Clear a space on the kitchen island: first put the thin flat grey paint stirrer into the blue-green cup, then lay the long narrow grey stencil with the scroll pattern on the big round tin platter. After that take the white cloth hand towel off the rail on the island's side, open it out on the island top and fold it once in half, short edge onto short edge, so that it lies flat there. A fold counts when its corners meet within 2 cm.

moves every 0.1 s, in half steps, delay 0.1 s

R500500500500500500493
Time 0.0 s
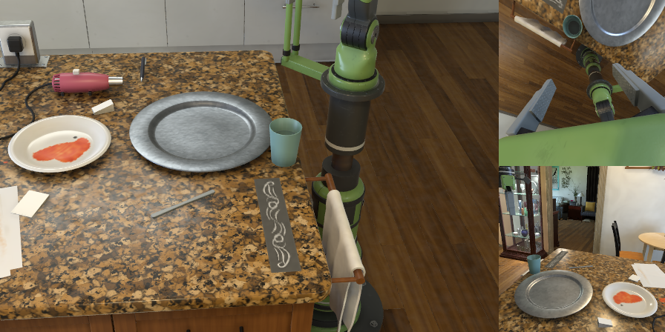C538 R533638562500600500423500564104

R492512492
R481528481500502500481
R467550470498504502500
R454568458498506502483
R446580450498508502500
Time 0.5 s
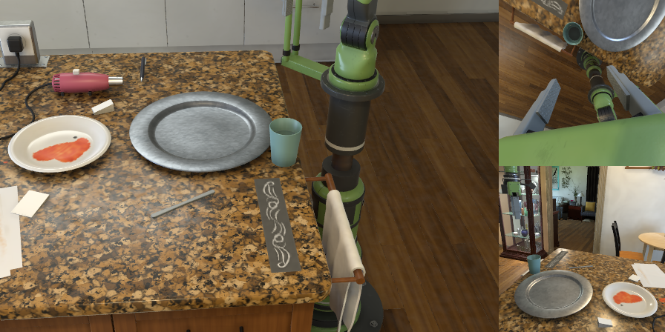C538 R528645558499600499425500566082

R444582449498508502484
R444580449496506502500
R446578448496506502486
R443580447498508504500
R441576447498508504489
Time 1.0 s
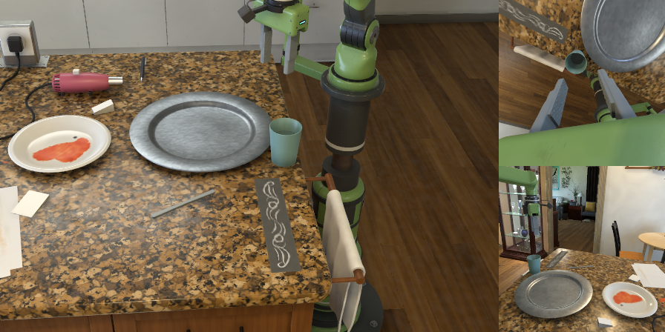C538 R513667544498600498429500570051

R441574445496506502500
R439572445496506502500
R439572443496508504500
R437570441496508504489
R435568439496508504500
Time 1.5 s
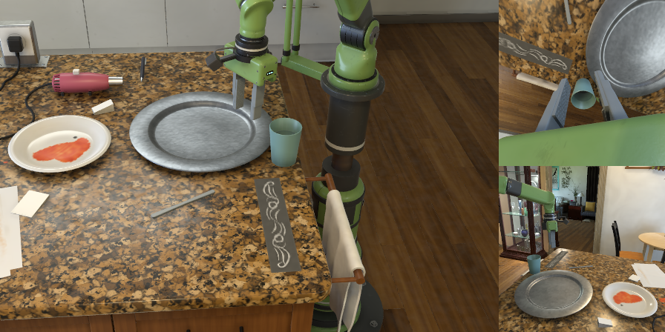C538 R498686530496600497434500575041

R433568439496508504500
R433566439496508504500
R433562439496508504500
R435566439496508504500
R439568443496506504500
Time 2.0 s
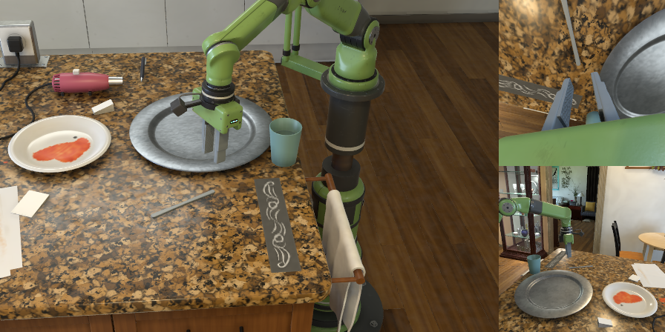C538 R481704514493600495440500580032

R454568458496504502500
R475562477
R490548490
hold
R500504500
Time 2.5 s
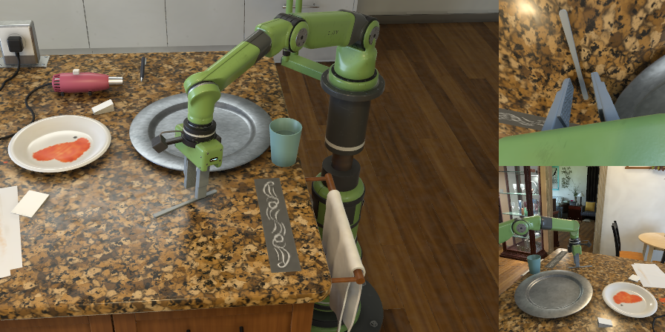C538 R473719507492599493442501581032

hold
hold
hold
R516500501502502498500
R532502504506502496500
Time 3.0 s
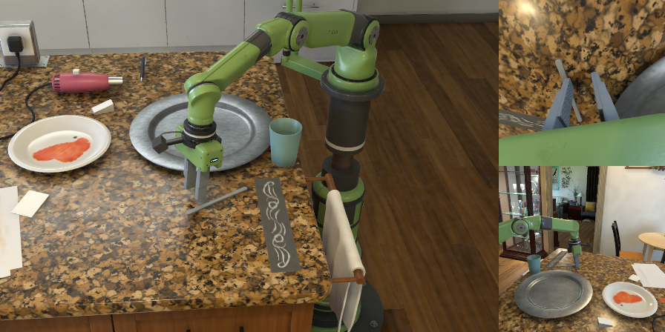C538 R473719507491599493442501581032

R550502506508500492500
R560504509508500490500
R558502507508502490500
R542502506506502492500
R524502503
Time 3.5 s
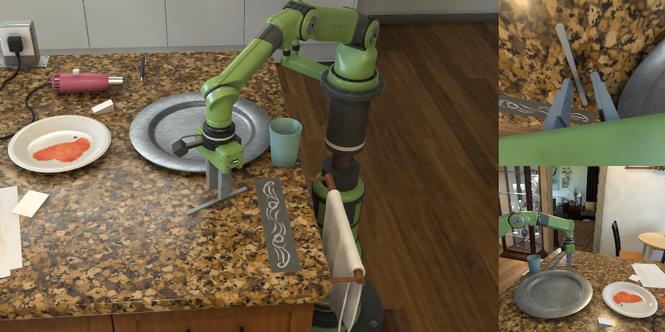C538 R486719509499600499443500582032

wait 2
R500500500
hold
R504500502
R508502504
R512502503
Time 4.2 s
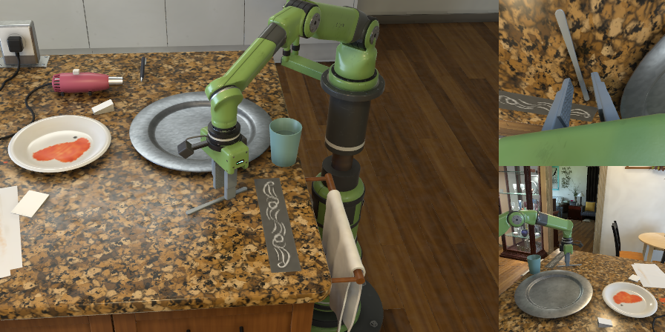C538 R489720509500600500443500582032

R512502505
R510500504
R510502504
R512504503
R512502503
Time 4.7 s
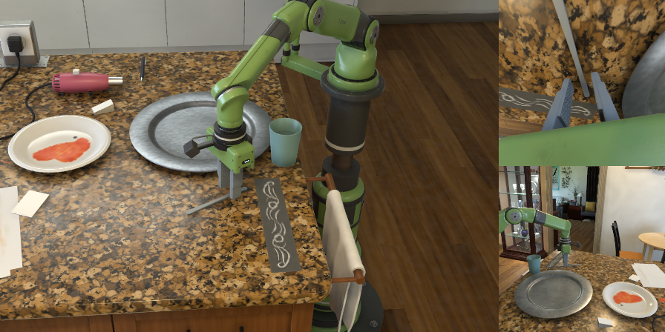C538 R492720510500600500443500582032

R508502504
R504506502
R502512502
R500514500
R500512500
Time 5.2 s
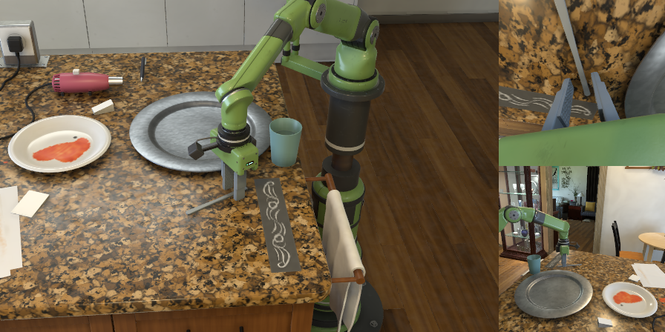C538 R493722511500600500443500582032

R500512500
R500512500
R500500500
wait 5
R500504500500500500485
R500506500500500500476
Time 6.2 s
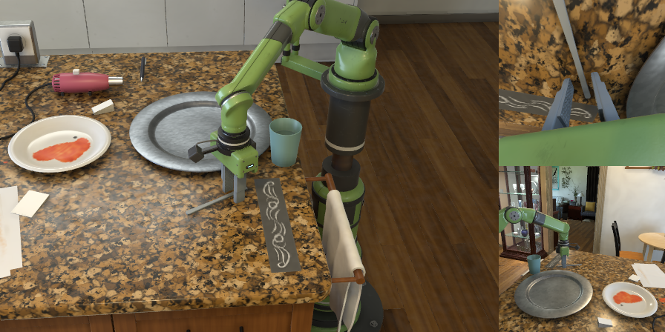C538 R493723511500600500443500582032

R500508500
R500506500
hold
R500500500
R502486504500500500497
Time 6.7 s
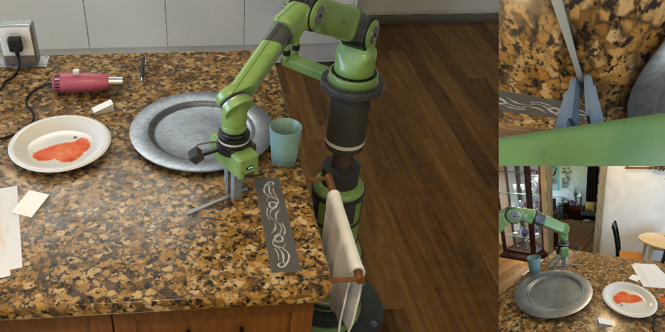C538 R493724511500600500443500582010

R504470508
R506450510
R507442512
R507444512
R506456510
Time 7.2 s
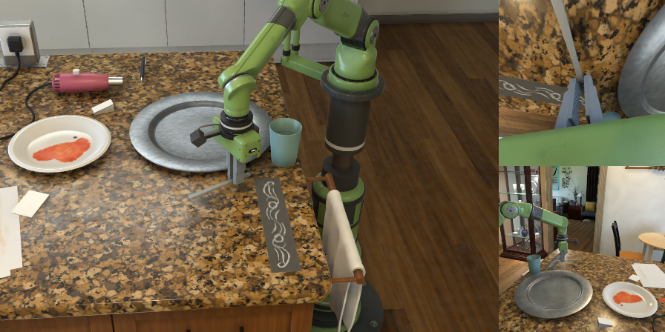C538 R495714513500600500443500582010

R504478506
hold
R500500500
hold
R502496500500500498500
R512478507504504492500
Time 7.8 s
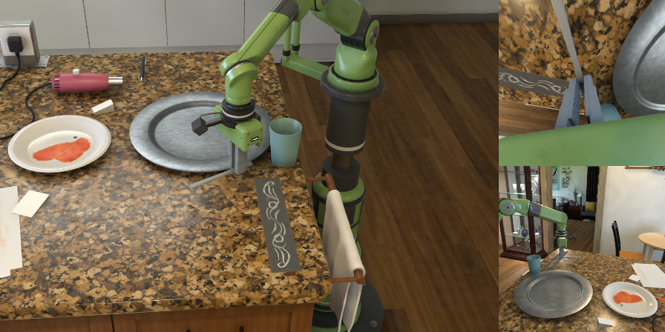C538 R495710514500600500443500582010

R523456517505508484500
R535430524507512476500
R544412532510516467500
R550404536512518463500
R552404536512520461500
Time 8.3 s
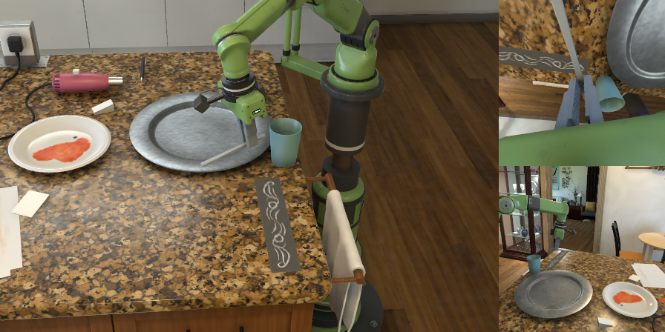C538 R504693520520598505452505588010

R558408537512520459500
R562410543514522453500
R572422549516526447500
R579436554519530441500
R587460560521530435500
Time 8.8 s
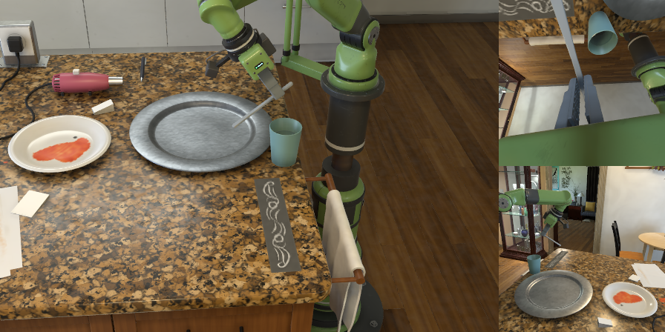C538 R520671531558581507475510596010

R589482560521532433500
R577496552517528441500
R558500541514522455500
R531502523509512476500
R512502509
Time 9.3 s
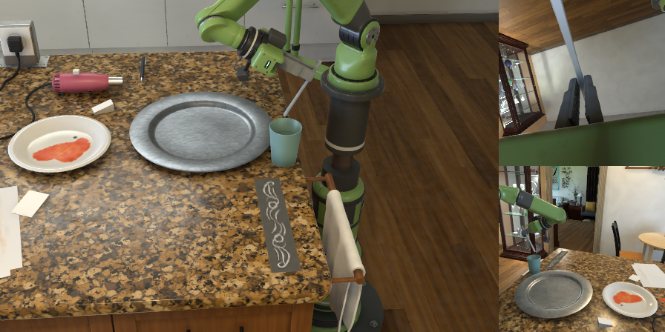C538 R538667544590544498502501600010

hold
hold
R500520498
R500542498
R498562498
R496570498
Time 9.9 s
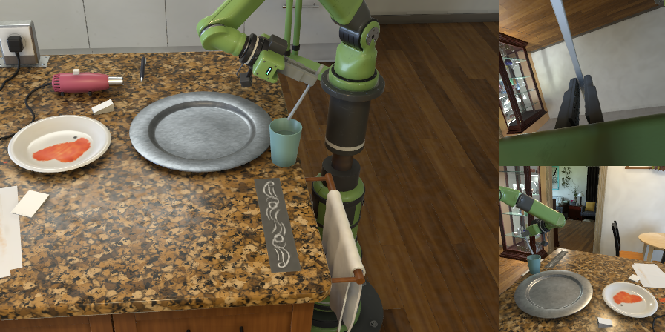C538 R539671544591542498502500600010

R494568498
R492560500
R490556500
R490550500
R492540498
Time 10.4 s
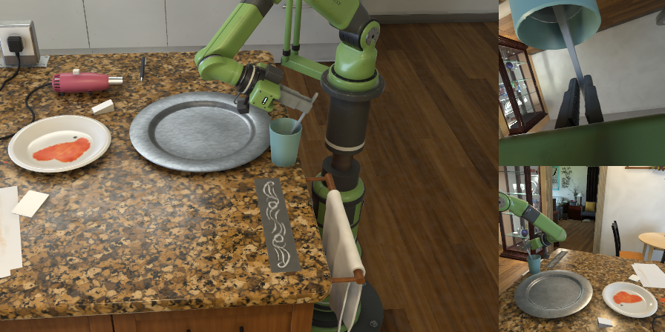C538 R537688544591542498502500600010

R492530500500500500526
R492514500
R490500500
R486480501
R482462501500500500525
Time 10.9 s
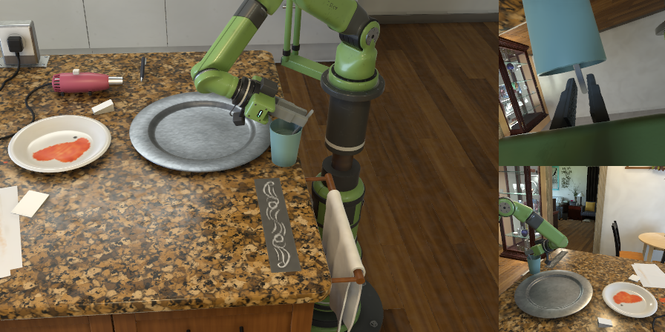C538 R535694543591542498502500600025

R472440499
R466430500
R468436500
R478452499500500500500
R488472499
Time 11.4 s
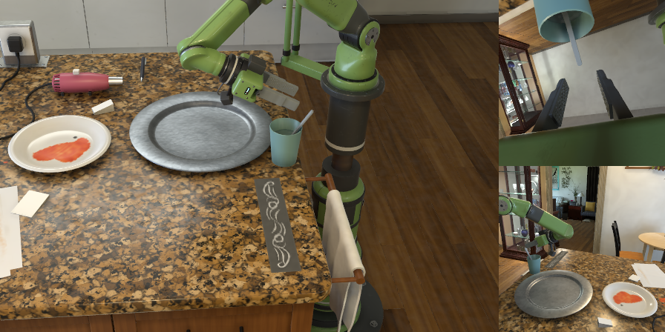C538 R528680544591542498502500600050

R496490500
hold
hold
hold
R498502490490490510500
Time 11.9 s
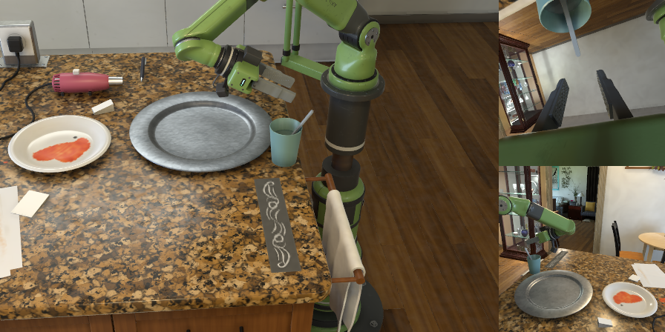C538 R526676543591542498502500600050

R495504478479478521500
R492506464467466532500
R488508455460458540500
R486510449456454544500
R486510449454454544500
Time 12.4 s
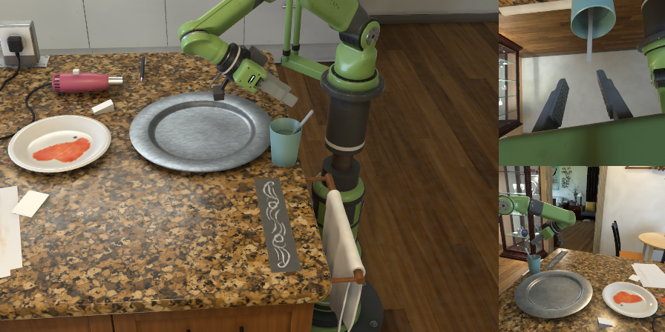C538 R524677537579561506478519596050

R485514447456454542500
R485520443458452542500
R485530441462448542500
R483540437464444542500
R483556433470442539500
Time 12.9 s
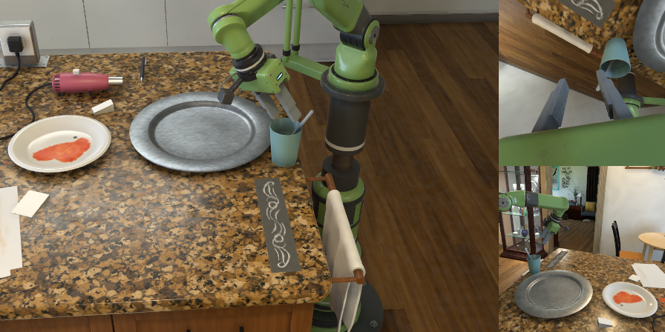C538 R521682523547588506431533564050

R481570431476440537488
R483580433482442535500
R483590433488444535500
R485594439491448530500
R485594447491454526500
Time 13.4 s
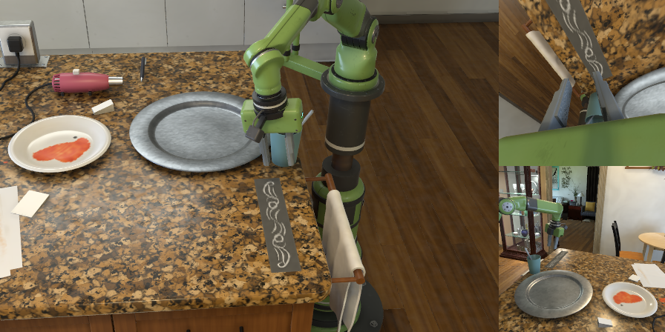C538 R516700505513599502402513513038

R490582466495470516500
R495566488498488508500
R498540500
hold
hold
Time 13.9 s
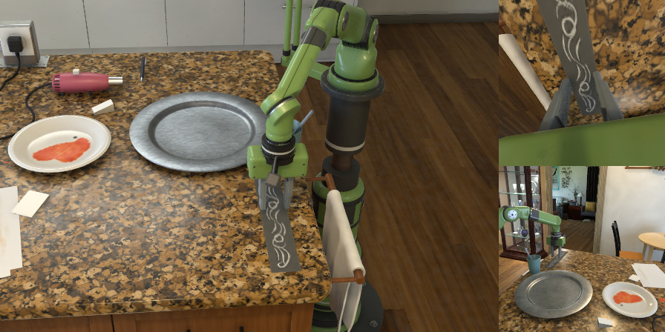C538 R514719497500600501401500489038

R500500500
R500500500
hold
R500504500
R500510500
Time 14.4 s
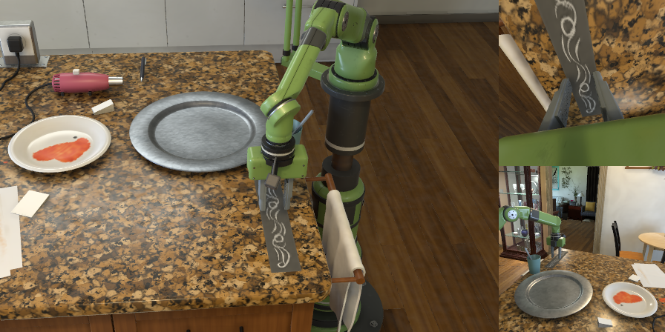C538 R514719497500600500401500489038

R500514500
R500512500
R500512500
R502512500
R502512500
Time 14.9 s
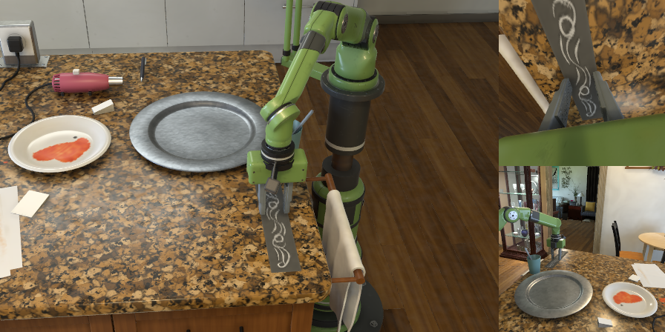C538 R514722497500600500401500489038

R500512500
R500500500
hold
hold
hold
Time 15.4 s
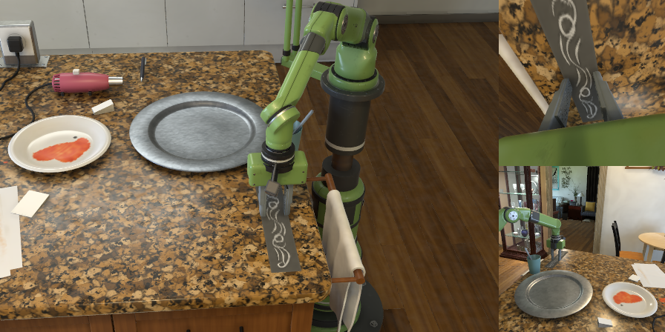C538 R514723497500600500401500489038

hold
hold
R498502500
R498506500500500500490
R500506500500500500490
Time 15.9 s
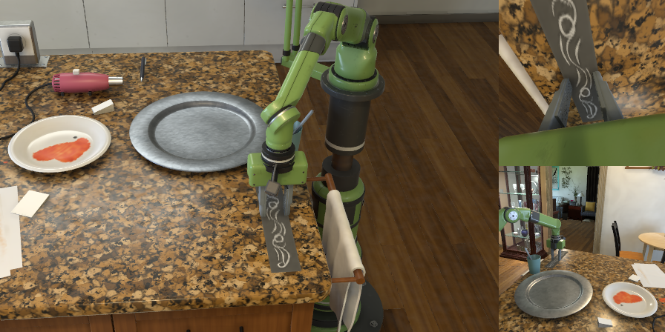C538 R514723497500600500401500489038

R500508502500500500490
R500506500500500500490
R500506500500500500490
R500508500500500500490
R500508502500500500491
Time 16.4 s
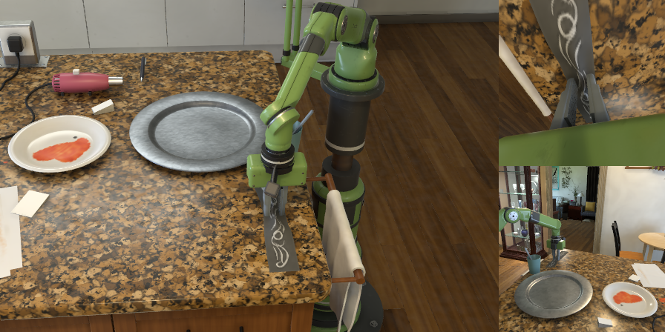C538 R514724497500600500401500489018

hold
R500506502
hold
R500504502
R500496502
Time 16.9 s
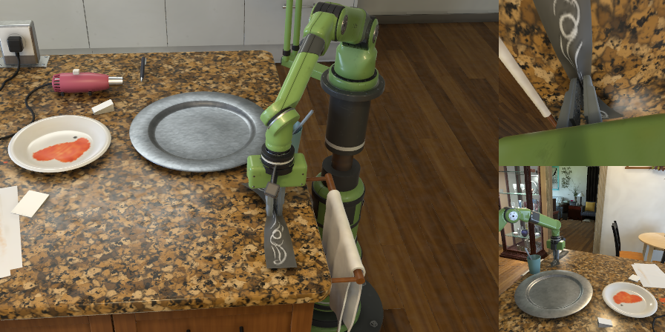C538 R514724497500600500401500489008

R498484504
R492462508
R487446515
R485444515
R485454515
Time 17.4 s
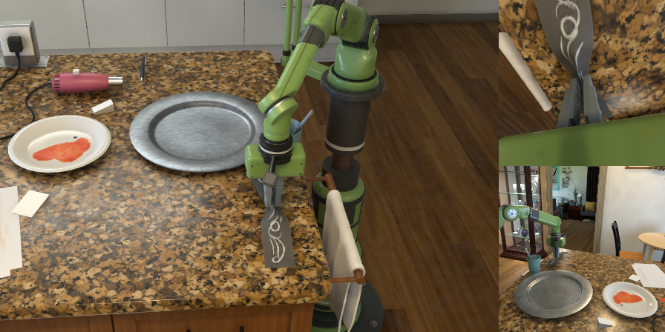C538 R513717499500600500401500489008

R490474508
R496492504
hold
R500500500
hold
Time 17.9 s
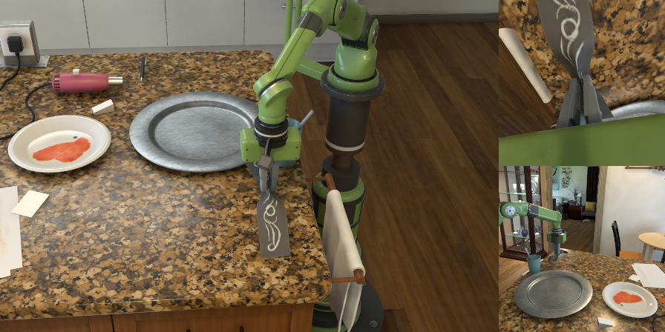C538 R511711501500600500401500489008

R488496507
R471494515
R449488530
R432484543
R427484556500498500500
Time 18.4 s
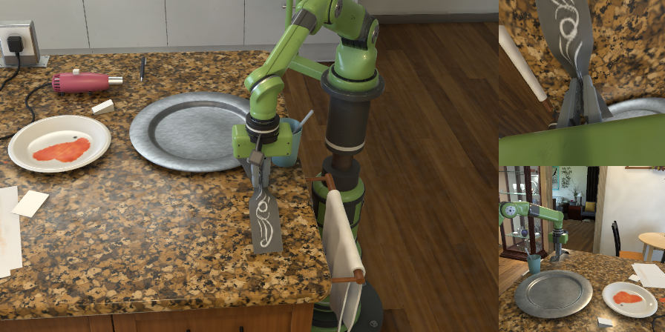C538 R505710504500600500401500489008

R433488567500494500500
R446492579500492500500
R454494586502492500500
R462498588502490500500
R466500592500490500500
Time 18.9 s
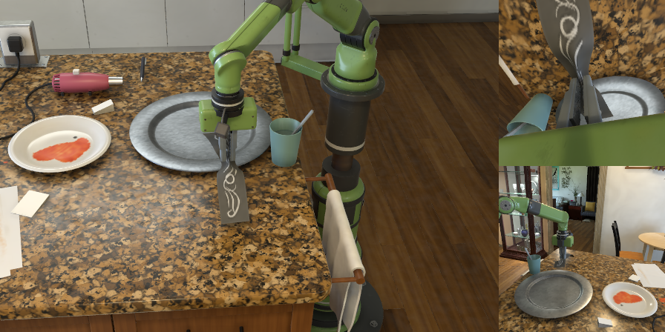C538 R489707522500600500401500485008

R470500591500490500500
R470498593500488500500
R472500591502488500500
R472502591502490500500
R472510587502492500500
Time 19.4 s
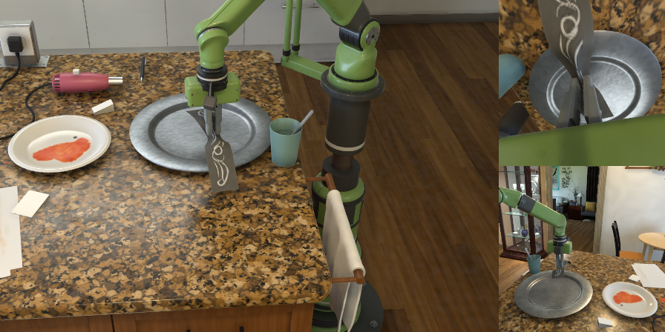C538 R481707546500600500403500475008

R472518583500494502500
R475530575500496500500
R479538569502498500500
R483542559
R484544549
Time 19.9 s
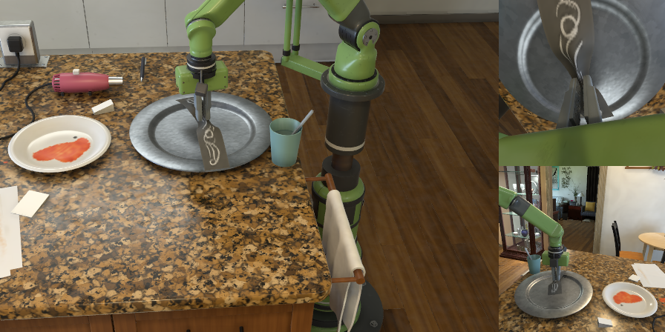C538 R474713567500600500405500470008

R488540537500500500500
R493532524500500500540
R497516512
R498498504
R498478500
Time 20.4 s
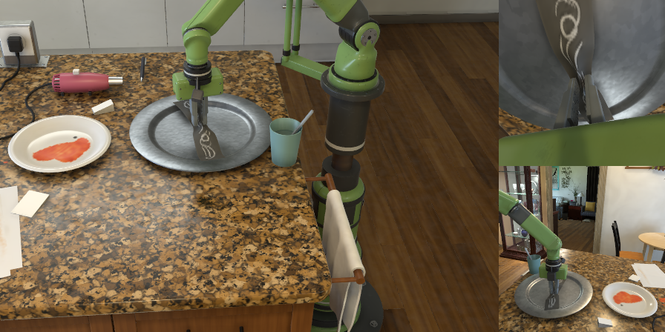C538 R472722576500600500405500470017

R500464500
R500448500
R500432500
R500432500
R500444500
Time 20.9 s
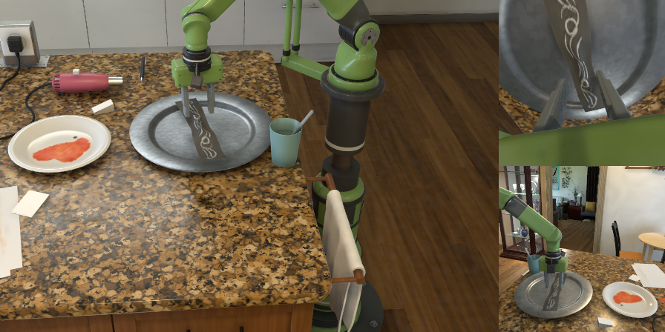C538 R471711576500600500405500470048

R500466500
R500484500
hold
hold
R500514498500500500488
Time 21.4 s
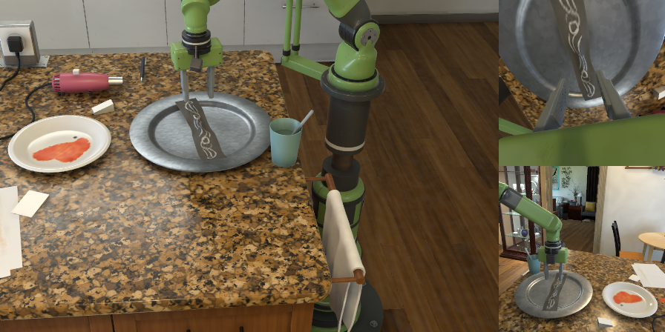C538 R472702576500600500405500470048

R500530498500500500465
R500546498
R498554498500500500460
R498550498
R500538498
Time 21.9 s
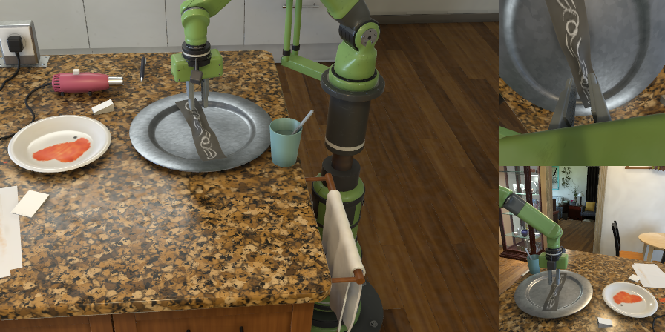C538 R471711576500600500405500470013

R500520498
R500508498
R500508500
R500516500
R500524500
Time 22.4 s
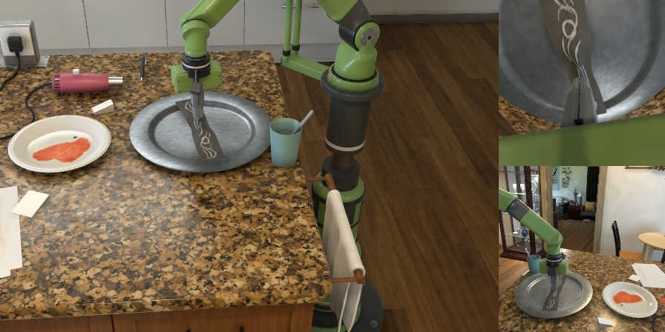C538 R471717575500600500405500470000

R500530500
R500528500
R500520500
R500510500
R500502500
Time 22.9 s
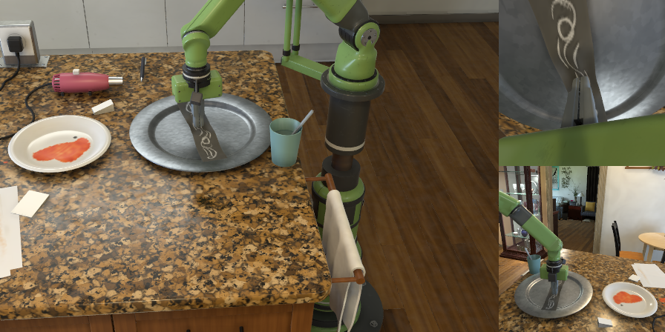C538 R471723575500600500405500470000

R500484500
R500462500500500500520
R500438500
R500424500
R500430500
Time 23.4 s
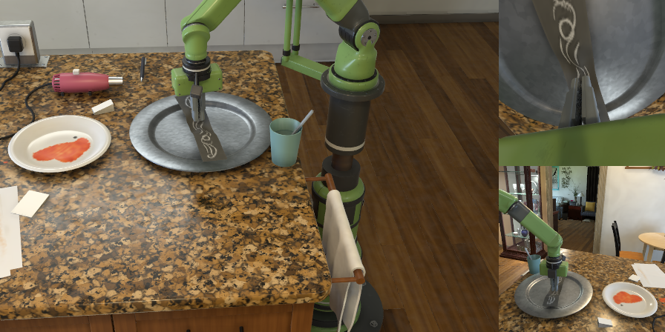C538 R471716575500600500405500470009

R500450500
R500474500
hold
R500500500
hold
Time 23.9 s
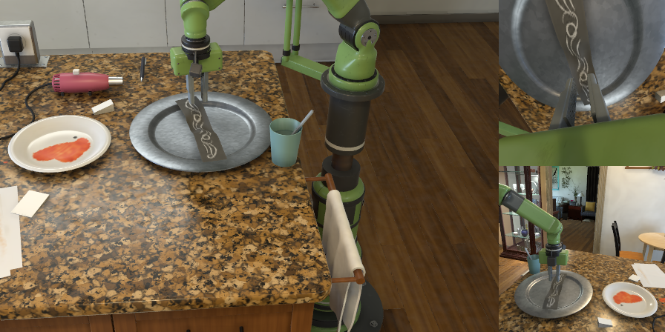C538 R471705575500600500405500470020

hold
R505496486
R514492463500504500507
R525484435500508500500
R536478412500510500500
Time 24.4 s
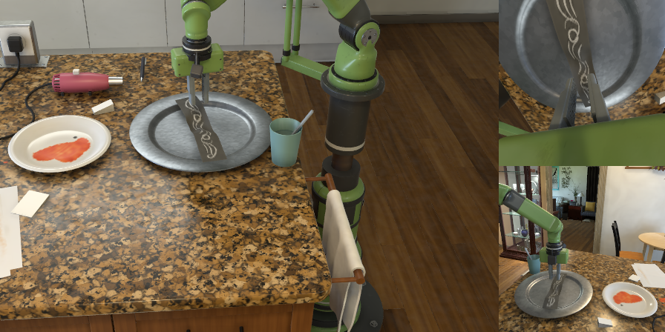C538 R472704572500600500404500471020

R541474400500512500500
R541476398500512500510
R543476396498512500500
R547476400498512500510
R554478403500512500500
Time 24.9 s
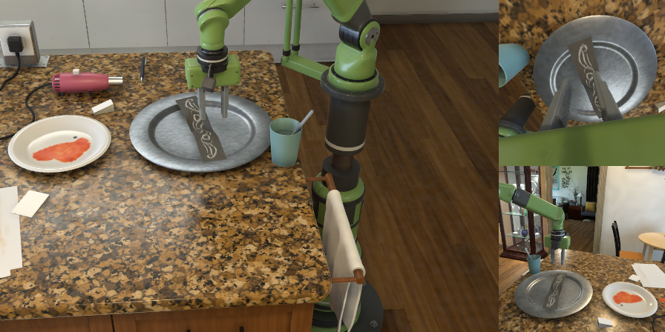C538 R483698547500600500402500481036

R564480405500510500500
R572488415498508500500
R583492424498506500500
R591500436500506498500
R597504443
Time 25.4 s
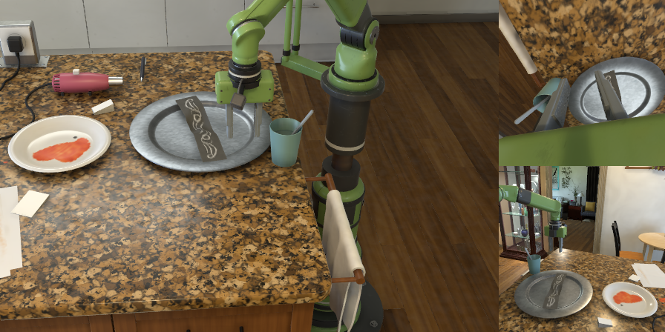C538 R500694523500600500401500489044

R606510453
R606512463498500500500
R611516467
R607518471
R605530473
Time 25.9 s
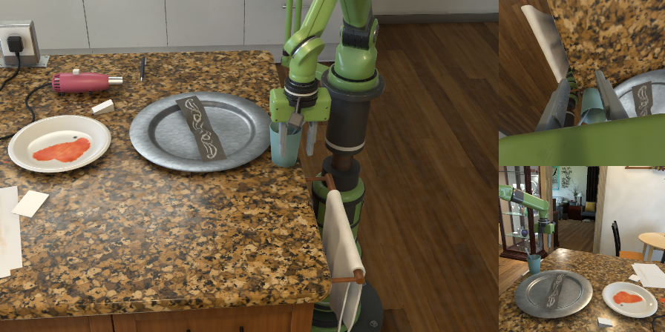C538 R527696512500600500400500491044

R599548477
R583572486
R558588493
R538604498
R526610501
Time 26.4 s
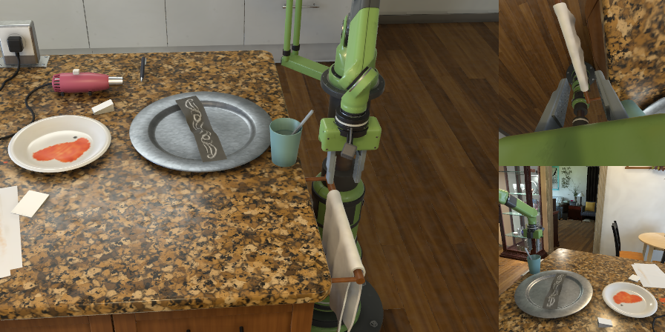C538 R550711507500600500400500491044

R514600501
R506580500
R500550500
R500520500
hold
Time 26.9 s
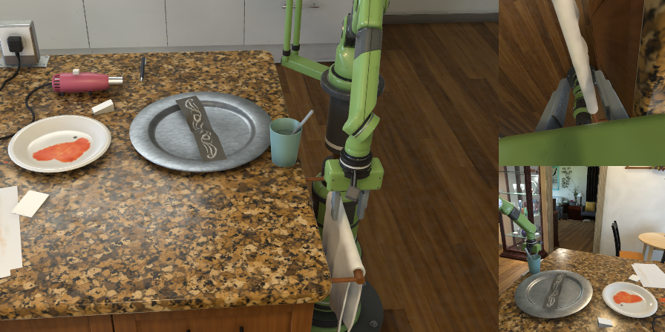C538 R554734507500600500400500491044

hold
R498518500
R496536500
R496546500
R496542500
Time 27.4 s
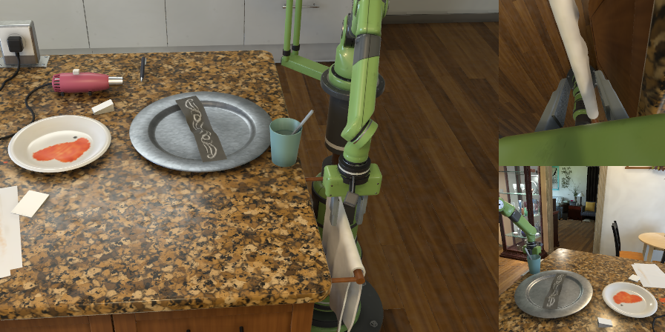C538 R554738507500600500400500491044

R496526500
R498510500
hold
hold
R498500500
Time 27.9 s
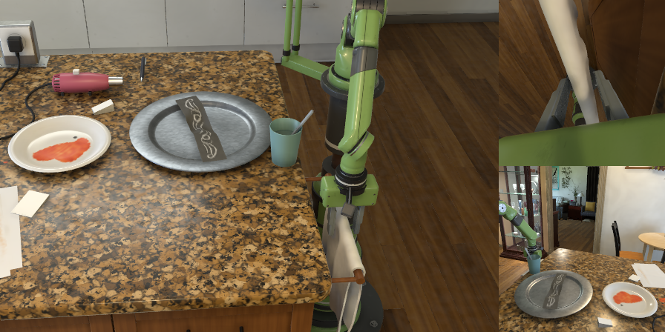C538 R553744507500600500400500491044

R492500498
R488500499
R488500499
R488500499
R500500500
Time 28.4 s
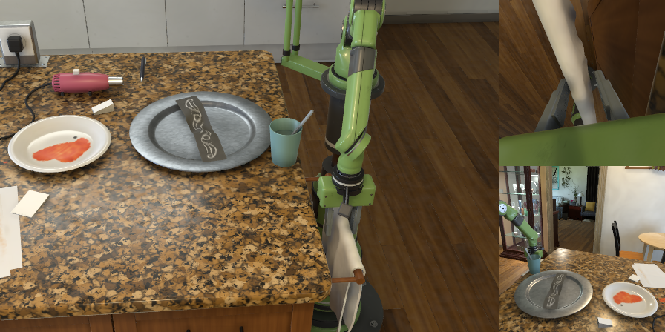C538 R551744507500600500400500491045

hold
hold
hold
hold
hold
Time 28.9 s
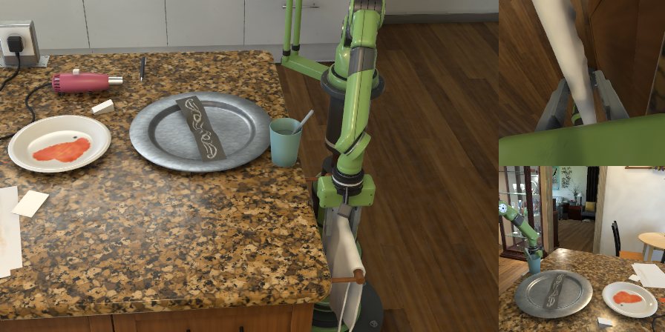C538 R551744507500600500400500491044

hold
R500504500
R500510500
R500518500
R498524500
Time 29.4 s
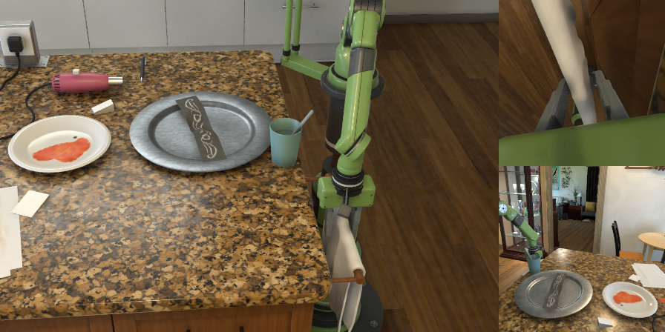C538 R552745507500600500400500491044

R498522500
R500514500500500500492
R508500500
R516486501
R514470499
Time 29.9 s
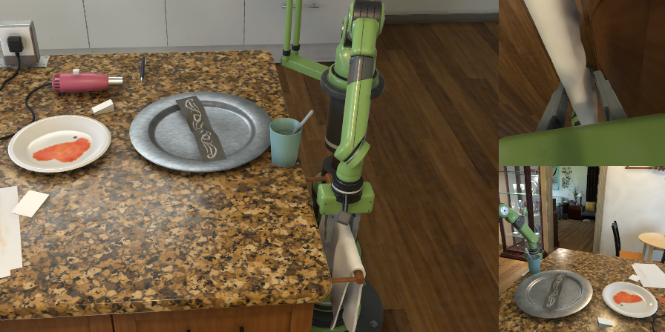C538 R552749507500600500400500491038

R506464500500500500492
R502476502
R500494502500500500491
hold
R500504500500502500490
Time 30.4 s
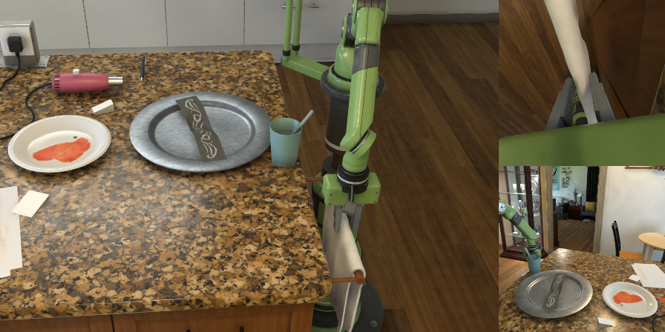C538 R554743507500600500400500491022

R500500500500500500490
R500498500500500500490
R500498500
R500500502502500500494
R500498502500500500494
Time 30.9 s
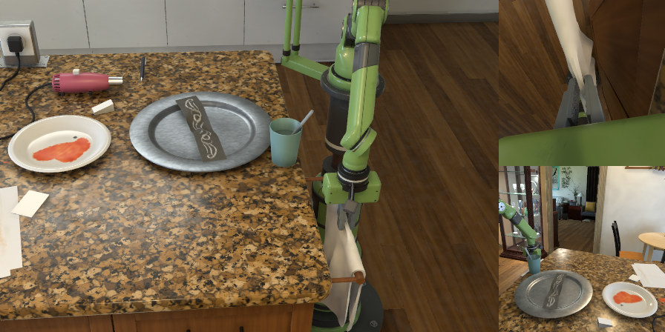C538 R554742507500600500400500491011

R500496500500500500495
hold
R500498500
R500488500
R500474500
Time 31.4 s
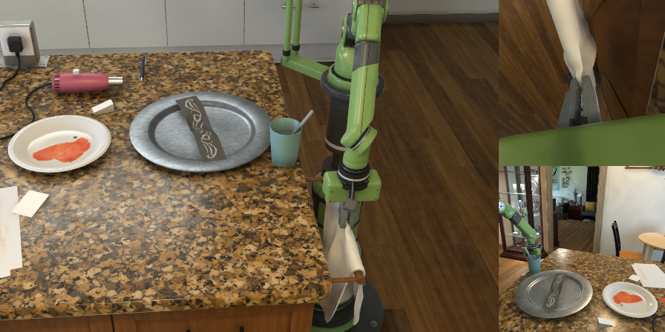C538 R554741507500600500400500491006

R500468500
R500468500
R500478500
hold
hold
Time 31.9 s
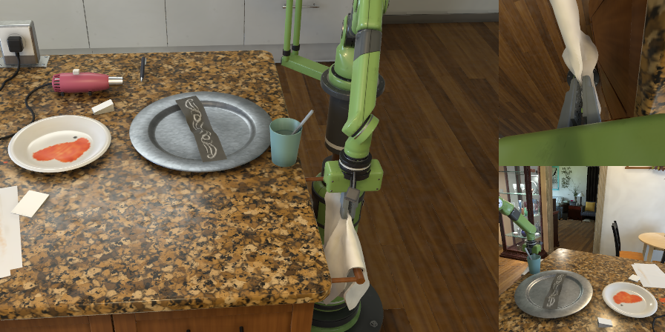C538 R554734507500600500400500491005

hold
R500496498
R498478496
R494454492
R489428486
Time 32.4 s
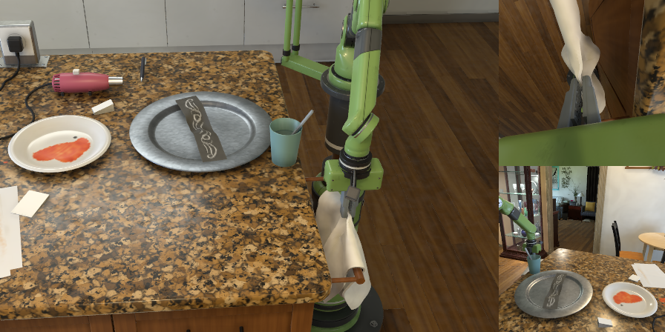C538 R554732507500600500400500491005

R483416481
R463418474
R442434469
R424462464
R410486462
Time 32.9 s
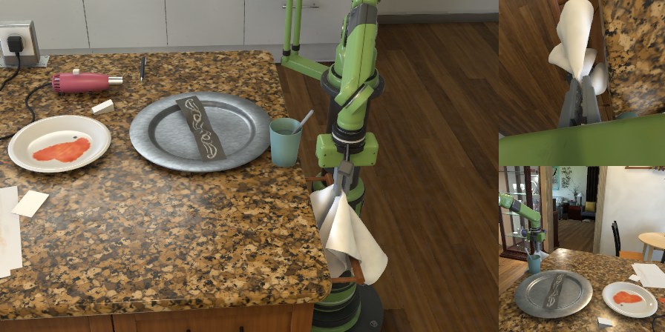C538 R546713501500600500400500491005

R406504464500500502500
R404506464498500506500
R403508471499500512500
R399508477499500518500
R397510483497500526500
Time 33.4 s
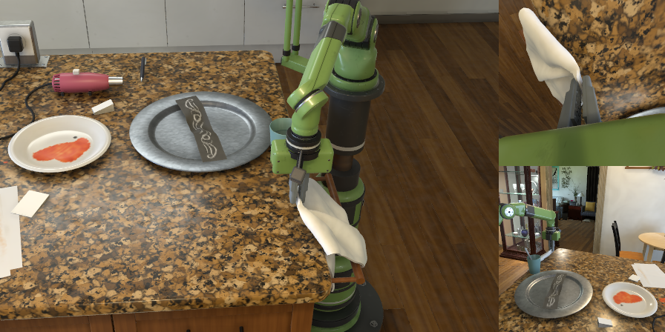C538 R522712492497600500400497491005

R395512487496500532500
R395510489496500534500
R395510491496500536500
R396510493496500538500
R398510493496500540500
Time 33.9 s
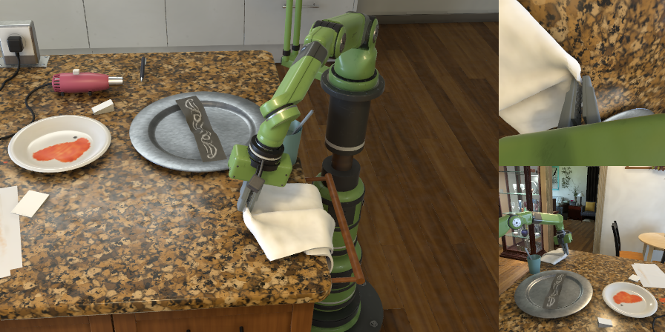C538 R495715489471596497405470491005

R402506495496500540500
R410506496498500538500
R426506497498500532500
R446504499497500524500
R470500499499500514500
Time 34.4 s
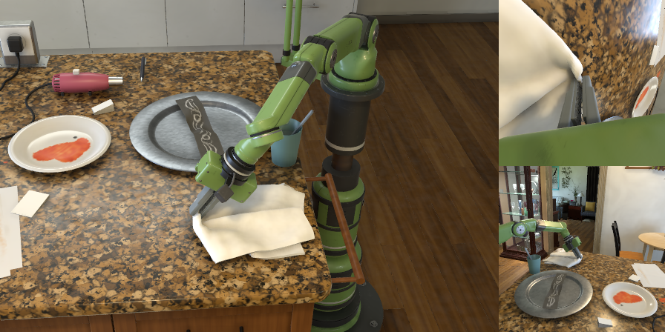C538 R471717488441581495419441493005

R490500498
R500500498500500502500
hold
hold
hold
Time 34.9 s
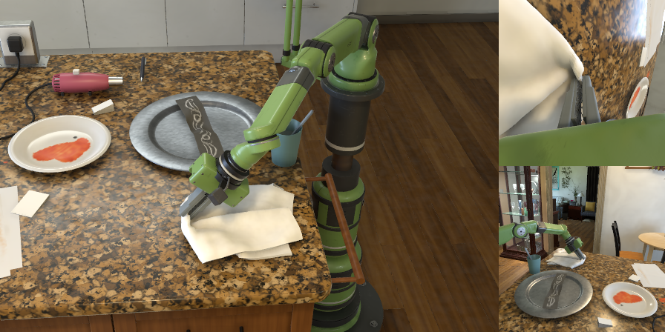C538 R467717488436577495424436493005

R500500500
R500498500500500500519
R502496500
hold
R502498500
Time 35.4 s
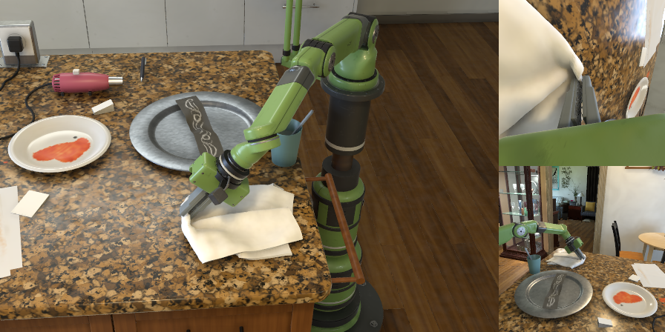C538 R467717488436577495423436493005

R502486502500500500512
R502462500
R518442507494514494500
R549440520485538485500
R576448530481558479500
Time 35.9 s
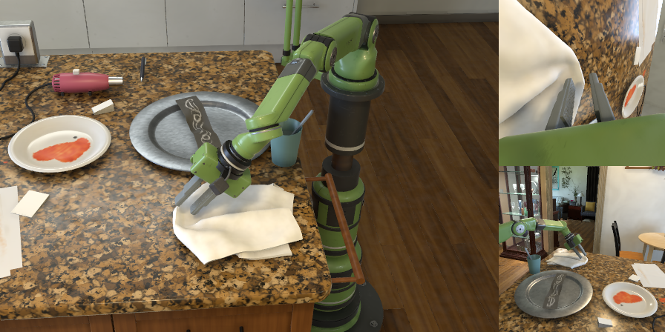C538 R469710488437578496422437497026

R588462536479568473500
R592474538477572471500
R594482540477574471500
R596492538479574471500
R598498537477574469500
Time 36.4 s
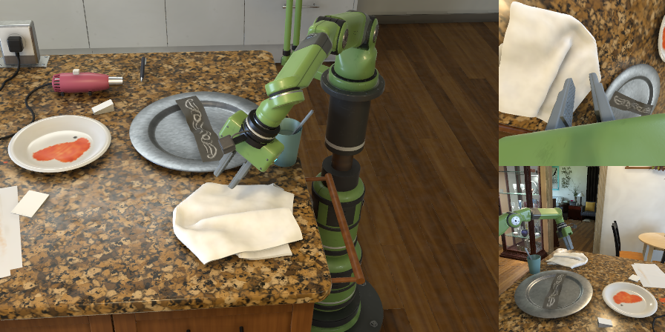C538 R490700497458590510425460553026

R596506536477572469500
R596512536477572469500
R594524534479572471500
R586534532479566473500
R565544523483550479500
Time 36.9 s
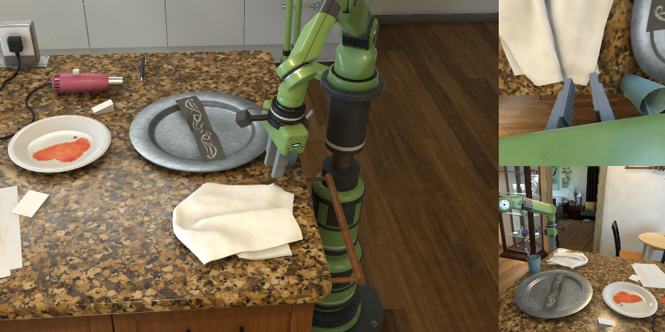C538 R515702506490599506469491595026

R533550512491526488500
R508540504498508496500
R500520500
hold
R500500500
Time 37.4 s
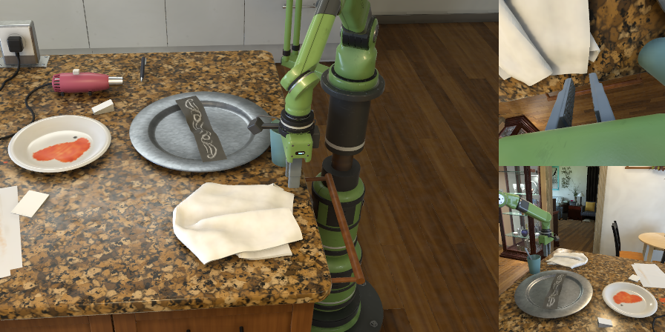C538 R524712509500600500491500600026

hold
R500510500
R502526498
R502542496
R502548494
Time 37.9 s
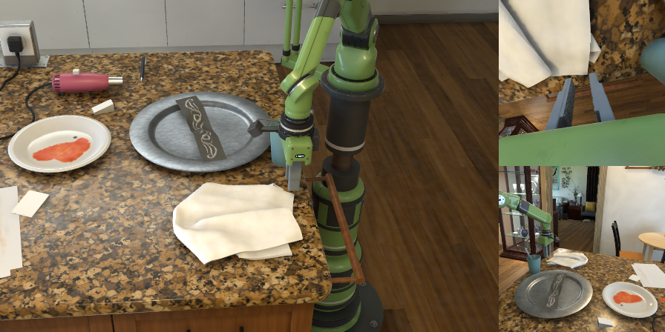C538 R524715509500600500491500600026

R500542496
R500526498
R500512500
hold
R500504500500500500490
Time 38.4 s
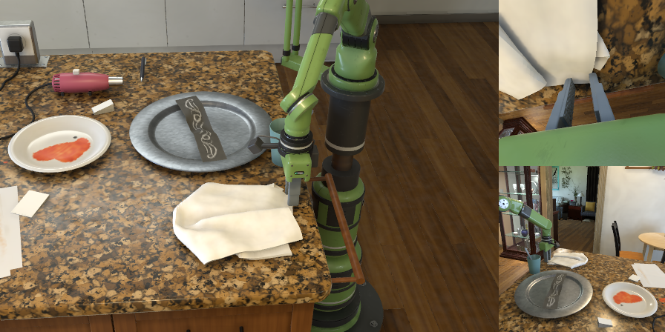C538 R524723508500600500491500600026

R500504500500500500490
R500506502500500500490
R500504502500500500495
R500504500502500500492
R500506500502500500494
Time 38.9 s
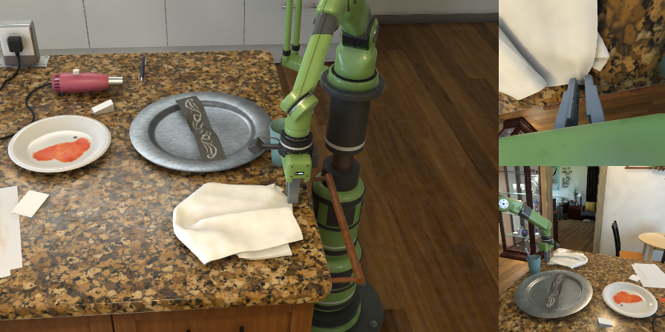C538 R524723508500600499491501600011

hold
hold
R500498502
R498488502
R494474500
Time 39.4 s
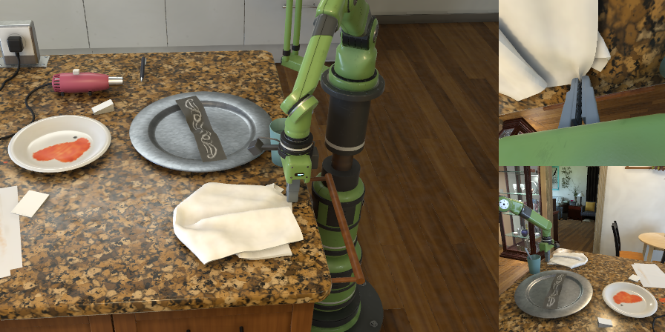C538 R524724508500600500491500600004

R492460498
R492458498
R492464500
R496476500
R498488500
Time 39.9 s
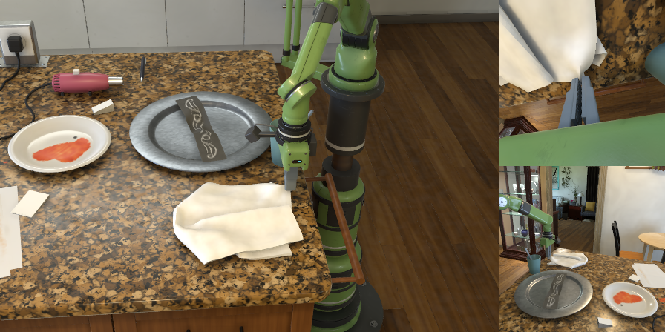C538 R522715508500600500491500600004

R500498500
hold
hold
R488480503498500504500
R476458505498498508500
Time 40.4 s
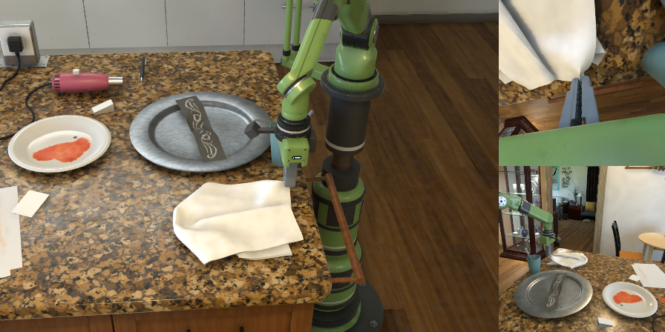C538 R522714508500600500491500600004

R462434508499498514500
R454420508499498518500
R444416509497498520500
R436420511497498520500
R426430509497498520500
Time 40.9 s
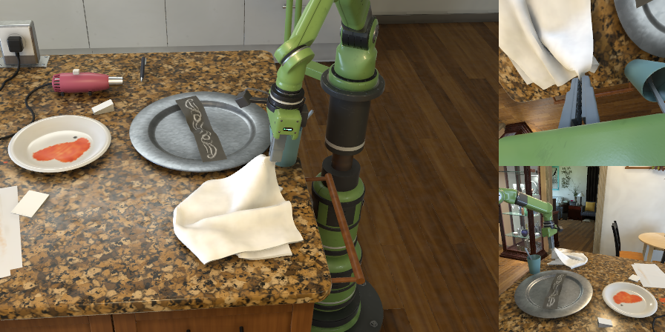C538 R512697510487599498489501599004

R418440508497498520500
R410450508499498520500
R406456508499498520500
R404462506497498520500
R402468507497498522500
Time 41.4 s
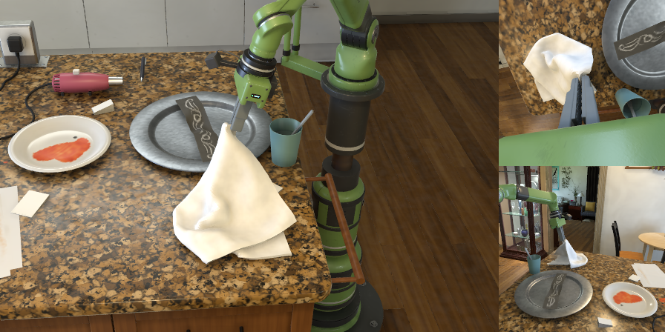C538 R490681512470595495488501599004

R398484507497498522500
R400498505497498522500
R400518505497498522500
R404532502497498522500
R406542502497498520500
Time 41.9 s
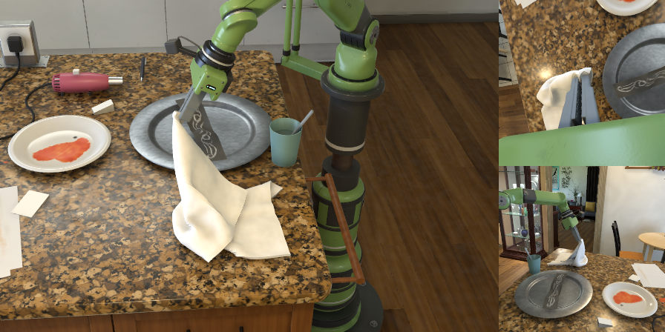C538 R464679514453588492486501599004

R408544500497498520500
R414546500497498518500
R420550500497498516500
R432552499497498514500
R440556501499498514500
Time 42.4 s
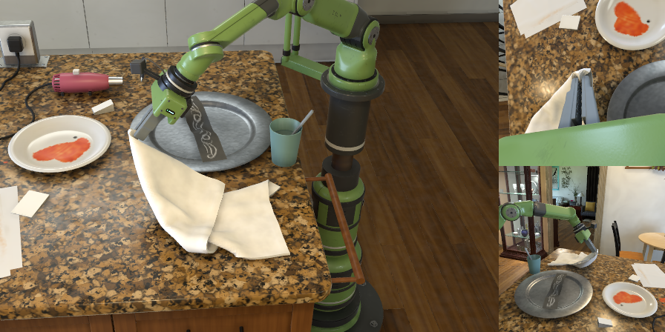C538 R441690514440579490484500599004

R450558500498498510500
R458558500498498508500
R462558500498498508500
R464558500498500508500
R464558502498500506500
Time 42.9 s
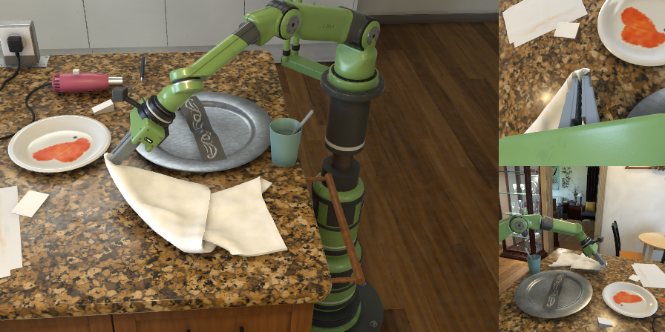C538 R428705514433573488482500598004

R464556502500500506500
R470548499500498506500
R478536499498498504522
R490516500
R500502502
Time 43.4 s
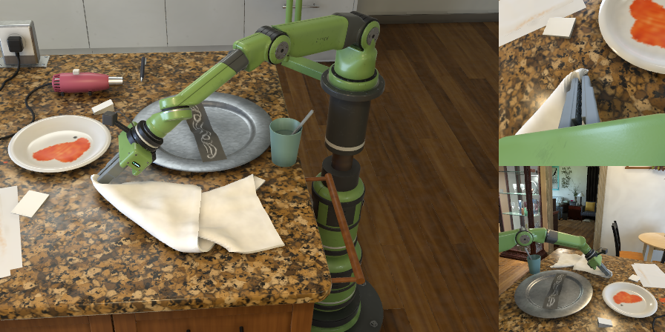C538 R420718514430570487482500598006

hold
R502494500
R500474500
R504452498
R524432495504494496500
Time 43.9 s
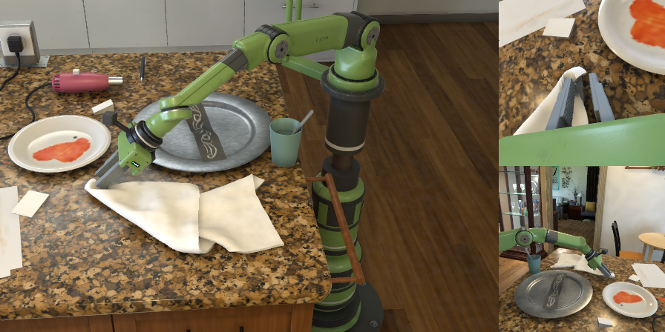C538 R420717515429570487482500598026

R550426490508484490500
R575432484511476483500
R591452480513472481500
R601460477515468479500
R601462479515468479500
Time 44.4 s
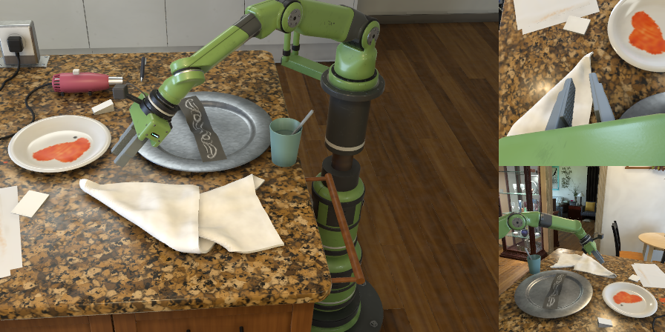C538 R435700512439577482467496594026

R601460479515468479500
R601462479515468477500
R603462479515468477500
R603462479515468477500
R603460479515468479500
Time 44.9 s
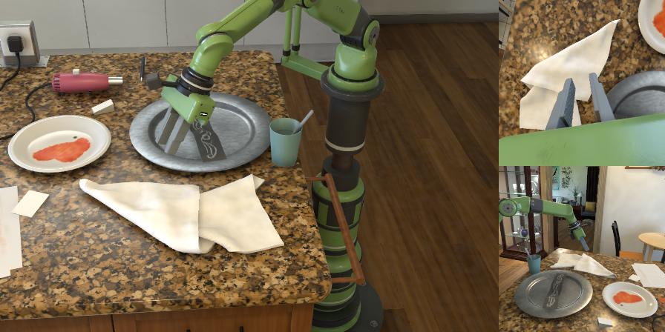C538 R461690506460589478440493580026

R597462481513470479500
R560476489507482486500
R524492495
hold
hold
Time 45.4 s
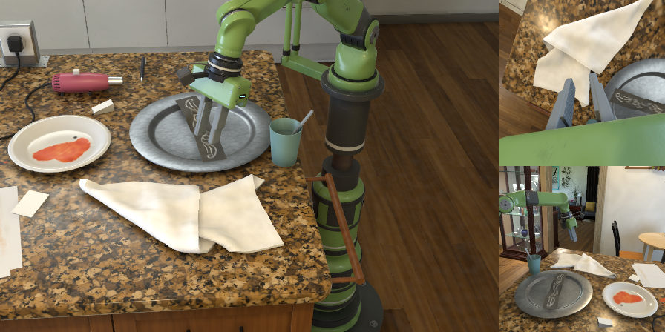C538 R480682503477595480425496566026

hold
hold
R540484492506488492500
R579468486511476485500
R585466484511474483500
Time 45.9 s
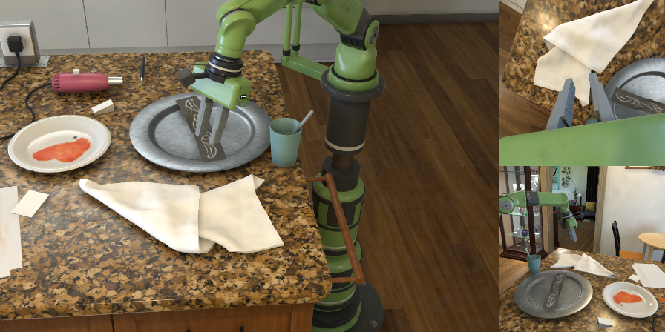C538 R482682502480596481423497564026

R562476489509480488500
R536488492506488492500
R514496497
hold
hold
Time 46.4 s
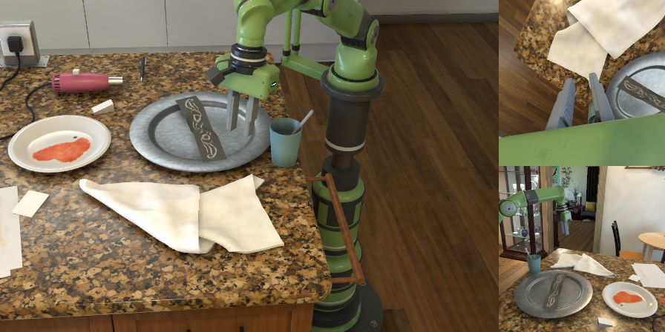C538 R496676499491598485414500551026

R509516488
R519534471498498502500
R532554452496496502500
R537566442494496502500
R541574438494498502500
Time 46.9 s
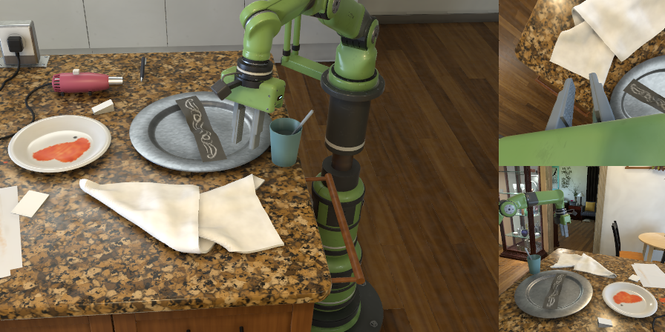C538 R500682494491598483413500550026

R541574438494498502500
R541572438492496502500
R539572438492496504500
R537574444494496502500
R530574453494498502500
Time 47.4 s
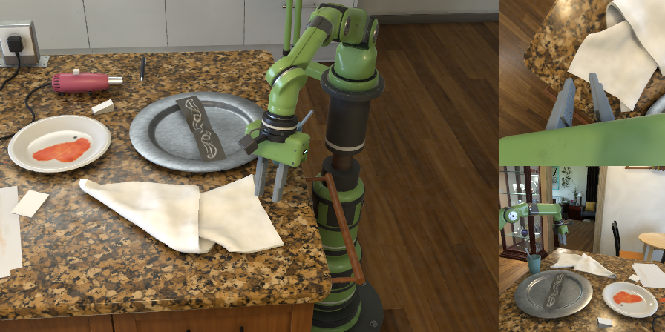C538 R510701478489597478412501548026

R517566471
R507550488
R500528498
hold
hold
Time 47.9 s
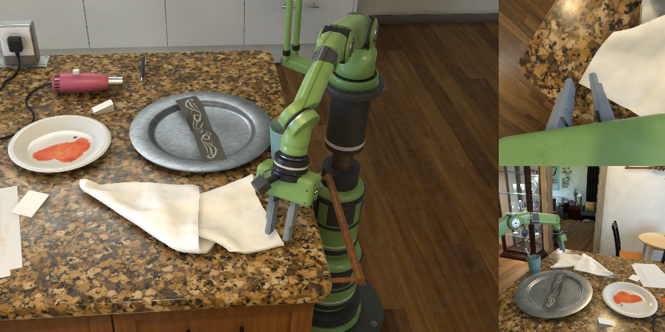C538 R515716472488596476412501547026

hold
hold
hold
R500518498
R500534496
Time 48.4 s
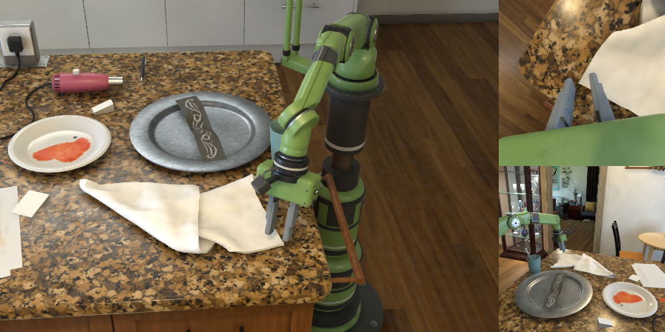C538 R515716472488596475412501547026

R500534498
R498520500
R498510500
R500504500500500500490
R500502500500500500490
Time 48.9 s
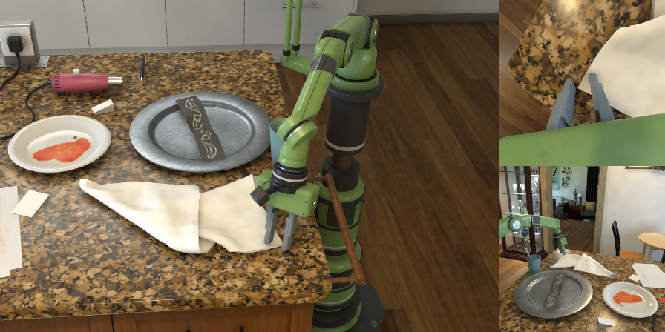C538 R514722471488596475412501547025

R500504500500500500490
R500504500500500500490
R500504498500500500492
R500504498500498500492
R500506500500498500493
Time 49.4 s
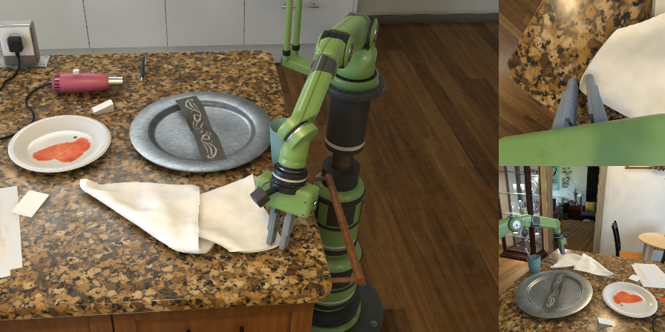C538 R514723471488596475412501547014

R500504500
R502500498500502500495
R508490492498500500500
R513474483494500500500
R521456473490500502500
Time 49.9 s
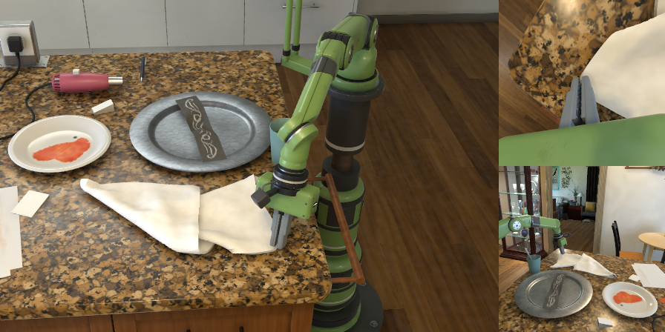C538 R515722470488596475412501547003

R526446465486500505500
R530440463484498505500
R526444465486498503500
R523450469488500503500
R517464477490500502500
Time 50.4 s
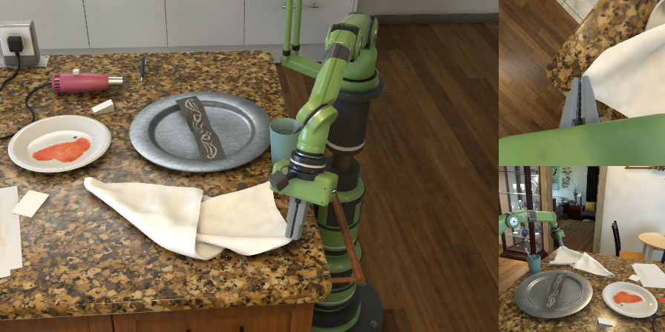C538 R521709462485592464411504546002

R509480488
hold
R500500498
hold
hold
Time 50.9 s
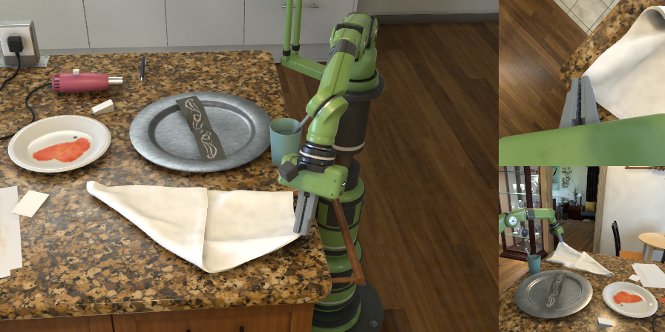C538 R524704459484590460411505545002

hold
R511502483494500502500
R522508467488500505500
R532524458486500509500
R532538460488500509500
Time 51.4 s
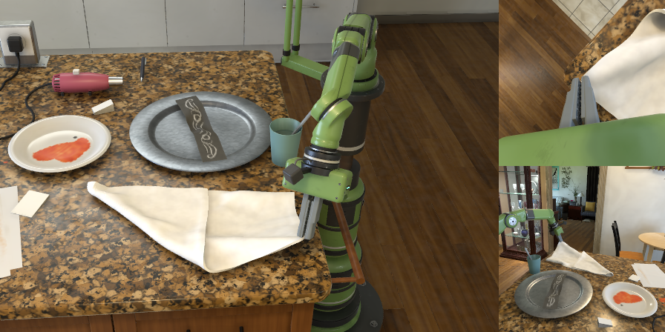C538 R526705456483589457411505545002

R527554481498502506500
R516562503506502504500
R507552514510502502500
R503534514508502500525
R502514510
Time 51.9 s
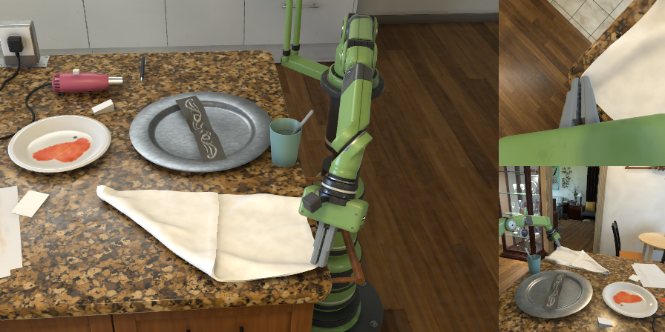C538 R531718453478588457411501546002

R502500508
hold
R500494502500500500504
R500476500
R498452502
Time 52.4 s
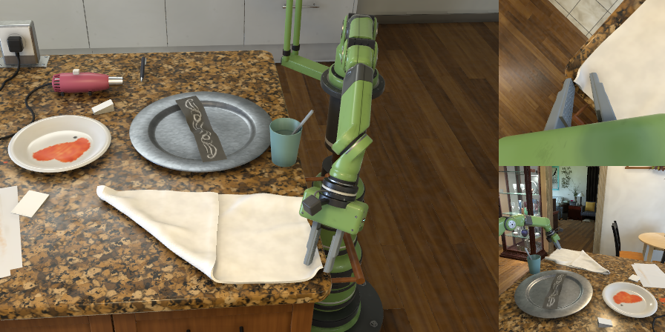C538 R532719454478588459412500547027

R489428519504500498500
R476422541510500496500
R465430564514500491500
R458444580518500489500
R452452588522500489500
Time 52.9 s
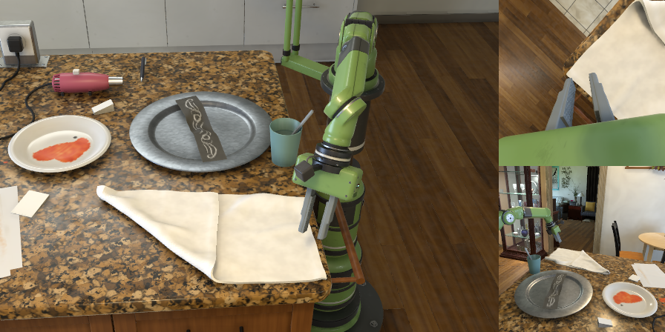C538 R528703462481591463412500547026

R452454588522498489500
R450452590522498489500
R452452588522500489500
R452454588522500491500
R452454586522500491500
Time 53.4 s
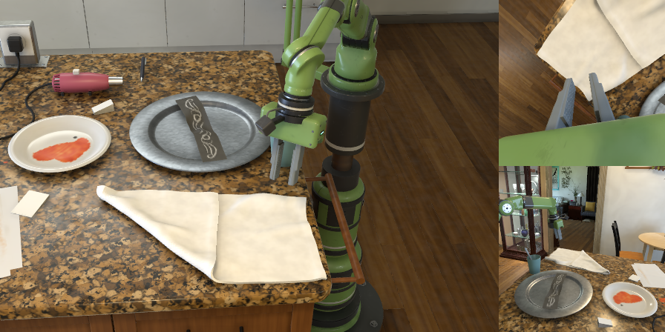C538 R515690484490598480411501546026

R461462574520500491500
R471472555516500493500
R483486531
hold
hold
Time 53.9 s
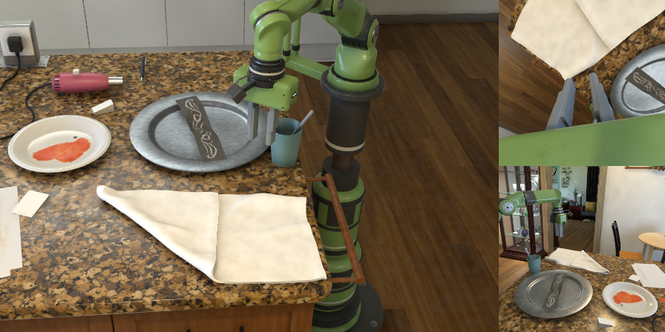C538 R506681500497600493411500546026

hold
R516518497502490500500
R532540495504478498500
R548560490504466498500
R555572487504458500500
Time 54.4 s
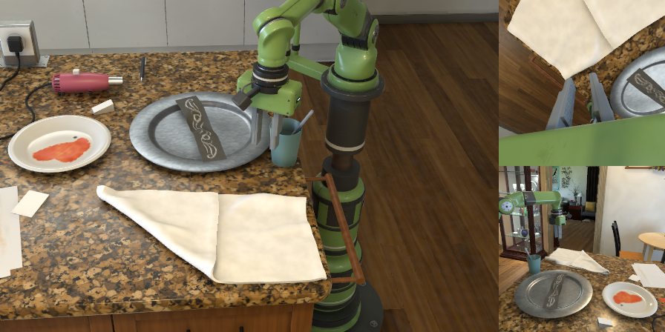C538 R509685500498600495408500539026

R563578487506452500500
R563580487506454500500
R557582487504458498500
R550582490504464498500
R530570495502478500500
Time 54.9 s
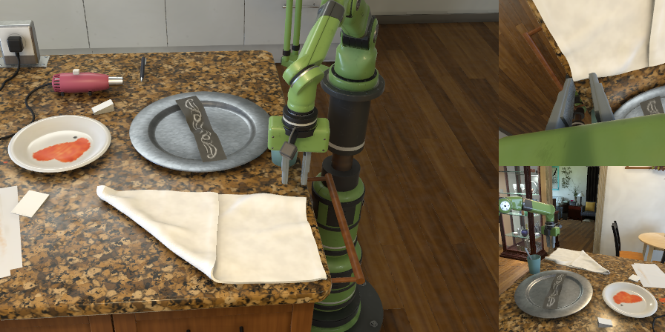C538 R525705497500600499400500501026

R512552497
R502526500
R500510500
hold
hold
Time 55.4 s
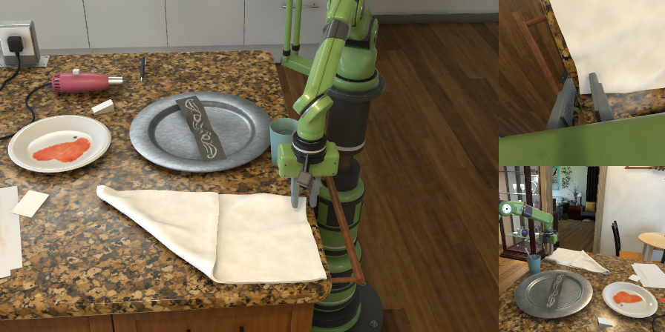C538 R529717496500600500400500491026

hold
R498520494
R498538490
R500536492
R502520496
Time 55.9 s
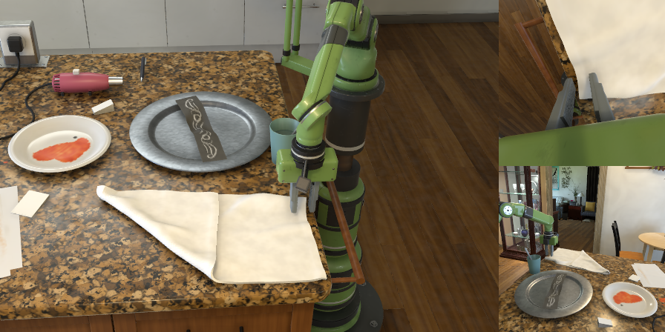C538 R528720495500600500400500491026

R500508498
R500504500500500500494
R500504500
R500504500500500500487
R500506500
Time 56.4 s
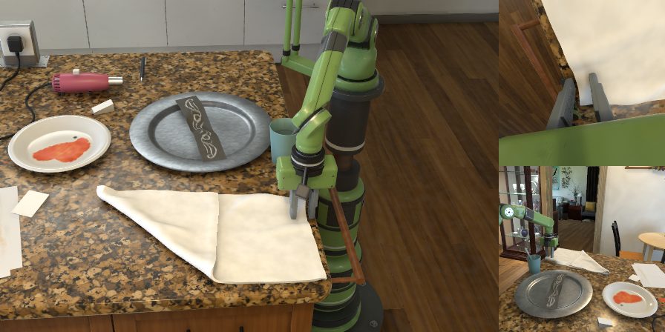C538 R528723495500600500400500491025

R500506500500500498492
R500504500500500498494
R500504502
hold
R502500500
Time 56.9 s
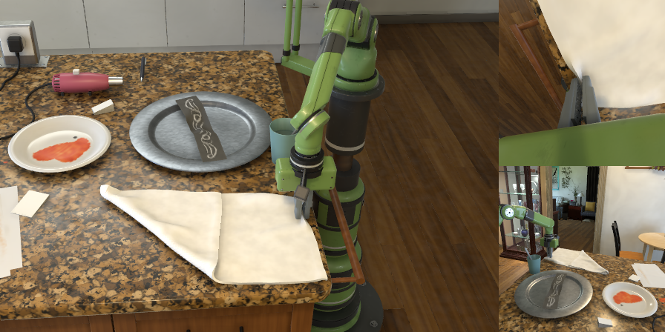C538 R528724494500600500400500491005

R502488502
R500472504
R498452506
R498442508
R500446508
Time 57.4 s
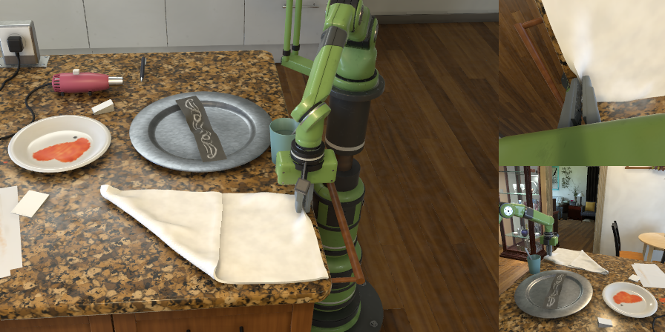C538 R528718495500600500400500491005

R500458506
R500478502
R500492500
hold
hold
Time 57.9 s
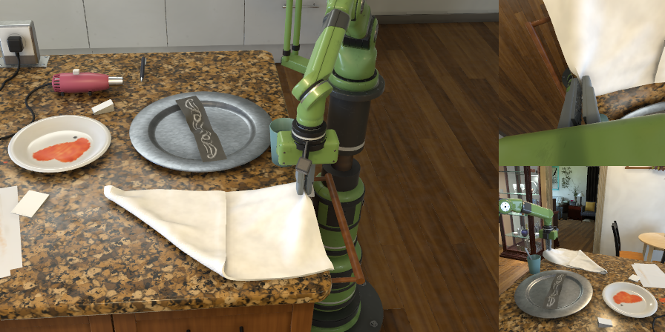C538 R528710496500600500400500491005

hold
R496504510506500502500
R493508520514500501500
R493516528520500501500
R491522530524500503500
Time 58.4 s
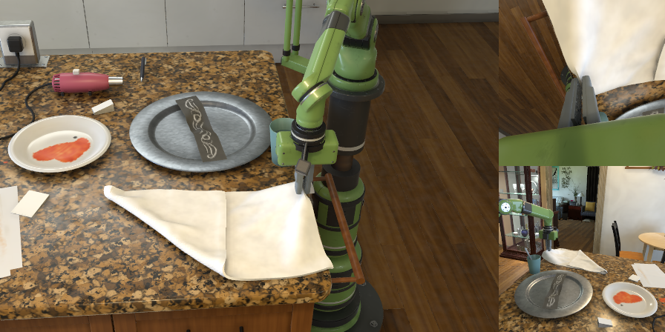C538 R528710498500600504400500491005

R495534526528500503500
R501540514526500503500
R502540504520500501500
R500528500512500501523
R500512498
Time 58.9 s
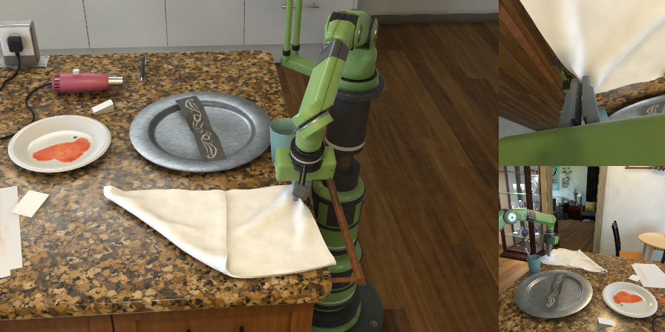C538 R527719503498597525400500491005

R502498496
hold
R500494500
R500476500
R498452500500502500497
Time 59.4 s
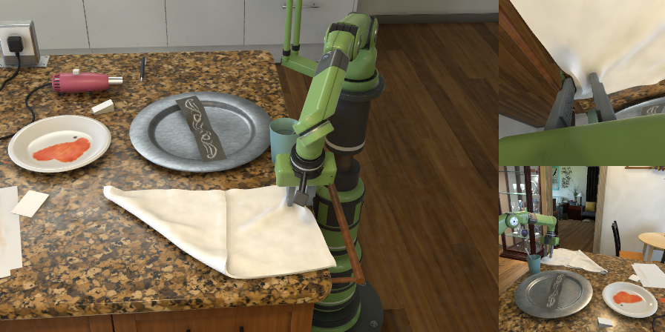C538 R527719503498596527400500491028

R484430503494510500500
R468418507486522503500
R449420512478538505500
R435426515474548505500
R427432515470554505500
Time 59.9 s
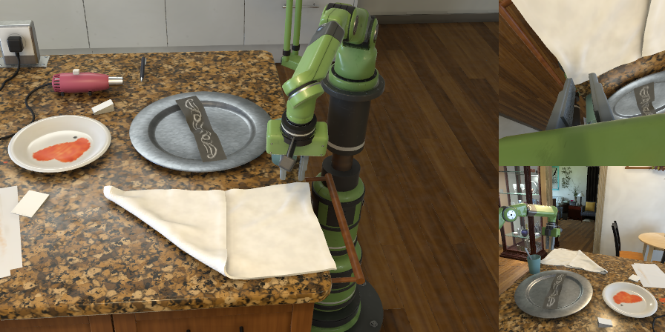C538 R521702504499598519400498507025

R427434515470554507500
R437444513474546507500
R452458510480534505500
R474478505488518503500
hold
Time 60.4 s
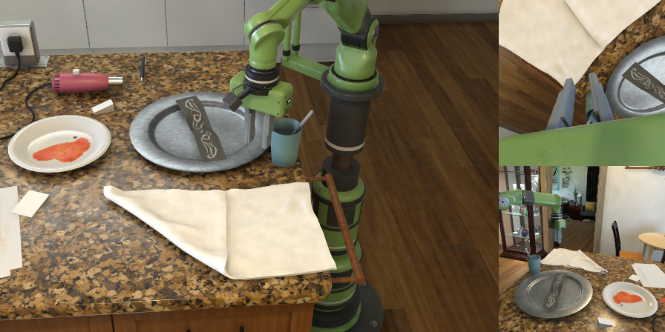C538 R504687508497600496412500548025

hold
R500500500
R498500500500498500507
R494508500502486502500
R488516501502468502500
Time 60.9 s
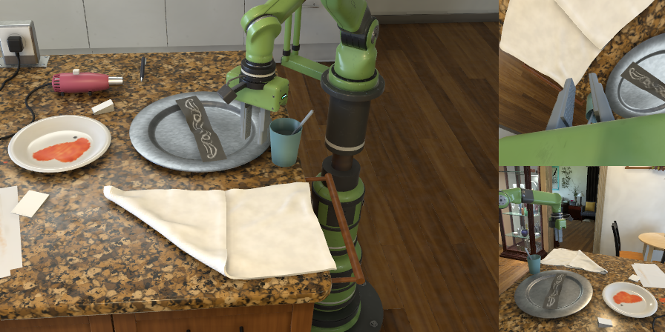C538 R503686508497600494413500550025

R480528503502448502500
R474534503502436502500
R474538503504432504500
R474538503504430504500
R472538503504430504500
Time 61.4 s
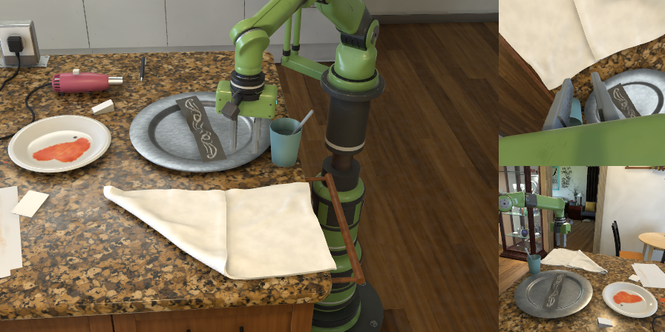C538 R498693509497600495400498506032

R472538503502430504500
R474538503502430504500
R472540503502430504500
R472548503504432502500
R476554501504438502500
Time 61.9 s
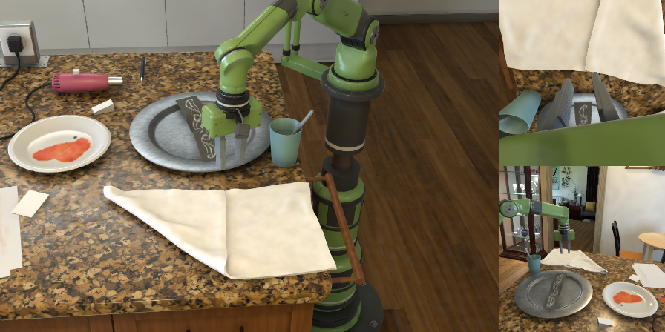C538 R491703509497600496416495446032

R486554501502462502500
R494546500500484502500
R500526500
R500510500
hold
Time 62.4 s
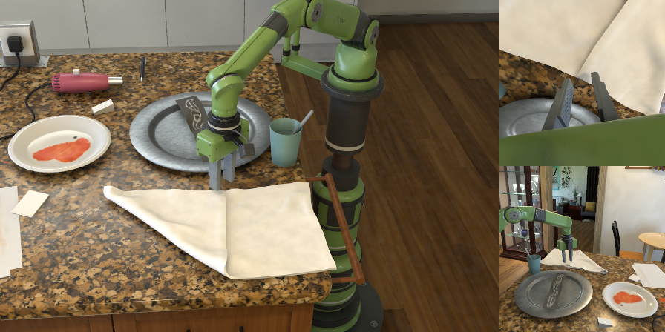C538 R487715510497600497436496423032

hold
hold
R500504500
R500510500
R500512500
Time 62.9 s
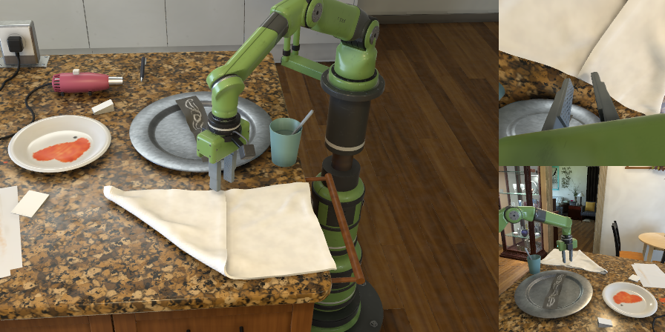C538 R487715510497600497436495423032

R500512500
R500512500
R500512500
R500512502
R500512502
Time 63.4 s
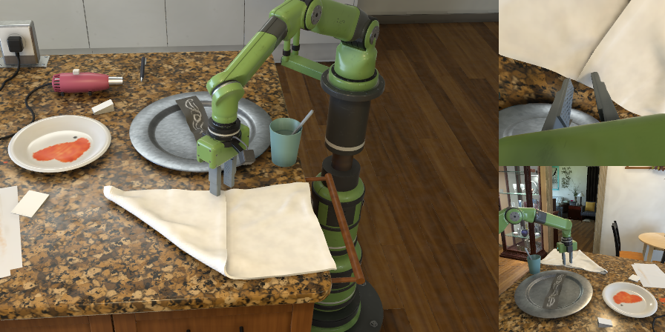C538 R487719510497600497436495423032

R500512500
R500512500
R500512500
R500512500
R500512500
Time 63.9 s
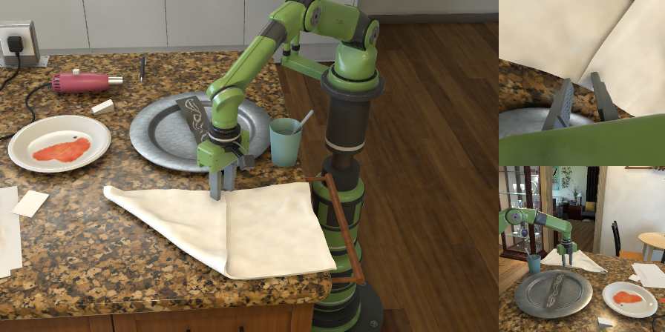C538 R487722510497600497436495423032

R500496500
hold
hold
hold
hold
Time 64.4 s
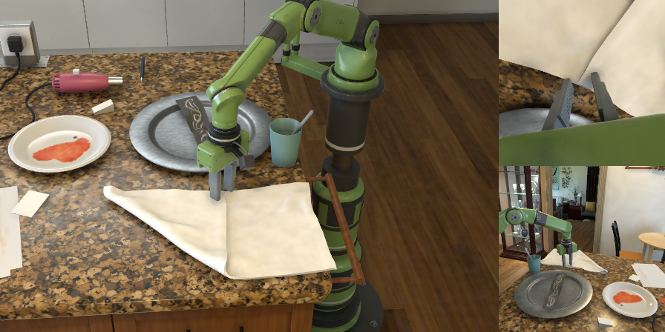C538 R487722510497600497436495423032

hold
R498502498500500500490
R496502496500500500490
R496502494500500500490
R496502494500500500490
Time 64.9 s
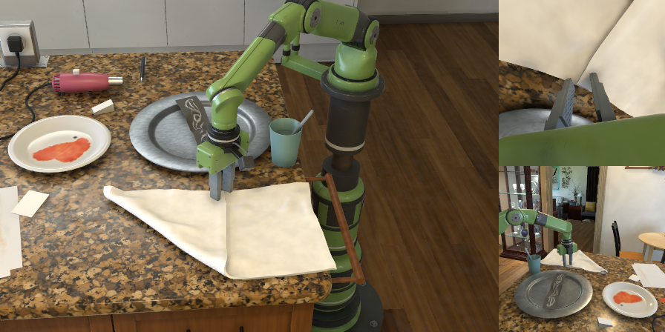C538 R487722509497600497436495423023

R494502494
R494504494500500500493
R494504494500500500494
R496504494
R498502496500500500495
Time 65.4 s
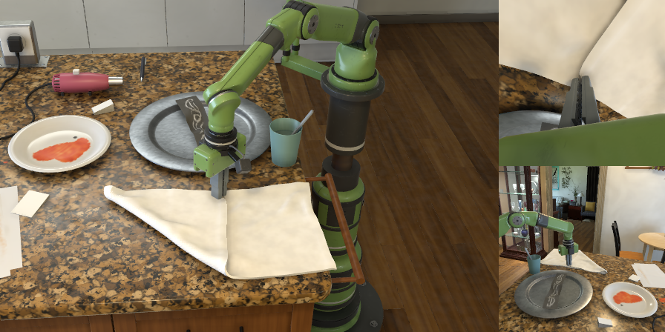C538 R486722508497600497436495423004

R500500498
R498490498
R498476496
R496462494
R494456494
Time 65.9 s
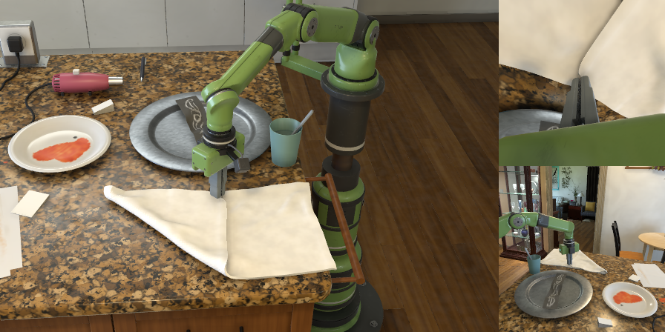C538 R485720507497600497436496423002

R496460494
R496468496
R498482496
hold
R500500500
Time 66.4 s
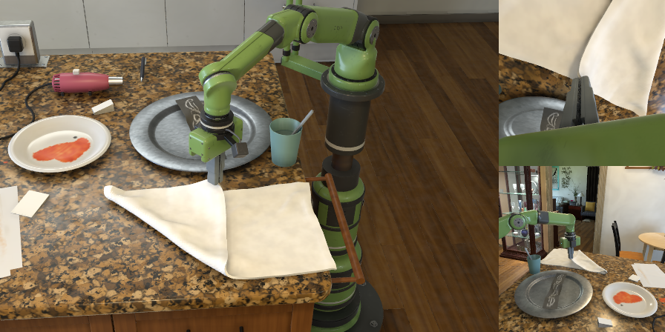C538 R484711506497600497436496423002

hold
hold
R498498498498500500500
R489484486492500506500
R477468473484500511500
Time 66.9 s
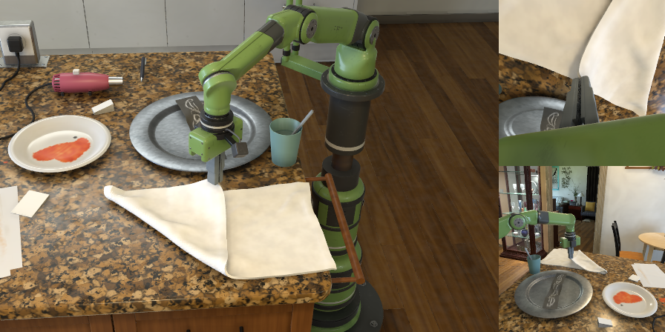C538 R484711506497600496436495423002

R462448458477500517500
R449438446471500521500
R445434439465500526500
R441442433463500528500
R435452427459500532500
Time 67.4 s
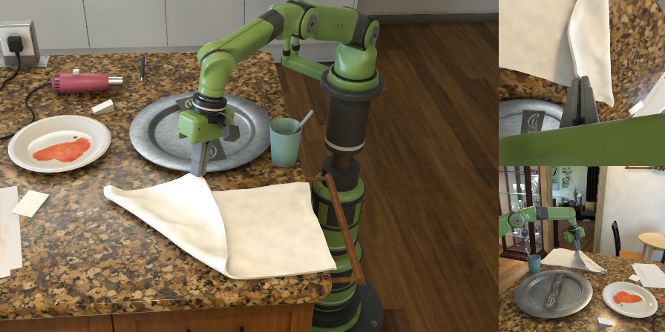C538 R474699495482595476439470427002

R428464425458500534500
R426478423456500534500
R426494421456502534500
R430518425456502536500
R439538435458500534500
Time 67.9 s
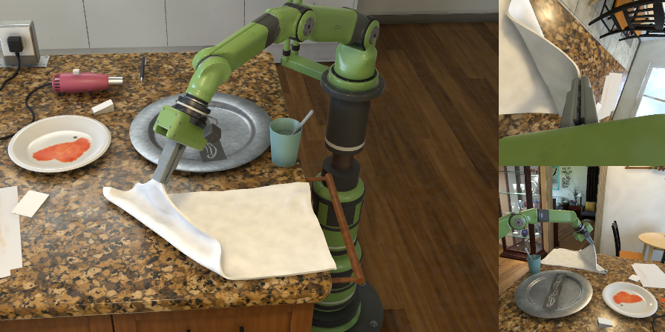C538 R456691476457572445453430446002

R454560452467500526500
R469572469479500517500
R487578487494500506500
R500578502504500498500
R506562508508500494500
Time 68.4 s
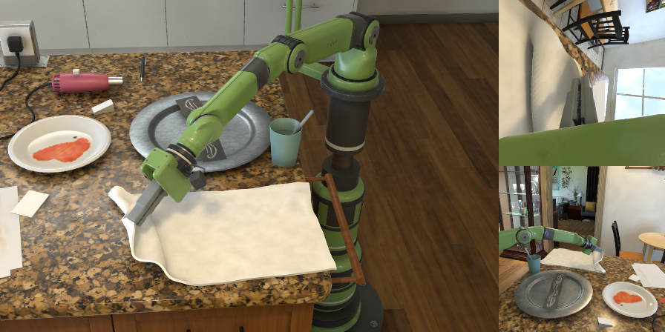C538 R446706465446548431468412464002

R506548508508500494500
R504524506506500496500
hold
hold
hold
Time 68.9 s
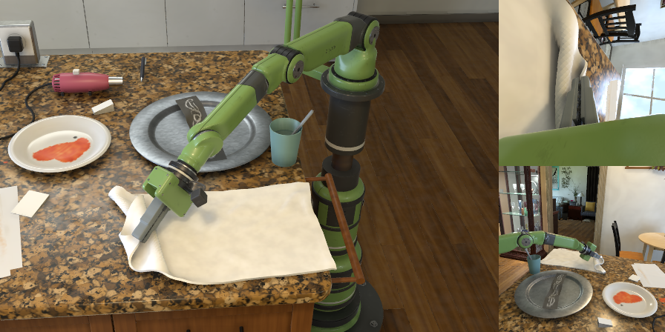C538 R447716466448553434465416460002

R500478496494504496500
R500452492486510493500
R502426490479518489500
R503410488473522487500
R513402483471522483500
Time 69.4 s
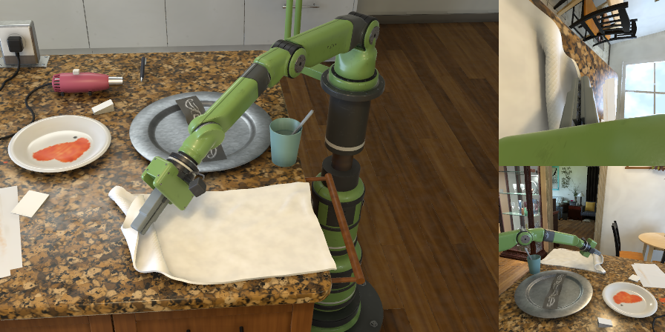C538 R447707465446550433458414470002

R525406479473522479500
R539414476475520475500
R551424476477518473500
R567434473479518471500
R577444472481518469500
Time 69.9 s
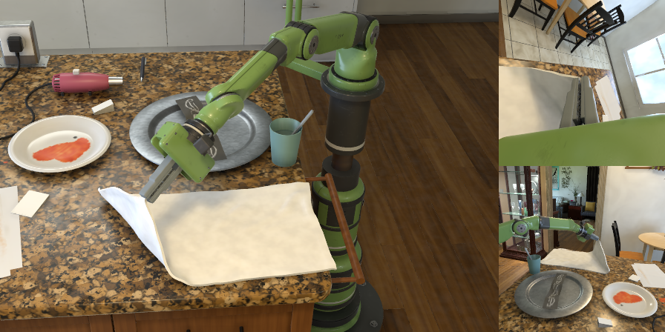C538 R455684460442545432439421498002

R585460474482518465500
R591472478486518463500
R595486484490518460500
R598496487492518460500
R600508493494520458500
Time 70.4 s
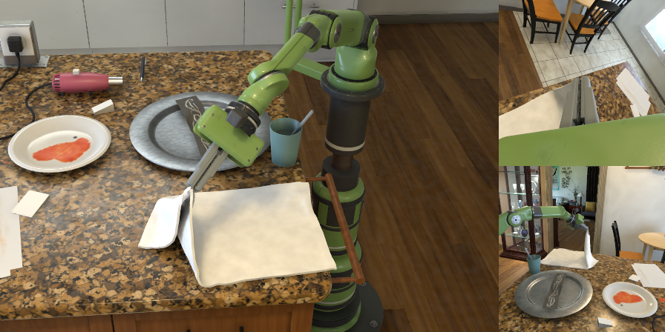C538 R477674454446554435419444520002

R600518499498522456500
R596526503500522456500
R596536505502524456500
R593544510504524456500
R587552512506524460500
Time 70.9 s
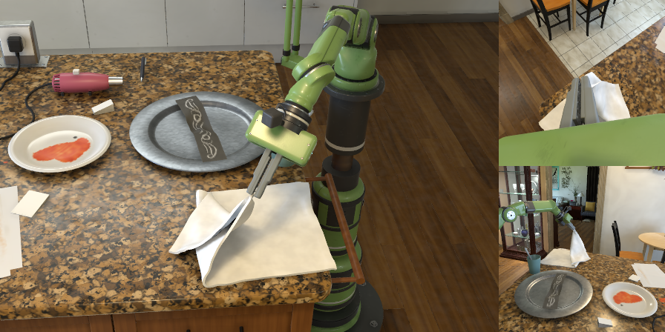C538 R503679453458571443410478539002

R583562512508524462500
R577570512510522465500
R567574515513518471500
R561576515515514479500
R547566512513508487500
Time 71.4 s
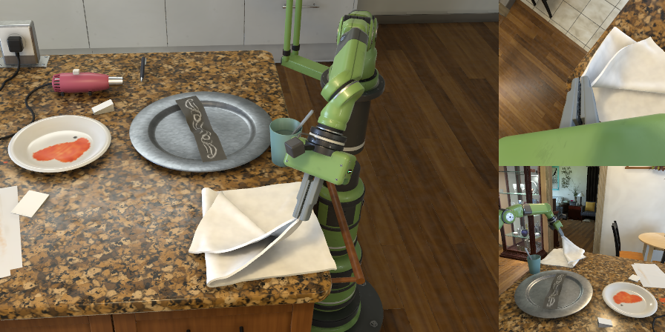C538 R524695457473586456417502556002

R532552508510504494500
R516528505506500498500
hold
R500500500
hold
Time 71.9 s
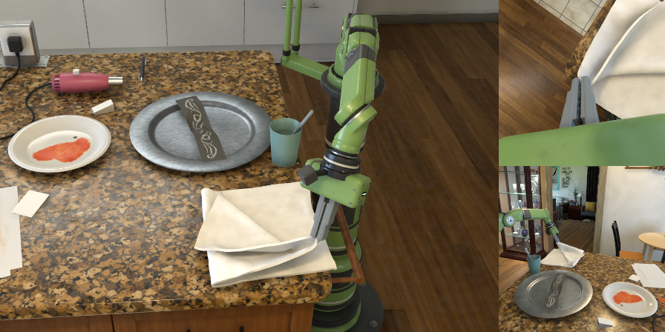C538 R531706459477590464419503559002

R500504500
R508518502502502500500
R518534505506502498500
R524552507508502498500
R526558507508500498500
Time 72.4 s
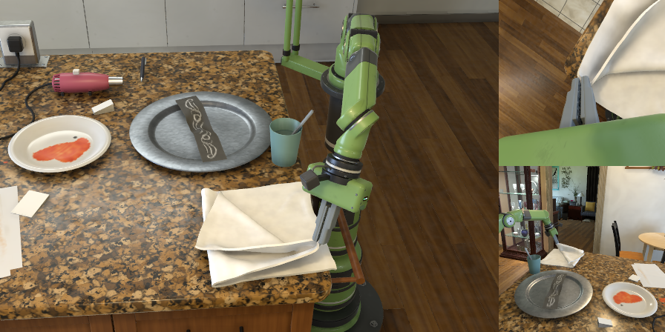C538 R533710459477591466420502560002

R520554505
R512538503504500500528
R506514502502502500500
R504500502
R502494502
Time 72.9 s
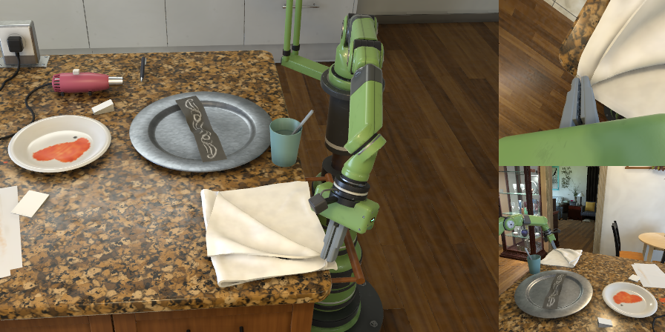C538 R537721460477593470420500560003

R500494502
R500476500
R496454502498498500496
R484434509
R469422521500496498500
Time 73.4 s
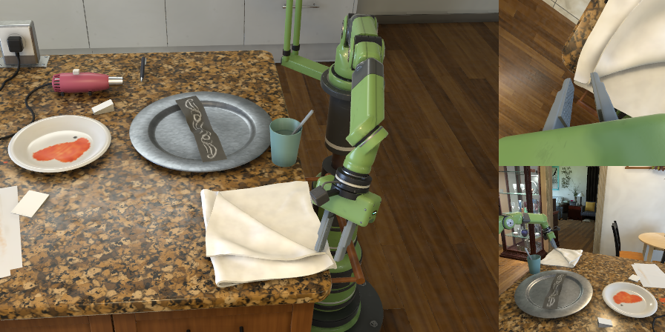C538 R537715461478593470420500560030

R450426534504494498500
R436440545506492498500
R430450551506492498500
R428450553506492498500
R428450551506490496500
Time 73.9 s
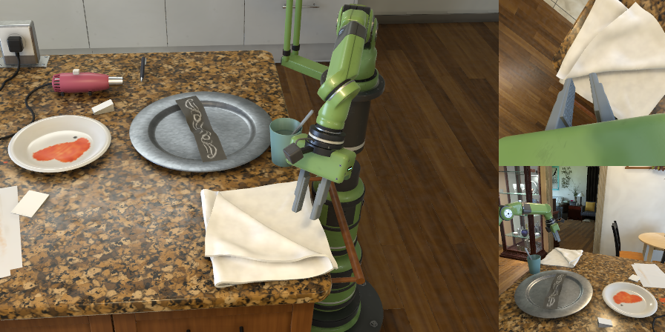C538 R524698470481594471417500555026

R428450549506490496500
R430450549506492498500
R430452549506492498500
R444460541506492498500
R455472532
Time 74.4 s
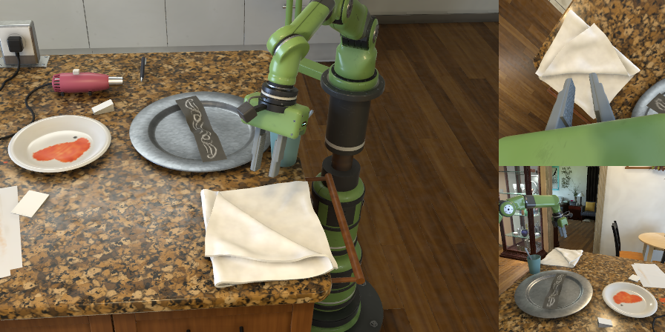C538 R505685483486595474412500548026

R477486517502498500500
R490494506
R500500500
hold
R500504498
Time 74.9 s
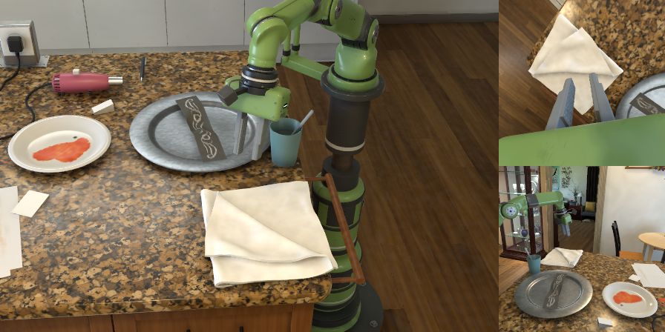C538 R499681487487596475411500546026

R489514484494500502500
R476528467486500507510
R462542448480502511500
R453550436475502515508
R449558428471502515500
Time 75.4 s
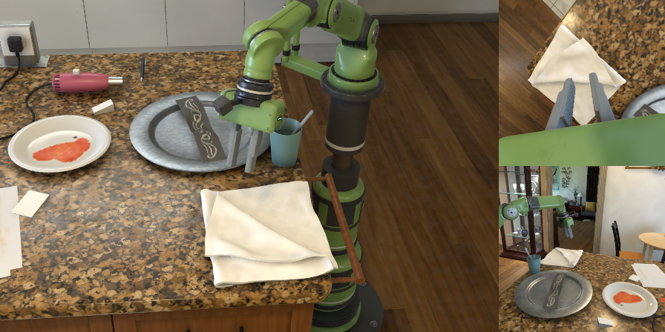C538 R495686481483593468411500546026

R449558428471502515500
R451564434473504515500
R459564444477502513500
R474558465484502507500
R489546486492500504503
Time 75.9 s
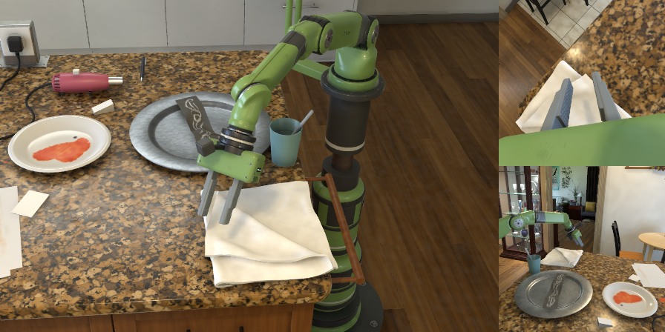C538 R483703464471580448412500548034

R496528496
R500510498
hold
hold
hold
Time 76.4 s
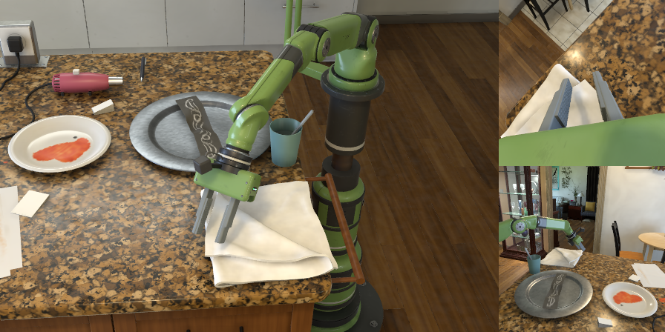C538 R482709462470578445412500548037

hold
R498502502500500498500
R498506502
R496510502500500498500
R498512502498500498500
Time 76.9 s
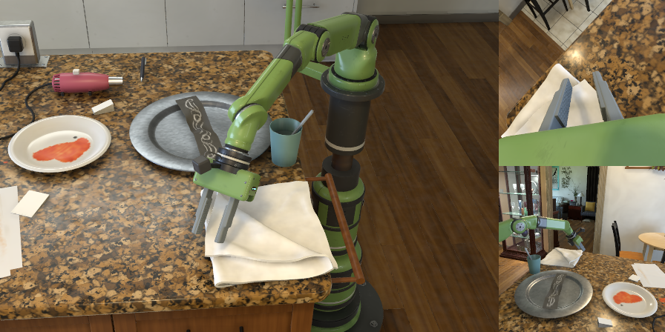C538 R481709463470578445412501548037

R498512502
R498512502498500498500
R498512500
R498512502500500496500
R498510502
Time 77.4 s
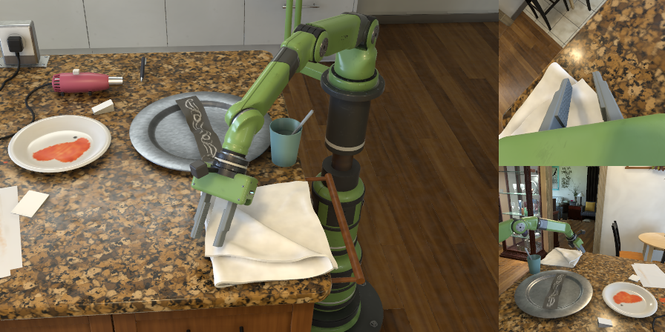C538 R481713463472578444412503548037

R498512502
R500512500
R500514500
R500512500
R500512500
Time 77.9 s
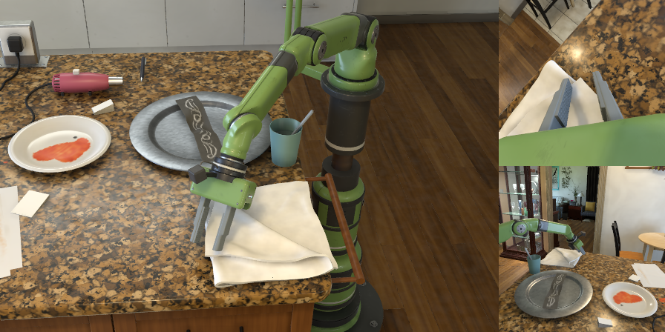C538 R480716463473578444412504548037

R500512500
R500512500
R500512500
hold
hold
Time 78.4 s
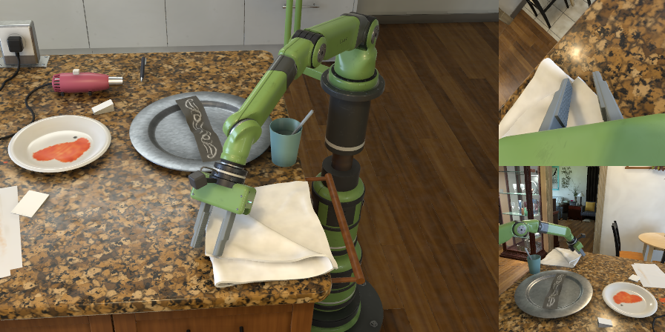C538 R480719463473578444412504548037

R500498500
hold
hold
hold
hold
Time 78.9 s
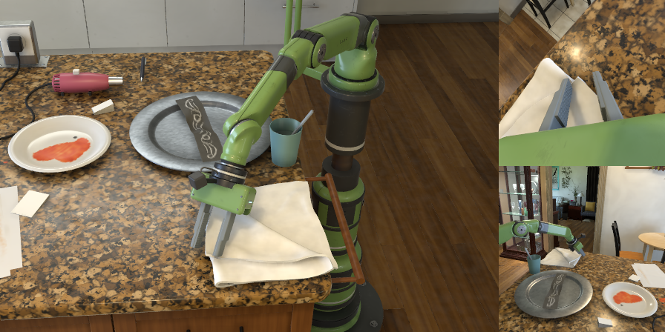C538 R481719463473578444412504548037

hold
R502500498500500500491
R504500496500500500484
R508502494
R508502494500500500490
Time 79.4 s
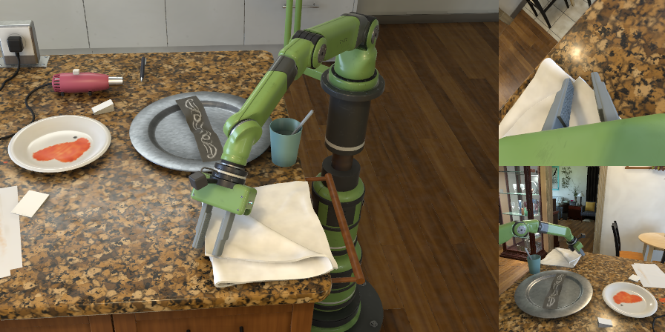C538 R481718463473578444412504548026

R508502494500500500490
R508502494500500500492
R508502494500500500494
R506502494
R504502496
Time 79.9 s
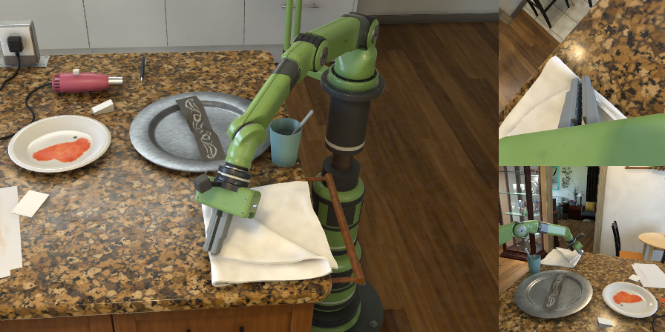C538 R483719461473578444412504548003

R502500498
R502488502
R504474504
R506460508
R506454510
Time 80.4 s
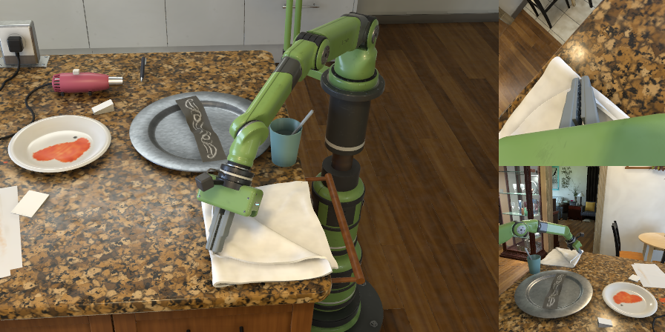C538 R484717461473578444412504548003

R506454510
R504466508
R502482504
hold
hold
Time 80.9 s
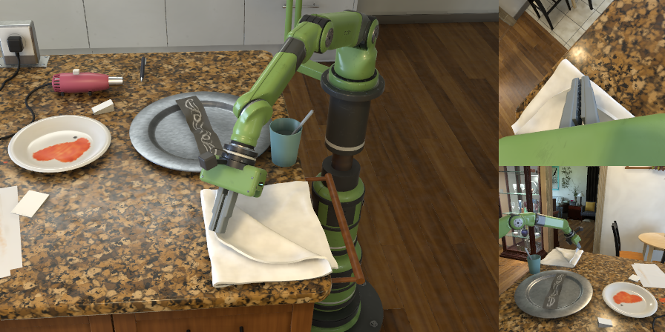C538 R485707463473578444412504548003

hold
R510488508502484500500
R523476517506464502500
R531462529508446504500
R542456536510432506500
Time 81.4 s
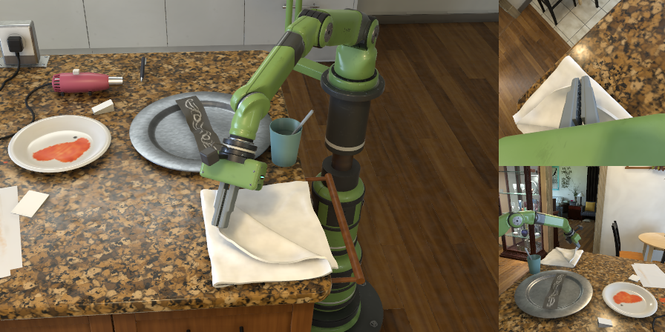C538 R487705465479579443407502538003

R546454542512424505500
R550458546514422505500
R550466550512424505500
R553472554512422505500
R553480558512422505500
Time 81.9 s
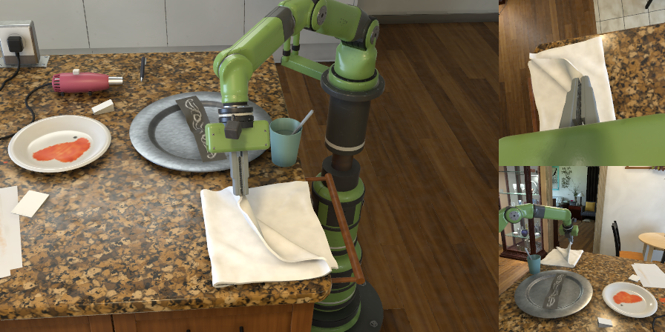C538 R499694475511585448403497474003

R553488560514422505500
R551496560514422505500
R551506562514422505500
R549514564514424505500
R547522566514424505500
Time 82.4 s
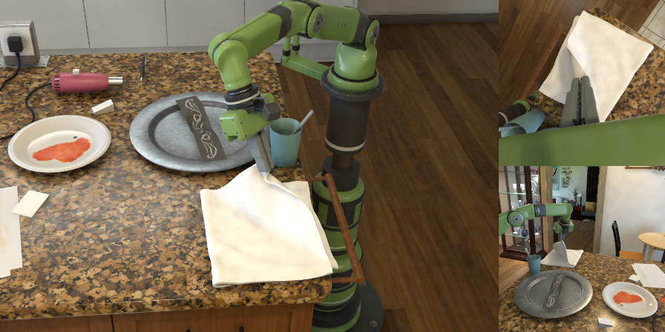C538 R512691490534591474443498418003

R549532568516424505500
R551540568516424505500
R549550564514434505500
R547558560512444505500
R538554546510458504500
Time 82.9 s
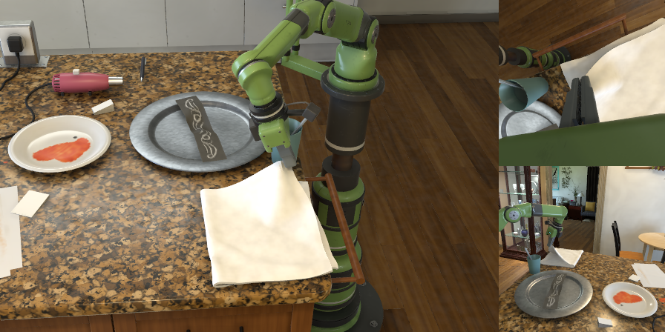C538 R525700507535593509505508400003

R528542533506472502500
R515524517502486502500
R506508506
hold
R500500500502500500500
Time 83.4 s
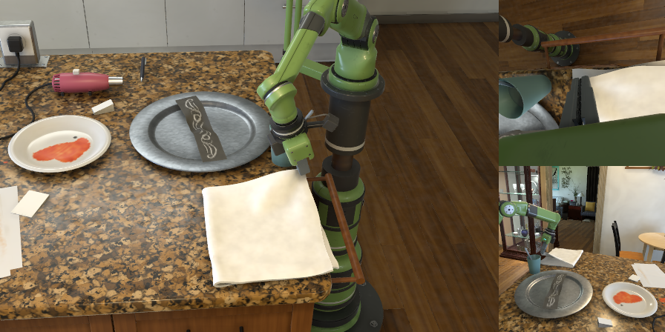C538 R531709514529593521527513405003

hold
hold
hold
R507510512
R511522522
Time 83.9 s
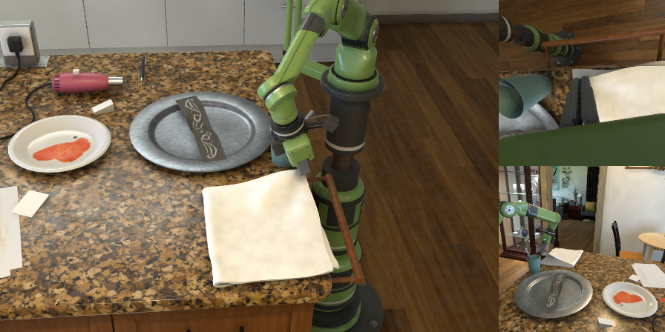C538 R531709514529593521527513405003

R517538525
R519550521
R515546513
R506532506500500500523
hold
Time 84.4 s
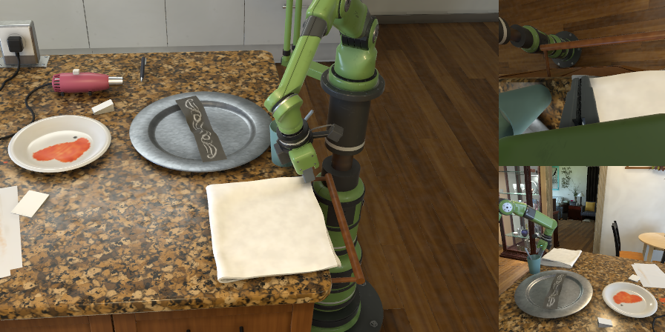C538 R535719520530593522527514405003

R498500498
hold
R498494498
R500478496
R500454490
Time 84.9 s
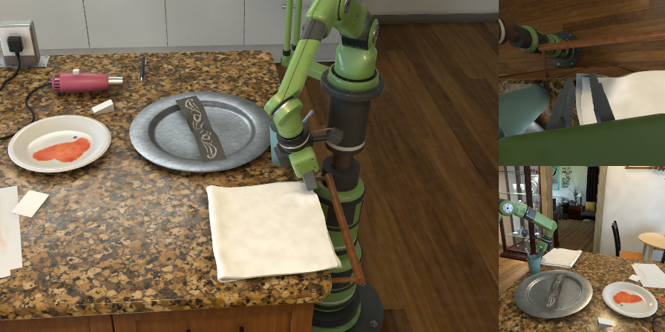C538 R535720519530593522527514405026

R497430478498510504500
R488416467496522508500
R478418453493540514500
R467426443491554520500
R463432438489562523500
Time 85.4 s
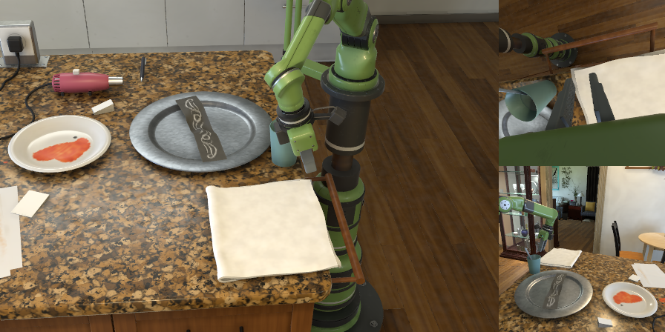C538 R532702513527595514511512401026

R463436438489562523500
R467448445491554520500
R476460459493542516500
R487480479496524508500
R494492492
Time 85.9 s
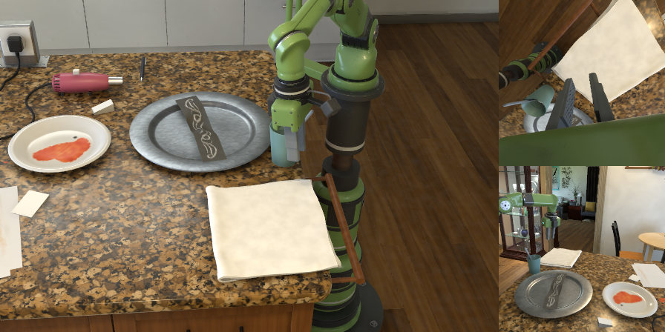C538 R524687498511599497461501408026

hold
R500500500
R500502500500502500500
R492510492498516500500
R479520483494536498493
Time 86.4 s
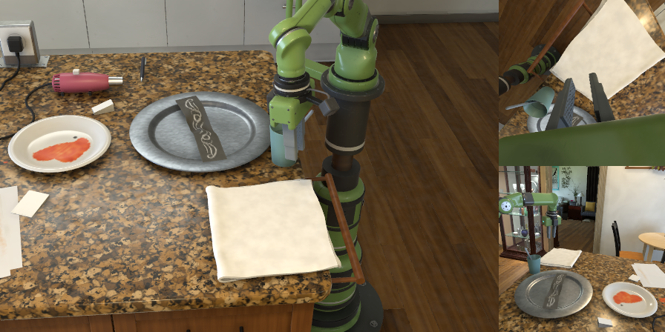C538 R523686497510599496457500410026

R467532472490558498500
R460538464488572497500
R456542462488578497500
R454542462486580497491
R456542462486580497500
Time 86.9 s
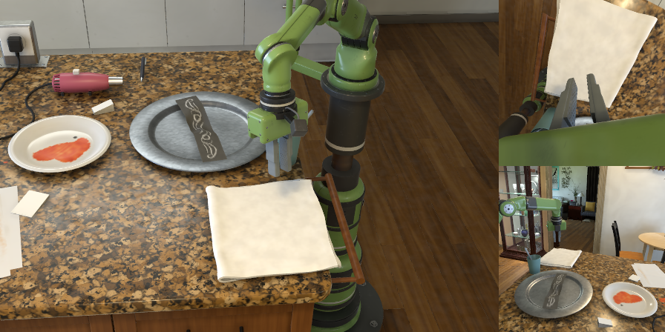C538 R515694490506598484418496443019

R454542460486582497488
R452544460486582497500
R452544462486580495500
R454546464486578497500
R458552466488574497500
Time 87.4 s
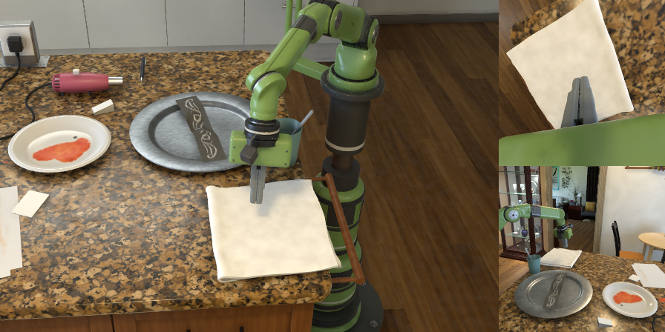C538 R503706480493596472401496512000

R473556477492550498500
R485560489496524498500
R496550494498508500500
R498538498
R494520500
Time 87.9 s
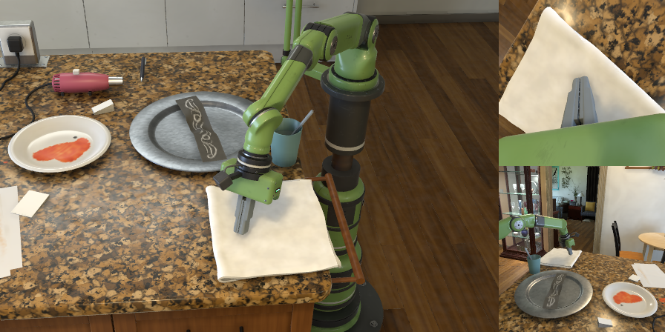C538 R496720475484594470413500548000

R486506501498498502500
R476500501
R470502501496500502500
R466502500
R470502499496500502500
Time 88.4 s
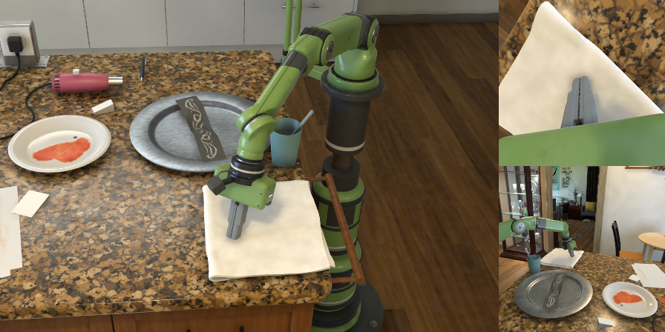C538 R492722475483593469412500548000

R474502499
R480498501498500500511
R488480501498500500500
R500456498498500502526
R518436489494502504500
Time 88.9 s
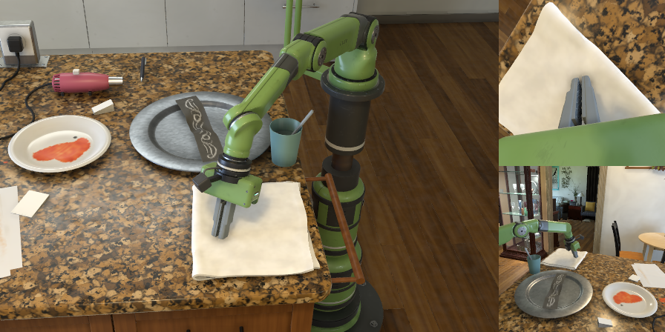C538 R486721475482593467412500548010

R537432480492504504509
R559448467490508506500
R574472456490510508500
R586486448490510508500
R582490448490510508500
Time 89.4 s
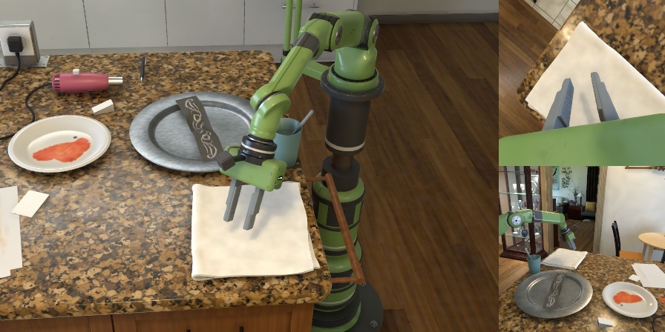C538 R497707469476589461415499553031

R584490448490510506500
R582490450490510506500
R582496452488508507500
R576506454490508506500
R553524468494506504500
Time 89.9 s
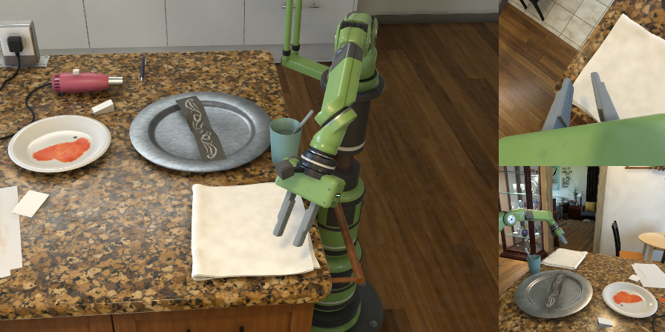C538 R519705456466583456420499560031

R521538485496502502500
R504530496
hold
R500500500500500500500
hold
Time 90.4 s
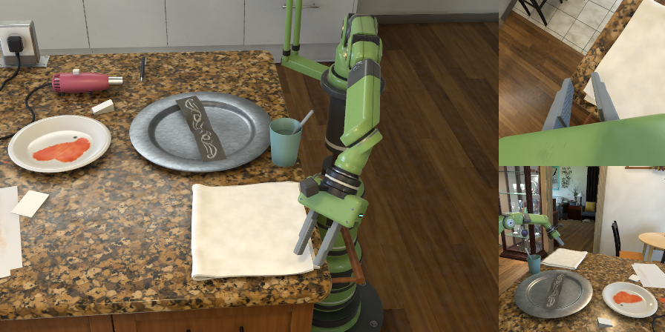C538 R526711451463581454422499562031

hold
R500502502
R500506502
R500508502
R500512502
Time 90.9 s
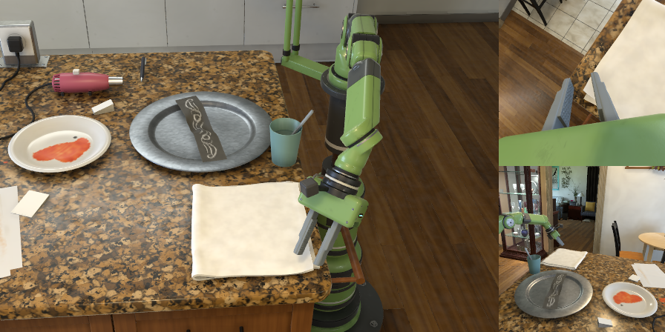C538 R526711452463581455422499562031

R500512504
R498512504
R498510502
R498512502
R500512502
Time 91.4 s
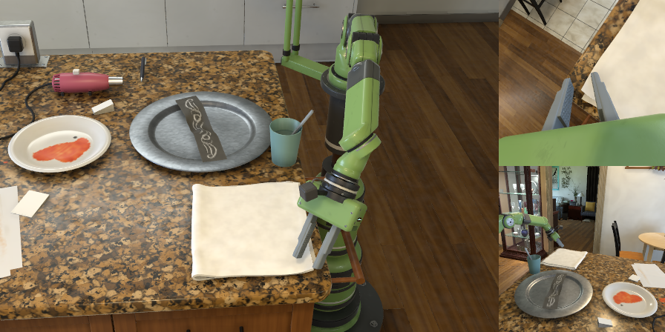C538 R526714452463581454422499562031

R500512502
R500512500
R500512500
R500512500
R500512500
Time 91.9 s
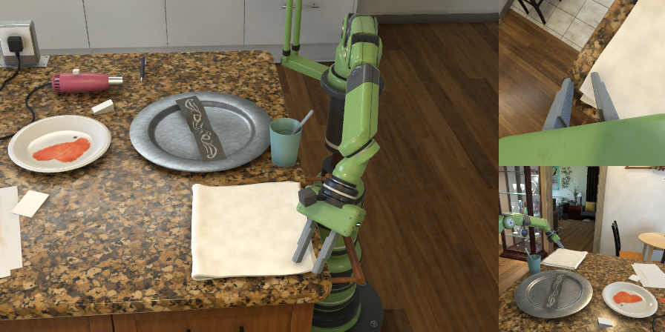C538 R526717453463581455422499562031

R500512500
R500512500
R500512500
R500512500
R500498500
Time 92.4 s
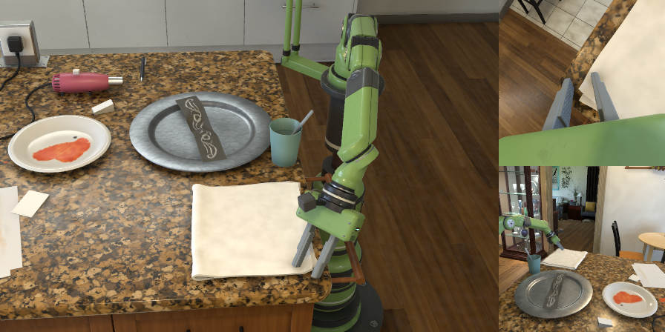C538 R526720452463581454422499562031

hold
hold
hold
hold
hold
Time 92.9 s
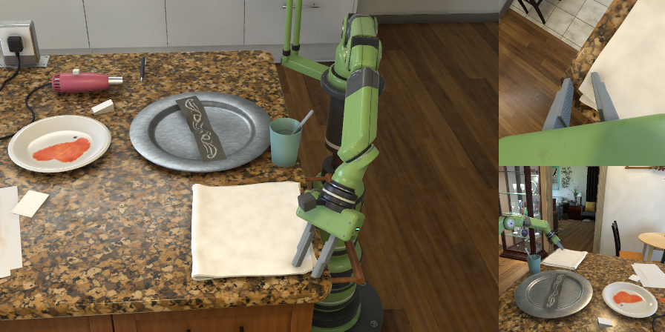C538 R526720452463581455422499562031

R498500502500500500494
R496500504500500500488
R492500504
R492500502500500500486
R494500502
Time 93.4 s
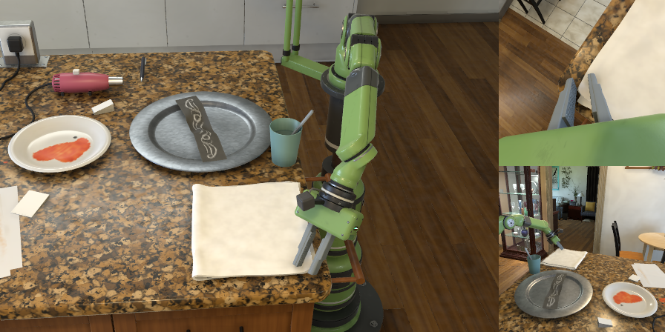C538 R525720453463581455422499562019

R494502502500500500493
R492502504500500500493
R492502504
R496500502500500500495
R498498500
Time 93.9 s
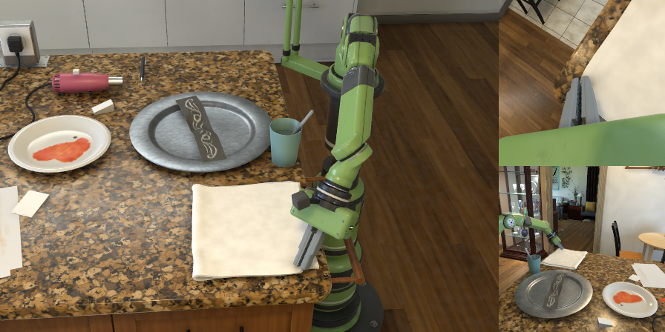C538 R523720454463581455422499562003

R498488502
R496476502
R494462504
R494452504
R494454504
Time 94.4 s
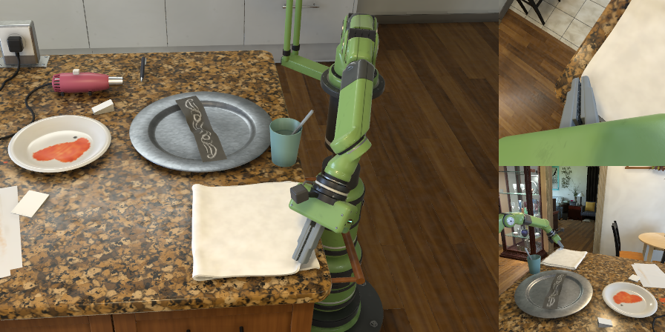C538 R522716455463581455422499562002

R496466504
R498482502
hold
hold
hold
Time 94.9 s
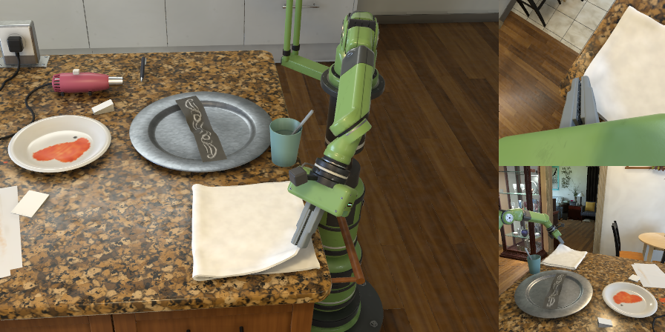C538 R521708455463581455422499562002

R514506507
R531516515
R537536516
R533554512
R518552505
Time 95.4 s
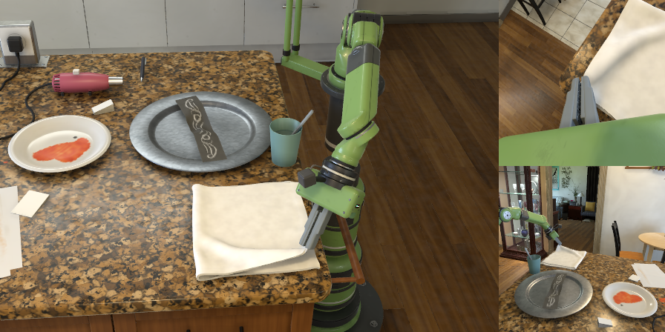C538 R526712458463581455422499562002

R508538502500500500528
R504516502
R504500504
hold
R500494500
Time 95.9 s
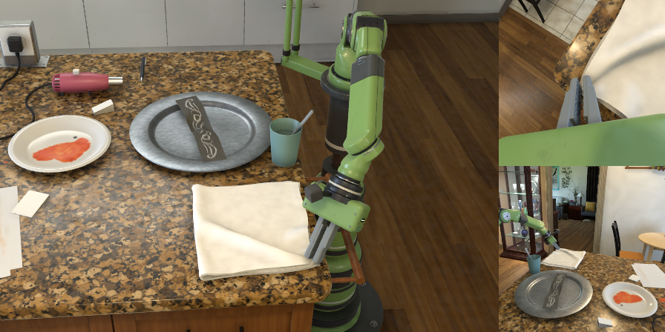C538 R529720459463581455422499562012

R500478500
R498456502500500500496
R494430506502496498500
R487418517506492496500
R479414529512488493500
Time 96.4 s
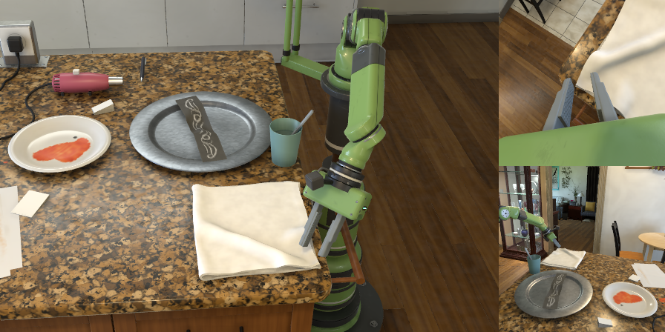C538 R529711459464581455421499561029

R472420541516482491500
R468422546518480489500
R466426546518478489500
R466426548518478489500
R466428548518478489500
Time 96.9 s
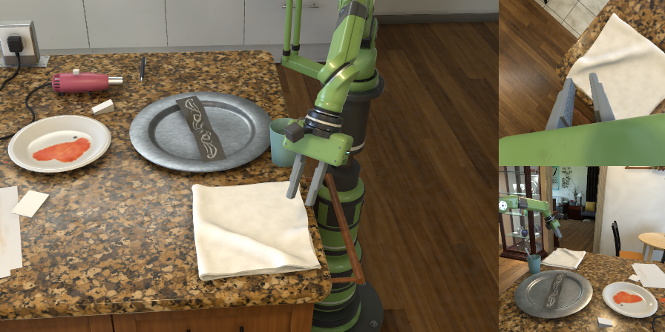C538 R522690469477589461412499548026

R474440539516482491500
R477456529512486493500
R489476517
R496494506504498500500
hold
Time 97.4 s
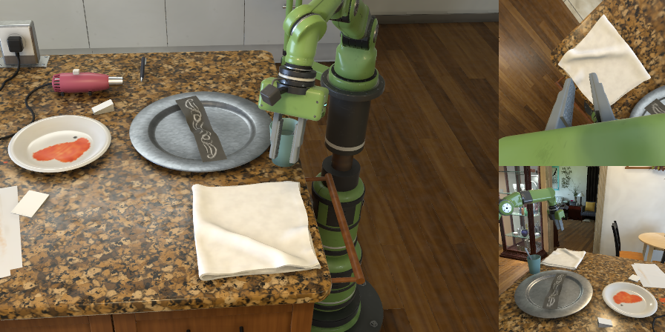C538 R515676478489594468406501535026

hold
R503512518508488502506
R508524536516472505500
R511538554524456509500
R513548567531446511500
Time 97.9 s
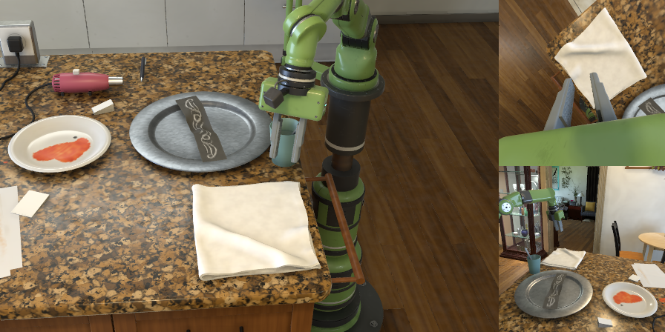C538 R516678482489596473404497526032

R514552575535440510500
R514552575535440510500
R513552573535440512500
R513552573535440512500
R513550573535440510500
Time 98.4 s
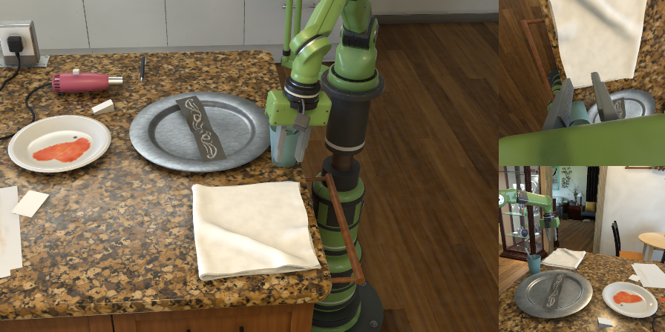C538 R519691500488599496405487472032

R511550574535442510500
R511558568533446510500
R509566558526452509500
R506566536516472505500
R503554514506490502500
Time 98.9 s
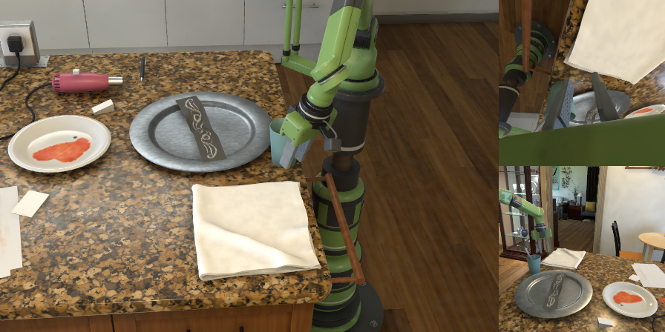C538 R522706518475596515432494427032

R502534502
R500512500500500500500
hold
hold
R502502500
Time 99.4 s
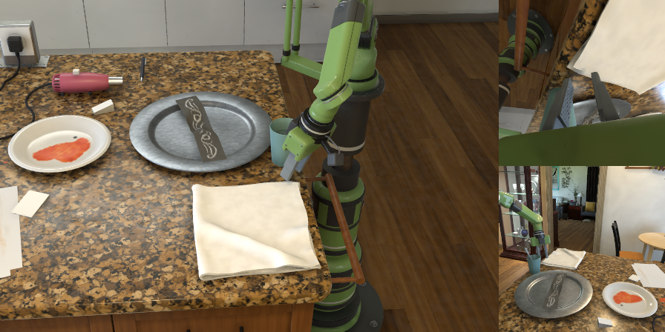C538 R523714520473595516436495423032

R502506500
R502510502
R502512502
R504512500
R502512500
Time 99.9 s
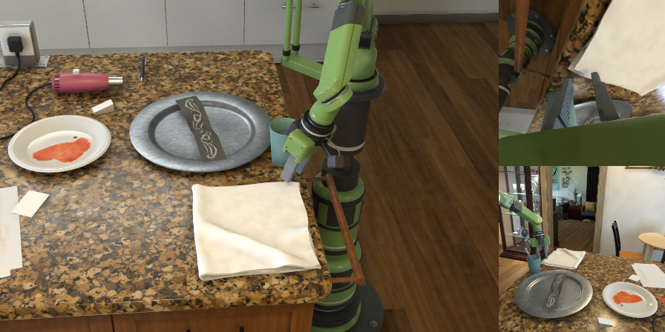C538 R523716520473595516436495423032

R500512500
R500512500
R500512500
R500512500
R500512500
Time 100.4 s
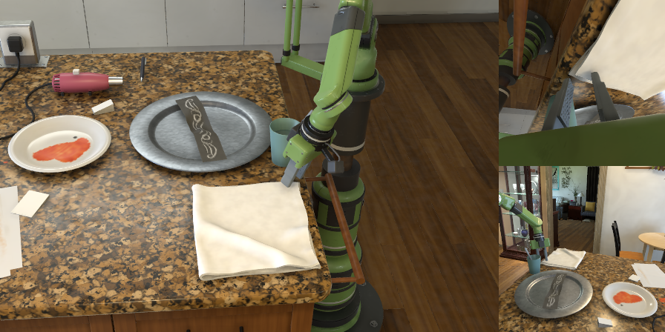C538 R523719520473595516436495423032

R500512500
R500512500
R500512500
R500498500
hold
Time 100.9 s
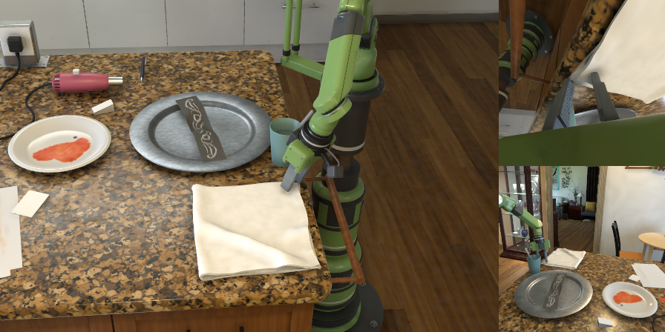C538 R523722520473595516436495423032

hold
hold
hold
hold
R498500498500500500490
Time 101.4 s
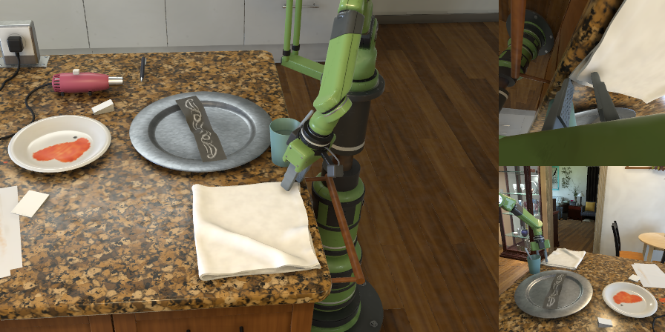C538 R523721520473595516436495423032

R496498496500500500490
R494500496500500500490
R494502494500500500490
R494502494
R494502494500500500490
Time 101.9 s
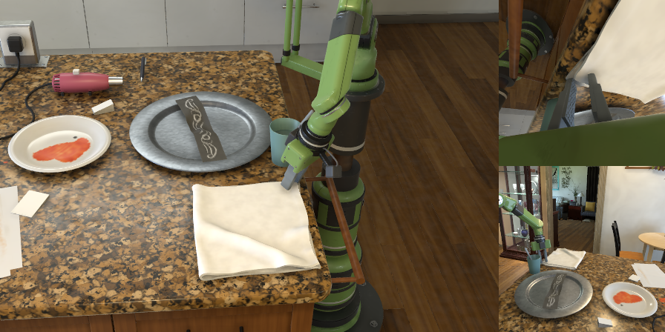C538 R522721519473595516436495423020

R494504496500500500494
R496504496500500500495
R496502496
R498498498
R498490498
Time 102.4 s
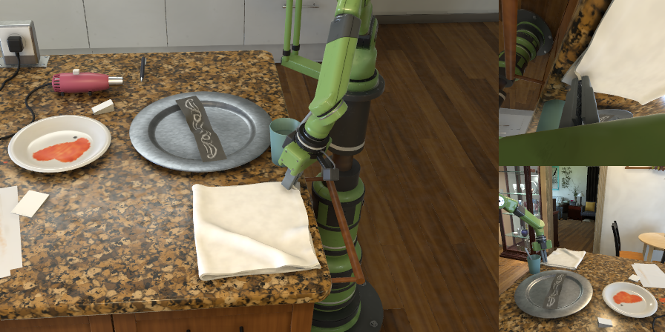C538 R521722518473595516436495423003

R498478496
R496464494
R496458494
R496462494
R496472496
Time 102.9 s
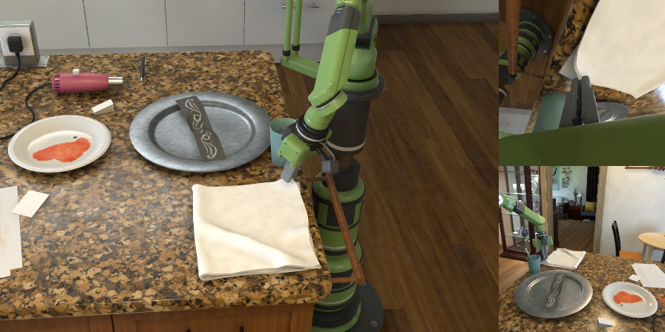C538 R520715517474595516436495423003

R496484498
hold
R500500500
hold
R502500502
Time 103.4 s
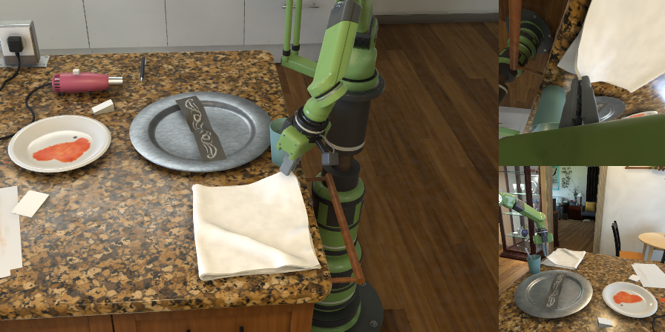C538 R520711516473595516436495423003

R509506512
R515512523
R517528525
R515542521
R509542516
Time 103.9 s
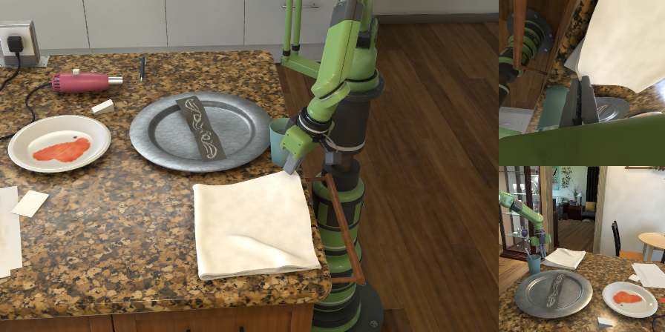C538 R522714520473595516436495423003

R504532508
R500516500
hold
R500500500
hold
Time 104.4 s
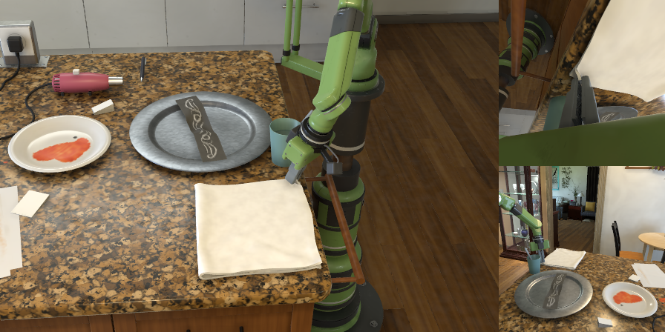C538 R523721522473595516436495423003

R500498500500500500525
R502496498
R502492498
hold
R500494498
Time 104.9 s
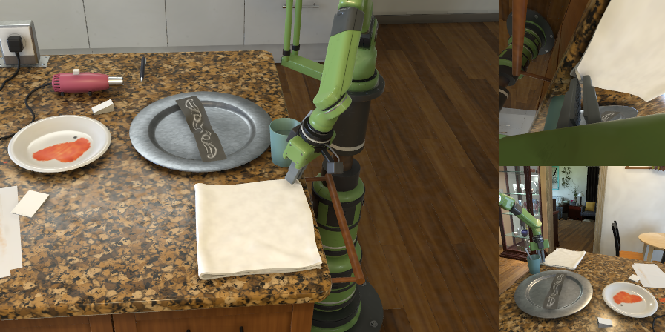C538 R523720522473595516436495423012

R502478496
R502454490
R497430480498502498500
R491416470492504496519
R480408461486506495500
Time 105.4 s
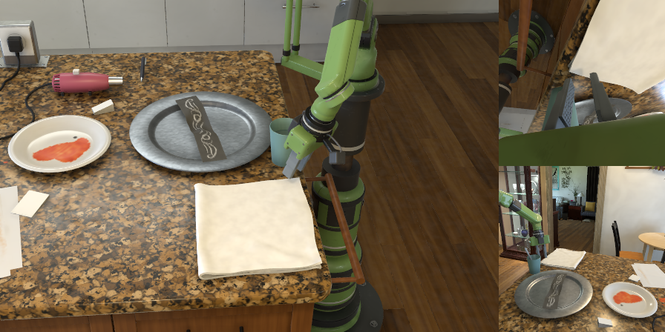C538 R523711519474595516436495424028

R474412455480510493535
R470414453476512493500
R468416451474512493533
R466414450474512491500
R466416450474512491521
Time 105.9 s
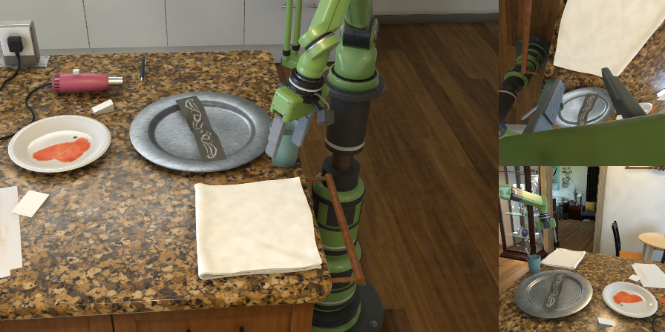C538 R517688508480598500429485431074

R466414452474512491500
R466416454474510491518
R472430459478508493500
R479448469484508495500
R487472483490504498500
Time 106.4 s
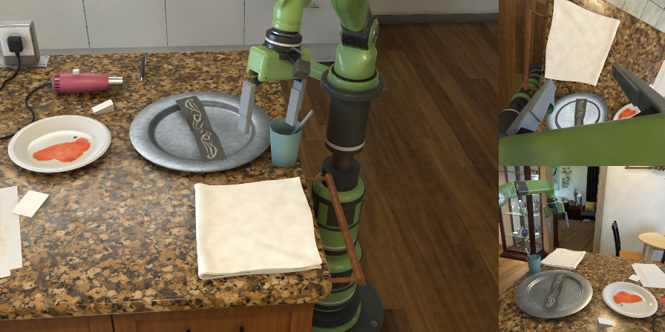C538 R509666496487597479421477443104

hold
R500500498500500500500
hold
hold
hold
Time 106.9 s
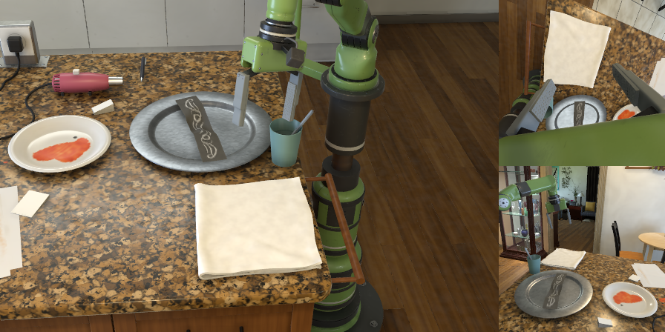C538 R507663494488596475420476445104

hold
hold
hold
hold
hold
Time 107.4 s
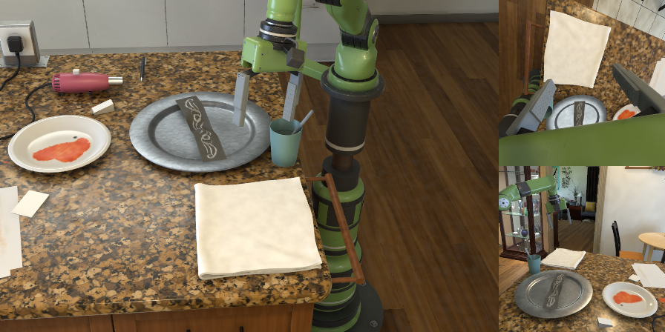C538 R507663494488596475420476445104

hold
hold
hold
hold
hold
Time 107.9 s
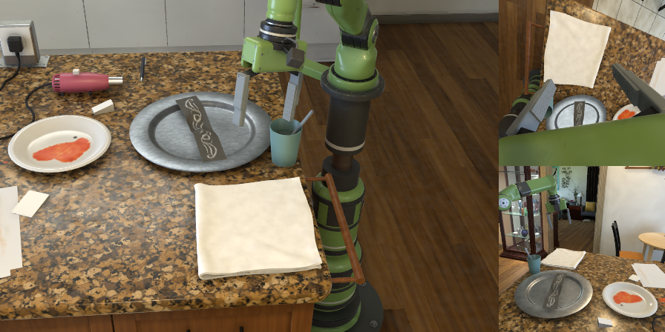C538 R507663494488596476420476445104

hold
hold
hold
hold
hold
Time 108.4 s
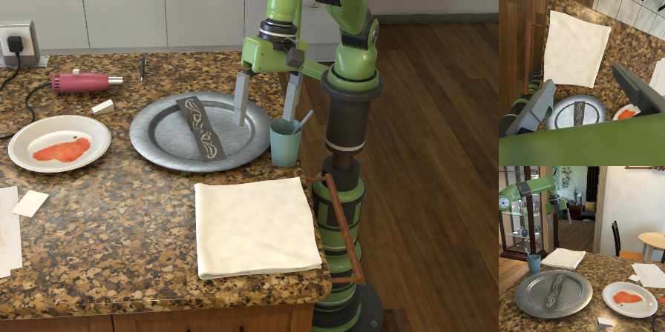C538 R507663494488596476420476445104

done
